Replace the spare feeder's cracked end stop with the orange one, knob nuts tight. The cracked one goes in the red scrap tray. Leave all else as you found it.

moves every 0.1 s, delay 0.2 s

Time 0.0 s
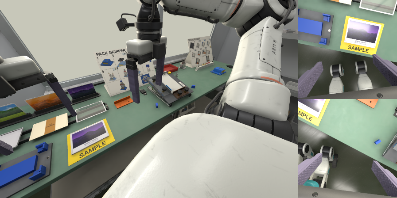C540 R501556328500600500559500581128e574501333 L431560290500600500559500581128e413504218 E446539

hold
B500500498
B500500493
B500500486
B501500479
B501500472
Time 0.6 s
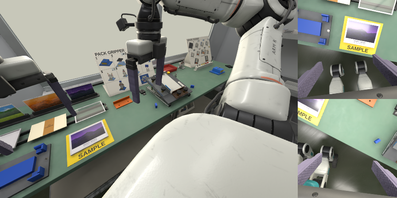C540 R501556328500600500559500581128e574501333 L431560290500600500559500581128e413504217 E446539

B501500466
R501500500 L501500501 B501500460
B502500453
B502500447
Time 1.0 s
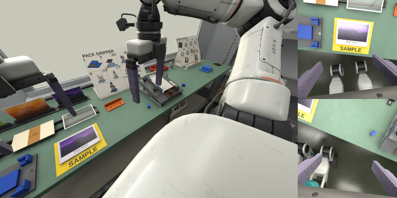C540 R501556328500600500559500581128e573501334 L431560290500600500559500581128e413504216 E446539

B502500442
R501500500 B502500438
B502500433
B502500429
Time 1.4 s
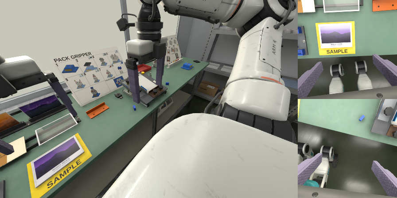C540 R501556328500600500559500581128e572502334 L431560290500600500559500581128e413504215 E446539

B503500425
B503500422
B503499420
B503499418
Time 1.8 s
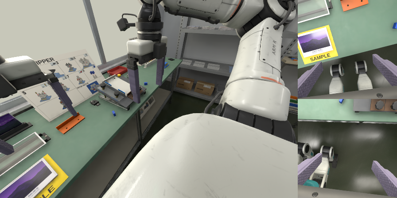C540 R501556328500600500559500581128e572502335 L431560290500600500559500581128e413504215 E446539

B503500417
B502500416
L500500500 B502500416
B503500417
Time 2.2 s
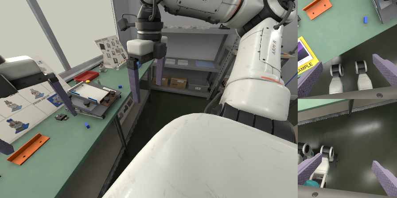C540 R501556328500600500559500581128e571502335 L431560290500600500559500581128e413504215 E446539

B503500418
L500500500 B503500419
B503500421
B503500424
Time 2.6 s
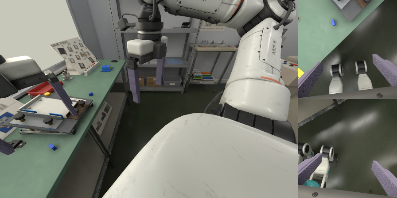C540 R501556328500600500559500581128e572502335 L431560290500600500559500581128e413504215 E446539

B502499427
B502499431
B502500436
B502500441
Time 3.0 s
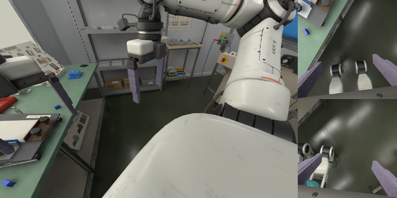C540 R501556328500600500559500581128e572502334 L431560290500600500559500581128e413504215 E446539

L499500499 B502500446
B502500451
B501500456
B501500463
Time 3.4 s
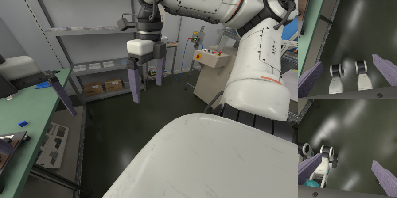C540 R501556328500600500559500581128e573502334 L431560290500600500559500581128e413504216 E446539

B501500470
R499500500 B501500476
L499500499 B501500483
R499500500 B500500490
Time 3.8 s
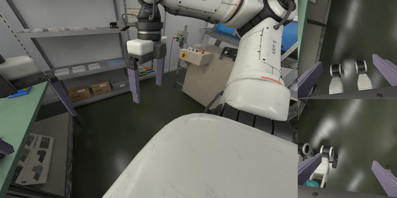C540 R501556328500600500559500581128e574502333 L431560290500600500559500581128e413504217 E446539

hold
hold
hold
hold
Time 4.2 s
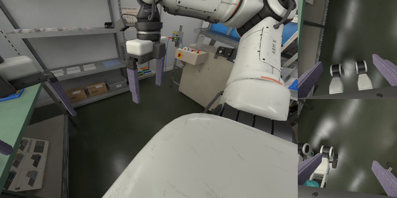C540 R501556328500600500559500581128e574502333 L431560290500600500559500581128e413504218 E446539

hold
E503500
E517501
E541502
E571503
E601504
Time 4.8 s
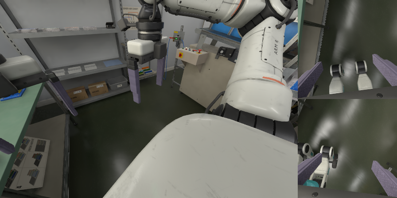C540 R502556328500600500561500579128e576501331 L432560291500600500560500580128e413504219 E447539

E626504
E646505
E659506
E665506
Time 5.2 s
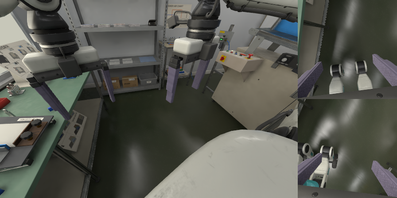C541 R539555320500600500586500551128e609501296 L460560312500600500586500552128e415504253 E469540

E663506
E652506
E634505
E610504
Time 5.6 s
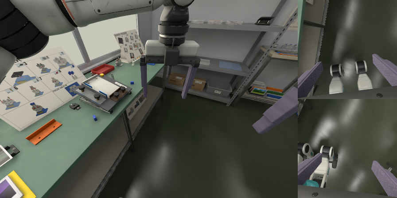C542 R589555274500600500599500484128e627501211 L523559319500600500599500484128e451503302 E509542

E581503
E548502
hold
hold
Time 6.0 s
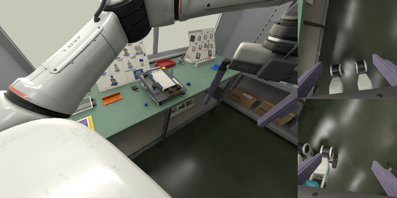C543 R599554224500600500577500437128e601500150 L565559296500600500578500437128e494503318 E539543

hold
hold
hold
hold
L498501506500508500460
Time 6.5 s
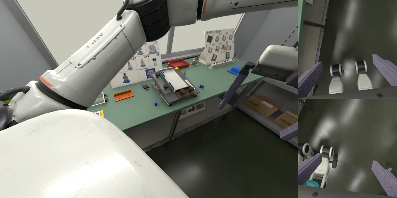C543 R599554217500600500572500431128e594500143 L570559291500600500572500431128e501503318 E544543

L496503512501518501460
L494505519502527501460
L493507524502534501460
L492508529502542502460e491510513
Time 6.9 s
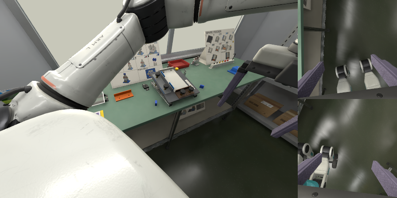C543 R599554217500600500572500431128e594500143 L569560294499600501559501419109e500504319 E544543

L490509533502548503460e490509513
L489509535502550504460e489510513
L490509535502551504460e489511513
L490509535502551505477e490512512
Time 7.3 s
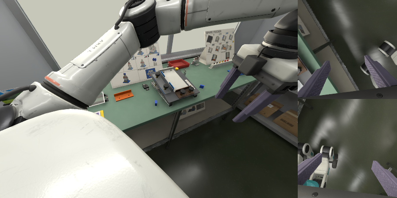C543 R599554217500600500572500431128e594500143 L565563307498600504498504400078e496509325 E544543

L490509535502551505500e489510511
L490510535501551506500e489510510
L489509535501551506500e489507509
L489509535501551507500e489507508
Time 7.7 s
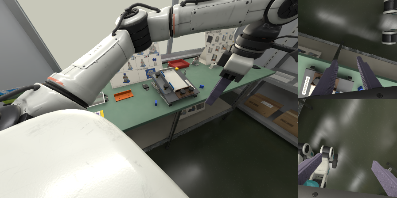C543 R599554217500600500572500431128e594500143 L561567323496600509429503430047e491514331 E544543

L490509535501551507500e489508508
L490509535500551508500e491507507
L490509535500550508500e492505506
L490509534500549509500e492505505
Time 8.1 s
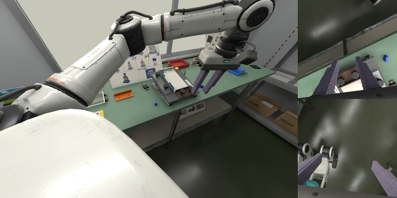C543 R599554217500600500572500431128e594500143 L556571338494599513400494499044e487517334 E544543

L491508532500547509500e493504504
L492507528499541508500
L493507523499533506500
L495509516500522504500
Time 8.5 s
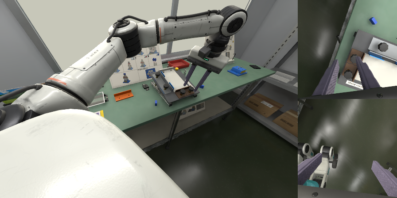C543 R599554217500600500572500431128e594500143 L552575353492598517425482564044e483519337 E544543

L497510509500512502500
L499506504500505501500
L500502501
hold
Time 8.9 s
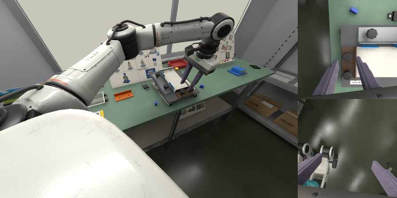C543 R599554217500600500572500431128e594500143 L550579359492598519448480583044e481522338 E544543

hold
L500507501
L499515502500501500500
L497521503
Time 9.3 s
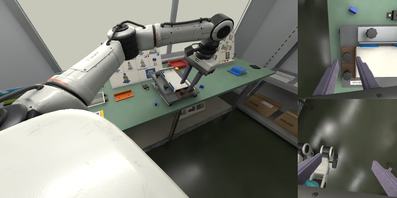C543 R599554217500600500572500431128e594500143 L550579359492598519448479583044e481522338 E544543

L497521503
L498518503
L499512502
L500506501
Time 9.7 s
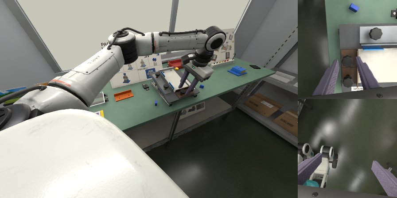C543 R599554217500600500572500431128e594500143 L549588360491598519449479583044e480526339 E544543

L500502500
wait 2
L500500500500500500472
L500499501500498500500
L500499501501486498500
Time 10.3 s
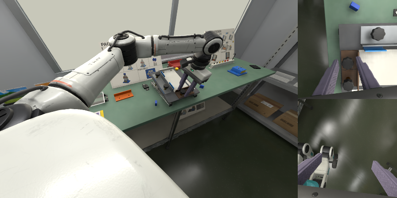C543 R599554217500600500572500431128e594500143 L549590360492598519449479583044e480528340 E544543

L500500500503471495500e501497499
L500501499504456492500
L500500500505447489500
L500500500505443489500
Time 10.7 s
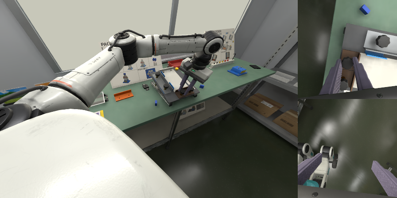C543 R599554217500600500572500431128e594500143 L549590360491598519425481564027e480527339 E544543

L500500500505442489500e500500500
L500500500505441488500
L500500500506441489500
L500500500506442489500e500498499
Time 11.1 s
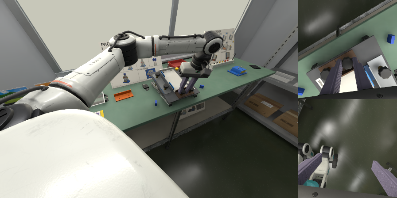C543 R599554217500600500572500431128e594500143 L549590360491598519402494483027e480528340 E544543

L500500500505442488500
L500500500505441488500
L500499500505441488500
L500499500506442489500
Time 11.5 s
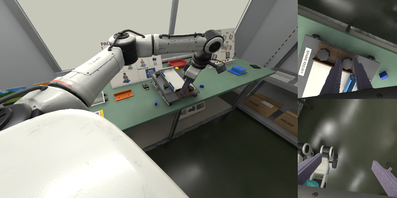C543 R599554217500600500572500431128e594500143 L549589360491598519451512414027e480527340 E544543

L500499500506442489500e500499500
L500499500506442489500
L500499500506442489500
L500499500506441489500e501501500
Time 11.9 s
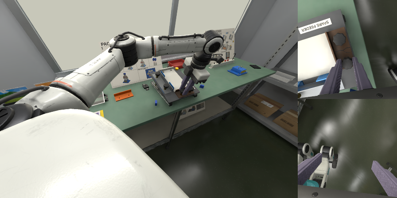C543 R599554217500600500572500431128e594500143 L549590360491598519537521409027e480529340 E544543

L500499500506441489500
L500499500505442489500
L500499500505442489500e500501500
L500499500505441489500
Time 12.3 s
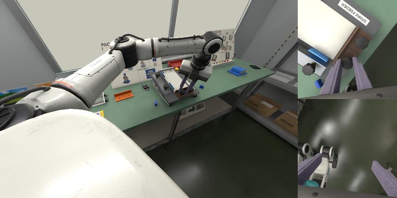C543 R599555217500600500572500431128e594500143 L549590360492598519595513473027e480530340 E544543

L500499500505441489500e501498499
L500499500505442489500
L500499500505443489500
L500499500504451491500
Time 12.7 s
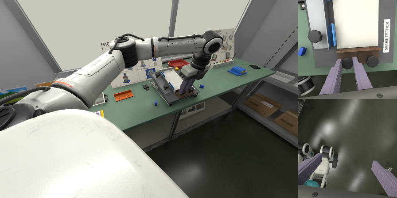C543 R599554217500600500572500431128e594500143 L549589360492598519582496557027e480530340 E544543

L500499500503462493500
L500499500502479496500
L500499500501493499500
hold
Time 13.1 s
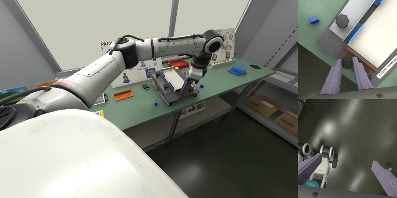C543 R599554217500600500572500431128e594500143 L549589360492598519529484594027e480531340 E544543

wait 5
L500498500500500500511
L500498500500502501500
L500498500499515503500
L500498500497530506500e499496500
L500498500496543508500
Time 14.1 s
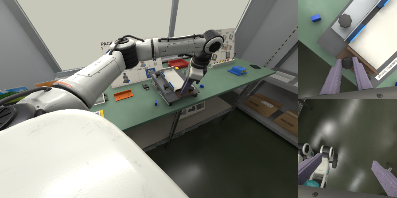C543 R599554217500600500572500431128e594500143 L549589360491598519528484595027e480531340 E544543

L500500499495553511500
L500502500495557512500e500498499
L500500500495558511500
L500500499495559511500
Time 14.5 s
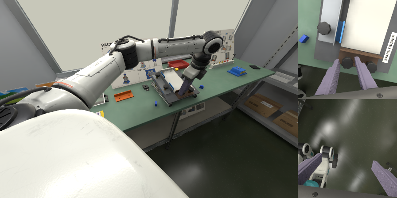C543 R599555217500600500572500431128e595500143 L549590360491598519578495562038e480532340 E544543

L500500499495559512500e500495499
L500500500495558512500
L500499501495558512500
L500501500494558512500
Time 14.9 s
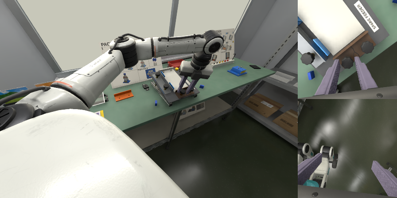C543 R599554217500600500572500431128e594500143 L549589360491598519597513479038e480529340 E544543

L500501500494558512500e500497499
L500500500495558511500
L500499500495558511500
L500500500495558511500
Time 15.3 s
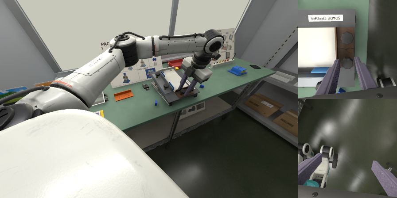C543 R599554217500600500572500431128e594500143 L549589360491598519543521412038e480528340 E544543

L500500500495559511500e500496500
L500500500495559511500
L500500500495558511500
L500501500495558512500
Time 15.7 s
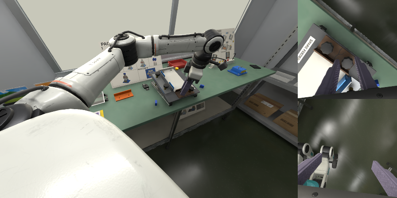C543 R599554217500600500572500431128e594500143 L549589360491598519456513411038e480528340 E544543

L500500500495558512500e500496499
L500500500495558511500
L500500500495559511500
L500501500495559511500
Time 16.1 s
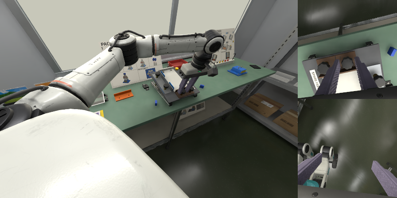C543 R599554217500600500572500431128e594500143 L549589360491598519403495477038e480527339 E544543

L500500500495556511500
L500500500495548510500e500497499
L500500500496538507500
L500499500498521504500
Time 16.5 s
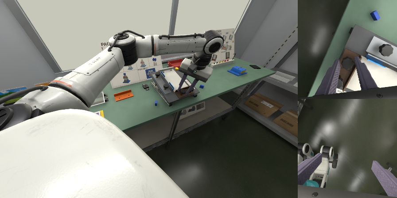C543 R599554217500600500572500431128e594500143 L549590360491598519422481559038e480528340 E544543

L500500500500507501500
hold
hold
hold
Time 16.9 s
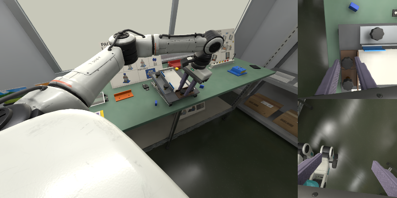C543 R599554217500600500572500431128e594500143 L549590360491598519449479584038e480527339 E544543

hold
hold
L499501500
hold
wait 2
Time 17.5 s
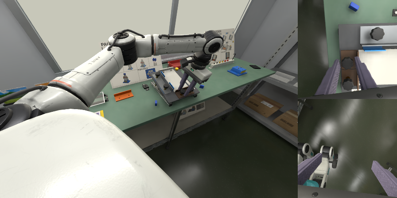C543 R599554217500600500572500431128e594500143 L549590360492598519449479583038e480527340 E544543

L501500500500500500478
L501500500500497500500
L500500500501485498500
L500500500502471494500
L500500500504457491500e499498500
L500500500505447490500
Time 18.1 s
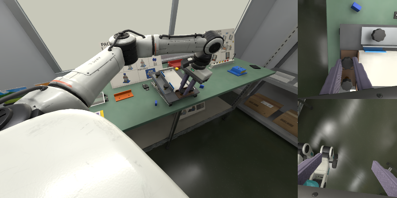C543 R599554217500600500572500431128e594500143 L549590360491598519441479578027e480527339 E544543

L500500500505443489500
L500500500505442489500
L500499500505441489500e500501500
L500499500505441489500
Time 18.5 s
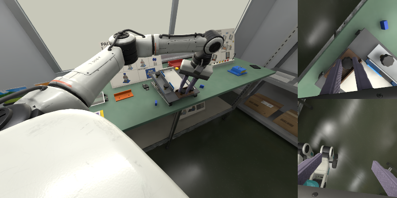C543 R599554217500600500572500431128e594500143 L549590360491598519402488516027e480527339 E544543

L500499500505442489500e500500500
L500499500505442489500
L500499500505441489500e500500500
L500499500505441489500
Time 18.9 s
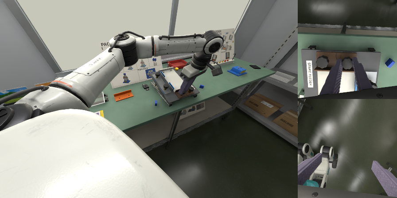C543 R599554217500600500572500431128e594500143 L549590360491598519425506434027e480528340 E544543

L500499500505442489500
L500499500505442489500e501498499
L500499500505441489500
L500498500505441489500
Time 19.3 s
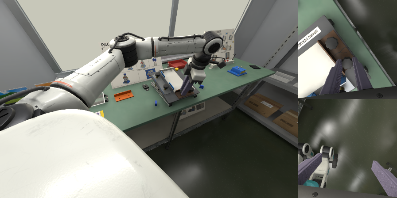C543 R599555217500600500572500431128e594500143 L549590360491598519504519402027e480530340 E544543

L500498500505442489500
L500498500506442489500
L500498500506441489500e501499500
L500498500505441489500
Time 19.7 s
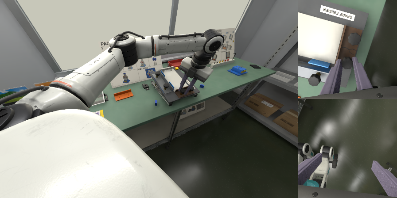C543 R599554217500600500572500431128e594500143 L549589360491598519580518443027e480529340 E544543

L500498500505442489500
L500498500506442489500e502501500
L500498500506441489500
L500497500505443490500e501500499
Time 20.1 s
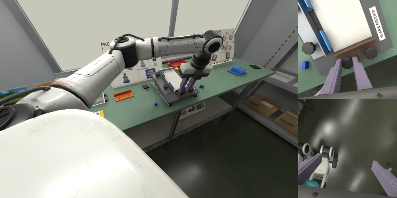C543 R599554217500600500572500431128e594500143 L549590360492598518596503527027e480531340 E544543

L500497500504451491500
L500497500503462493500
L500497500502479496500
L500497500500493499500
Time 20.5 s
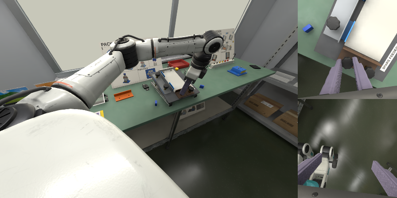C543 R599555217500600500572500431128e594500143 L549590360492598519545487588027e480531340 E544543

hold
hold
L500498500500500500511
L500499500500502501500
L500499500498514503500e501495499
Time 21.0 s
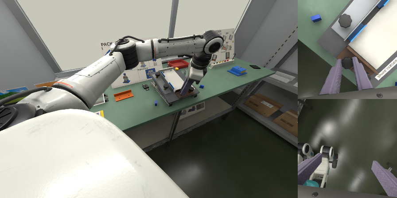C543 R599555217500600500572500431128e594500143 L549590360491598519527484595027e480532340 E544543

L500499500497530506500
L499501500496544509500
L500502499495554511500
L500501499495558511500e500496500
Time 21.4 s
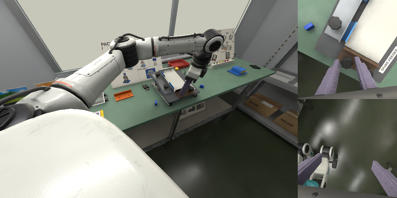C543 R599554217500600500572500431128e594500143 L549589361491598519555489583038e480530340 E544543

L500500499495558511500
L500500500495558511500
L500501500494558512500
L500500501495558512500e501496499
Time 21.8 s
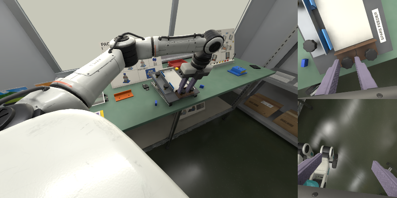C543 R599554217500600500572500431128e594500143 L549589360492598519599506512038e480529340 E544543

L500500500495558511500
L500500500495558511500
L500501500494559512500
L500500500495559512500e500496499
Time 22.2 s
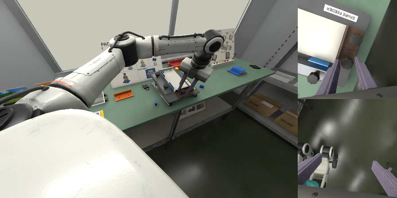C543 R599554217500600500572500431128e594500143 L549589360491598519570519432038e480529340 E544543

L500500499495558511500
L499499500495558511500
L500500500495558511500
L500500500495558511500e500497500
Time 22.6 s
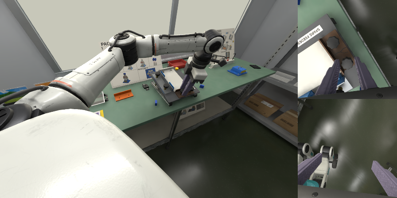C543 R599554217500600500572500431128e594500143 L549589360491598519488518402038e480528340 E544543

L500500500495559511500
L500500500495559511500
L500501500495558511500
L500500501495558511500e501498500
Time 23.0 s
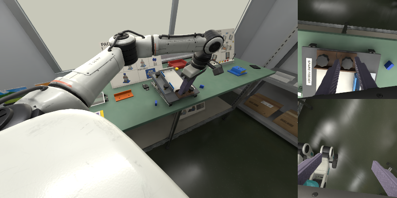C543 R599554217500600500572500431128e594500143 L549590360491598519415503447038e480528340 E544543

L500500501495558511500
L500500500495558511500
L500500499495557511500e501496499
L500500500496549510500
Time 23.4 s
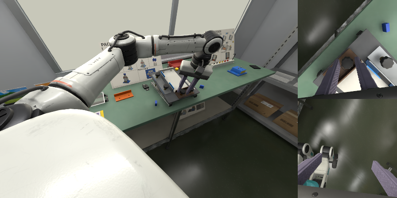C543 R599555217500600500572500431128e594500143 L549590360491598519406486531038e480528340 E544543

L500499500497538507500
L500500500498521504500
hold
hold
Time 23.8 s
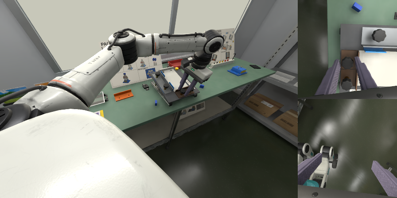C543 R599554217500600500572500431128e594500143 L549589360491598519447479582038e480526339 E544543

hold
L500500500500500500478
L500500500500498499500
L500500500501485497500
L500500500502470494500
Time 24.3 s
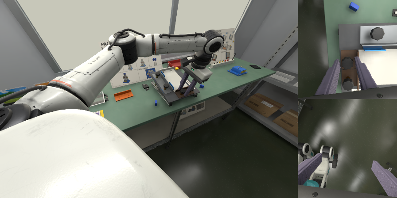C543 R599554217500600500572500431128e594500143 L549589360491598519449479583037e480527339 E544543

L500500500504457492500
L500500500505447490500e500499500
L500500500505442489500
L500500500505442489500
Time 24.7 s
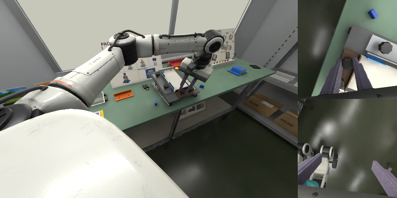C543 R599554217500600500572500431128e594500143 L549589360491598519413483547027e480527339 E544543

L500499500505442489500e500501500
L500499500505441489500
L500499500505441489500e500498499
L500499500505442489500
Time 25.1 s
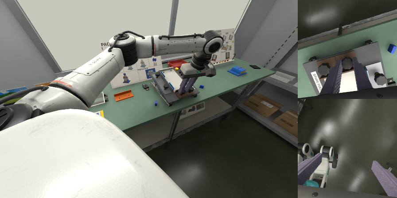C543 R599555217500600500572500431128e594500143 L549590360491598519408499462027e480528340 E544543

L500499500505442489500
L500499500505441489500
L500499500505441489500e501499500
L500499500505442489500
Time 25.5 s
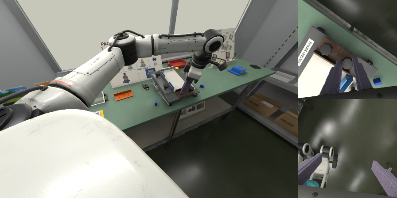C543 R599554217500600500572500431128e594500143 L549589360491598519471516406027e480528340 E544543

L500499500505442489500
L500498500505441489500e501501500
L500498500505441489500
L500498500505442489500
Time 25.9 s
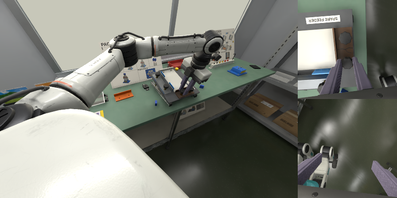C543 R599554217500600500572500431128e594500143 L549590360491598519556520420027e480529340 E544543

L500498500505442489500e500500500
L500498500505441489500
L500498500506441489500
L500498500506442489500e501498499
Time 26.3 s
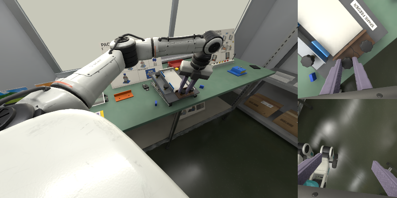C543 R599555217500600500572500431128e594500143 L549590360491598518599510495027e480530340 E544543

L500498500505442489500
L500498500505443489500
L500497500504451491500
L500497499503462493500
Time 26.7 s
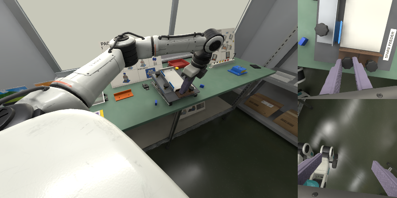C543 R599554217500600500572500431128e594500143 L549589360492598519568492573027e480529340 E544543

L500497499502479496500
L500497499501493499500
L500497499500499500500
hold
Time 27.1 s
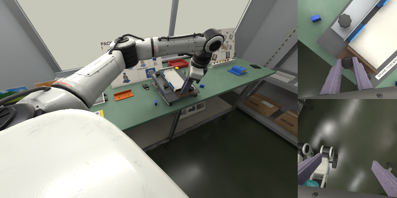C543 R599554217500600500572500431128e594500143 L549589360492598519527484595027e480530340 E544543

L500498500500500500511
hold
L500499500500502501500
L500501499498515503500e499497500
L499503500497530506500
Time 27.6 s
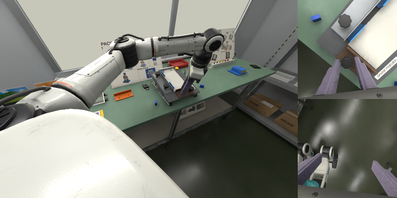C543 R599554217500600500572500431128e594500143 L549588360492598519527484595038e480530340 E544543

L499501500496543509500
L500501499495553510500
L500500499495557511500e498497500
L500500500495558511500
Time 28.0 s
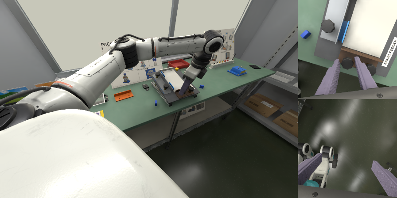C543 R599555217500600500572500431128e594500143 L549589360491598519571493570038e480531340 E544543

L500500500495559511500
L500501500495559511500e500498500
L500500501495558511500
L500499501495558512500
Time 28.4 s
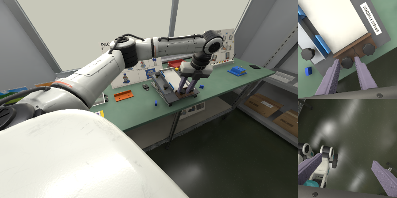C543 R599555217500600500572500431128e594500143 L549590360492598519599510490038e480530340 E544543

L500500500495558512500e501497499
L500501499495558511500
L500500500495558511500
L500500500495559511500e500498500
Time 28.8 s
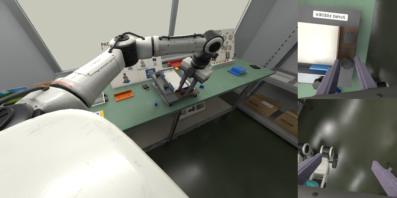C543 R599554217500600500572500431128e594500143 L549590360491598519553520418038e480529340 E544543

L500500500495559511500
L500500500495558511500
L500500500495558511500e501496499
L500500500495558511500
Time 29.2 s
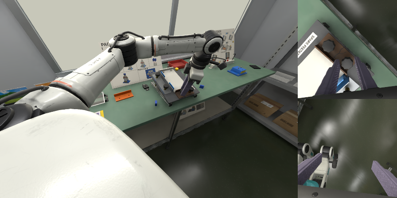C543 R599555217500600500572500431128e594500143 L549590360492598519466515407038e480528340 E544543

L500499500495559511500
L500500500495559511500
L500501500495558511500e500498500
L500500500495558511500
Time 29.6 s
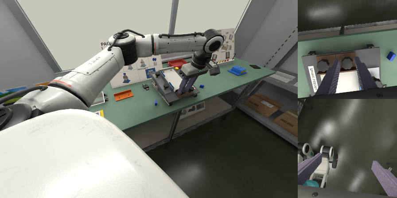C543 R599554217500600500572500431128e594500143 L549589360491598518406498467038e480527340 E544543

L500500500495558511500
L500501500495557511500
L500500500496549509500e500498500
L500499500497537507500
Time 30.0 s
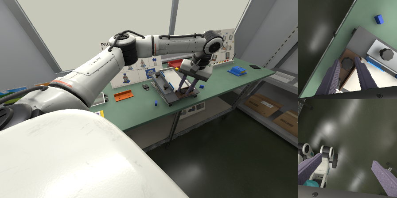C543 R599555217500600500572500431128e594500143 L549590360491598519416483551038e480528340 E544543

L500499500498521504500
hold
hold
hold
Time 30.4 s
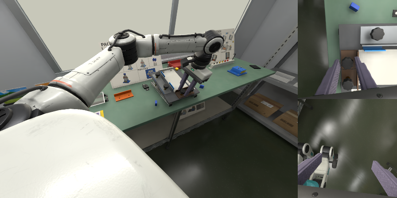C543 R599554217500600500572500431128e594500143 L549590360491598519449479584038e480527339 E544543

L500500500500500500478
L500500500500498499500
L500500500502485497500
L500500500503470494500
L500500500504457492500e500497499
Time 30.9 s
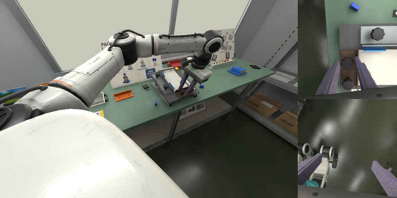C543 R599554217500600500572500431128e594500143 L549590360492598519445480581038e480527340 E544543

L500500500504447490500
L500500500505443489500
L500499500505442489500
L500499500505441488500e500501501
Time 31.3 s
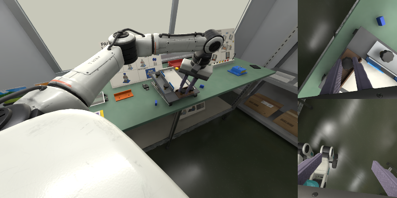C543 R599554217500600500572500431128e594500143 L549589360491598519405487527027e480526339 E544543

L500499500505441489500
L500499500505442489500
L500499500505442489500e500500500
L500499500505441489500
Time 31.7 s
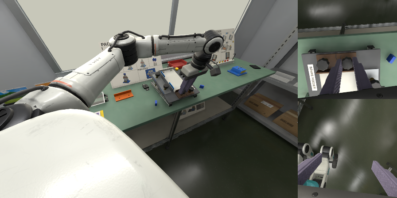C543 R599554217500600500572500431128e594500143 L549590360491598519418504443027e480528340 E544543

L500499500505441489500e500497499
L500499500505441489500
L500499500505442489500
L500498500505442489500
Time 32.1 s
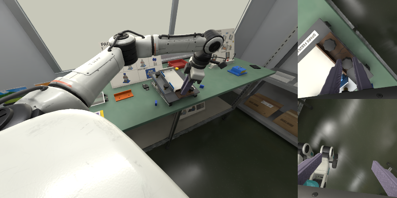C543 R599554217500600500572500431128e594500143 L549589360492598519493518402027e480527340 E544543

L500498499505442489500
L500498499505441489500e501500500
L500498499505441489500
L500498499505442489500
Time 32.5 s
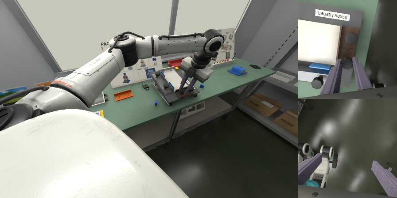C543 R599554217500600500572500431128e594500143 L549589360491598519573519435027e480529340 E544543

L500498499505442489500e499500500
L500498499505441489500
L500498499505441488500
L500498499505442489500e500498499
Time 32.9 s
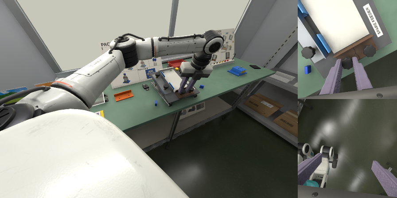C543 R599555217500600500572500431128e594500143 L549590360491598519598506517027e480530340 E544543

L500497499505444489500
L500497499504451490500
L500497499503462493500
L501497499502479496500
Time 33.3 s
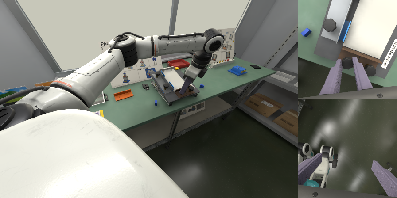C543 R599554217500600500572500431128e594500143 L549589360491598519552488585027e480529340 E544543

hold
hold
L500497499500500500500
L500498499500500500511
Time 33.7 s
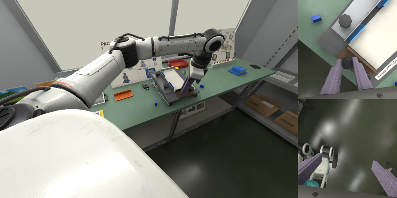C543 R599554217500600500572500431128e594500143 L549589360491598519527484595027e480530340 E544543

hold
L500499500500502500500
L500499500499514502500
L500499500497528505500
L500501500496541509500e501496499
L500502500496550510500
L500501500496554510500
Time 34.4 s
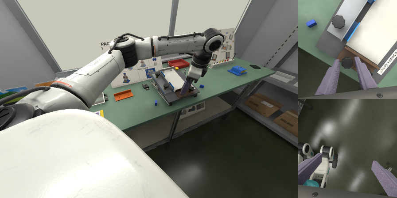C543 R599554217500600500572500431128e594500143 L549588360492598519547487587038e480530340 E544543

L499501500495555511500
L500500500495556511500e501496499
L500500500495556511500
L500500500495555511500
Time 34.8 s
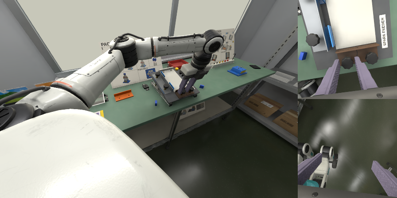C543 R599554217500600500572500431128e594500143 L549589360492598519596503528038e480530340 E544543

L500500500495555511500
L500500500495555511500e499498500
L499500500496555510500
L499501500496555510500
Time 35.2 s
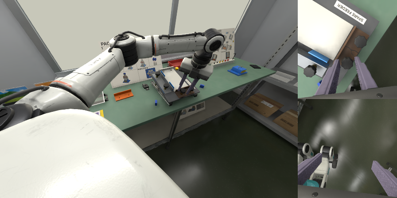C543 R599554217500600500572500431128e594500143 L549589360491598519583517448038e480528340 E544543

L500501500495555511500e501498499
L501500500495555511500
L500500500495556511500
L500500500496556511500e500496499
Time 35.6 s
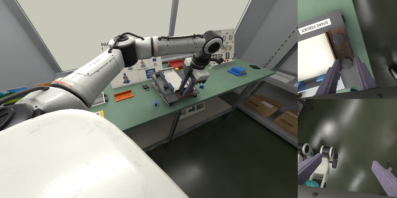C543 R599555217500600500572500431128e594500143 L549590360492598519514520403038e480529340 E544543

L500500500496555510500
L500499500495555510500
L500500500495555511500
L500500500495555511500e501499500
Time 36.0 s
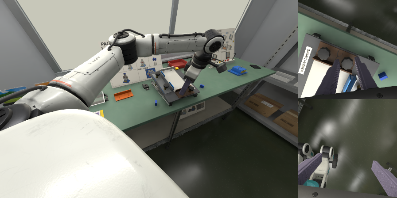C543 R599554217500600500572500431128e594500143 L549589360492598519435509424038e480527340 E544543

L500500500495554510500
L500500501496546508500
L500501500497536507500
L500500500499520504500
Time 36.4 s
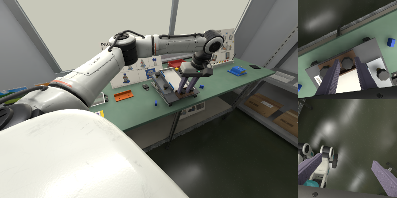C543 R599555217500600500572500431128e594500143 L549590360491598518400492496038e480528340 E544543

L500500500500507501500
hold
hold
L501500500500499500478
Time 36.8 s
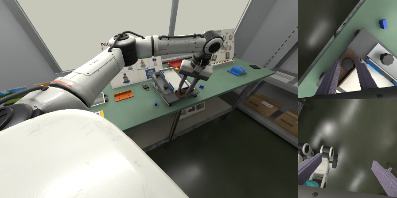C543 R599555217500600500572500431128e594500143 L549590360491598519406486530038e480528340 E544543

hold
L500499500
hold
L500499500500498500500e500496499
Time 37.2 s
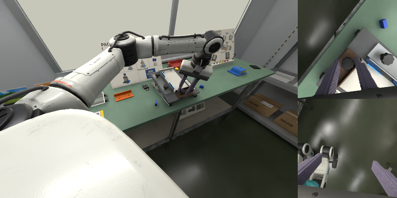C543 R599555217500600500572500431128e594500143 L549590360491598519406486530032e480528340 E544543

L500499500501487497500e500497500
L500499500502473494500
L500499500504459492500
L500499500505450490500e501500500
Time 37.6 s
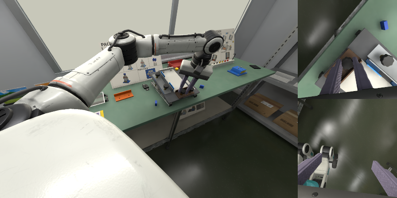C543 R599555217500600500572500431128e594500143 L549590360491598519403487522027e480527340 E544543

L500499500505446490500
L500499500505445490500e501499499
L500498500505445489500
L500498500505445489500
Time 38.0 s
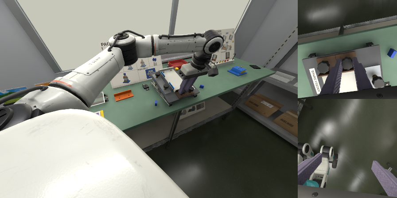C543 R599554217500600500572500431128e594500143 L549589360491598519411501454027e480528340 E544543

L500498500505445490500e501498499
L500498500505445490500
L500498499505445489500
L500498499505445489500
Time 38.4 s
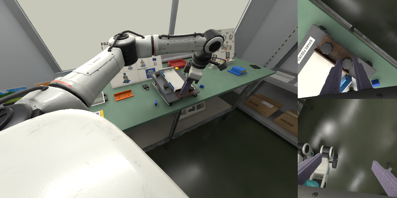C543 R599554217500600500572500431128e594500143 L549589360491598519475516404027e480527339 E544543

L500498500504446490500e501500500
L500498500504446490500
L500498499505445489500
L500497499505445489500e500499500
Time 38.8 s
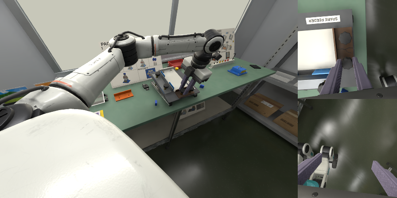C543 R599554217500600500572500431128e594500143 L549589360491598519555520419027e480529340 E544543

L500497499505445489500
L500497499505445489500
L500497499505445490500e501499499
L501497499505446490500
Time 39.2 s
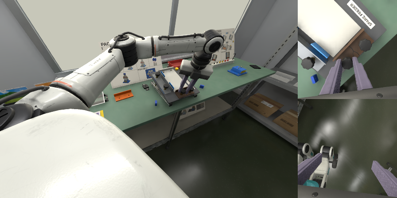C543 R599554217500600500572500431128e594500143 L549589360491598519599511488027e480529340 E544543

L500497499505446489500
L500497499505447490500
L499501500504454491500e500501501
L500501500503465493500
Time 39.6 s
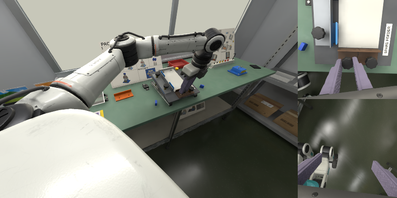C543 R599554217500600500572500431128e594500143 L549588360492598519576494564027e480529340 E544543

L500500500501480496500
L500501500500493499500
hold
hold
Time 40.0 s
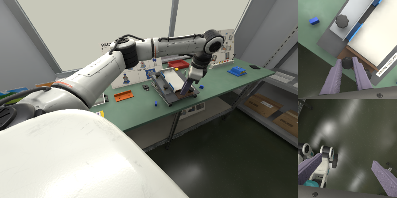C543 R599555217500600500572500431128e595500143 L549589360492598519533485593027e480531340 E544543

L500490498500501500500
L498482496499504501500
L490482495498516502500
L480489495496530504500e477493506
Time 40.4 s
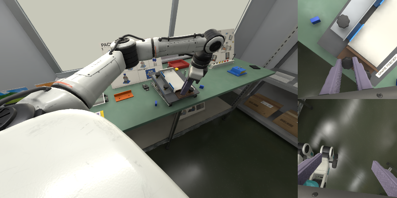C543 R599555217500600500572500431128e594500143 L549588360491598519532485593027e480530340 E544543

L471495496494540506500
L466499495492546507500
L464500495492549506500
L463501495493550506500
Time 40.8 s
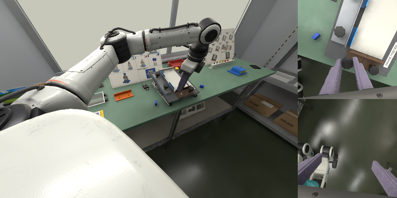C543 R599554217500600500572500431128e594500143 L541581358493598517567492574027e472527342 E544543

L463500495494551505500e463503503
L464500495494551504500e461500500
L464500495494550504500
L464500495494550504500
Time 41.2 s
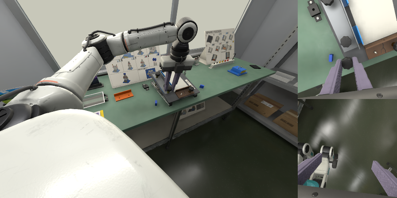C543 R599554217500600500572500431128e594500143 L525582356496599511600503508027e454529344 E544543

L464500495495551503500
L464500495495551501500
L464501495495551501500
L466505495496549501500e465503489
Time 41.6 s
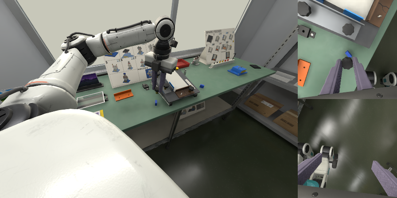C543 R599554217500600500572500431128e594500143 L510581353498600506577505437027e438531343 E544543

L475522496498536500500
L485538498498521500500
L494541500499509500500
L499534500500503500500
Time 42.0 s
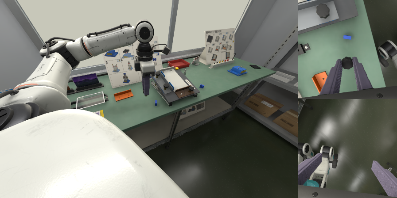C543 R599554217500600500572500431128e594500143 L496586351500600501521501402027e423534339 E544543

L500523500
L500514500
L500507500
hold
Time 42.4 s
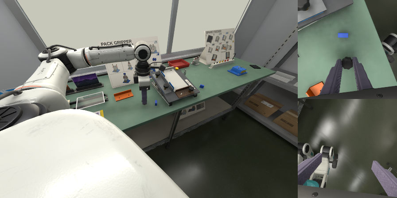C543 R599554217500600500572500431128e594500143 L494600351500600500512500401027e421538338 E544543

hold
L500501500500500500517
hold
hold
L500500500
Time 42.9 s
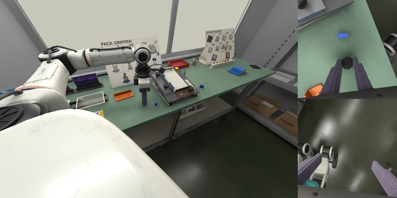C543 R599554217500600500572500431128e594500143 L494602351500600500512500401027e420538338 E544543

hold
hold
L500490500
L500479500
L500468500
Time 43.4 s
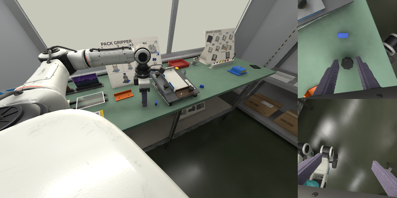C543 R599554217500600500572500431128e594500143 L494602351500600500512500401044e420538338 E544543

L502462501500502500500
L512460502501512501500
L525464505502525502500e530484511
L537479507502537502500e542487513
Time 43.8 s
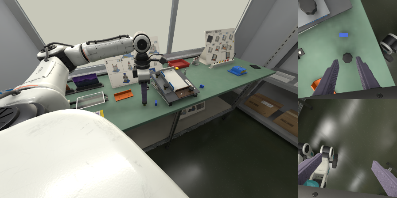C543 R599554217500600500572500431128e594500143 L495589351500600500511500401044e422536338 E544543

L544493509503545503500e546493512
L547501509503549504500e548495509
L548501509503549504500
L548500510503549504500
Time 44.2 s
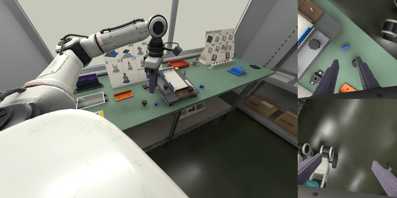C543 R599554217500600500572500431128e594500143 L509580354498600503461502408044e438531343 E544543

L548500510502549505500
L548501510502549506500
L548501510502549506500
L547500510502549507500e549493487
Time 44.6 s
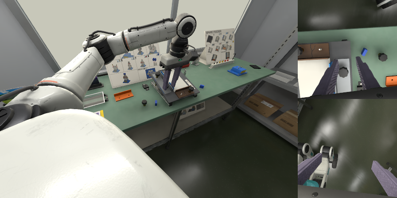C543 R599554217500600500572500431128e594500143 L530580358495600508409499459044e460529344 E544543

L547500510502549507500e550492483
L547500510501548507500e550494478
L543503510501543508500e548497473
L529514510501530505500
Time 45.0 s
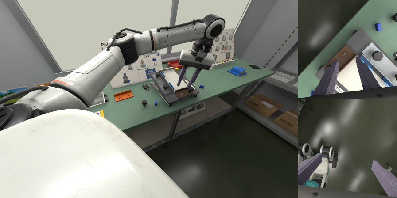C543 R599555217500600500572500431128e594500143 L550580362492599514406488531044e483527338 E544543

L514524510501517502500
L504525509501507500500
L500519505
L499510502
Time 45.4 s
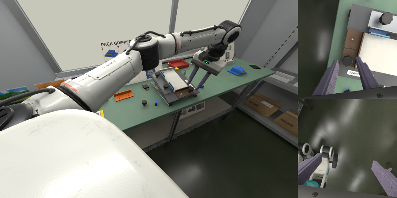C543 R599554217500600500572500431128e594500143 L563585365491598518431481570044e498528330 E544543

hold
hold
hold
L500500500500500500472
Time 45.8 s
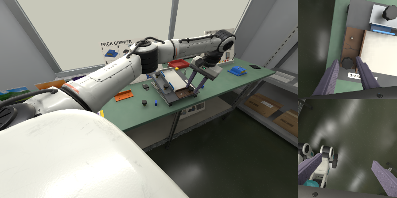C543 R599554217500600500572500431128e594500143 L563590367492598519432481571044e497531331 E544543

L500500500500497500500
L500500500501485498500
L500500500503471495500
L500500500504457491500
L500500500505447489500e499500502
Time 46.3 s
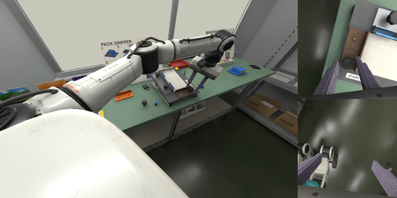C543 R599554217500600500572500431128e594500143 L563590367491598519421482559031e498531331 E544543

L500500500505442489500
L500500500505442489500
L500500500505442489500e500500500
L500500500505441489500
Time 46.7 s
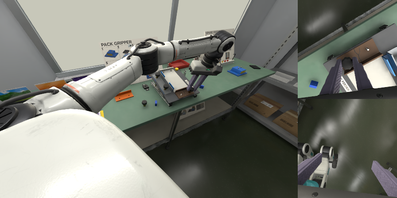C543 R599555217500600500572500431128e594500143 L563591367491598519401494484027e498532331 E544543

L500500500505441489500
L500500500505442489500
L500500500505442489500e502498499
L500500500505441489500
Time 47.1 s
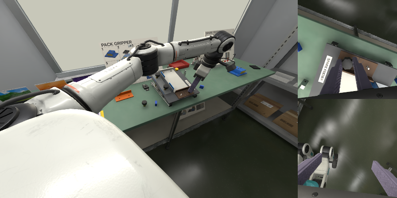C543 R599555217500600500572500431128e594500143 L563591367492598519450512414027e498533331 E544543

L500500500505441489500
L500500500505442489500
L500500500505442489500
L500500500505441489500
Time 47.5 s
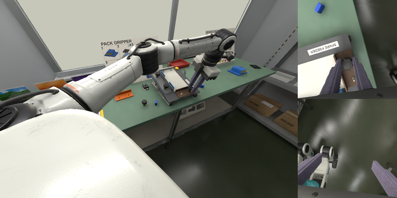C543 R599554217500600500572500431128e594500143 L563590367491598519536521409027e498532331 E544543

L500500500505441489500e501500499
L500500500505442489500
L500500500505442489500
L500500500505441489500
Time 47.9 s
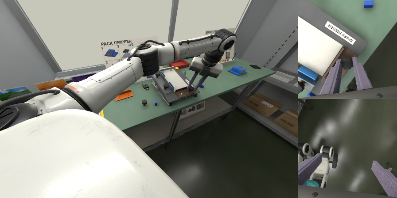C543 R599554217500600500572500431128e594500143 L563590367491598519595514472027e498533331 E544543

L500500500505441489500
L500499500505442489500e499499500
L500499500505442489500
L500499500505443489500
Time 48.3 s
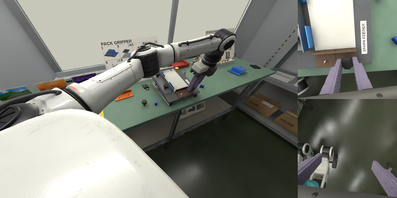C543 R599554217500600500572500431128e594500143 L563590367491598519583496556027e498535331 E544543

L500500500504451491500
L500500500503462493500
L500500500502479496500
hold
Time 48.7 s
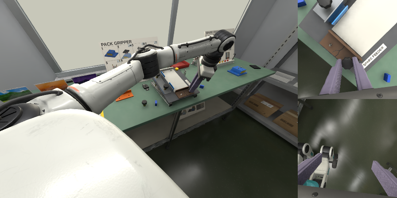C543 R599555217500600500572500431128e594500143 L563590367491598519519483597027e498536331 E544543

L500500500500499500500
hold
L501499500500500500511
hold
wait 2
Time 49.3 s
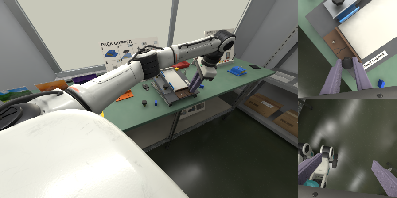C543 R599555217500600500572500431128e594500143 L563590367491598519506482598027e499536331 E544543

hold
hold
L499500500500502500500
L499500500499514503500
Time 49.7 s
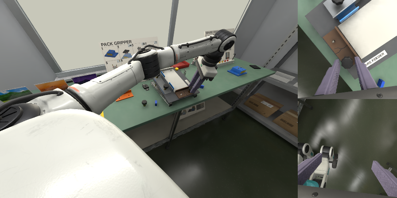C543 R599555217500600500572500431128e594500143 L563590367491598519506482598038e499536331 E544543

L500500500497529506500
L501500499496544509500e500495499
L500500500495554510500
L499499501495557511500
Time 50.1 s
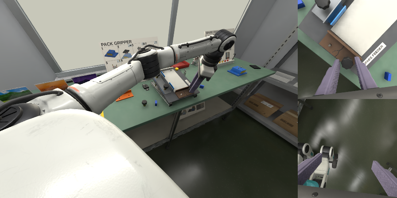C543 R599555217500600500572500431128e594500143 L563590367491598519536486592038e499536331 E544543

L500500500495558511500
L500500500495558511500e499496501
L500501500495558511500
L500500500495559512500
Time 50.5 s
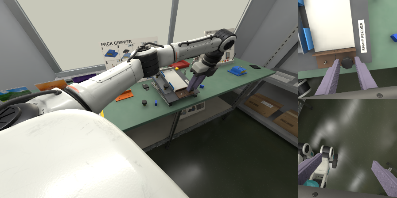C543 R599554217500600500572500431128e594500143 L563590367492598519595502532038e498535331 E544543

L500501500495559512500
L500500500495558512500
L500500500495558511500e500494500
L500500499494558511500
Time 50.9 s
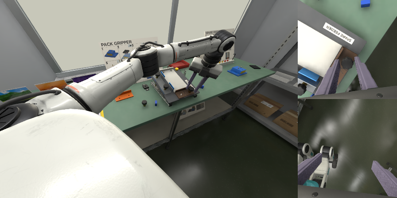C543 R599555217500600500572500431128e594500143 L563590367491598519583518447038e498534331 E544543

L500499500495558511500
L500499500495558511500
L500500500495558512500
L500500500495559512500e502496499
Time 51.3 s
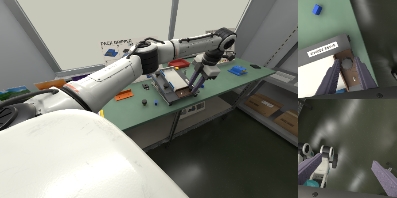C543 R599553217500600500572500431128e594500143 L563589367492598519510520402038e498531331 E544543

L500500500495559511500
L500500501495558511500
L500501500495558511500
L501500500495558511500
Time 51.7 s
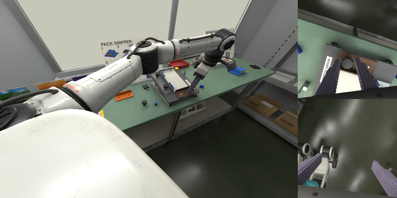C543 R599554217500600500572500431128e594500143 L563590367491598519428507431038e498531331 E544543

L500500500495558511500e499495500
L500500500495558511500
L500500500495557511500
L500501500495549509500
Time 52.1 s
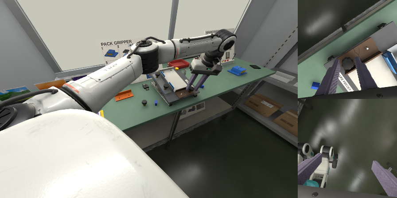C543 R599554217500600500572500431128e594500143 L563590367491598519401489511038e498531331 E544543

L500500500497538507500
L500500500498521504500
L500500500
L500500500500501500500
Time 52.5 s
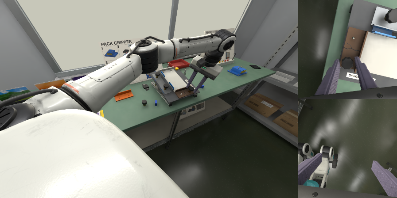C543 R599554217500600500572500431128e594500143 L563590367491598519430480569038e497531331 E544543

L500500500
hold
L500500500500499500478
hold
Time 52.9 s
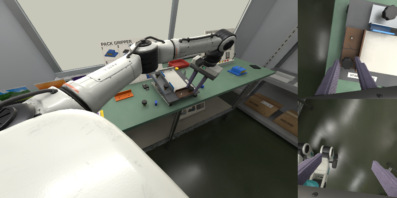C543 R599554217500600500572500431128e594500143 L563590367491598519432480571038e497531331 E544543

hold
hold
hold
hold
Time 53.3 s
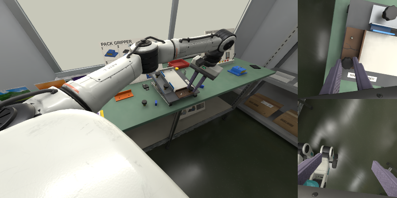C543 R599554217500600500572500431128e594500143 L563590367491598519432480570027e498531331 E544543

L500500500500498500500
L500500500501486497500
L500500500503471494500
L500500500504456492500e500498499
L500499500505447490500
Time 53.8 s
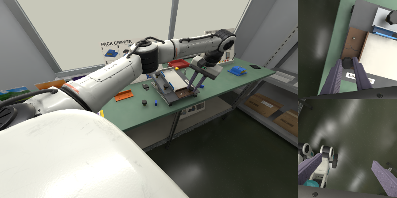C543 R599554217500600500572500431128e594500143 L563590367491598519422482559027e498531331 E544543

L500499500505443489500
L500499500505441489500
L500499500505441489500
L500499500505442489500e501498499
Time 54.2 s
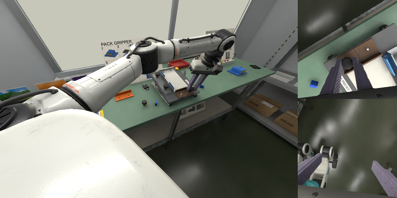C543 R599554217500600500572500431128e594500143 L563590367491598519401494484027e497531331 E544543

L500499500505442489500
L500499500505441489500
L500499500505441489500
L500499500505442489500
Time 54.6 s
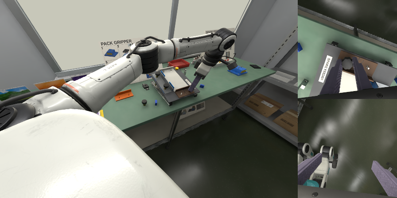C543 R599554217500600500572500431128e594500143 L563589367491598519450512414027e498531331 E544543

L500498500505442489500
L500498500505441489500e502499499
L500498499505441489500
L500498499505442489500
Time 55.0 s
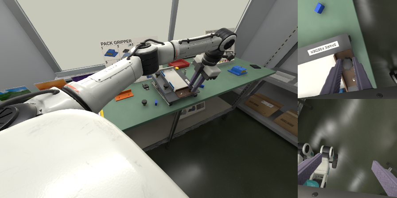C543 R599554217500600500572500431128e594500143 L563589367491598519536521409027e498532331 E544543

L500498499505442489500
L500498499505441489500e501499499
L500498499505441489500
L500498499505442489500
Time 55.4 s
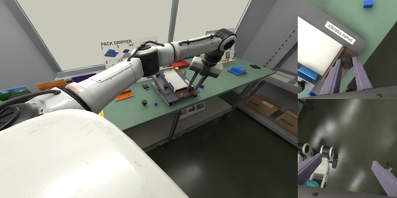C543 R599554217500600500572500431128e594500143 L563589367491598519595514472027e498534331 E544543

L500498499506442489500
L500498499506442489500e500500500
L500497499505442489500
L501497499505443489500
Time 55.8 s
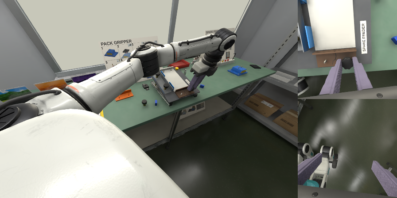C543 R599554217500600500572500431128e594500143 L563589367491598519583496556027e498534331 E544543

L501497499504451490500
L501497499503462492500
L501497499502479496500
L501497499501493498500
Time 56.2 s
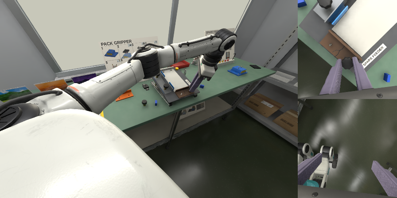C543 R599554217500600500572500431128e594500143 L563589367491598519519483597027e499535330 E544543

hold
hold
L501498500500500500511
L500499500500503500500
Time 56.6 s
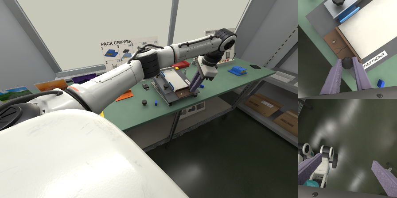C543 R599554217500600500572500431128e594500143 L563589366491598519506482598027e498536330 E544543

L500499500499515502500
L500499500497530506500e498494500
L500500500496544509500
L500501500495553510500
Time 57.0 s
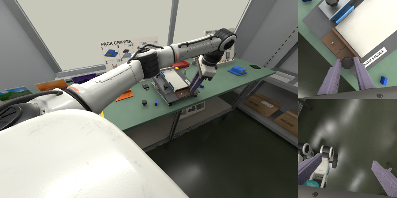C543 R599554217500600500572500431128e594500143 L563589367492598519521483596038e498536331 E544543

L500502500495557511500
L500500501495558511500
L500500500495558511500
L500500500495559511500e499494501
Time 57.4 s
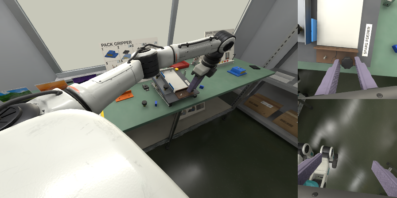C543 R599556217500600500572500431128e595501143 L563591367491598519585497552038e498536331 E544543

L499500500495559512500
L499500500495558512500
L500500500495558511500
L500500500495558511500
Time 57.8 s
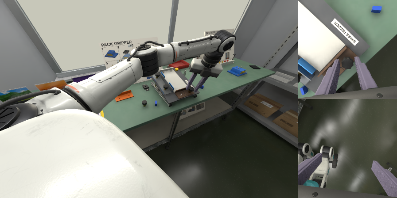C543 R599555217500600500572500431128e595500143 L563590367491598519593515467038e498534331 E544543

L500500500495558512500
L500500500495558512500
L500500500495558511500e501494500
L500500500495559511500
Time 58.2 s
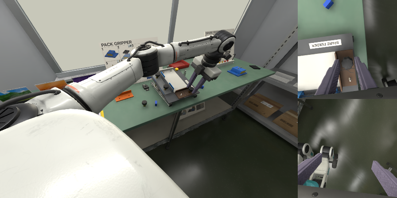C543 R599555217500600500572500431128e594500143 L563591367491598519531521407038e498534331 E544543

L500500500495559511500
L500500500495558511500
L500500500495558511500
L500500500495558512500
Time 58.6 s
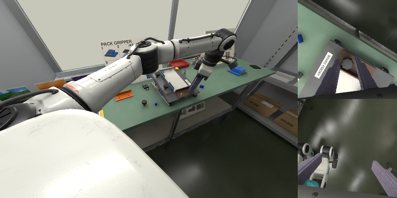C543 R599554217500600500572500431128e594500143 L563590367492598519445511417038e498531331 E544543

L500500500495558512500e502496498
L500500500495558511500
L500499500495559511500
L500501500495557511500
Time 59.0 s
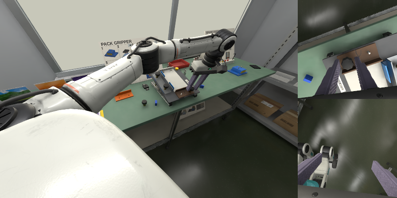C543 R599554217500600500572500431128e594500143 L563589367491598519401493489038e498531331 E544543

L500501500495548509500
L500500500496537507500
L500500500498521504500e499497500
hold
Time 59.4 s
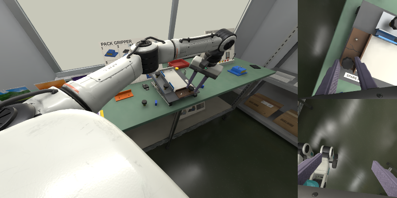C543 R599554217500600500572500431128e594500143 L563589367491598519423481561038e498531331 E544543

L500500501500501500500
L500500500
L500500500
L500500500500500500478
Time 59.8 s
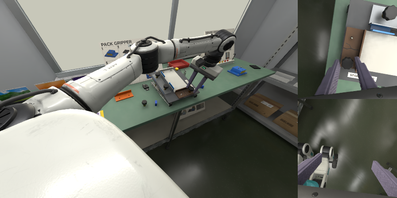C543 R599555217500600500572500431128e594500143 L563590367491598519432480571038e498531331 E544543

L500500500
L500500500500498499500
L500499499502485497500
L500499500503470494500
L500499500504457492500
L500499500505447490500e502499499
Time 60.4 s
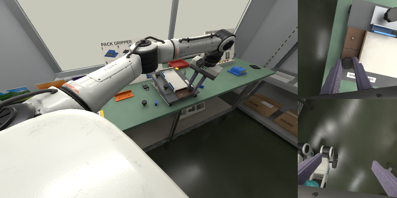C543 R599555217500600500572500431128e594500143 L563590367492598519425481564027e497531331 E544543

L500499499505442489500
L500499499505442489500
L500499499505442489500
L500499499505441489500e501499499
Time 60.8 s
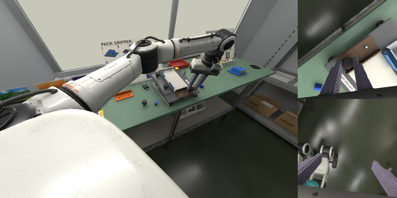C543 R599554217500600500572500431128e594500143 L563590367492598519400492495027e497531331 E544543

L500499499505441489500
L500499499505442489500
L500498499505442489500
L500498499505442489500
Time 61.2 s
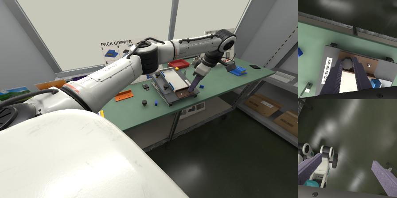C543 R599554217500600500572500431128e594500143 L563590367491598519441510420027e498531331 E544543

L500498499505442488500e500499501
L500498499505441488500
L500498499505441489500
L500498499505442489500
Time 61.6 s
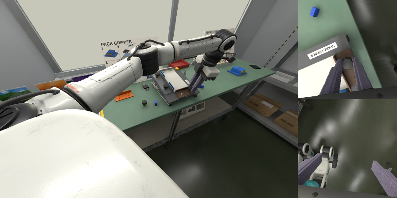C543 R599554217500600500572500431128e594500143 L563590367491598519525521405027e498532331 E544543

L500498499505442489500e501499499
L500498499505442488500
L500498499505441488500
L500497499505441489500
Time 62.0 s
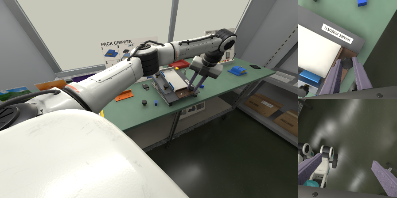C543 R599554217500600500572500431128e594500143 L563589367491598519591516462027e498533331 E544543

L500497499505442489500
L500497499505442488500e501499501
L500497499505441488500
L500497499505443489500
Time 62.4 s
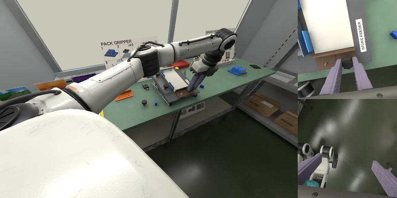C543 R599554217500600500572500431128e594500143 L563589366491598519588499547027e498534331 E544543

L501497499504452491500
L500497499504463493500
L500497499502479496500
L500497499501492498500
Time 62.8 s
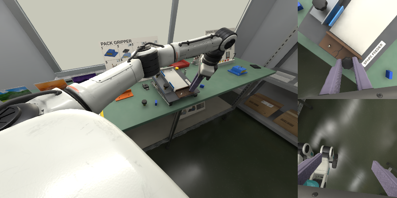C543 R599554217500600500572500431128e594500143 L563589366491598519525484595027e499535330 E544543

hold
hold
L500498499500501500511
L500499499500503501500
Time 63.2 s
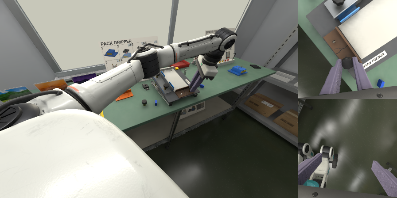C543 R599554217500600500572500431128e594500143 L563589366491598519505481598027e498535331 E544543

L500499499499515503500
L500499499497530506500e499495500
L500499500496544508500
L499501501495554510500
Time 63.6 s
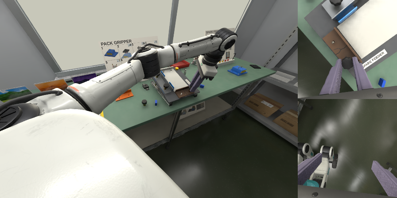C543 R599554217500600500572500431128e594500143 L563589366491598519515482597035e499535331 E544543

L499502501495558511500
L500501500495558512500
L500500500495558512500e502495498
L500500500495558511500
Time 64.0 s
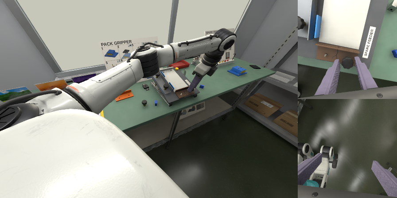C543 R599554217500600500572500431128e594500143 L563589366492598519579495561038e498535331 E544543

L500500501495558511500
L500500500495558511500
L500500500495559512500e499495500
L500500500495559512500
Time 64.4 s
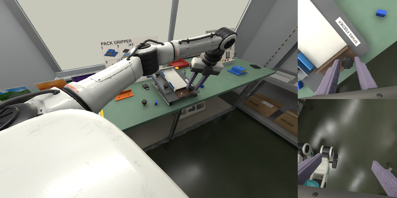C543 R599553217500600500572500431128e594500143 L563589367492598519597513478038e498533331 E544543

L500500500495558511500
L500501500495558511500
L500500500495558511500
L501499499495558512500
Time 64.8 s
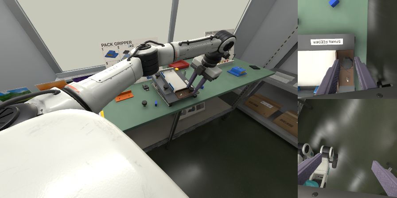C543 R599555217500600500572500431128e595501143 L563591367491598519542521411038e498533331 E544543

L500500500495558512500e501495498
L500500500495559511500
L499500501495558511500
L500499500495558511500
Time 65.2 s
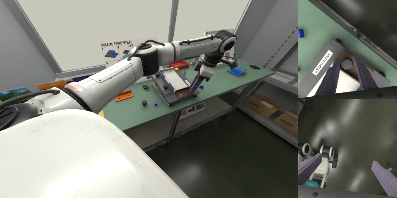C543 R599555217500600500572500431128e594500143 L563590366491598519455513411038e498532331 E544543

L500500500495558511500
L500500500495559511500e500498501
L500500500495559512500
L500500500495557511500
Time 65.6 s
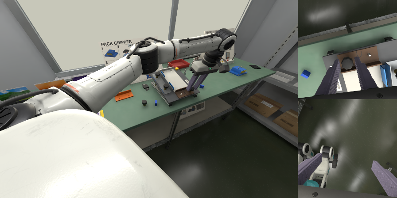C543 R599554217500600500572500431128e594500143 L563589367492598519403496478038e497531331 E544543

L500501500496548509500
L500500501497537507500e500496500
L501500500498521504500
hold
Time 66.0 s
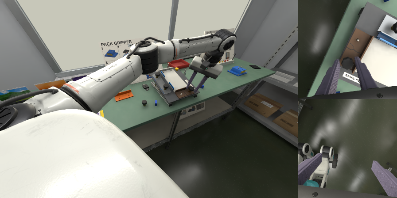C543 R599554217500600500572500431128e594500143 L563590367491598519419482556038e497531331 E544543

L500501500500501500500
hold
hold
L499500500500500500478
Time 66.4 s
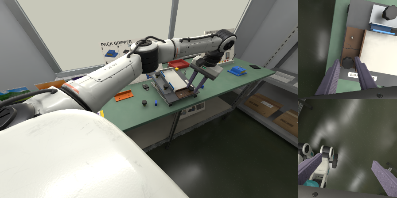C543 R599555217500600500572500431128e594500143 L563590367492598519432480571038e498530331 E544543

L499499500500497500500
L500499500501485498500
L501499499502471494500
L500500499504457491500
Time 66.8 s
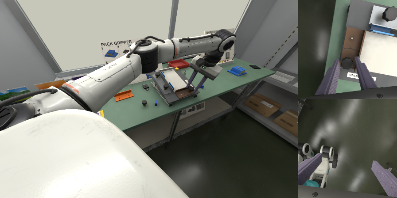C543 R599555217500600500572500431128e594500143 L563590367491598519429480568038e497530331 E544543

L500500500505447490500
L500500500505442489500e501500499
L500500500505441489500
L500500499505442489500
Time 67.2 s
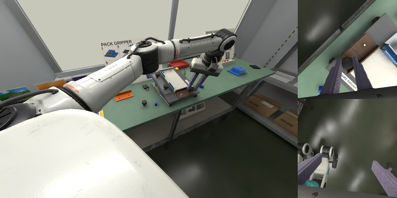C543 R599555217500600500572500431128e594500143 L563589367491598519401490506027e498531331 E544543

L500500499505442489500
L500500499505442489500e499500500
L500500499505442489500
L500499500505441489500
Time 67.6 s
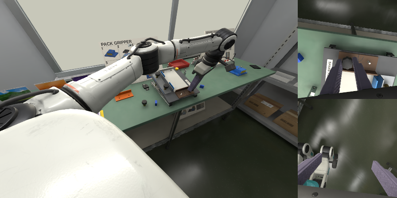C543 R599554217500600500572500431128e594500143 L563589367491598519432508427027e498532331 E544543

L500499499505441488500
L500499499505442489500e498499500
L500499499505442489500
L500499499505441489500
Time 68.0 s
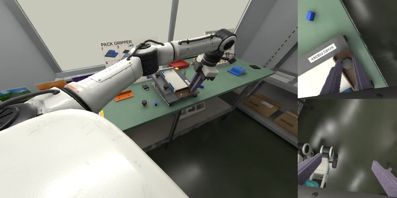C543 R599555217500600500572500431128e594500143 L563590366492598519514520403027e498533331 E544543

L500499499505441489500
L500499499505442489500
L500499499505442489500e501500499
L500499499505441489500
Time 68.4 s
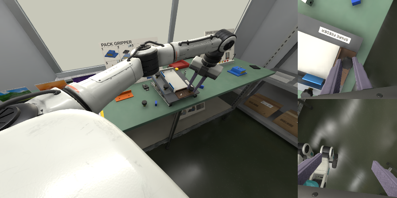C543 R599555217500600500572500431128e594500143 L563590366491598519586517452027e498534331 E544543

L500498499505441489500
L500498499505442489500
L500498499505442489500e499498500
L500498499505441489500
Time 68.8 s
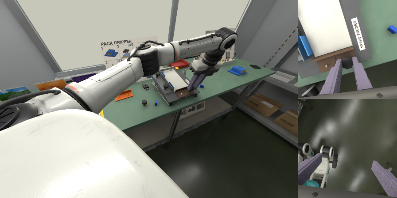C543 R599554217500600500572500431128e594500143 L563589366491598519593501537027e498533331 E544543

L500498499505443489500
L500498499504451491500
L500498499503463493500
L500498499502479496500
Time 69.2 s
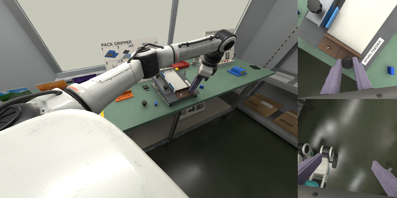C543 R599555217500600500572500431128e594500143 L563590366491598519533485593027e498535331 E544543

hold
hold
L500498499500500500500
hold
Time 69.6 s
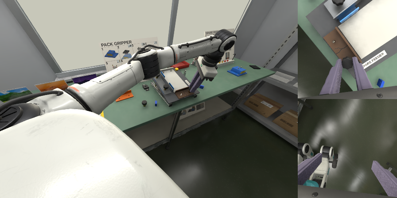C543 R599555217500600500572500431128e594500142 L563590366491598519506481598027e498536331 E544543

L500498499500500500511
L500499499
L500500500500503500500
L500500500498515503500
L500500500497529506500
L499500500496542508500e497495501
L499500500496551510500
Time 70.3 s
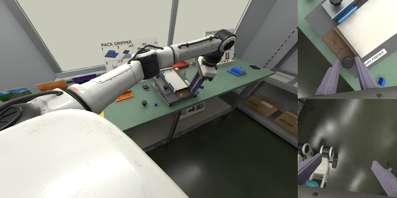C543 R599555217500600500572500431128e595500143 L563590366491598519515483597038e499536331 E544543

L499500501495555511500
L501501500495556511500
L500501500495556511500
L500500500495556511500
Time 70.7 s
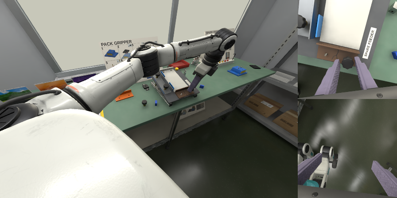C543 R599554217500600500572500431128e594500143 L563589366491598519577495563038e498534331 E544543

L500500500495556511500e499495500
L500500500495556511500
L499499500495556511500
L500500500494557511500
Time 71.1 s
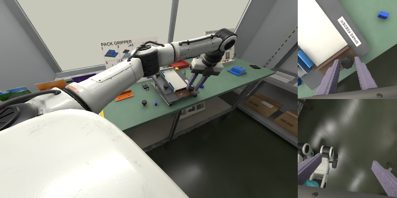C543 R599554217500600500572500431128e594500143 L563589366491598519598512484038e498533331 E544543

L500500500495557511500
L500501500495556511500e499496500
L500500500495556511500
L501500500495556511500
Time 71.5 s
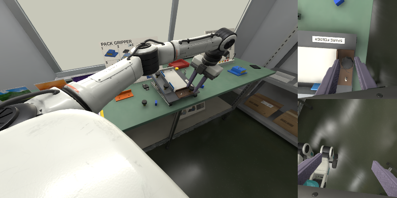C543 R599554217500600500572500431128e594500143 L563589366491598519550521416038e498532331 E544543

L500500500495556511500
L500500500495556511500
L500500500495556511500e498496500
L500500500495556510500
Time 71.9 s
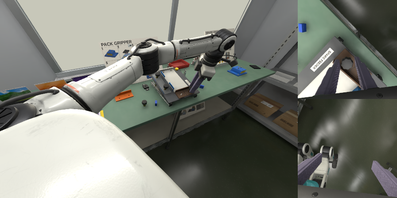C543 R599555217500600500572500431128e594500143 L563590366491598519467515407038e498532331 E544543

L500500501495557510500
L500501500495555511500
L500500500496547509500
L500500500497536507500
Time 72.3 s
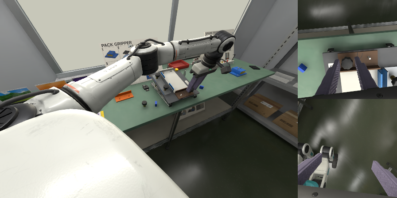C543 R599556217500600500572500431128e595501143 L563591367491598519407499464038e498532331 E544543

L500500501499520504500
L500500500500507501500
hold
hold
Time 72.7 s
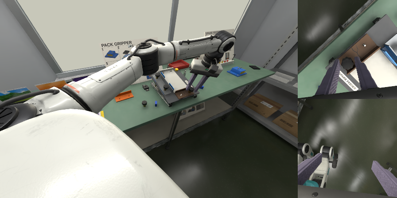C543 R599556217500600500572500431128e595501143 L563591367491598519402488517038e498532331 E544543

L501500499499500500478
L501500499500497500500
L500500500501486497500
L500500501502472495500
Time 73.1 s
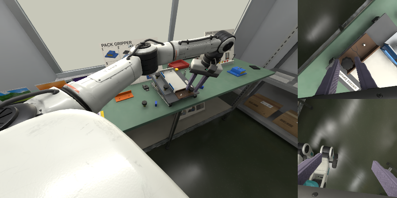C543 R599556217500600500572500431128e595501143 L563591367491598519402488518038e498532331 E544543

L500500500504458492500
L500500500505449490500
L500500500505445489500
L500500500505444489500e501499500
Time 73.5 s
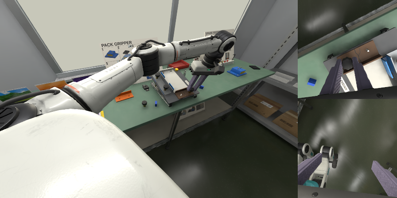C543 R599556217500600500572500431128e595501143 L563591366491598519402495479027e498533331 E544543

L500499500505444489500
L500499500505444489500
L499499500505444489500
L499499500505444489500
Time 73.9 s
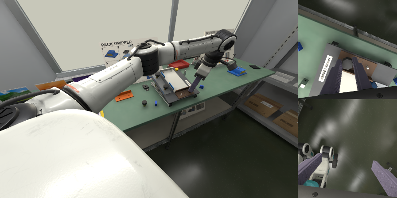C543 R599555217500600500572500431128e594500143 L563590366491598519451512414027e498533331 E544543

L499499499505444490500
L499499499505444490500e501499499
L499499499505444490500
L499499499505444490500
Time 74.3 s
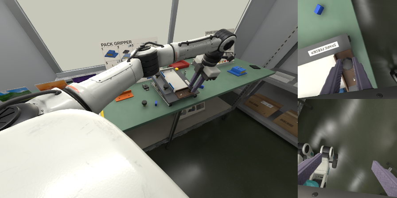C543 R599555217500600500572500431128e594500143 L563590367492598519533521408027e498535331 E544543

L499499498505444490500
L500499498505444490500
L500499498504445490500
L500499498504445490500e501499499
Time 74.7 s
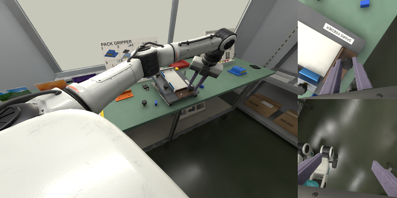C543 R599554217500600500572500431128e594500143 L563589367492598519593515466027e498535331 E544543

L500498498505444489500
L500498498505444489500
L501498498504444490500
L501499499504446490500
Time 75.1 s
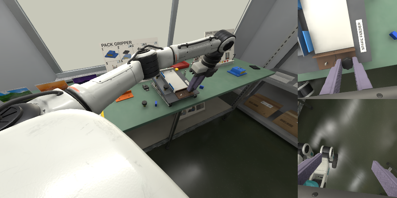C543 R599556217500600500572500431128e595501142 L563591367492598519588498547027e498537331 E544543

L500500499504454491500
L500500499504464493500e499501502
L501500499502480496500
L501500500500493498500
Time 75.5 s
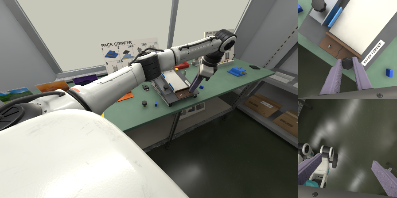C543 R599556217500600500572500431128e595501143 L563590366491598519528484595027e499539330 E544543

hold
hold
L501490498
L502479496500501500500
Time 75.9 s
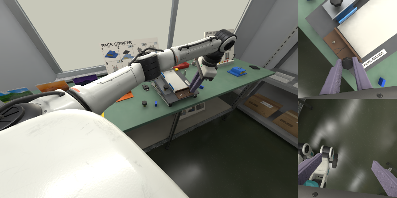C543 R599556217500600500572500431128e595501143 L563590366491598519510482598027e499538330 E544543

L499467494499503500500
L490463494498507501500
L469473497496519502500
L450487501494530503500e444497531
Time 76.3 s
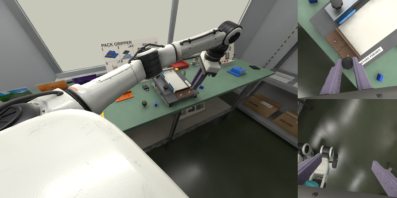C543 R599556217500600500572500431128e595501143 L563582365492598518512483598027e500534330 E544543

L439497504492535504500e431489530
L436500503491536504500e428481521
L437501503491537503500e430483513
L437502503491537502500e433492506
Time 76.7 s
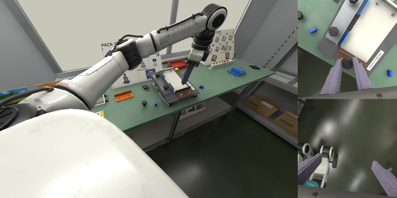C543 R599556217500600500572500431128e595501142 L545574365495599515549490587027e479531340 E544543

L437501503492537501500
L438503503493536500500
L447516503494531500500
L459532502496524500500
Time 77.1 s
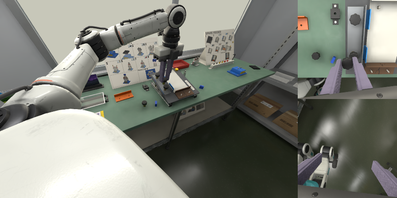C543 R599556217500600500572500431128e595501143 L518574366498600506588499548027e449527344 E544543

L477545501498514500500
L492549500
L499544500e496510499
L500535500
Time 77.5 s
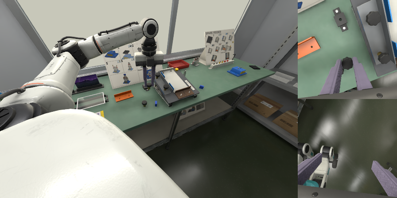C543 R599555217500600500572500431128e595501143 L501586367500600500599499514027e431534342 E544543

L500524500
L500515500500500500500
L500507500
hold
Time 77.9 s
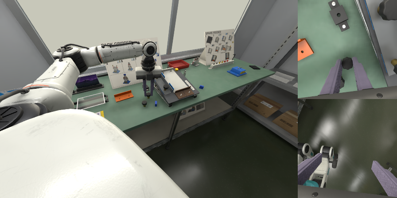C543 R599556217500600500572500431128e595501143 L500602367500600500599500514027e430538341 E544543

hold
L500501500500500500517
hold
hold
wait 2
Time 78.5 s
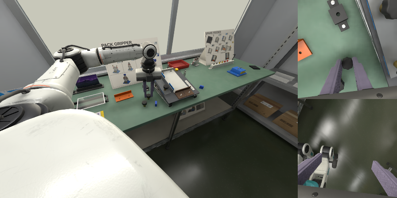C543 R599556217500600500572500431128e595501143 L500603367500600500599500514027e430539341 E544543

hold
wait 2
L500490500
L500480500
L500469500
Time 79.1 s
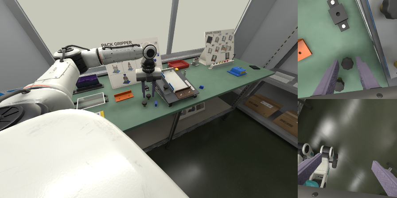C543 R599556217500600500572500431128e595501143 L500604367500600500599500514044e430539341 E544543

L502462500500501500500
L511457501501507501500
L523460501502515502500e527484506
L539475501503526503500e540485507
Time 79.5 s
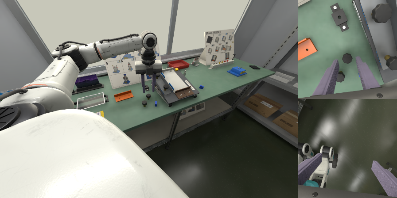C543 R599556217500600500572500431128e595501143 L501591367500600500599500513044e431536341 E544543

L552491501504536504500e551489506
L558499501505540505500
L559500500505540506500
L558501500505540506500
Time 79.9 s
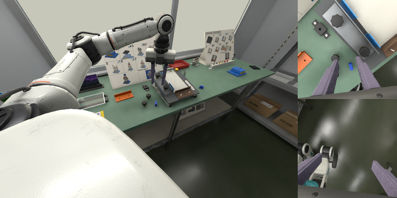C543 R599556217500600500572500431128e595501143 L516580367497600505597504476044e448530344 E544543

L557502501504539507500
L552508503504536507500
L544516504503531506500
L526526506502518503500e525506490
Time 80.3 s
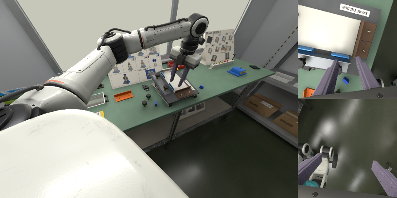C543 R599556217500600500572500431128e595501143 L541580367493599513566515426044e474527341 E544543

L508531507502506501500e506511499
L498528507e496514504
L498520505500500499500e495510503
L499510502
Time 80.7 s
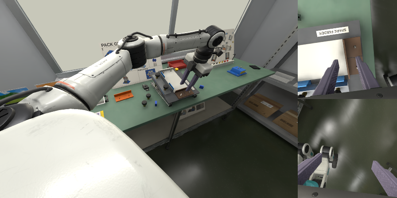C543 R599556217500600500572500431128e594501143 L553590369490598518540521411044e487530337 E544543

hold
L500500500
hold
L500501500500500500460
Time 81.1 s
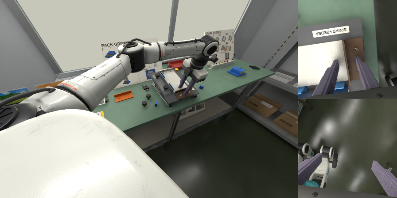C543 R599556217500600500572500431128e595501143 L553595370491598518540520411044e486533338 E544543

L500500500500500500460
L500500500500500500460
L500500500500500500460
hold
hold
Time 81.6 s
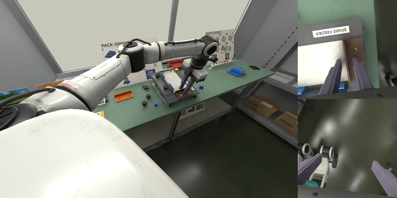C543 R599556217500600500572500431128e595501143 L553595371491598518541520411018e486533338 E544543

L500500500
hold
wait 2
Re498504501 L501491498
L502482497
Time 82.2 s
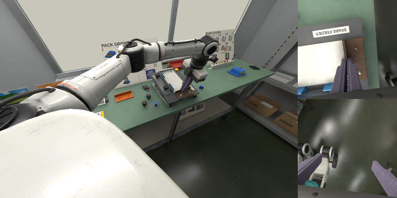C543 R599556217500600500572500431128e595501143 L553595371491598519540520411003e486533338 E544543

L502472495
L500465495
L490463500
L479466507
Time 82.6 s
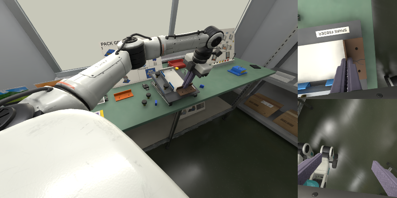C543 R599554217500600500572500431128e594500143 L553586369491598518540520411003e487529337 E544543

L474476511
L474486512
L479493511e482494505
L486495508
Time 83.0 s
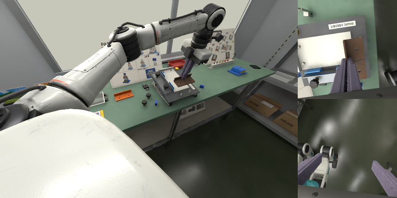C543 R599554217500600500572500431128e594500143 L546572371492598519541520411003e481523338 E544543

L493497504
hold
hold
hold
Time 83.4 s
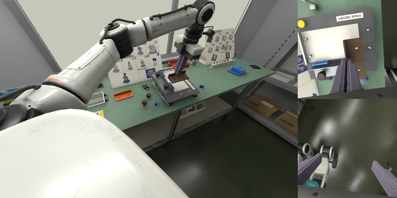C543 R599554217500600500572500431128e594500143 L540570375491598518540520411003e476522340 E544543

B502500499
B509500497
B518500493
B528500488
B537499484
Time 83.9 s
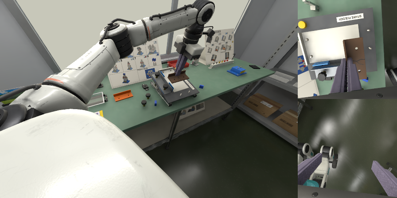C543 R599554217500600500572500431128e595500143 L540570375491598519540521411003e476522340 E544543

B545499481
B552499479
B557499476
B562499474
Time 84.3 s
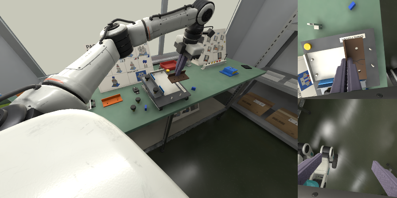C543 R599554217500600500572500431128e594500143 L540570375491598519540520411003e476522340 E544543

L501500499 B566498472
B568498472
L501500500 B568498471
R500500499 B567498471
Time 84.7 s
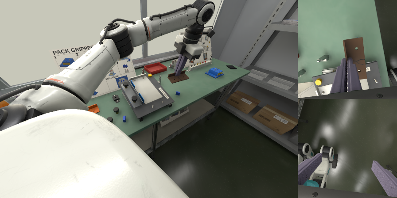C543 R599554217500600500572500431128e594500143 L540570375491598518541520411003e476522340 E544543

B566498472
B563499474
B558499476
B551499479
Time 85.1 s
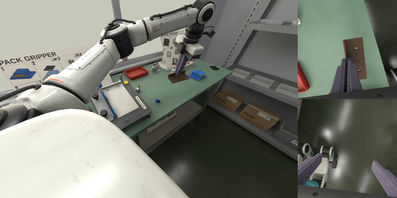C543 R599554216500600500572500431128e594500143 L540570375491598518540520411003e476522340 E544543

B544499481
R499500500 L499499500 B537499484
B529500488
B519500492
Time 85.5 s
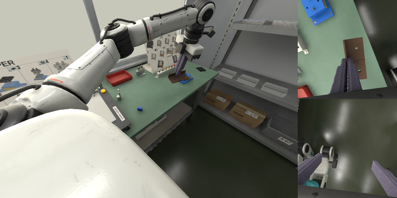C543 R599554216500600500572500431128e594500142 L540570375491598518540520411003e476522340 E544543

B509500496
hold
L499499499
hold
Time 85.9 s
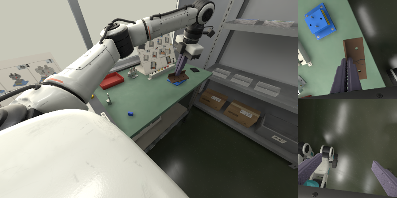C543 R599554217500600500572500431128e594500143 L539570375491598518540520411003e476522340 E544543

hold
L499500500
L491501503
L480501506499499499500
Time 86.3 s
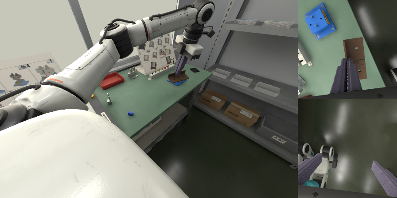C543 R599554217500600500572500431128e594500143 L539570375491598518541520411003e476522340 E544543

L469502509498498499500
L461503512498497499500
L453504515498496498500
L446504516497496498500
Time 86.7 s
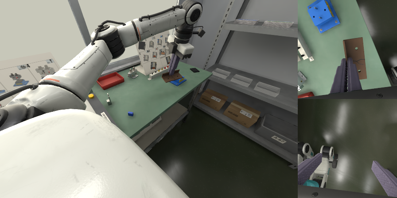C543 R599554217500600500572500431128e594500143 L529571378492598517542519411003e468523342 E544543

L443504517497496499500e453505500
L443504517497496499500e456504497
L443504517497496499500e459506495
L442505518497496499500e460507492
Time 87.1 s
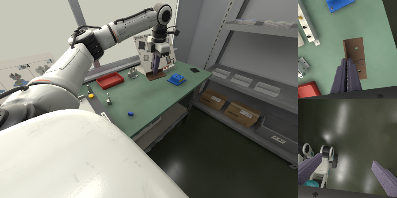C543 R599554217500600500572500431128e594500143 L506573385494599513548514414003e448526344 E544543

L442504518498496499500
L443504518498496499500
L443504518498496499500
L442504518498496499500
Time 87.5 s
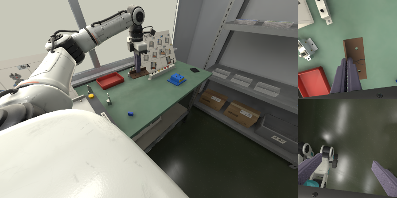C543 R599554217500600500572500431128e594500143 L481575393496600509553510416003e430529341 E544543

L442504518498496499500
L443504517497496499500
L443504518498496499500
L443505518498496500500
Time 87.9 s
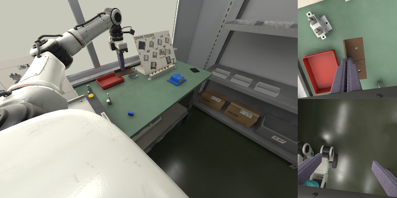C543 R599554217500600500572500431128e594500143 L456576401498600505558505419003e420531337 E544543

L445506517498496500500
L450509516498496500500
L465518512
L481527507500499501500
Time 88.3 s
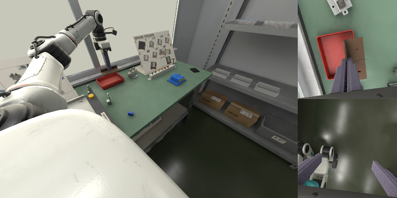C543 R599554217500600500572500431128e594500143 L431579408500600500563500423003e418532336 E544543

L493526503e495505497
L498519501
L501509501
hold
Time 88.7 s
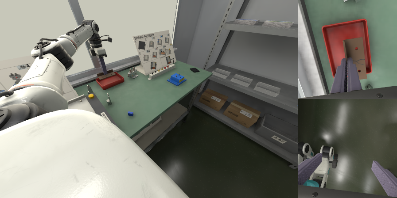C543 R599554217500600500572500431128e594500143 L423589410499600499564500424003e419533337 E544543

L501499500
hold
L500501500
L500509501
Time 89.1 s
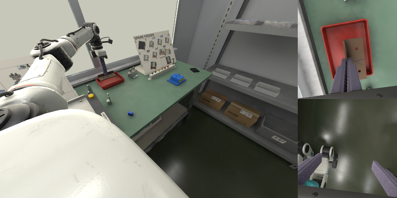C543 R599554217500600500572500431128e594500143 L424591410499600499565500424003e419534337 E544543

L501517502
L501524503501500500500
L501526503
L500521502
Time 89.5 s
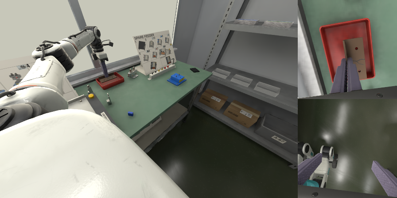C543 R599554217500600500572500431128e594500143 L424596411499600499565500424003e419535337 E544543

L500514501
L500507500
L500502500
hold
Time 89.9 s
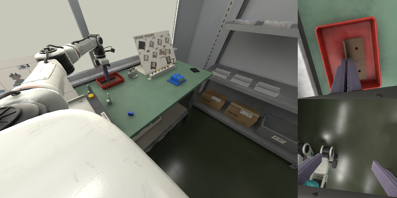C543 R599554217500600500572500431128e594500143 L424604412499600500565501424003e419538337 E544543

hold
L500500500500500500525
hold
hold
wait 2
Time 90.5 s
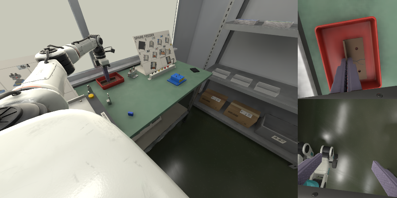C543 R599554217500600500572500431128e594500143 L424604412500600500565500424003e419538337 E544543

hold
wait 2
L500490500
L500478500
L502466500
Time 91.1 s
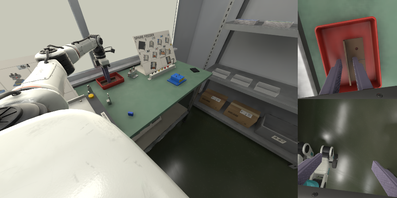C543 R599554217500600500572500431128e594500143 L424604412500600500565500424028e419538337 E544543

L505458497
L518456491
L532460483
L544472476
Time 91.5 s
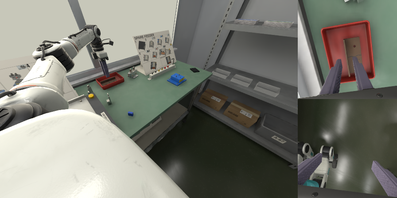C543 R599554217500600500572500431128e594500143 L425591411500600500565500424028e419534337 E544543

L551483472e493497496
L553489471
L552490472
L546492475
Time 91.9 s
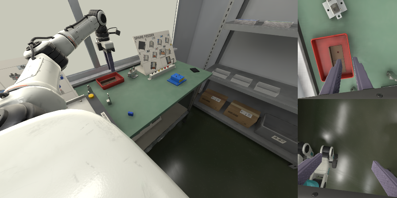C543 R599554217500600500572500431128e594500143 L442577402499600501565502424028e416532335 E544543

L539494479
L528496484
L519497490
L510499495
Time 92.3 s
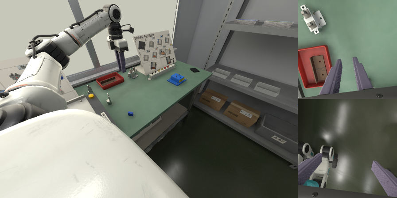C543 R599554217500600500572500431128e594500143 L462573392499600501565502424028e418531336 E544543

hold
hold
L500500500
B499500501
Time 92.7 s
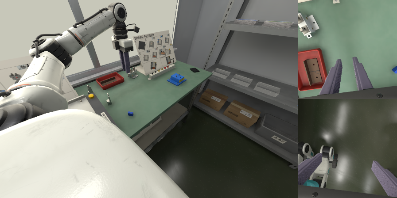C543 R599554217500600500572500431128e594500143 L467573389499600500565501424028e419531337 E544543

B494500506
B486500517
B477499530
R499499500 L497499500 B467499542
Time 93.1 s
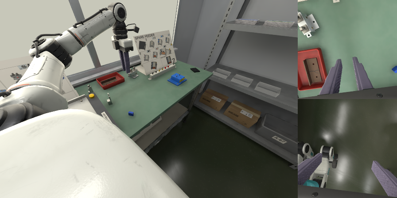C543 R599554217500600500572500431128e594500143 L467573389499600500565500424028e419531337 E544543

B459498551
L498499499 B452498560
R499500500 L499500499500499500500 B447497567
B443496573
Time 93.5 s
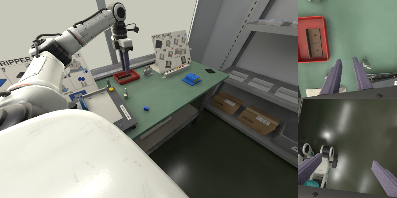C543 R599554217500600500572500431128e594500143 L467573389499600500565500424028e419531337 E544543

B440495576
L500499499 B439495577
R500500500 B440496576
B443496573
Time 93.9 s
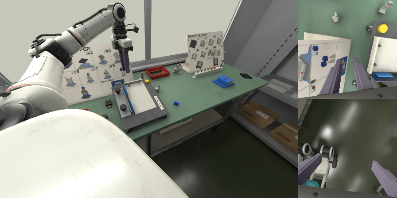C543 R599554217500600500572500431128e594499143 L466573389499600500565500424028e419531337 E544543

B447497568
B452497561
B459498552
B467499542
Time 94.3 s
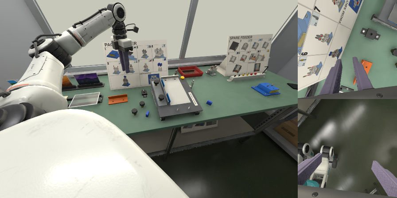C543 R599554217500600500572500431128e594499143 L467573389500600500565500424028e419531337 E544543

R501501499 L502500501 B476499531
B486499519
L502500500 B495500507
R502500500 L502501500
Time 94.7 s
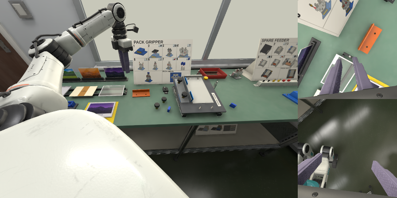C543 R599554217500600500572500431128e594500143 L467573389500600500565500424028e420531337 E544543

hold
R500500500 L500500500
hold
hold
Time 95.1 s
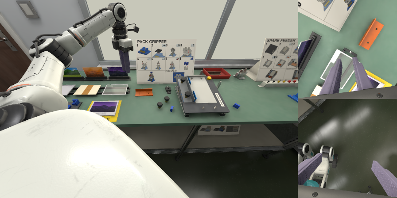C543 R599554216500600500572500431128e594500143 L467573389499600500565500424028e419531337 E544543

L502501500500501500500
L509503498500507500500
L519506495500514500500
L530510493500522500500
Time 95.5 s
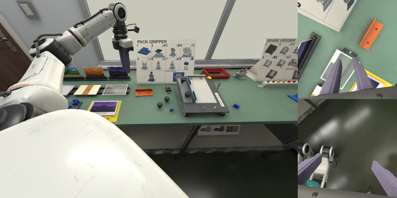C543 R599554217500600500572500431128e594500143 L468573389499600500564500423028e420531337 E544543

L538514491500528500500
L543520490500531499500
L543526490500531499500
L530531493500522499500
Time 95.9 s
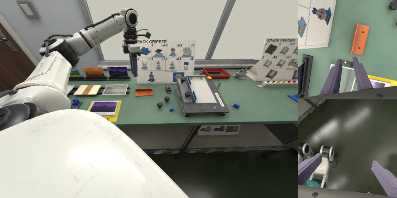C543 R599554217500600500572500431128e594500143 L482578385499600500533501406028e425532339 E544543

L514533497500510500500
L504528499500503500500
L501520500e497504499
L500510500500500499500e497500499
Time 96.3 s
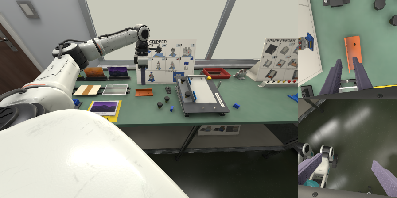C543 R599554217500600500572500431128e594500143 L492591383499600500506500400028e431535342 E544543

L499503500
hold
hold
hold
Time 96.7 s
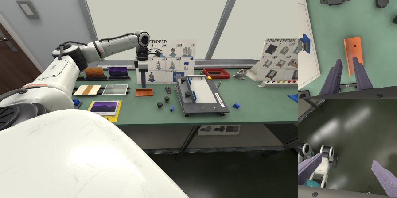C543 R599554217500600500572500431128e594500143 L492595383500600500506500400028e430536341 E544543

hold
L501500500
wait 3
L500506500
L500513500
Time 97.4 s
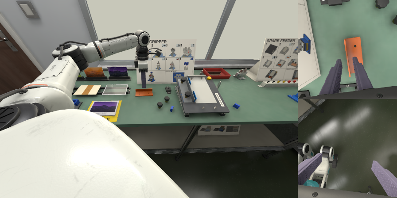C543 R599554217500600500572500431128e594500143 L493595383500600500506500400028e430536341 E544543

L500518500500501500500
L500519500
L500516500
L500511500
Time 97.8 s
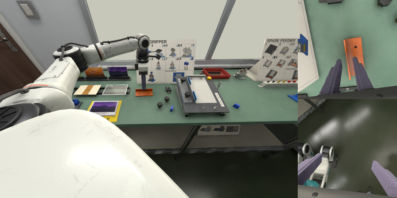C543 R599554217500600500572500431128e594500143 L493600383500600500505500400028e430538341 E544543

L500506500
hold
hold
hold
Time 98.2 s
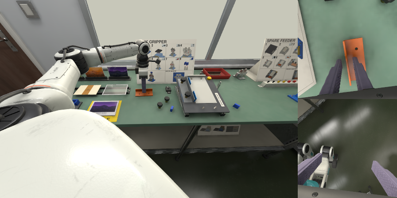C543 R599554217500600500572500431128e594500143 L493605383500600500505500400028e430539341 E544543

L500500500500500500472
hold
hold
hold
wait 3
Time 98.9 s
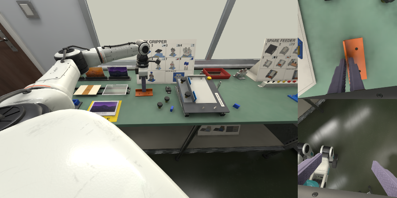C543 R599554217500600500572500431128e594500143 L493605383500600500505500400003e430539341 E544543

hold
L500489500
L500477500
L500465500
L501456500
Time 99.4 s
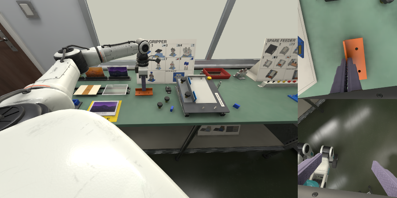C543 R599554217500600500572500431128e594500143 L493602383500600500505500400003e430539341 E544543

L505448498e510480502
L511445494
L526455486502500501500
L542471477503500501500
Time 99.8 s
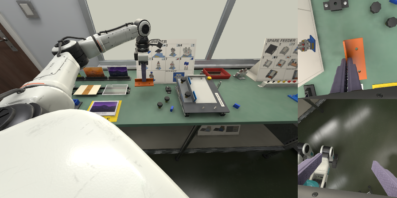C543 R599554217500600500572500431128e594500143 L494582382500600500505500400003e432533342 E544543

L552487472504501500500
L554496471504501500500
L554500471504500500500e540494502
L555500470503500499500e541491499
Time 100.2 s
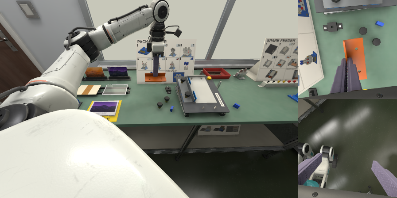C543 R599554217500600500572500431128e594500143 L512571372500600505504505400003e444527344 E544543

L556500470503501499500
L555500471504501500500
L555500471504501500500
L555500471504501499500
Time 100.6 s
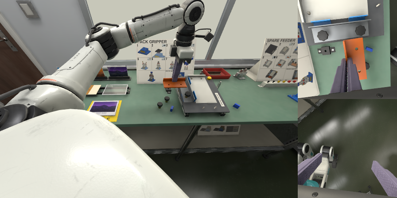C543 R599554217500600500572500431128e594500143 L537571359499599510504511401003e462524343 E544543

L555499470504501499500e550493480
L555500471504500499500e550493475
L553505473504500499500e548497472
L547514477504501500500e543503471
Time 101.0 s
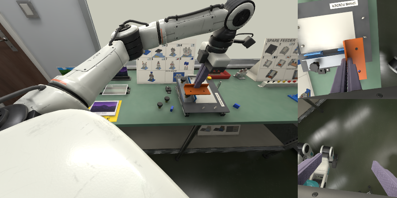C543 R599554217500600500572500431128e594500143 L560571346499599516503516401003e485522336 E544543

L531525489503501500500
L514532500
L504529506
L500521505500500499500
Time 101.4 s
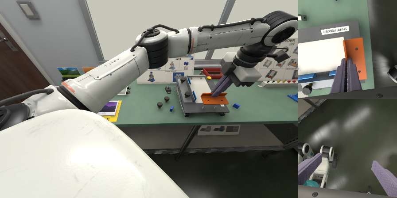C543 R599554217500600500572500431128e594500143 L577579339498598521502521402003e503523325 E544543

L499510503
L500503501
L500500500
hold
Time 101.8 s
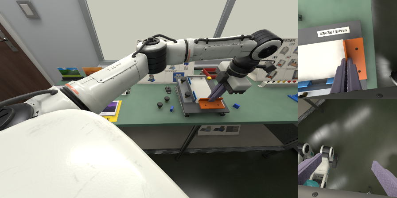C543 R599554217500600500572500431128e594500143 L578586340499598521502521402003e503528326 E544543

hold
L500502501
L500504501
L500505501
L500505501
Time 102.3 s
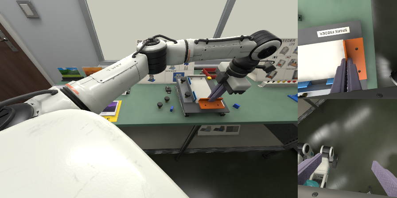C543 R599554217500600500572500431128e594500143 L578587340499598521502521402003e503528326 E544543

L500505501
L500506501
L500506501
L500505502
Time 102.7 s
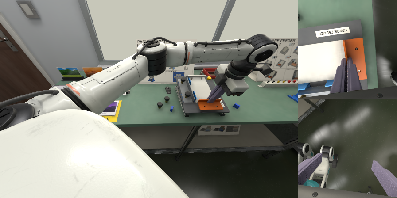C543 R599554217500600500572500431128e594500143 L578589341499598521502521402003e503530326 E544543

L500505502
L500505501
L500506501
L500505501
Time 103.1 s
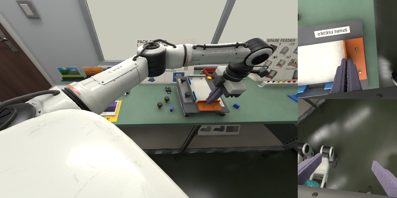C543 R599554217500600500572500431128e594500143 L578592341499598521502521402003e503531327 E544543

L500503501
hold
hold
L500500500
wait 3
L500500500500500500540
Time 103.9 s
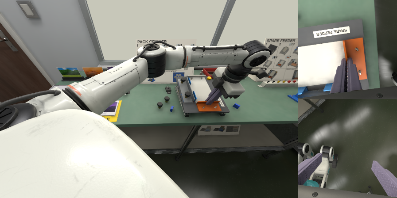C543 R599554217500600500572500431128e594500143 L578593342500598521502521402003e503532327 E544543

L500500500500500500540
L500500500500500500540
L500500500500500500540
L500500500500500500529
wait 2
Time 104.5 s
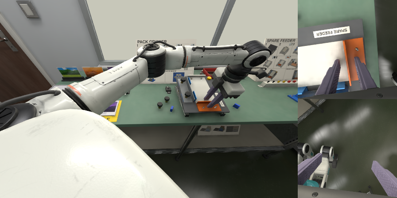C543 R599554217500600500572500431128e594500143 L578593342500598521502521402043e503532327 E544543

hold
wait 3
L500491498
L500481496500499500500
L496469495500494499500
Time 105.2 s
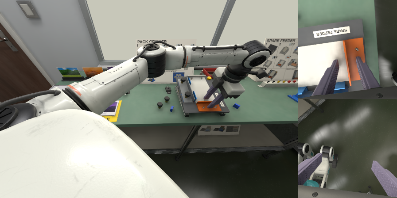C543 R599554217500600500572500431128e594500143 L578593342499598521502521402044e503532327 E544543

L490465497499486497500
L479475504497470494500
L468491511496456492500e472496520
L463499514496450492500
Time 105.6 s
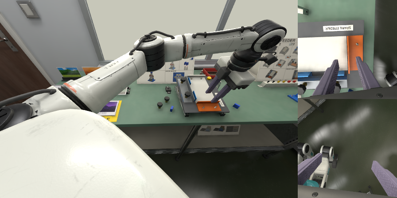C543 R599554217500600500572500431128e594500143 L575580340500598520519520404044e502527327 E544543

L463500514496448492500
L464501514495448493500
L464501515495448494500
L463500515495448495500e466504513
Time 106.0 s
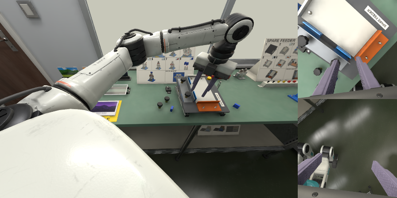C543 R599554217500600500572500431128e594500143 L559579346500599514581508442044e488527336 E544543

L463500514495448495500e465501511
L464500515496447496500
L464501515495448498500
L465505514495449499500
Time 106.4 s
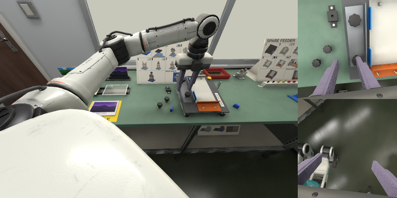C543 R599554217500600500572500431128e594500143 L543579353500600507599498517044e472529342 E544543

L468513512496454499500
L479525508498470500500e477509502
L491533504499487500500
L498530501
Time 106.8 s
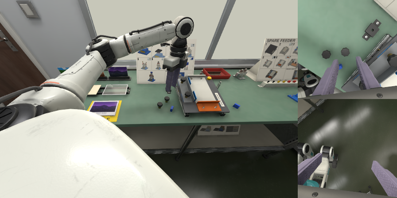C543 R599554217500600500572500431128e594500143 L529583358500600501564499577044e458533345 E544543

L500521500500499500500
L500511500
hold
hold
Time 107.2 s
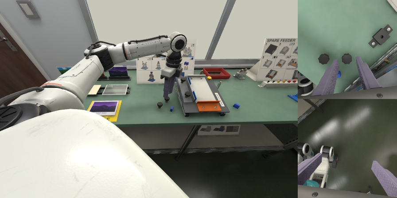C543 R599554217500600500572500431128e594500143 L528594359500600500559500581044e455537345 E544543

hold
L500508499
L500516499499501500500
L500518499
L500514499500500500500
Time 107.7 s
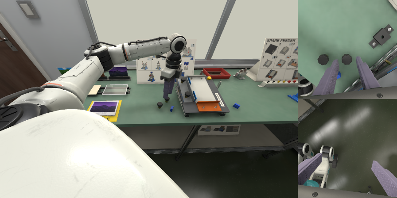C543 R599554217500600500572500431128e594500143 L528596359500600500559500581044e454538345 E544543

L500508499
hold
hold
hold
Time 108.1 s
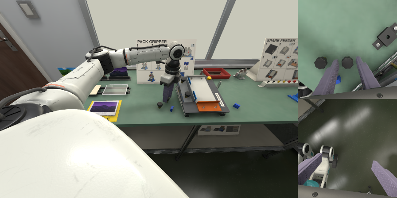C543 R599554217500600500572500431128e594500143 L528602358500600500559500581044e454540345 E544543

L500500500500500500472
hold
hold
hold
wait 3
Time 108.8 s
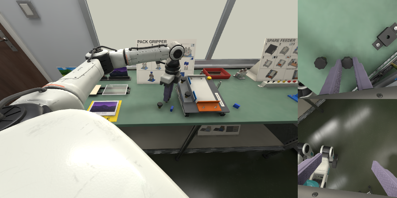C543 R599554217500600500572500431128e594500143 L528602358500600500559500581027e454540345 E544543

hold
L500490500
L500479500
L500468500
L500461500
L502452500e509478499
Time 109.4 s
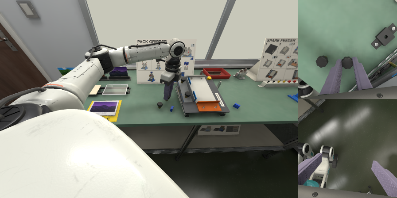C543 R599554217500600500572500431128e594500143 L528597358500600500559500581027e454539345 E544543

L507449497500499501500e513473497
L524462488502497500500e524471495
L541480480505496500500e537479493
L550492476506495500500e546486490
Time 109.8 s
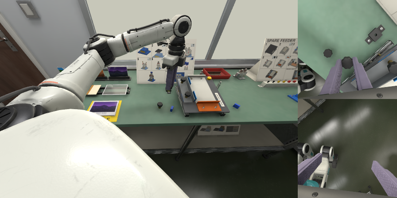C543 R599554217500600500572500431128e594500143 L529578358500600500559500581027e458530344 E544543

L553498475506495500500
L553500475506495499500
L553500474506495499500
L553500474506495499500
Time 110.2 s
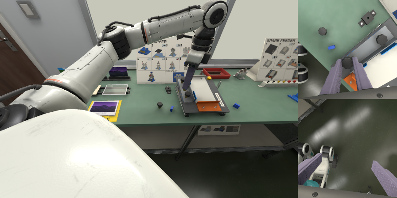C543 R599554217500600500572500431128e594500143 L549572348499600507553494585027e477523340 E544543

L552501475506495498500
L550504477506495498500e546496464
L545509480505496498500e540499464
L531519490503497498500
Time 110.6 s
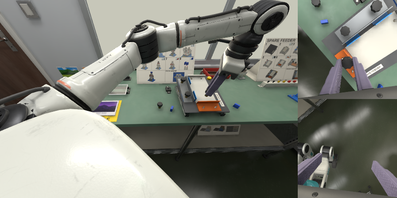C543 R599554217500600500572500431128e594500143 L572572337499599515546487588027e499521328 E544543

L515528500502499499500
L504526505
L501519504
L500510503
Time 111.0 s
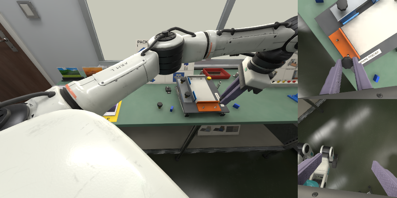C543 R599554217500600500572500431128e594500143 L585580332499598520541482589027e512524317 E544543

hold
hold
hold
hold
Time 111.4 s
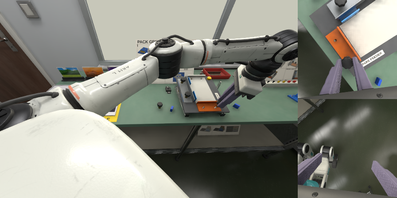C543 R599554217500600500572500431128e594500143 L586585333499598521542481589027e511527318 E544543

hold
L499500500
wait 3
L500501500
L501503500
L501504500
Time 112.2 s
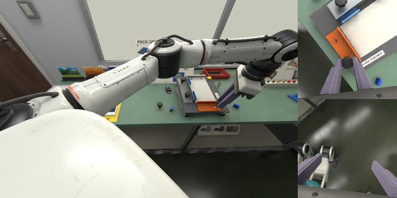C543 R599554217500600500572500431128e594500143 L585585333499598521542482589027e511527318 E544543

L500505501
L500507502
L500508502500502500500
L500506501500514502500
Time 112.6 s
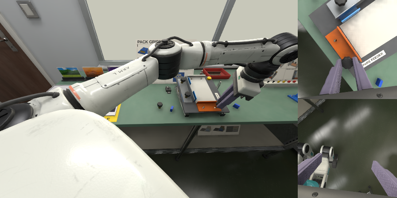C543 R599554217500600500572500431128e594500143 L586587333499598521542481589027e511528318 E544543

L500503500500529506500
L500502500500544509500e499499501
L500502500500554511500
L500502500500558512500
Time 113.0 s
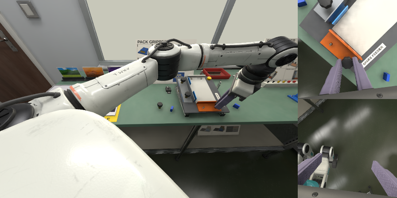C543 R599554217500600500572500431128e594500143 L586589334500598521567485573027e511529319 E544543

L500502500500559512500e499498501
L500502500500559512500
L500502500500559512500
L500502500500559512500
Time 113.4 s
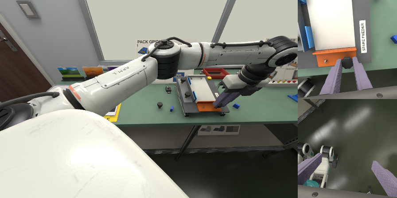C543 R599554217500600500572500431128e594500143 L586589334500598521600501496027e511528319 E544543

L500502500500559513500e498498500
L500502500500559513500
L500502500499559513500
L500502500500559513500
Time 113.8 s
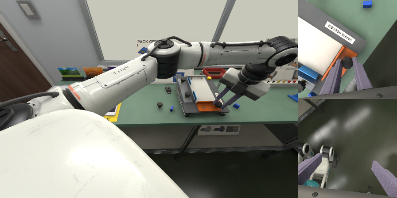C543 R599554217500600500572500431128e594500143 L585589334500598521559517421027e511528319 E544543

L500502500500559512500e500498501
L500502500500559512500
L500502500500559513500
L500502500500559513500
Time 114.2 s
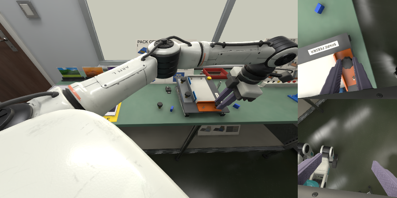C543 R599554217500600500572500431128e594500143 L585589334500598521474520405027e511528319 E544543

L500502500500559512500e500499501
L500502500500559512500
L500503500500559513500
L500503500500559513500e501499499
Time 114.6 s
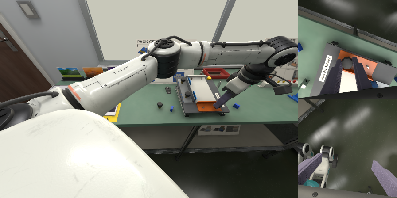C543 R599554217500600500572500431128e594500143 L585589334500598521408508461027e511527319 E544543

L500503500500559512500
L500503500499559512500
L500503500499558513500
L500503500500550511500e499499500
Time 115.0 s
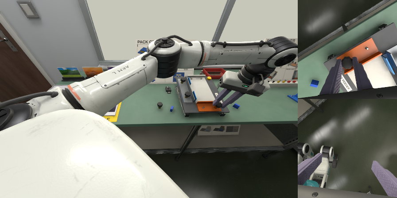C543 R599554217500600500572500431128e594500143 L586589334500598521411490545027e511527319 E544543

L500503500499538508500
L500503500500521505500
L500503500500508502500
hold
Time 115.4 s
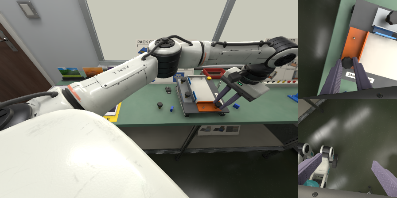C543 R599554217500600500572500431128e594500143 L586589334500598521459481589027e511527319 E544543

hold
L500502500500500500511
L499501499500497500500
L499501499500485497500
L499501499500471494500
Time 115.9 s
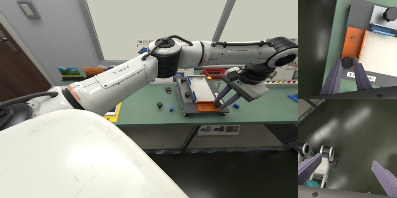C543 R599554217500600500572500431128e594500143 L586589334500598521463480591027e511527319 E544543

L500499501500457491500
L500499500500447489500e500498499
L500500500500444488500
L500500500500443488500
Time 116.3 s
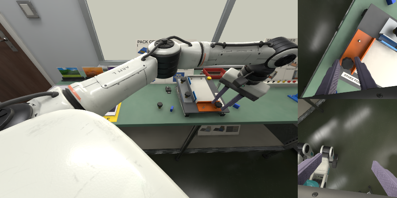C543 R599554217500600500572500431128e594500143 L585589334500598521428485568038e511528319 E544543

L500500500500442488500
L500500500500442488500e499499500
L500500500501442488500
L500500500501442488500
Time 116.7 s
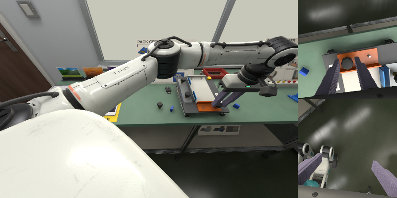C543 R599554217500600500572500431128e594500143 L585589334500598520401502490038e511528319 E544543

L500500499500443488500e499499500
L500500500500443488500
L500500500500442488500
L500501500500442488500
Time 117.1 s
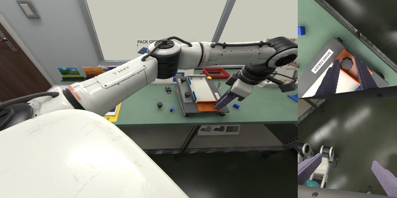C543 R599554217500600500572500431128e594500143 L585589334500598521445517418038e511527319 E544543

L500500500500442488500e499500500
L500500500500442488500
L500500500500443488500
L500501500500443488500e500499500
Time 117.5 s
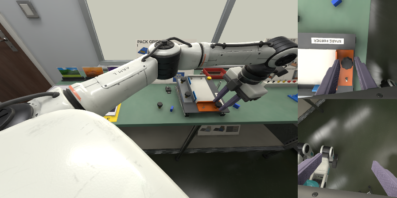C543 R599554217500600500572500431128e594500143 L585589334499598521530520407038e511528319 E544543

L499500500500442488500
L500499500501442488500
L500500500501442488500
L500501500500443487500e500500502
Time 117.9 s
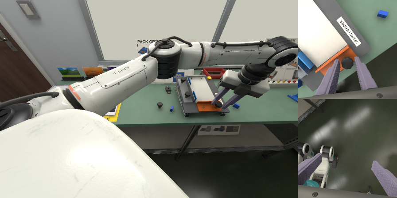C543 R599554217500600500572500431128e594500143 L585589334499598520593508464038e511528319 E544543

L500500500500443487500
L500499500500444488500
L500500500500452490500
L500501500500463492500e501498500
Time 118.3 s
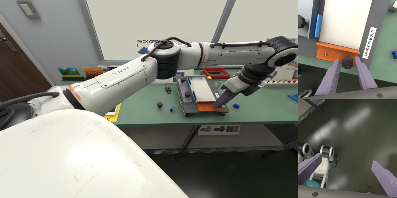C543 R599554217500600500572500431128e594500143 L585589334500598521588490547038e511528319 E544543

L500500500500479495500
hold
L500500500500499500500
hold
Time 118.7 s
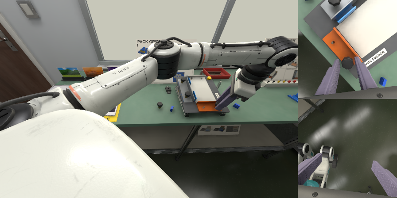C543 R599554217500600500572500431128e594500143 L585589334500598521548482586038e511528319 E544543

hold
L500500500500501500478
hold
L500500500500500500500
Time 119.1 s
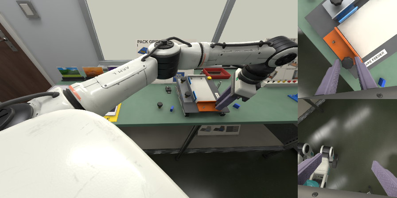C543 R599554217500600500572500431128e594500143 L585589334500598521547482586038e511528319 E544543

hold
hold
hold
L500501500500502501500
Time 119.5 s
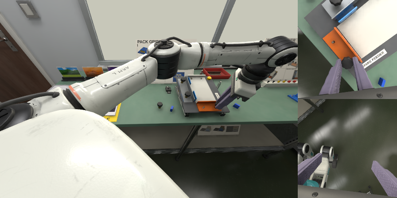C543 R599554217500600500572500431128e594500143 L586589334500598521547482586027e511528319 E544543

L500501500500514503500
L500501500500530506500
L500501500500544509500
L500501500500553511500
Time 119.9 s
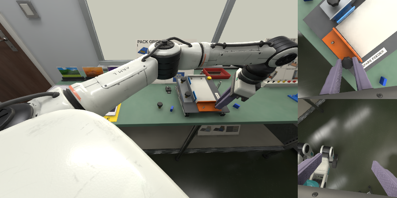C543 R599554217500600500572500431128e594500143 L586589334500598521555483582026e511528319 E544543

L500501500500557512500e500497500
L500501500500559512500
L500501500500559512500
L500501500500558512500
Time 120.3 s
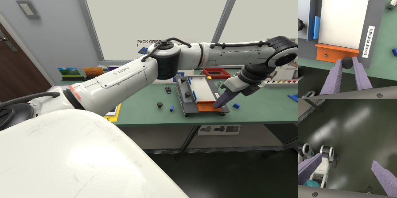C543 R599554217500600500572500431128e594500143 L586589334500598521597496522026e511528319 E544543

L500501500500558512500e501497500
L500501500500559513500
L500501500500559513500
L500501500499558512500
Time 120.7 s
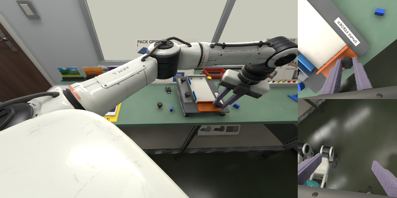C543 R599554217500600500572500431128e594500143 L586589334500598521578513439026e511528319 E544543

L500501500500558512500
L500501500500558513500e499499499
L500501500500558513500
L500501500500559513500
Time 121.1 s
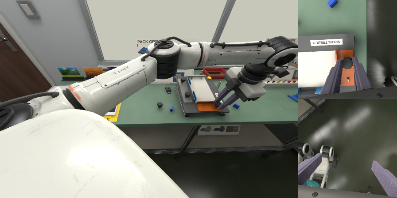C543 R599554217500600500572500431128e594500143 L585589334500598521500521402026e510528319 E544543

L500501500500559512500e499498501
L500501500500558512500
L500501500500558512500
L500501500500559512500
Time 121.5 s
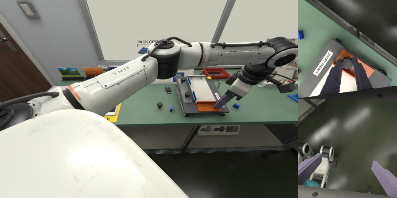C543 R599554217500600500572500431128e594500143 L585589334500598521422513439026e511527319 E544543

L500501500500559512500e500499501
L500501499500558512500
L500501499500558512500
L500501500499557512500e500498500
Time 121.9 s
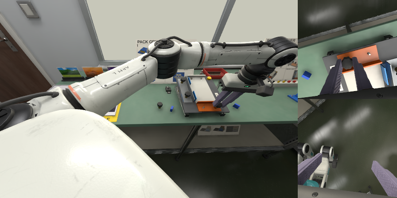C543 R599554217500600500572500431128e594500143 L586589334500598521402495521026e511527319 E544543

L500501500499549511500
L500501500500538508500
L500501500500521505500
L500501500500507502500
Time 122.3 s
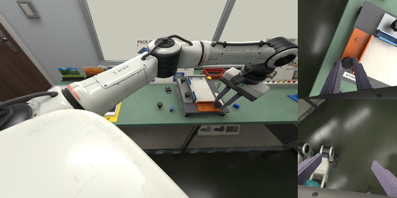C543 R599554217500600500572500431128e594500143 L586589334500598521451482585026e511527319 E544543

hold
hold
L500501500500500500512
hold
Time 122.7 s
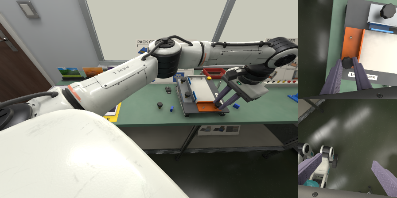C543 R599554217500600500572500431128e594500143 L586589334500598521469480593026e511527319 E544543

hold
hold
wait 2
L500499500500491498500
L500499500500477495500
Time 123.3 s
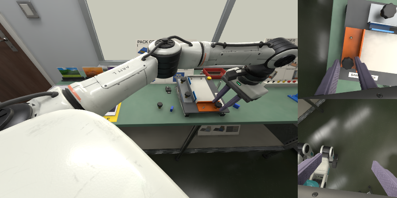C543 R599554217500600500572500431128e594500143 L586590334500598521469480593038e511527319 E544543

L500500500500463492500
L500500500500451490500e500498499
L500500500500444488500
L500499500501442488500
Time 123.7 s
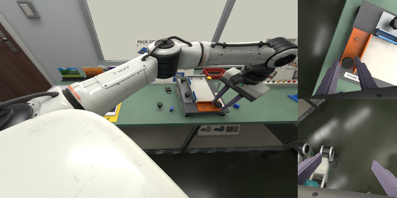C543 R599554217500600500572500431128e594500143 L586590334500598521440483578038e511528319 E544543

L500500500500442488500
L500500500500442487500e500499501
L500501501500441488500
L500500500500441488500
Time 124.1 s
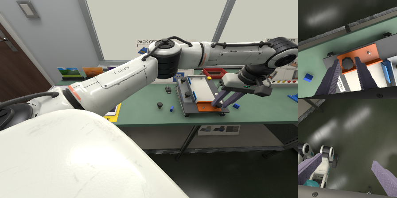C543 R599554217500600500572500431128e594500143 L586590334500598521400498506038e511528319 E544543

L500500499500442488500e500499500
L499500500501442488500
L500500500501442488500
L500500500500442488500
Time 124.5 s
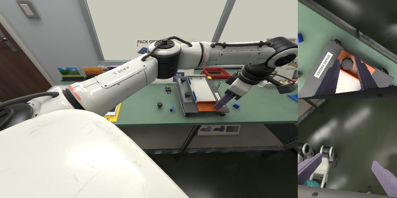C543 R599554217500600500572500431128e594500143 L586590334500598520433515427038e511528319 E544543

L500500500500442487500e499499501
L500500500500441487500
L500500500500441488500
L500501500500442488500
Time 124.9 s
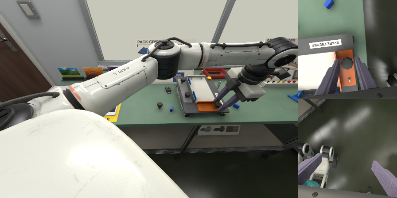C543 R599554217500600500572500431128e594500143 L586590334500598521516521404038e511528319 E544543

L500500500500442487500e498499502
L499500500500442487500
L500500500500442488500
L500501500500442488500e501500499
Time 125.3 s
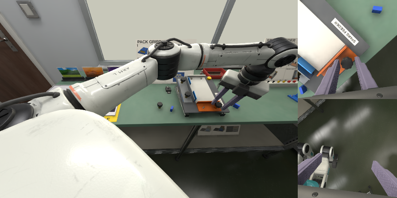C543 R599554217500600500572500431128e594500143 L586590334500598521587510452038e511528319 E544543

L500500500500441488500
L500499500500441487500
L500500499500447488500
L500500500500457491500e499498500
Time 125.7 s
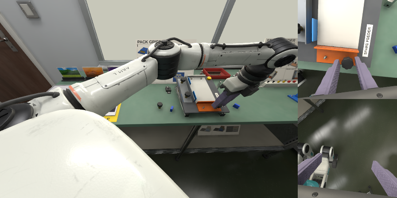C543 R599554217500600500572500431128e594500143 L585590334499598521593493537038e511528319 E544543

L500500500500471494500
L500499500500487497500
L500500500500497499500
hold
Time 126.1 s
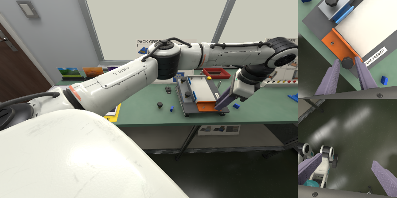C543 R599554217500600500572500431128e594500143 L586589334500598521550482585038e511528319 E544543

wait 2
L500500500500500500477
L500500500500502501500
L500500500500515503500
L500500500500530506500
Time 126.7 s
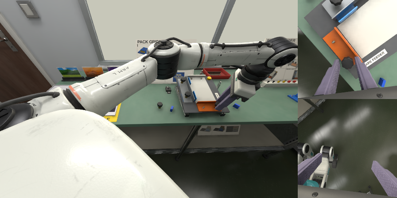C543 R599554217500600500572500431128e594500143 L586589334500598521547482586038e511528319 E544543

L500500501500543509500
L500501500500553512500
L500501500500557513500e500498498
L500501500500558512500
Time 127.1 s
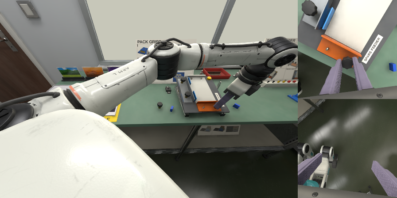C543 R599554217500600500572500431128e594500143 L586589334500598521585489552027e511529319 E544543

L500501500500559512500
L500501500500559513500
L500501500500558513500e499498499
L500501500500558512500
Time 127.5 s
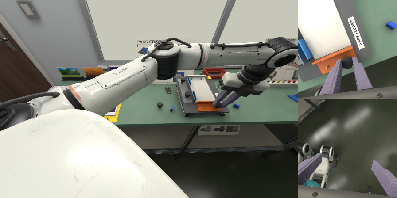C543 R599554217500600500572500431128e594500143 L585590334500598521594507468027e511528319 E544543

L500501500500558513500
L501501500500559513500
L501501500500559513500e501498498
L501501500500558512500
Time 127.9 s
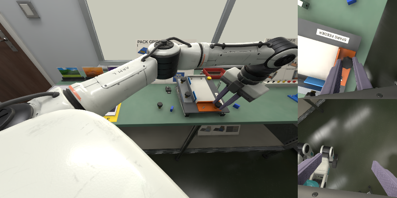C543 R599554217500600500572500431128e594500143 L585590334499598521533520408027e511528319 E544543

L501501500500558512500
L501501500500559512500e500498500
L501501499500559512500
L501501499500558512500
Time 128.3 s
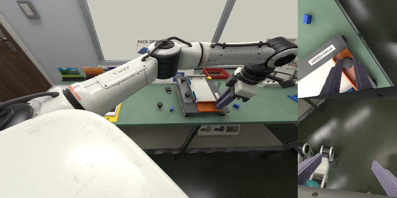C543 R599554217500600500572500431128e594500143 L585589334499598521447517417027e511528319 E544543

L501501499500558512500
L500501499500559512500e501499501
L500501499499559512500
L500501499499559513500
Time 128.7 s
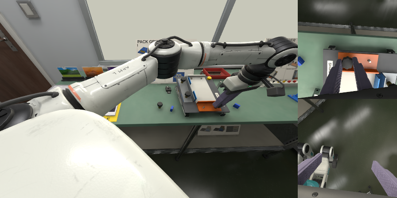C543 R599554217500600500572500431128e594500143 L586589334499598521401502488027e511527319 E544543

L500501499499559513500e500498499
L500501499499557512500
L500501499500548510500
L500501499500537508500
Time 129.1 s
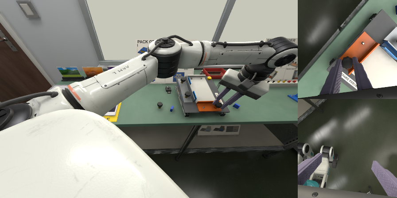C543 R599554217500600500572500431128e594500143 L586590334500598521429485569027e511527319 E544543

L499501499500521505500
L499501500500508502500
hold
hold
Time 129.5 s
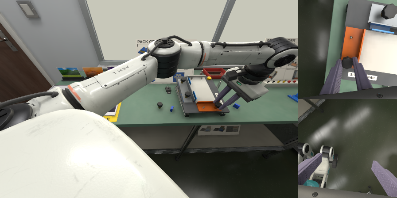C543 R599554217500600500572500431128e594500143 L586590334500598521468480593027e511527319 E544543

L500501499500499500511
hold
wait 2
L499501500
hold
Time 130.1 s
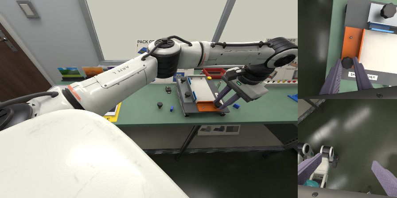C543 R599554217500600500572500431128e594500143 L586590334500598521469480593038e511527319 E544543

L500499501500497500500
L500499500500485497500
L500500499500471494500
L500500500500457491500e501498499
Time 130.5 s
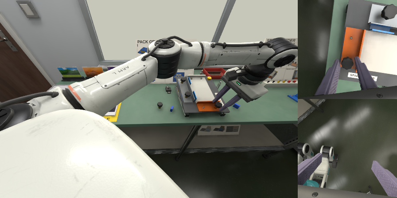C543 R599554217500600500572500431128e594500143 L586590334499598521464480591038e511527319 E544543

L500500500500447489500
L500500501501442488500
L500500501501441487500e499500501
L500500500500442487500
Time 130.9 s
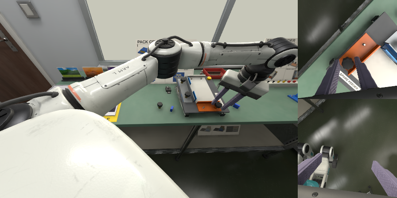C543 R599554217500600500572500431128e594500143 L585590334499598521413489548038e511527319 E544543

L500500500500442488500
L500501500500442488500e500499499
L500500499500442488500
L500499500500441488500
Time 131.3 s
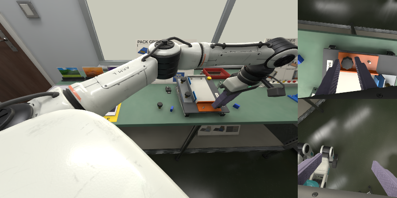C543 R599554217500600500572500431128e594500143 L586590334499598521407507463038e511528319 E544543

L500500500500441488500
L500501500501442488500e499500500
L500500500501442487500
L500500500500442487500
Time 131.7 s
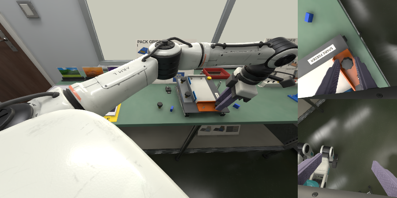C543 R599554217500600500572500431128e594500143 L586590334499598521472520406038e511528319 E544543

L499501500500441488500e501500499
L500500500500441488500
L501499500500442487500
L500500500500442487500
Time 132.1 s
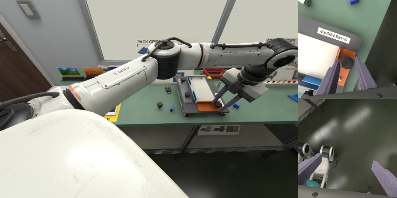C543 R599554217500600500572500431128e594500143 L585590334499598521558518420038e511528319 E544543

L499500500500442488500e500499500
L500500500500442488500
L500500500500442487500
L500501500500442487500e500500501
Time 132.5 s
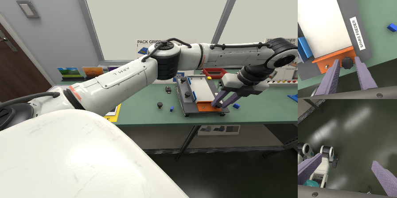C543 R599554217500600500572500431128e594500143 L585590334499598521600502494038e511529319 E544543

L500500500500443488500
L500499499500451490500
L500500500500462492500
L500500501500479495500
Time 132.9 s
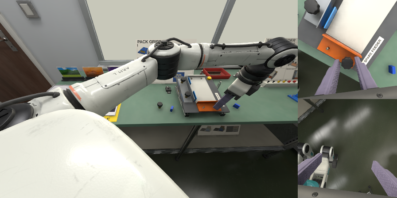C543 R599554217500600500572500431128e594500143 L586590334500598521569485571038e511529319 E544543

L500500500
hold
hold
L500500500500500501478
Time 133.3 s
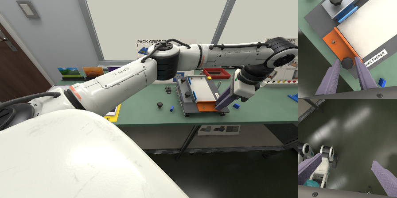C543 R599554217500600500572500431128e594500143 L586590334500598521547482586038e511529319 E544543

L500500500500502501500
L500500500500515503500
L500500501500529506500e499496500
L500500500500543509500
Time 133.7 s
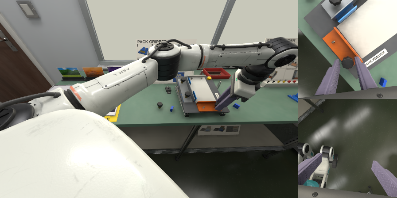C543 R599554217500600500572500431128e594500143 L586590334499598521551482584029e511529319 E544543

L500500500500553511500
L500500500500558512500
L500500500500559513500
L500500500500558513500e501497498
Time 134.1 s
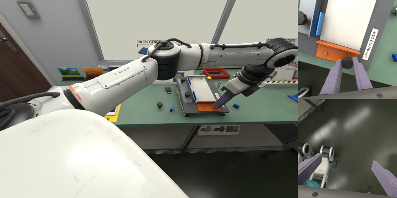C543 R599554217500600500572500431128e594500143 L586590334500598521594493533027e511529319 E544543

L500500500500558512500
L500500500500559512500
L500500500500559513500
L501500500500558513500e501496497
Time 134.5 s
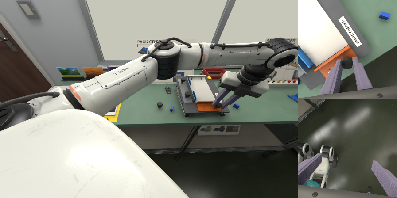C543 R599554217500600500572500431128e594500143 L585590334499598521585511448027e511528319 E544543

L501500500500558512500
L501500500500558512500
L501500500500559513500
L501500500500559513500
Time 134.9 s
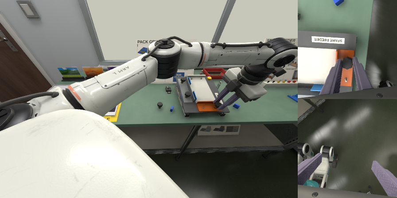C543 R599554217500600500572500431128e594500143 L585590334499598521512521403027e511528319 E544543

L501500500500558512500e500497500
L501500499499558512500
L501500499499559512500
L501500499499559512500
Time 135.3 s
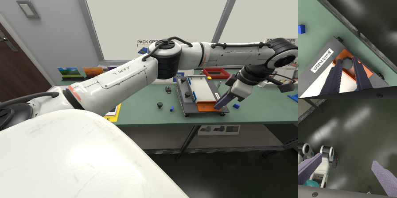C543 R599554217500600500572500431128e594500143 L585590334499598521430514430027e511528319 E544543

L500500499499558512500e501497500
L500500499499558513500
L500500499499559513500
L500500499499559513500
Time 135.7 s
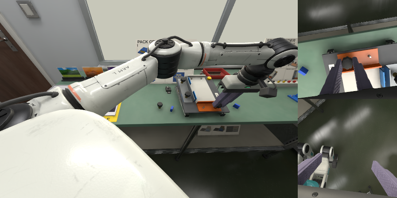C543 R599554217500600500572500431128e594500143 L586590334499598521401497510027e511527319 E544543

L500500499499557512500
L500500499500548511500e499498499
L500500499500537508500
L500500499500521505500
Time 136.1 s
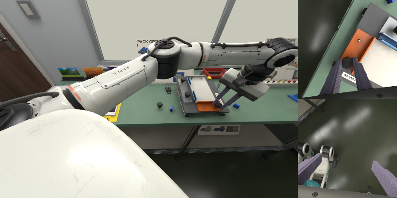C543 R599554217500600500572500431128e594500143 L586590334500598521444482581027e511528319 E544543

L500500499500508502500
hold
hold
L500500499500499500511
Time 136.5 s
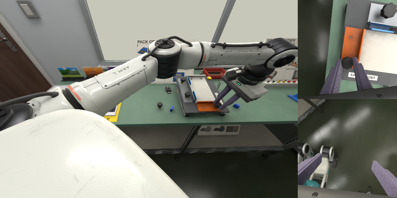C543 R599554217500600500572500431128e594500143 L586590334500598521469480593027e511527319 E544543

hold
hold
hold
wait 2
L499500501500497500500
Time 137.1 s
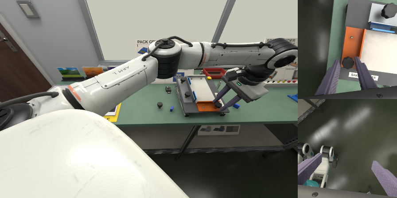C543 R599554217500600500572500431128e594500143 L586590334500598521469480593038e511527319 E544543

L500500501500486497500
L500500500500472494500
L500500500500458491500e499498500
L500500500500448489500
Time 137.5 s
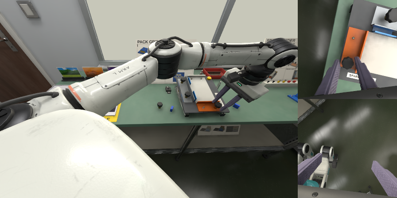C543 R599554217500600500572500431128e594500143 L586590334499598521455481587038e511528319 E544543

L500500501501444488500
L500500501501443488500
L500500500500444488500e500499500
L500500499500444488500
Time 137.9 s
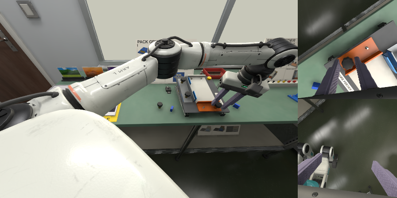C543 R599554217500600500572500431128e594500143 L586590334499598521405493530038e511528319 E544543

L500500500500443488500
L500500500500443488500
L499500500500444488500e500498501
L500500500501444488500
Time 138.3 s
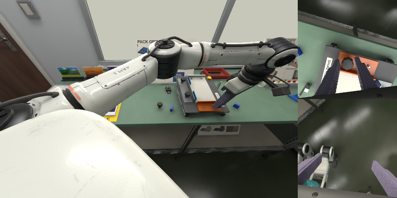C543 R599554217500600500572500431128e594500143 L586590334500598521415511448038e511528319 E544543

L500500500500443488500
L500501499500443488500
L499500501500444489500e500499499
L500500500500444488500
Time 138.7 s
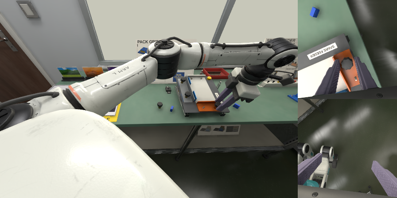C543 R599554217500600500572500431128e594500143 L586590334500598521486521403038e511528319 E544543

L501500500500443488500
L500501500500443488500
L500500500500444488500e500498500
L499499500500444488500
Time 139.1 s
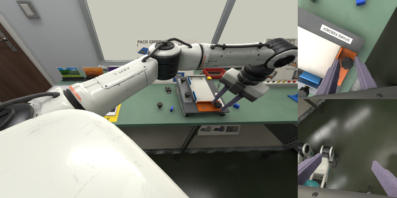C543 R599554217500600500572500431128e594500143 L586590334499598521566516427038e511529319 E544543

L500499500501443488500
L500501500500445488500
L500501500500453490500
L500500500500464492500e501498500
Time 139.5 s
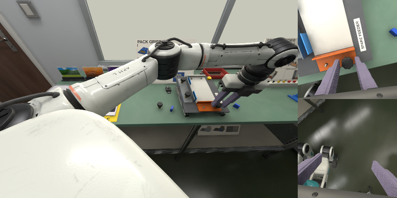C543 R599554217500600500572500431128e594500143 L586590334499598521600500502038e511528319 E544543

L500499499500480496500
L500499500500493499500
hold
hold
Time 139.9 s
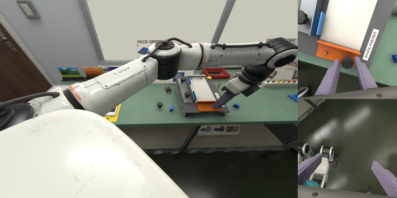C543 R599554217500600500572500431128e594500143 L585590334499598521589491545038e511528319 E544543

L500500500500501499478
hold
hold
L500500500500502501500
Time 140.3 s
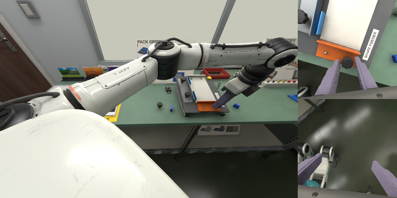C543 R599554217500600500572500431128e594500143 L586590334500598521589491545038e511528319 E544543

L500500500500514503500
L500500500500529506500
L500500500500544510500
L500500500500553511500e500497500
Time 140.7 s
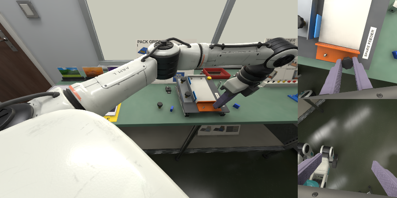C543 R599554217500600500572500431128e594500143 L586590334500598521595493531027e510528319 E544543

L500500500500557512500
L500500500500558512500
L500500500500558512500
L500500500500558512500e500498500
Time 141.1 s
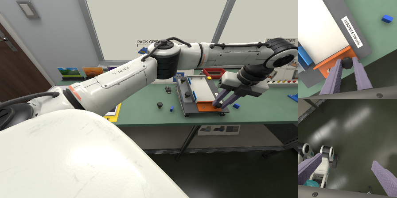C543 R599554217500600500572500431128e594500143 L585590334500598521588510454027e511528319 E544543

L500500500500559512500
L500500500500559512500
L500500500500558512500
L500500500500558512500e499497500
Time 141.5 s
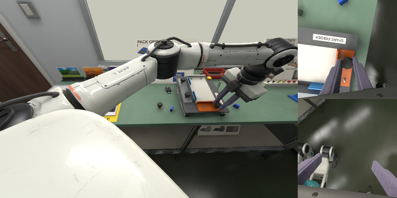C543 R599554217500600500572500431128e594500143 L585590334500598521519520404027e511528319 E544543

L500500500500558512500
L500500500500558512500
L500500500501558512500
L500500500501559512500e499498501
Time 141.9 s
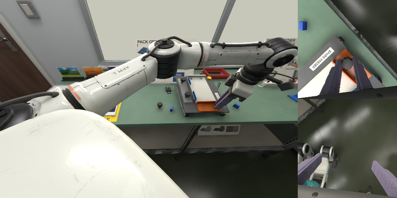C543 R599554217500600500572500431128e594500143 L585590334500598520436515425027e511528319 E544543

L500500500500559512500
L500500500500557512500
L500500500500549510500
L500500500500539508500e499496500
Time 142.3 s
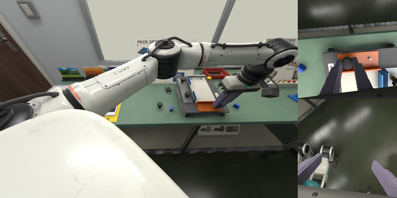C543 R599554217500600500572500431128e594500143 L585590334499598521400499502027e511528319 E544543

L500500500500530506500
L500500499500524505500
L500500500500514503500
hold
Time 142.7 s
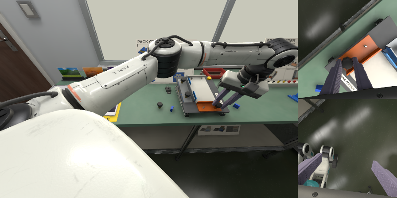C543 R599554217500600500572500431128e594500143 L586590334500598521415488552027e511527319 E544543

hold
L500500500500502500517
hold
hold
hold
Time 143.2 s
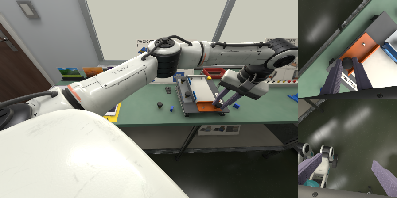C543 R599554217500600500572500431128e594500143 L586590334500598521419487558027e511527319 E544543

hold
hold
L500490498
L499480496499498500500
L492476496499488498500
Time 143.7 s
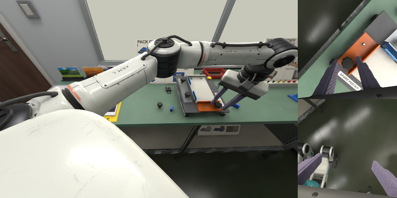C543 R599554217500600500572500431128e594500143 L586590334500598521420487559044e510527319 E544543

L483478499498476495500
L473486504498464493500
L466495506497455492500e468495526
L463500507496451492500e465496526
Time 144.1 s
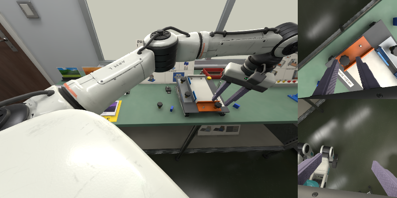C543 R599554217500600500572500431128e594500143 L582581333500598520410491544044e507523321 E544543

L462501508496449492500e464499524
L462501508496449493500e465501521
L463501508496449494500e465502518
L463500508496449494500e465502516
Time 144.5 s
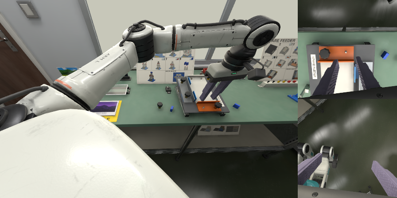C543 R599554217500600500572500431128e594500143 L567580336501599516403505474044e492521333 E544543

L463501508496449495500e465501513
L463501508496449496500e464502511
L463500508496449496500e465502509
L463500507497449497500e464502507
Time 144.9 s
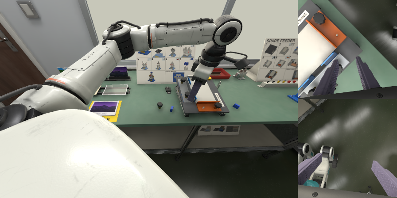C543 R599554217500600500572500431128e594500143 L551580339501599511449509415044e476522340 E544543

L463500508497449498500e465502505
L463500508496449498500e465501503
L463501508496449498500e464502501
L464505507496450499500e467505500
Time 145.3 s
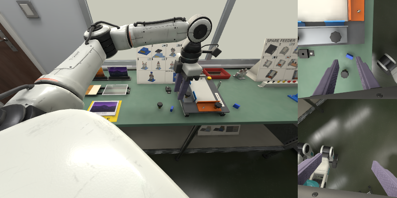C543 R599554217500600500572500431128e594500143 L534580343500600506523506403044e460523343 E544543

L468510507497454500500e470507499
L479522505498469500500e479508499
L490531502499486500500
L497529500499496501500
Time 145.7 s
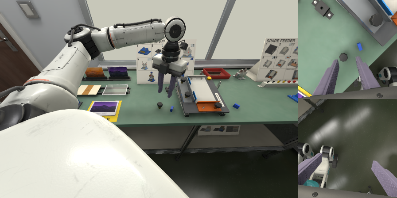C543 R599554217500600500572500431128e594500143 L519582346500600501583500444044e445525343 E544543

L499521500
L500510500500500500500
hold
hold
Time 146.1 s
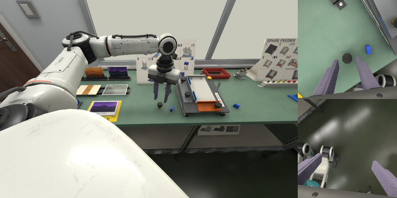C543 R599554217500600500572500431128e594500143 L516593347499600500589500455044e442529344 E544543

hold
L500509500
L499518500
L499519500
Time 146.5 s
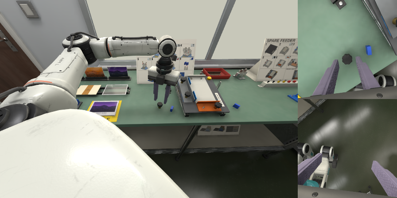C543 R599554217500600500572500431128e594500143 L517594347500600500589500455044e441529344 E544543

L500515500
L500509500
hold
hold
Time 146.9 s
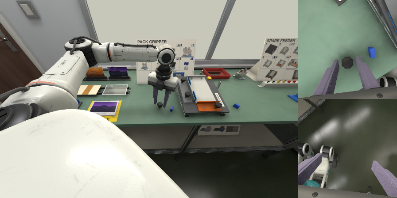C543 R599554217500600500572500431128e594500143 L516602346500600500589500455044e441532344 E544543

hold
L500500500500500500472
hold
hold
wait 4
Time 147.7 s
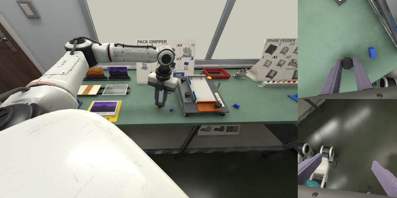C543 R599554217500600500572500431128e594500143 L516602347500600500589500455027e441532344 E544543

hold
L500490500
L500479500
L500468500
L503462499500498500500e505485499
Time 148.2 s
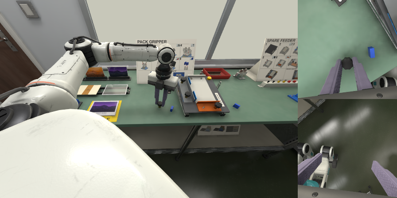C543 R599554217500600500572500431128e594500143 L516599347500600500589500455027e441532344 E544543

L518463495502486500500e520481500
L535470491504474500500e536480500
L548483487505464499500e548484499
L555495485506459498500e554486495
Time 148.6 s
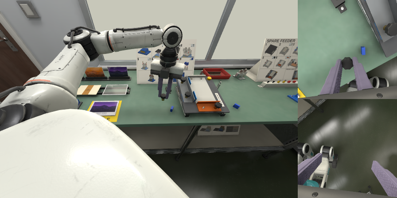C543 R599554217500600500572500431128e594500143 L522584345500600502595500468027e445526344 E544543

L557500485507457496500
L557500485507456495500
L556500485507457493500
L553501486507460493500
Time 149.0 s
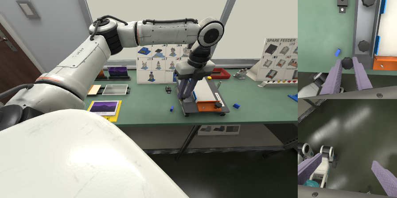C543 R599554217500600500572500431128e594500143 L545581339499599511596498529027e468519341 E544543

L545502488506466493500e543495478
L536503491505473494500
L522508497503483495500
L509513501
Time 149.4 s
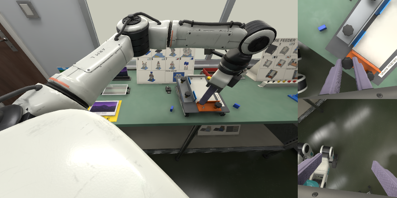C543 R599554217500600500572500431128e594500143 L566581333499598519566486574027e491517332 E544543

L502510502500499499500
L500503501
hold
hold
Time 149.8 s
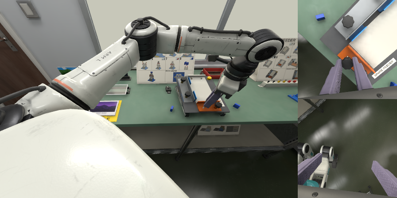C543 R599554217500600500572500431128e594500143 L570585333500598521557483580027e496519329 E544543

L500501501
L500503501
L500504501
L500505501
L500507501
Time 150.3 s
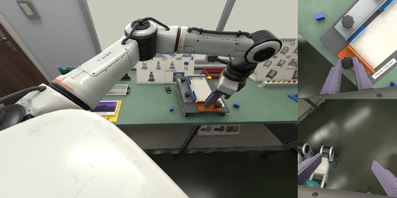C543 R599554217500600500572500431128e594500143 L570586333500598521557483580027e496519330 E544543

L500508501500502500500
L500506501500514503500
L500503501500529506500
L500501500500544509500e501499500
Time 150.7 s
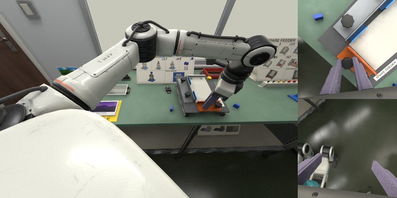C543 R599554217500600500572500431128e594500143 L570589333500598521560483578027e496520330 E544543

L500501500499553512500
L500501500500557512500
L500501500500558512500e501500500
L500501500500559513500
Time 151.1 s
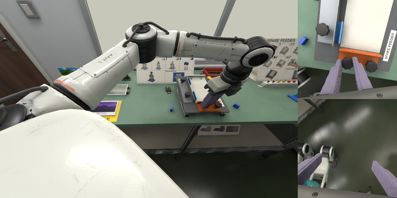C543 R599554217500600500572500431128e594500143 L570589334500598521597496522027e496521330 E544543

L500501500500559513500
L500501500500558513500
L500501500500558513500e502500499
L500501500500558513500
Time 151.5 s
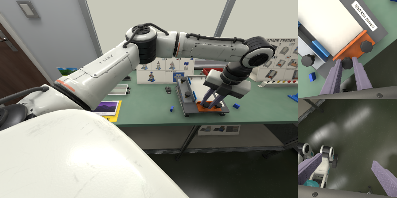C543 R599554217500600500572500431128e594500143 L570589334500598521578513439027e496522330 E544543

L500501500500558513500
L500501500500558513500e499501500
L500501500500559512500
L500501501500559512500e500499500
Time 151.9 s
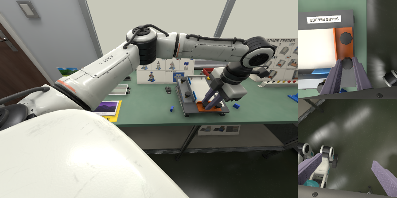C543 R599554217500600500572500431128e594500143 L570589333500598521501521402027e496522331 E544543

L500501501500558512500
L500501501500558512500
L500501501500559512500e501499500
L500501501500559512500
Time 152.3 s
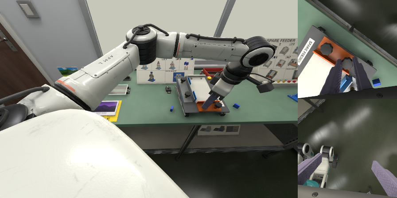C543 R599554217500600500572500431128e594500143 L570589333500598520422512438027e496522331 E544543

L500501501500558512500
L500501501500558512500
L500501501500559512500e499498500
L500501501500559512500
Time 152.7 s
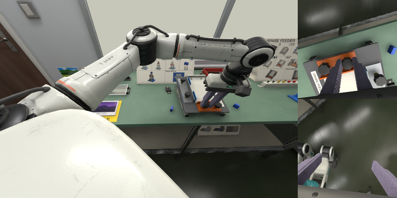C543 R599554217500600500572500431128e594500143 L570589333499598520402495521027e496523331 E544543

L500501501500557511500
L501501501500549510500
L501501501500537508500
L501501501500521504500
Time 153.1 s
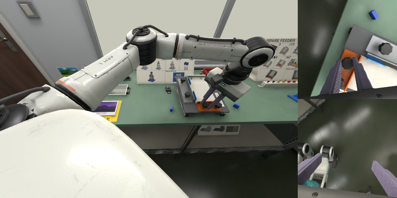C543 R599554217500600500572500431128e594500143 L570589333499598521454481587027e496523331 E544543

hold
hold
hold
L501500500500500500511
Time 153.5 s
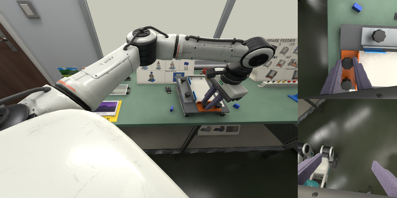C543 R599554217500600500572500431128e594500143 L570589334499598521479479596027e496524331 E544543

L501499500500498499500e501496499
L501499500500485496500e499496500
L501499500500470493500
L501499500500457490500
L500500500500447489500e499500500
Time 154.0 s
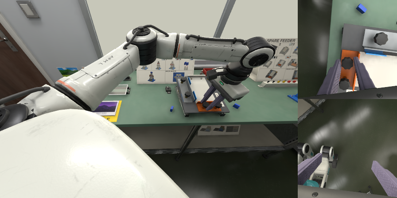C543 R599554217500600500572500431128e594500143 L570589333500598521465480591038e496523331 E544543

L499500500500443488500
L500500500501442488500e500497499
L500500500501442488500
L500500500500443488500
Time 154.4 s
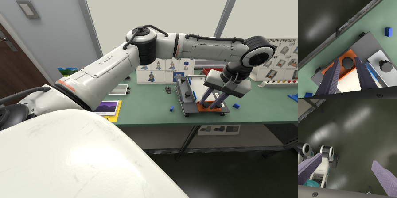C543 R599554217500600500572500431128e594500143 L570589333500598521408492538038e496523331 E544543

L500500500500443488500e499500500
L500500501500442488500
L500500500500442488500e501498499
L500500500500442488500
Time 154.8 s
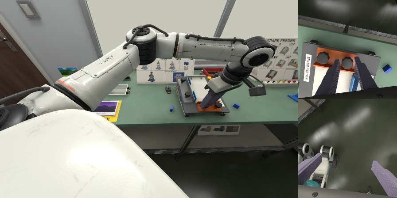C543 R599554217500600500572500431128e594500143 L570589334500598521411509455038e496522331 E544543

L500500500500443488500
L500501499500443488500e499498500
L500500500500442488500
L500499500500442488500
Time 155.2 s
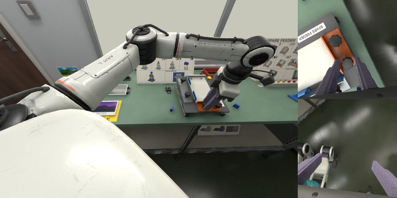C543 R599554217500600500572500431128e594500143 L570589334500598521480520404038e496522331 E544543

L500501500500442488500e499500500
L500500500500442488500
L500500499500443488500e500497499
L500500500500443488500
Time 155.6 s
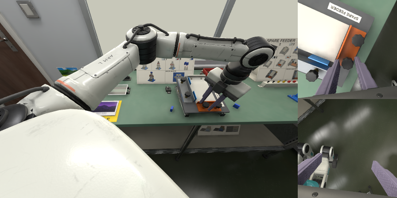C543 R599554217500600500572500431128e594500143 L570589334500598521563516424038e496522330 E544543

L500500500501442488500
L500500500500442488500e499498500
L500500500500442487500
L500499500500444488500
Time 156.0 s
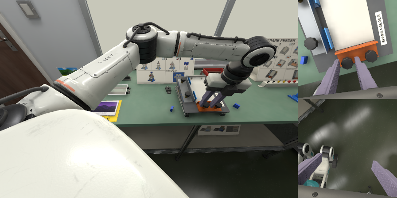C543 R599554217500600500572500431128e594500143 L570589333499598521600501500038e496521330 E544543

L500500500500452490500
L500500500500463492500e500496499
L500501500500479495500
hold
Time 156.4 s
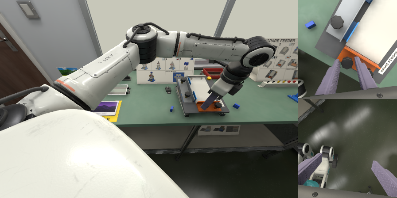C543 R599554217500600500572500431128e594500143 L570589334499598520571486569038e496521330 E544543

hold
hold
L500500500500500500478
L500500500500502501500
L500500500500515504500
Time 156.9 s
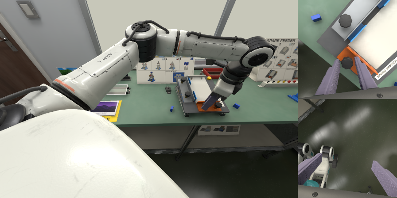C543 R599554217500600500572500431128e594500143 L570589334500598520561484577038e496520330 E544543

L500500500500530506500
L500499500500544509500
L500500500500553511500
L500500500500557512500e499499500
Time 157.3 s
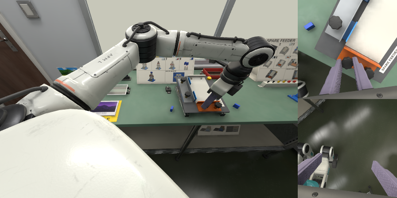C543 R599554217500600500572500431128e594500143 L570589333500598520583489555027e496521330 E544543

L500500500500558512500
L500500500500559512500
L500500500500559512500e500499500
L500500500500559512500
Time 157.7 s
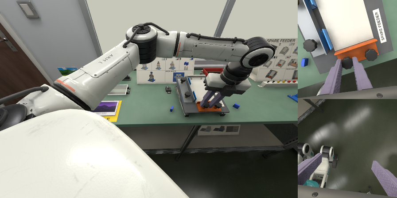C543 R599554217500600500572500431128e594500143 L570589333499598521596506473027e496521330 E544543

L500500500500558512500
L500500500500558512500
L500500500500558512500e500499500
L500500500499559513500
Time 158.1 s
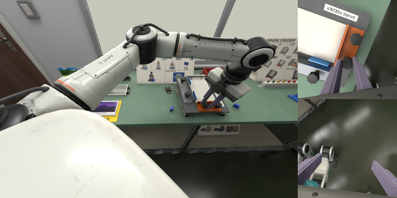C543 R599554217500600500572500431128e594500143 L570589333499598521538520410027e496522330 E544543

L500500500499559513500
L500500500500558512500e501499500
L500500500500558512500
L500500500499558513500
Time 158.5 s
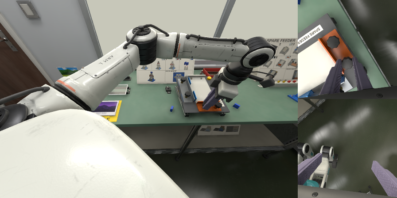C543 R599554217500600500572500431128e594500143 L570589333499598521451518414027e496522330 E544543

L500500500499558513500
L500500500499559512500e500499500
L500500500500559512500
L500500500500558513500
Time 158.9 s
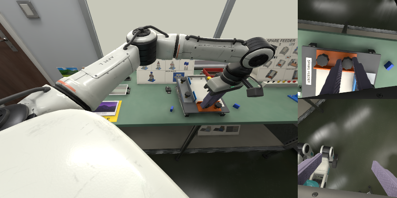C543 R599554217500600500572500431128e594500143 L570589333500598521401503483027e496523331 E544543

L500500500500558513500e500501500
L500500500500559512500
L500500500500557512500e500499500
L500500500500548511500
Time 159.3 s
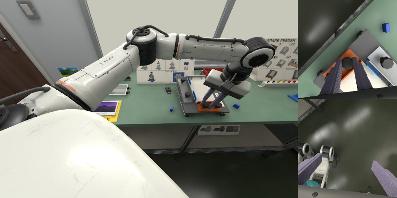C543 R599554217500600500572500431128e594500143 L570589333500598521425486565027e496523331 E544543

L500500500500537508500
L500500500500521505500
L500500500500508502500
hold
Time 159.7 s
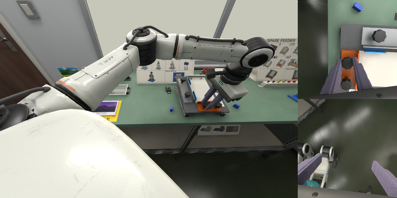C543 R599554217500600500572500431128e594500143 L570589333500598521482479596027e496523331 E544543

hold
L500500500500499500511
hold
L500500500500500500500
hold
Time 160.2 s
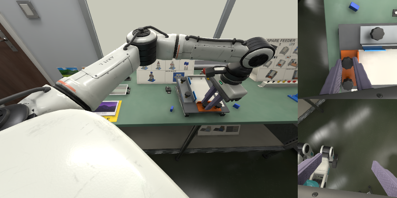C543 R599554217500600500572500431128e594500143 L570589334499598521485479597027e496523331 E544543

L500500500500498499500
L500500500500485497500
L500500500500470494500e500497499
L500500500500457491500
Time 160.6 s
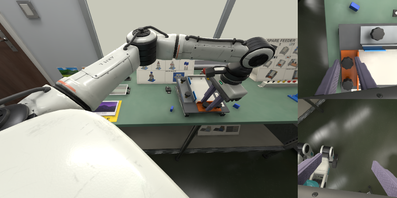C543 R599554217500600500572500431128e594500143 L570589334500598521484479597038e496523331 E544543

L500499500501447489500
L500500500501442488500e500497499
L500500500500442487500
L500499500500442487500
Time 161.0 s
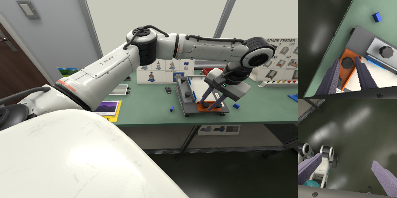C543 R599554217500600500572500431128e594500143 L570589334499598521430485569038e496523331 E544543

L500500500500442488500
L500500500500442488500e501498499
L500500500501441488500
L500500500501441488500
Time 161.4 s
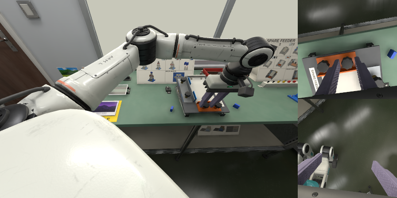C543 R599554217500600500572500431128e594500143 L570589333500598521401502490038e496523331 E544543

L500501500500442488500e499499500
L500500500500442487500
L500499500500442487500
L500500500500442488500e501499499
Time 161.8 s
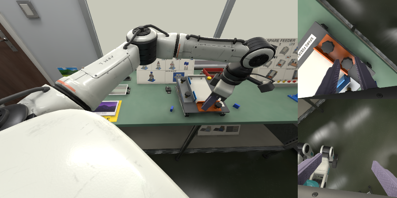C543 R599554217500600500572500431128e594500143 L570590333499598521446517418038e496522330 E544543

L500500501500441488500
L500500500500441488500
L499501500500442488500e499499500
L500500500500442488500
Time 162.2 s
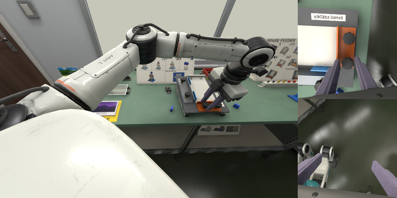C543 R599554217500600500572500431128e594500143 L570589334500598521532520408038e496522330 E544543

L500499499500442487500e500497500
L500500499500442487500
L500500500501442488500
L500501500500442488500e501498499
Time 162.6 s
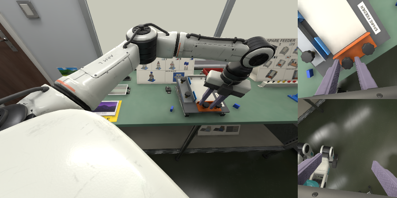C543 R599554217500600500572500431128e594500143 L570589333499598521594508467038e496522330 E544543

L500501500500443488500
L500499500500451489500
L500500500500463492500
L500500500500479495500
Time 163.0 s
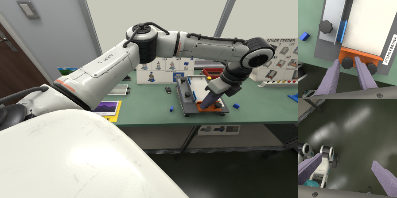C543 R599554217500600500572500431128e594500143 L570590334499598521586490551038e496521330 E544543

hold
hold
hold
L500500501500500500478
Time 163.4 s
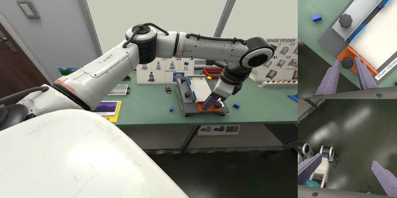C543 R599554217500600500572500431128e594500143 L570590333500598521561484577038e496522330 E544543

L500500501500502501500
L500500500500514504500e501497498
L500500499500530506500
L501500500500544509500
L501500500500553511500
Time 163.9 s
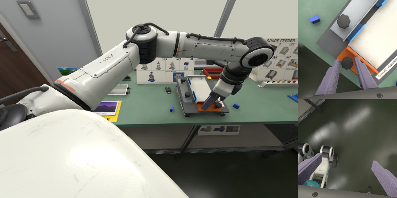C543 R599554217500600500572500431128e594500143 L570590334499598521568486571030e496521330 E544543

L501500500500557512500e500498499
L500500500500559512500
L500500500500559512500
L500500500500558512500
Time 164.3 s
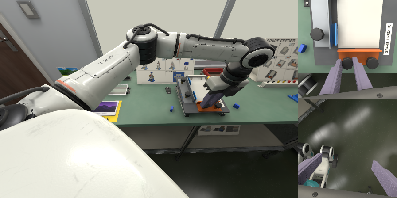C543 R599554217500600500572500431128e594500143 L570590334499598521600500506027e496521330 E544543

L500500500499558512500e500499500
L500500500499559513500
L500500500500559512500
L500500500500558512500
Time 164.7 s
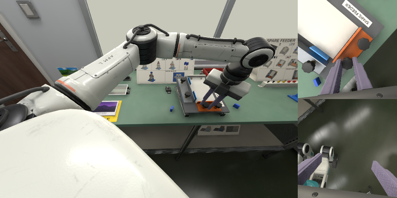C543 R599554217500600500572500431128e594500143 L570590334499598521567516427027e496522330 E544543

L500500500500558513500e501499499
L500500500500558513500
L500500500500558513500
L500500501500559513500e500500500
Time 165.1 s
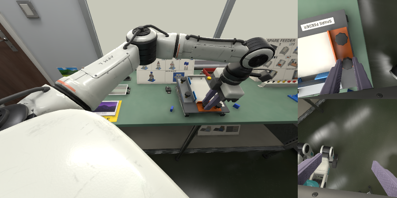C543 R599554217500600500572500431128e594500143 L570590334500598521483521404027e496522330 E544543

L500500501499559513500
L500500501499558513500
L500500501500558512500e500499500
L500500501500558513500
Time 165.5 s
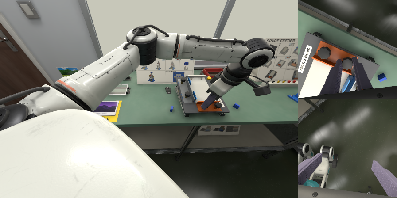C543 R599554217500600500572500431128e594500143 L570590334500598521412510453027e496523331 E544543

L500500501500558513500
L500500501500558513500e501499499
L501500501500558513500
L501500501500557512500
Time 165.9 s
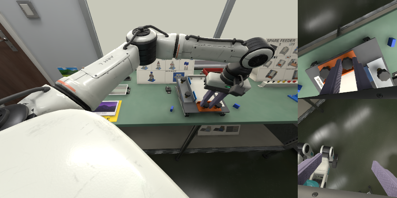C543 R599554217500600500572500431128e594500143 L570590333500598521408492537027e496523331 E544543

L501500501500549510500
L501500501500538508500e501498499
L501500501500521504500
L501500500500507501500
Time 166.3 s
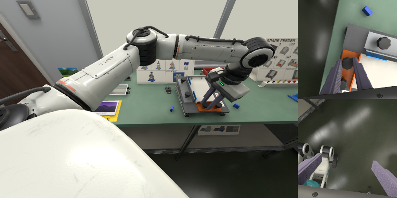C543 R599554217500600500572500431128e594500143 L570590334499598521466480592027e496524331 E544543

hold
hold
L501500500500500500511
hold
hold
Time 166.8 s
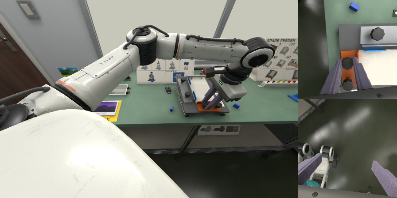C543 R599554217500600500572500431128e594500143 L570590334499598521485479597027e496523331 E544543

hold
hold
L500500500
L500500500500492498500
L500500500500478495500
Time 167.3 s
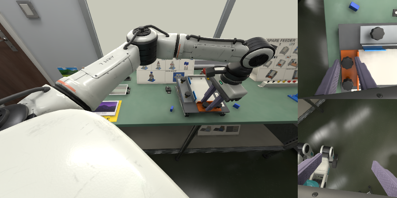C543 R599554217500600500572500431128e594500143 L570590334499598521485479597038e496523330 E544543

L500500500501463492500
L500500500501451490500e500497499
L500500500500444488500
L500500500500442487500
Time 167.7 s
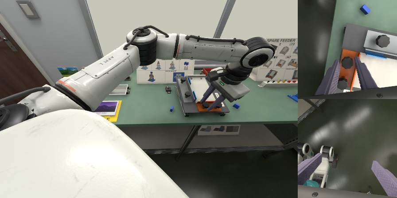C543 R599554217500600500572500431128e594500143 L570589334499598521455481587038e496523331 E544543

L499500500500442488500
L500500500500442488500e501498499
L500500500501441488500
L500500500501441488500
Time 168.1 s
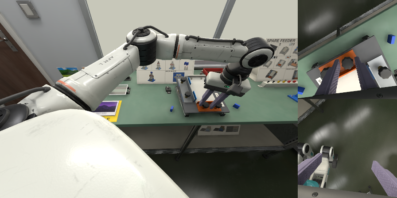C543 R599554217500600500572500431128e594500143 L570590334500598521403495523038e496523331 E544543

L500500500500442487500e501499500
L500500500500442487500
L500500500500442488500
L500500500500442488500e501498499
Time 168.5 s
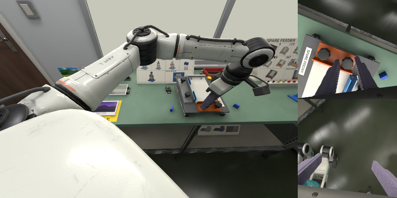C543 R599554217500600500572500431128e594500143 L570590334500598521421513439038e496523330 E544543

L500500500501441488500
L500500500501441488500
L500501500500442487500e500498500
L500500500500442487500
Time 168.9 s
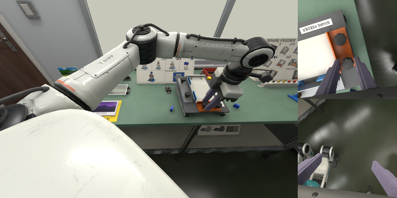C543 R599554217500600500572500431128e594500143 L570589334499598521499521402038e496522330 E544543

L499499500500442487500
L500500500500442488500e501499499
L500501500500442488500
L500500499500442487500
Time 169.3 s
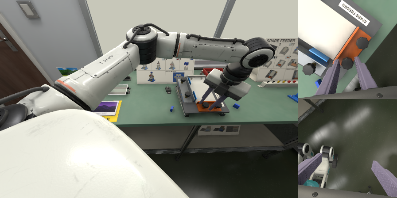C543 R599554217500600500572500431128e594500143 L570590334500598521578514438038e496522330 E544543

L500500500500442487500e499498500
L500500500500441487500
L500500500500447489500
L500500500500456491500
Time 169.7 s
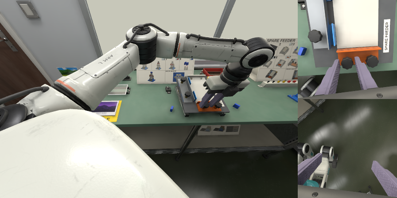C543 R599554217500600500572500431128e594500143 L570590334499598521598496521038e496521330 E544543

L500500500500471494500
L500500500500487497500
hold
L500500500
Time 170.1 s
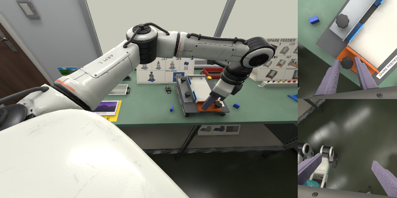C543 R599554217500600500572500431128e594500143 L570589334499598521564485575038e496522330 E544543

hold
L500500500500500500478
Le500496499
L500500500501508502500
L500499499501522504500
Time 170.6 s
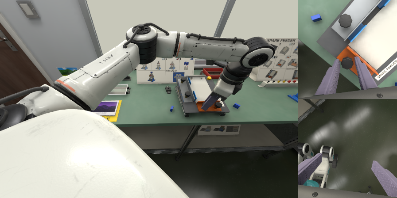C543 R599554217500600500572500431128e594500143 L570589334499598521561484577038e496522330 E544543

L501500500500537507500
L501500500500549510500
L500500500500556512500e500499500
L500500500500558512500
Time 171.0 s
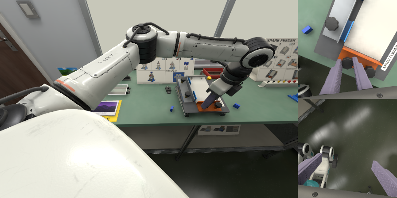C543 R599554217500600500572500431128e594500143 L570590334499598521588491547027e496521330 E544543

L500500500500558512500
L500500500500559513500e499500500
L500500500500559513500
L500500500500558513500
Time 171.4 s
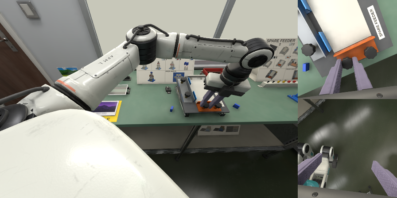C543 R599554217500600500572500431128e594500143 L570590334500598521592508463027e496522330 E544543

L500500500500558513500e501500499
L500500500500558513500
L500500500500558513500
L500500500500558513500e501499499
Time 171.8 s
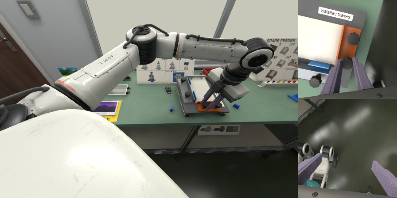C543 R599554217500600500572500431128e594500143 L570590334500598521528520406027e496522330 E544543

L500500500500559513500
L500500500500559513500
L500500500500558512500e501500500
L500500500500558512500
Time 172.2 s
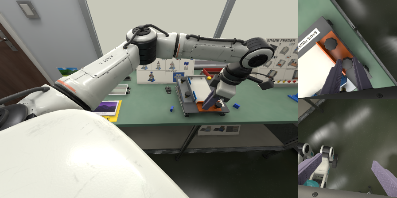C543 R599554217500600500572500431128e594500143 L570590334499598521442517420027e496522330 E544543

L500500500500559512500
L500500500500559512500e501499500
L500500500500558512500
L500500500500558512500
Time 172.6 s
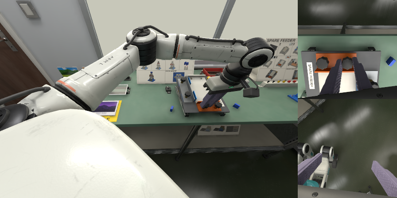C543 R599554217500600500572500431128e594500143 L570590334499598521400501495027e496523331 E544543

L500500500500558513500e499500500
L500500500500559513500
L500500500500553511500
L500500500500544509500e500499500
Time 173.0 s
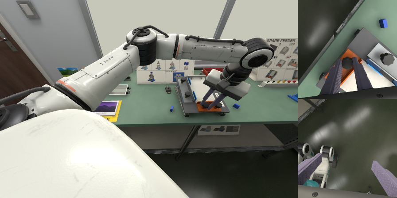C543 R599554217500600500572500431128e594500143 L570590334500598521433484573027e496523331 E544543

L500500500500530507500
L501500500500513503500
hold
hold
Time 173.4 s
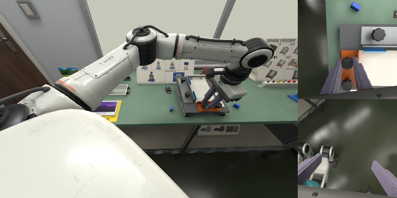C543 R599554217500600500572500431128e594500143 L570590334500598521485479597027e496523331 E544543

L500500500500500500511
hold
hold
hold
L500500500500498499500
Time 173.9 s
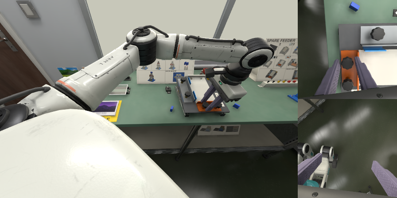C543 R599554217500600500572500431128e594500143 L570590334500598521485479597038e496523331 E544543

L500500500500486497500
L500500500500471494500
L500500500500457491500e501497499
L500500500500448489500
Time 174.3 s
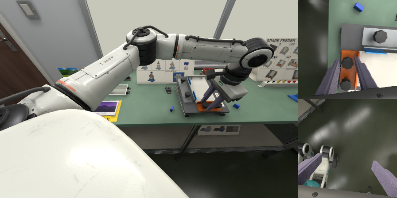C543 R599554217500600500572500431128e594500143 L570590334500598521470480593038e496523331 E544543

L500500500501444488500
L500500500501443488500
L500500500500443488500e501498499
L500500500500443488500
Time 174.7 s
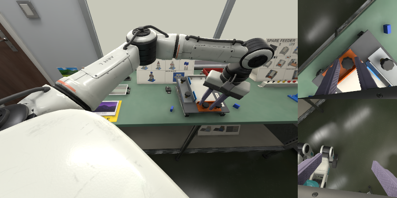C543 R599554217500600500572500431128e594500143 L570590334500598521411490545038e496523331 E544543

L500500500500443488500
L500500500500443488500e500499500
L500500501501443488500
L500499500501443488500
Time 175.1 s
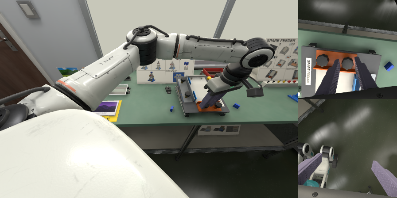C543 R599554217500600500572500431128e594500143 L570590333499598521408508462038e496523331 E544543

L500500499500443488500e501499499
L500500500500443487500
L500500500500443487500
L500501500500443488500e501498499
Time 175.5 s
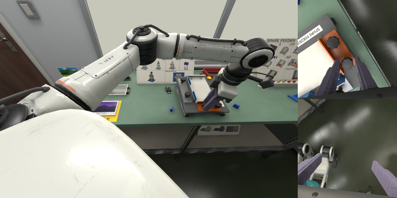C543 R599554217500600500572500431128e594500143 L570590334499598521471520406038e496522330 E544543

L500500500500443488500
L500499500500443488500
L499500500500443488500e500499500
L500501500500443488500
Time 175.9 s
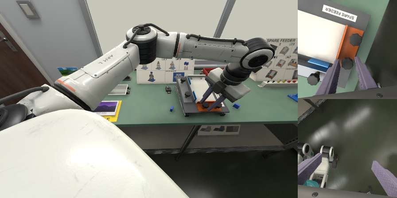C543 R599554217500600500572500431128e594500143 L570590334500598521555518419038e496522330 E544543

L500500499500443488500
L500500500500445488500e499499500
L500500500500453490500
L500500500500463492500
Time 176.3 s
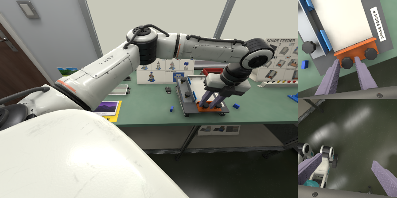C543 R599555217500600500572500431128e594500143 L570590333499598521599503489038e496522330 E544543

L500500500500479495500
hold
hold
hold
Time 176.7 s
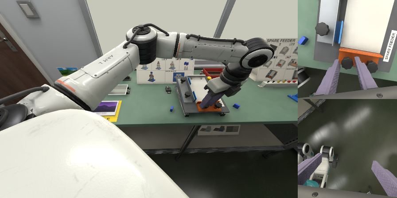C543 R599554217500600500572500431128e594500143 L570590334500598521594493534038e496522330 E544543

L500500500500500500478
hold
hold
hold
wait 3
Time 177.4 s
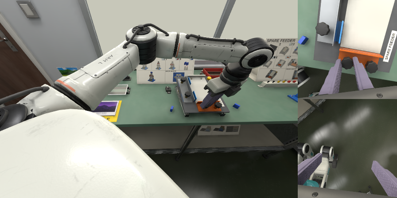C543 R599554217500600500572500431128e594500143 L570590334500598521594493534027e496522330 E544543

hold
L501500500500507502500
L501500500500520504500
L500500500500534507500e499498500
L500500500500545510500
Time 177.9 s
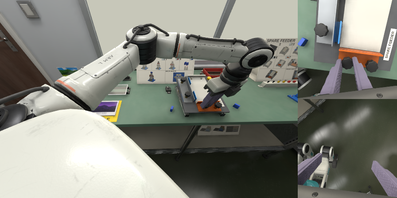C543 R599554217500600500572500431128e594500143 L570590334500598521596495526027e496522330 E544543

L500500500500551511500
L501500500500553511500e500500500
L500500500500553511500
L500500500500553511500
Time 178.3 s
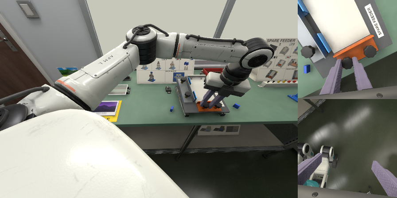C543 R599554217500600500572500431128e594500143 L570590334500598521591509459027e496522330 E544543

L500500500500553512500e501500499
L500500500500554512500
L500500500500554511500
L500500500500553511500e500499500
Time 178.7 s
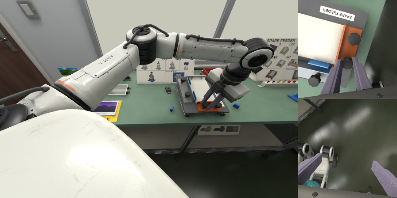C543 R599554217500600500572500431128e594500143 L570590334500598521532520407027e496522330 E544543

L500500500500553511500
L500500500500553512500
L500500500500553512500e501500499
L500501500500553511500
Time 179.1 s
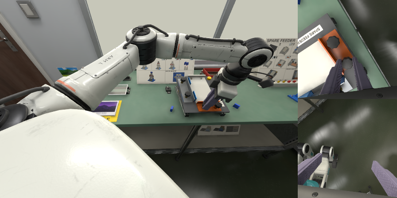C543 R599554217500600500572500431128e594500143 L570590334500598521452518414027e496523331 E544543

L500501500500553511500
L500501500500553511500e500499500
L501501500500554511500
L501501500500554511500
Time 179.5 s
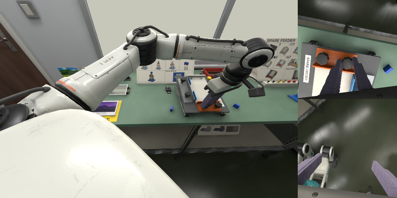C543 R599554217500600500572500431128e594500143 L570590334499598521403505475027e496523331 E544543

L500501500500549510500
L500501500500540509500e499499500
L501501500500531507500
L501501500500525506500
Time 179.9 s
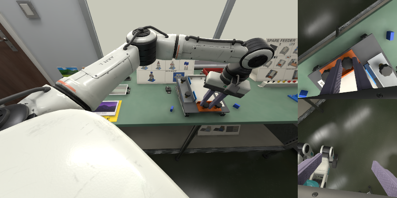C543 R599554217500600500572500431128e594500143 L570590334500598521412490547027e496523331 E544543

L500501500499518504500
hold
L500501500500503500500
hold
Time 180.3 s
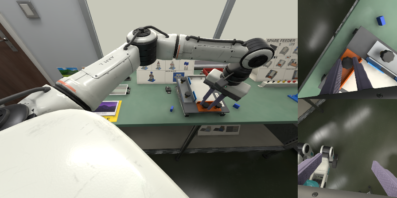C543 R599554217500600500572500431128e594500143 L570590334499598521431484571027e496523331 E544543

hold
L500501500500512503500
L500501500500522505500
L500501500500526506500
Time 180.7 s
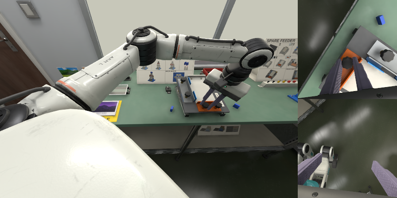C543 R599554217500600500572500431128e594500143 L570590334500598521433484572027e496523331 E544543

L500501500500526506500e500497499
L500501500500523505500
L501501500500518503500
L501501500500511502500
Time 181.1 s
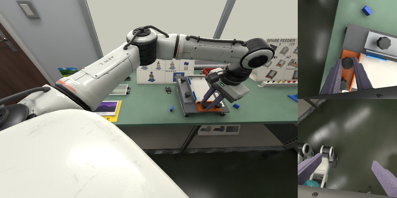C543 R599554217500600500572500431128e594500143 L570590334499598521463480591027e496523331 E544543

hold
hold
L500501500499501500517
hold
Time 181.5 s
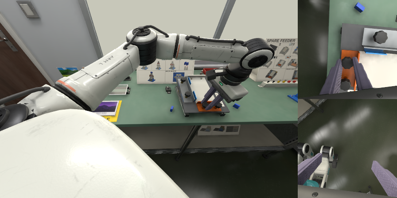C543 R599554217500600500572500431128e594500143 L570590334500598521475479595027e496523331 E544543

hold
hold
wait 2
L500499500500500500500
hold
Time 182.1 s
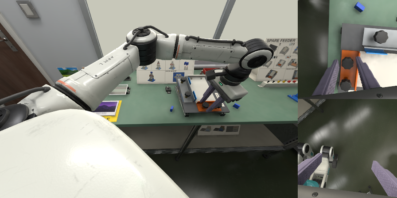C543 R599554217500600500572500431128e594500143 L570590334500598521475480595044e496523331 E544543

hold
L500489498
L500477495
L501466490
L500460486
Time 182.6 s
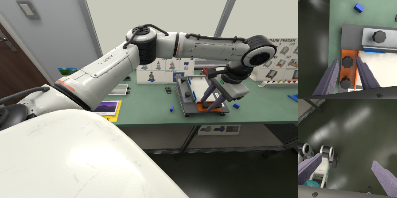C543 R599554217500600500572500431128e594500143 L570587333500598521475480595044e496522330 E544543

L500459483e504477489
L500463482
L500472485
L501481489
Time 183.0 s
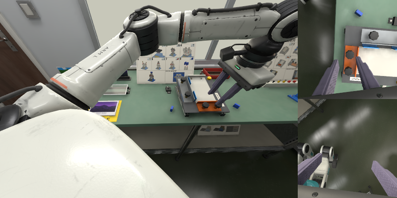C543 R599554217500600500572500431128e594500143 L570570327500598521475480595044e497514327 E544543

L500491495
hold
hold
hold
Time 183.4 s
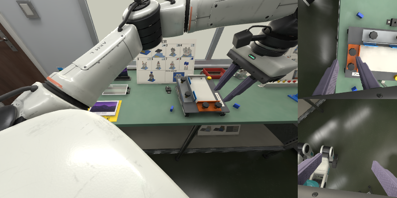C543 R599554217500600500572500431128e594500143 L570563323500598521475480595044e498510324 E544543

L500500500
hold
hold
hold
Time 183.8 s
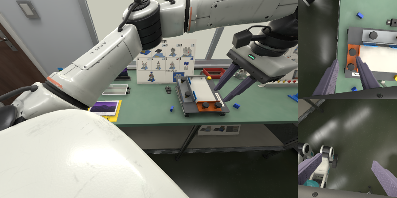C543 R599554217500600500572500431128e594500143 L570563323500598521475480595044e498510324 E544543

hold
hold
hold
hold
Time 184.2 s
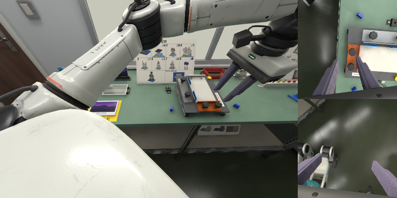C543 R599554217500600500572500431128e594500143 L570563323500598521475480595044e498510324 E544543

done
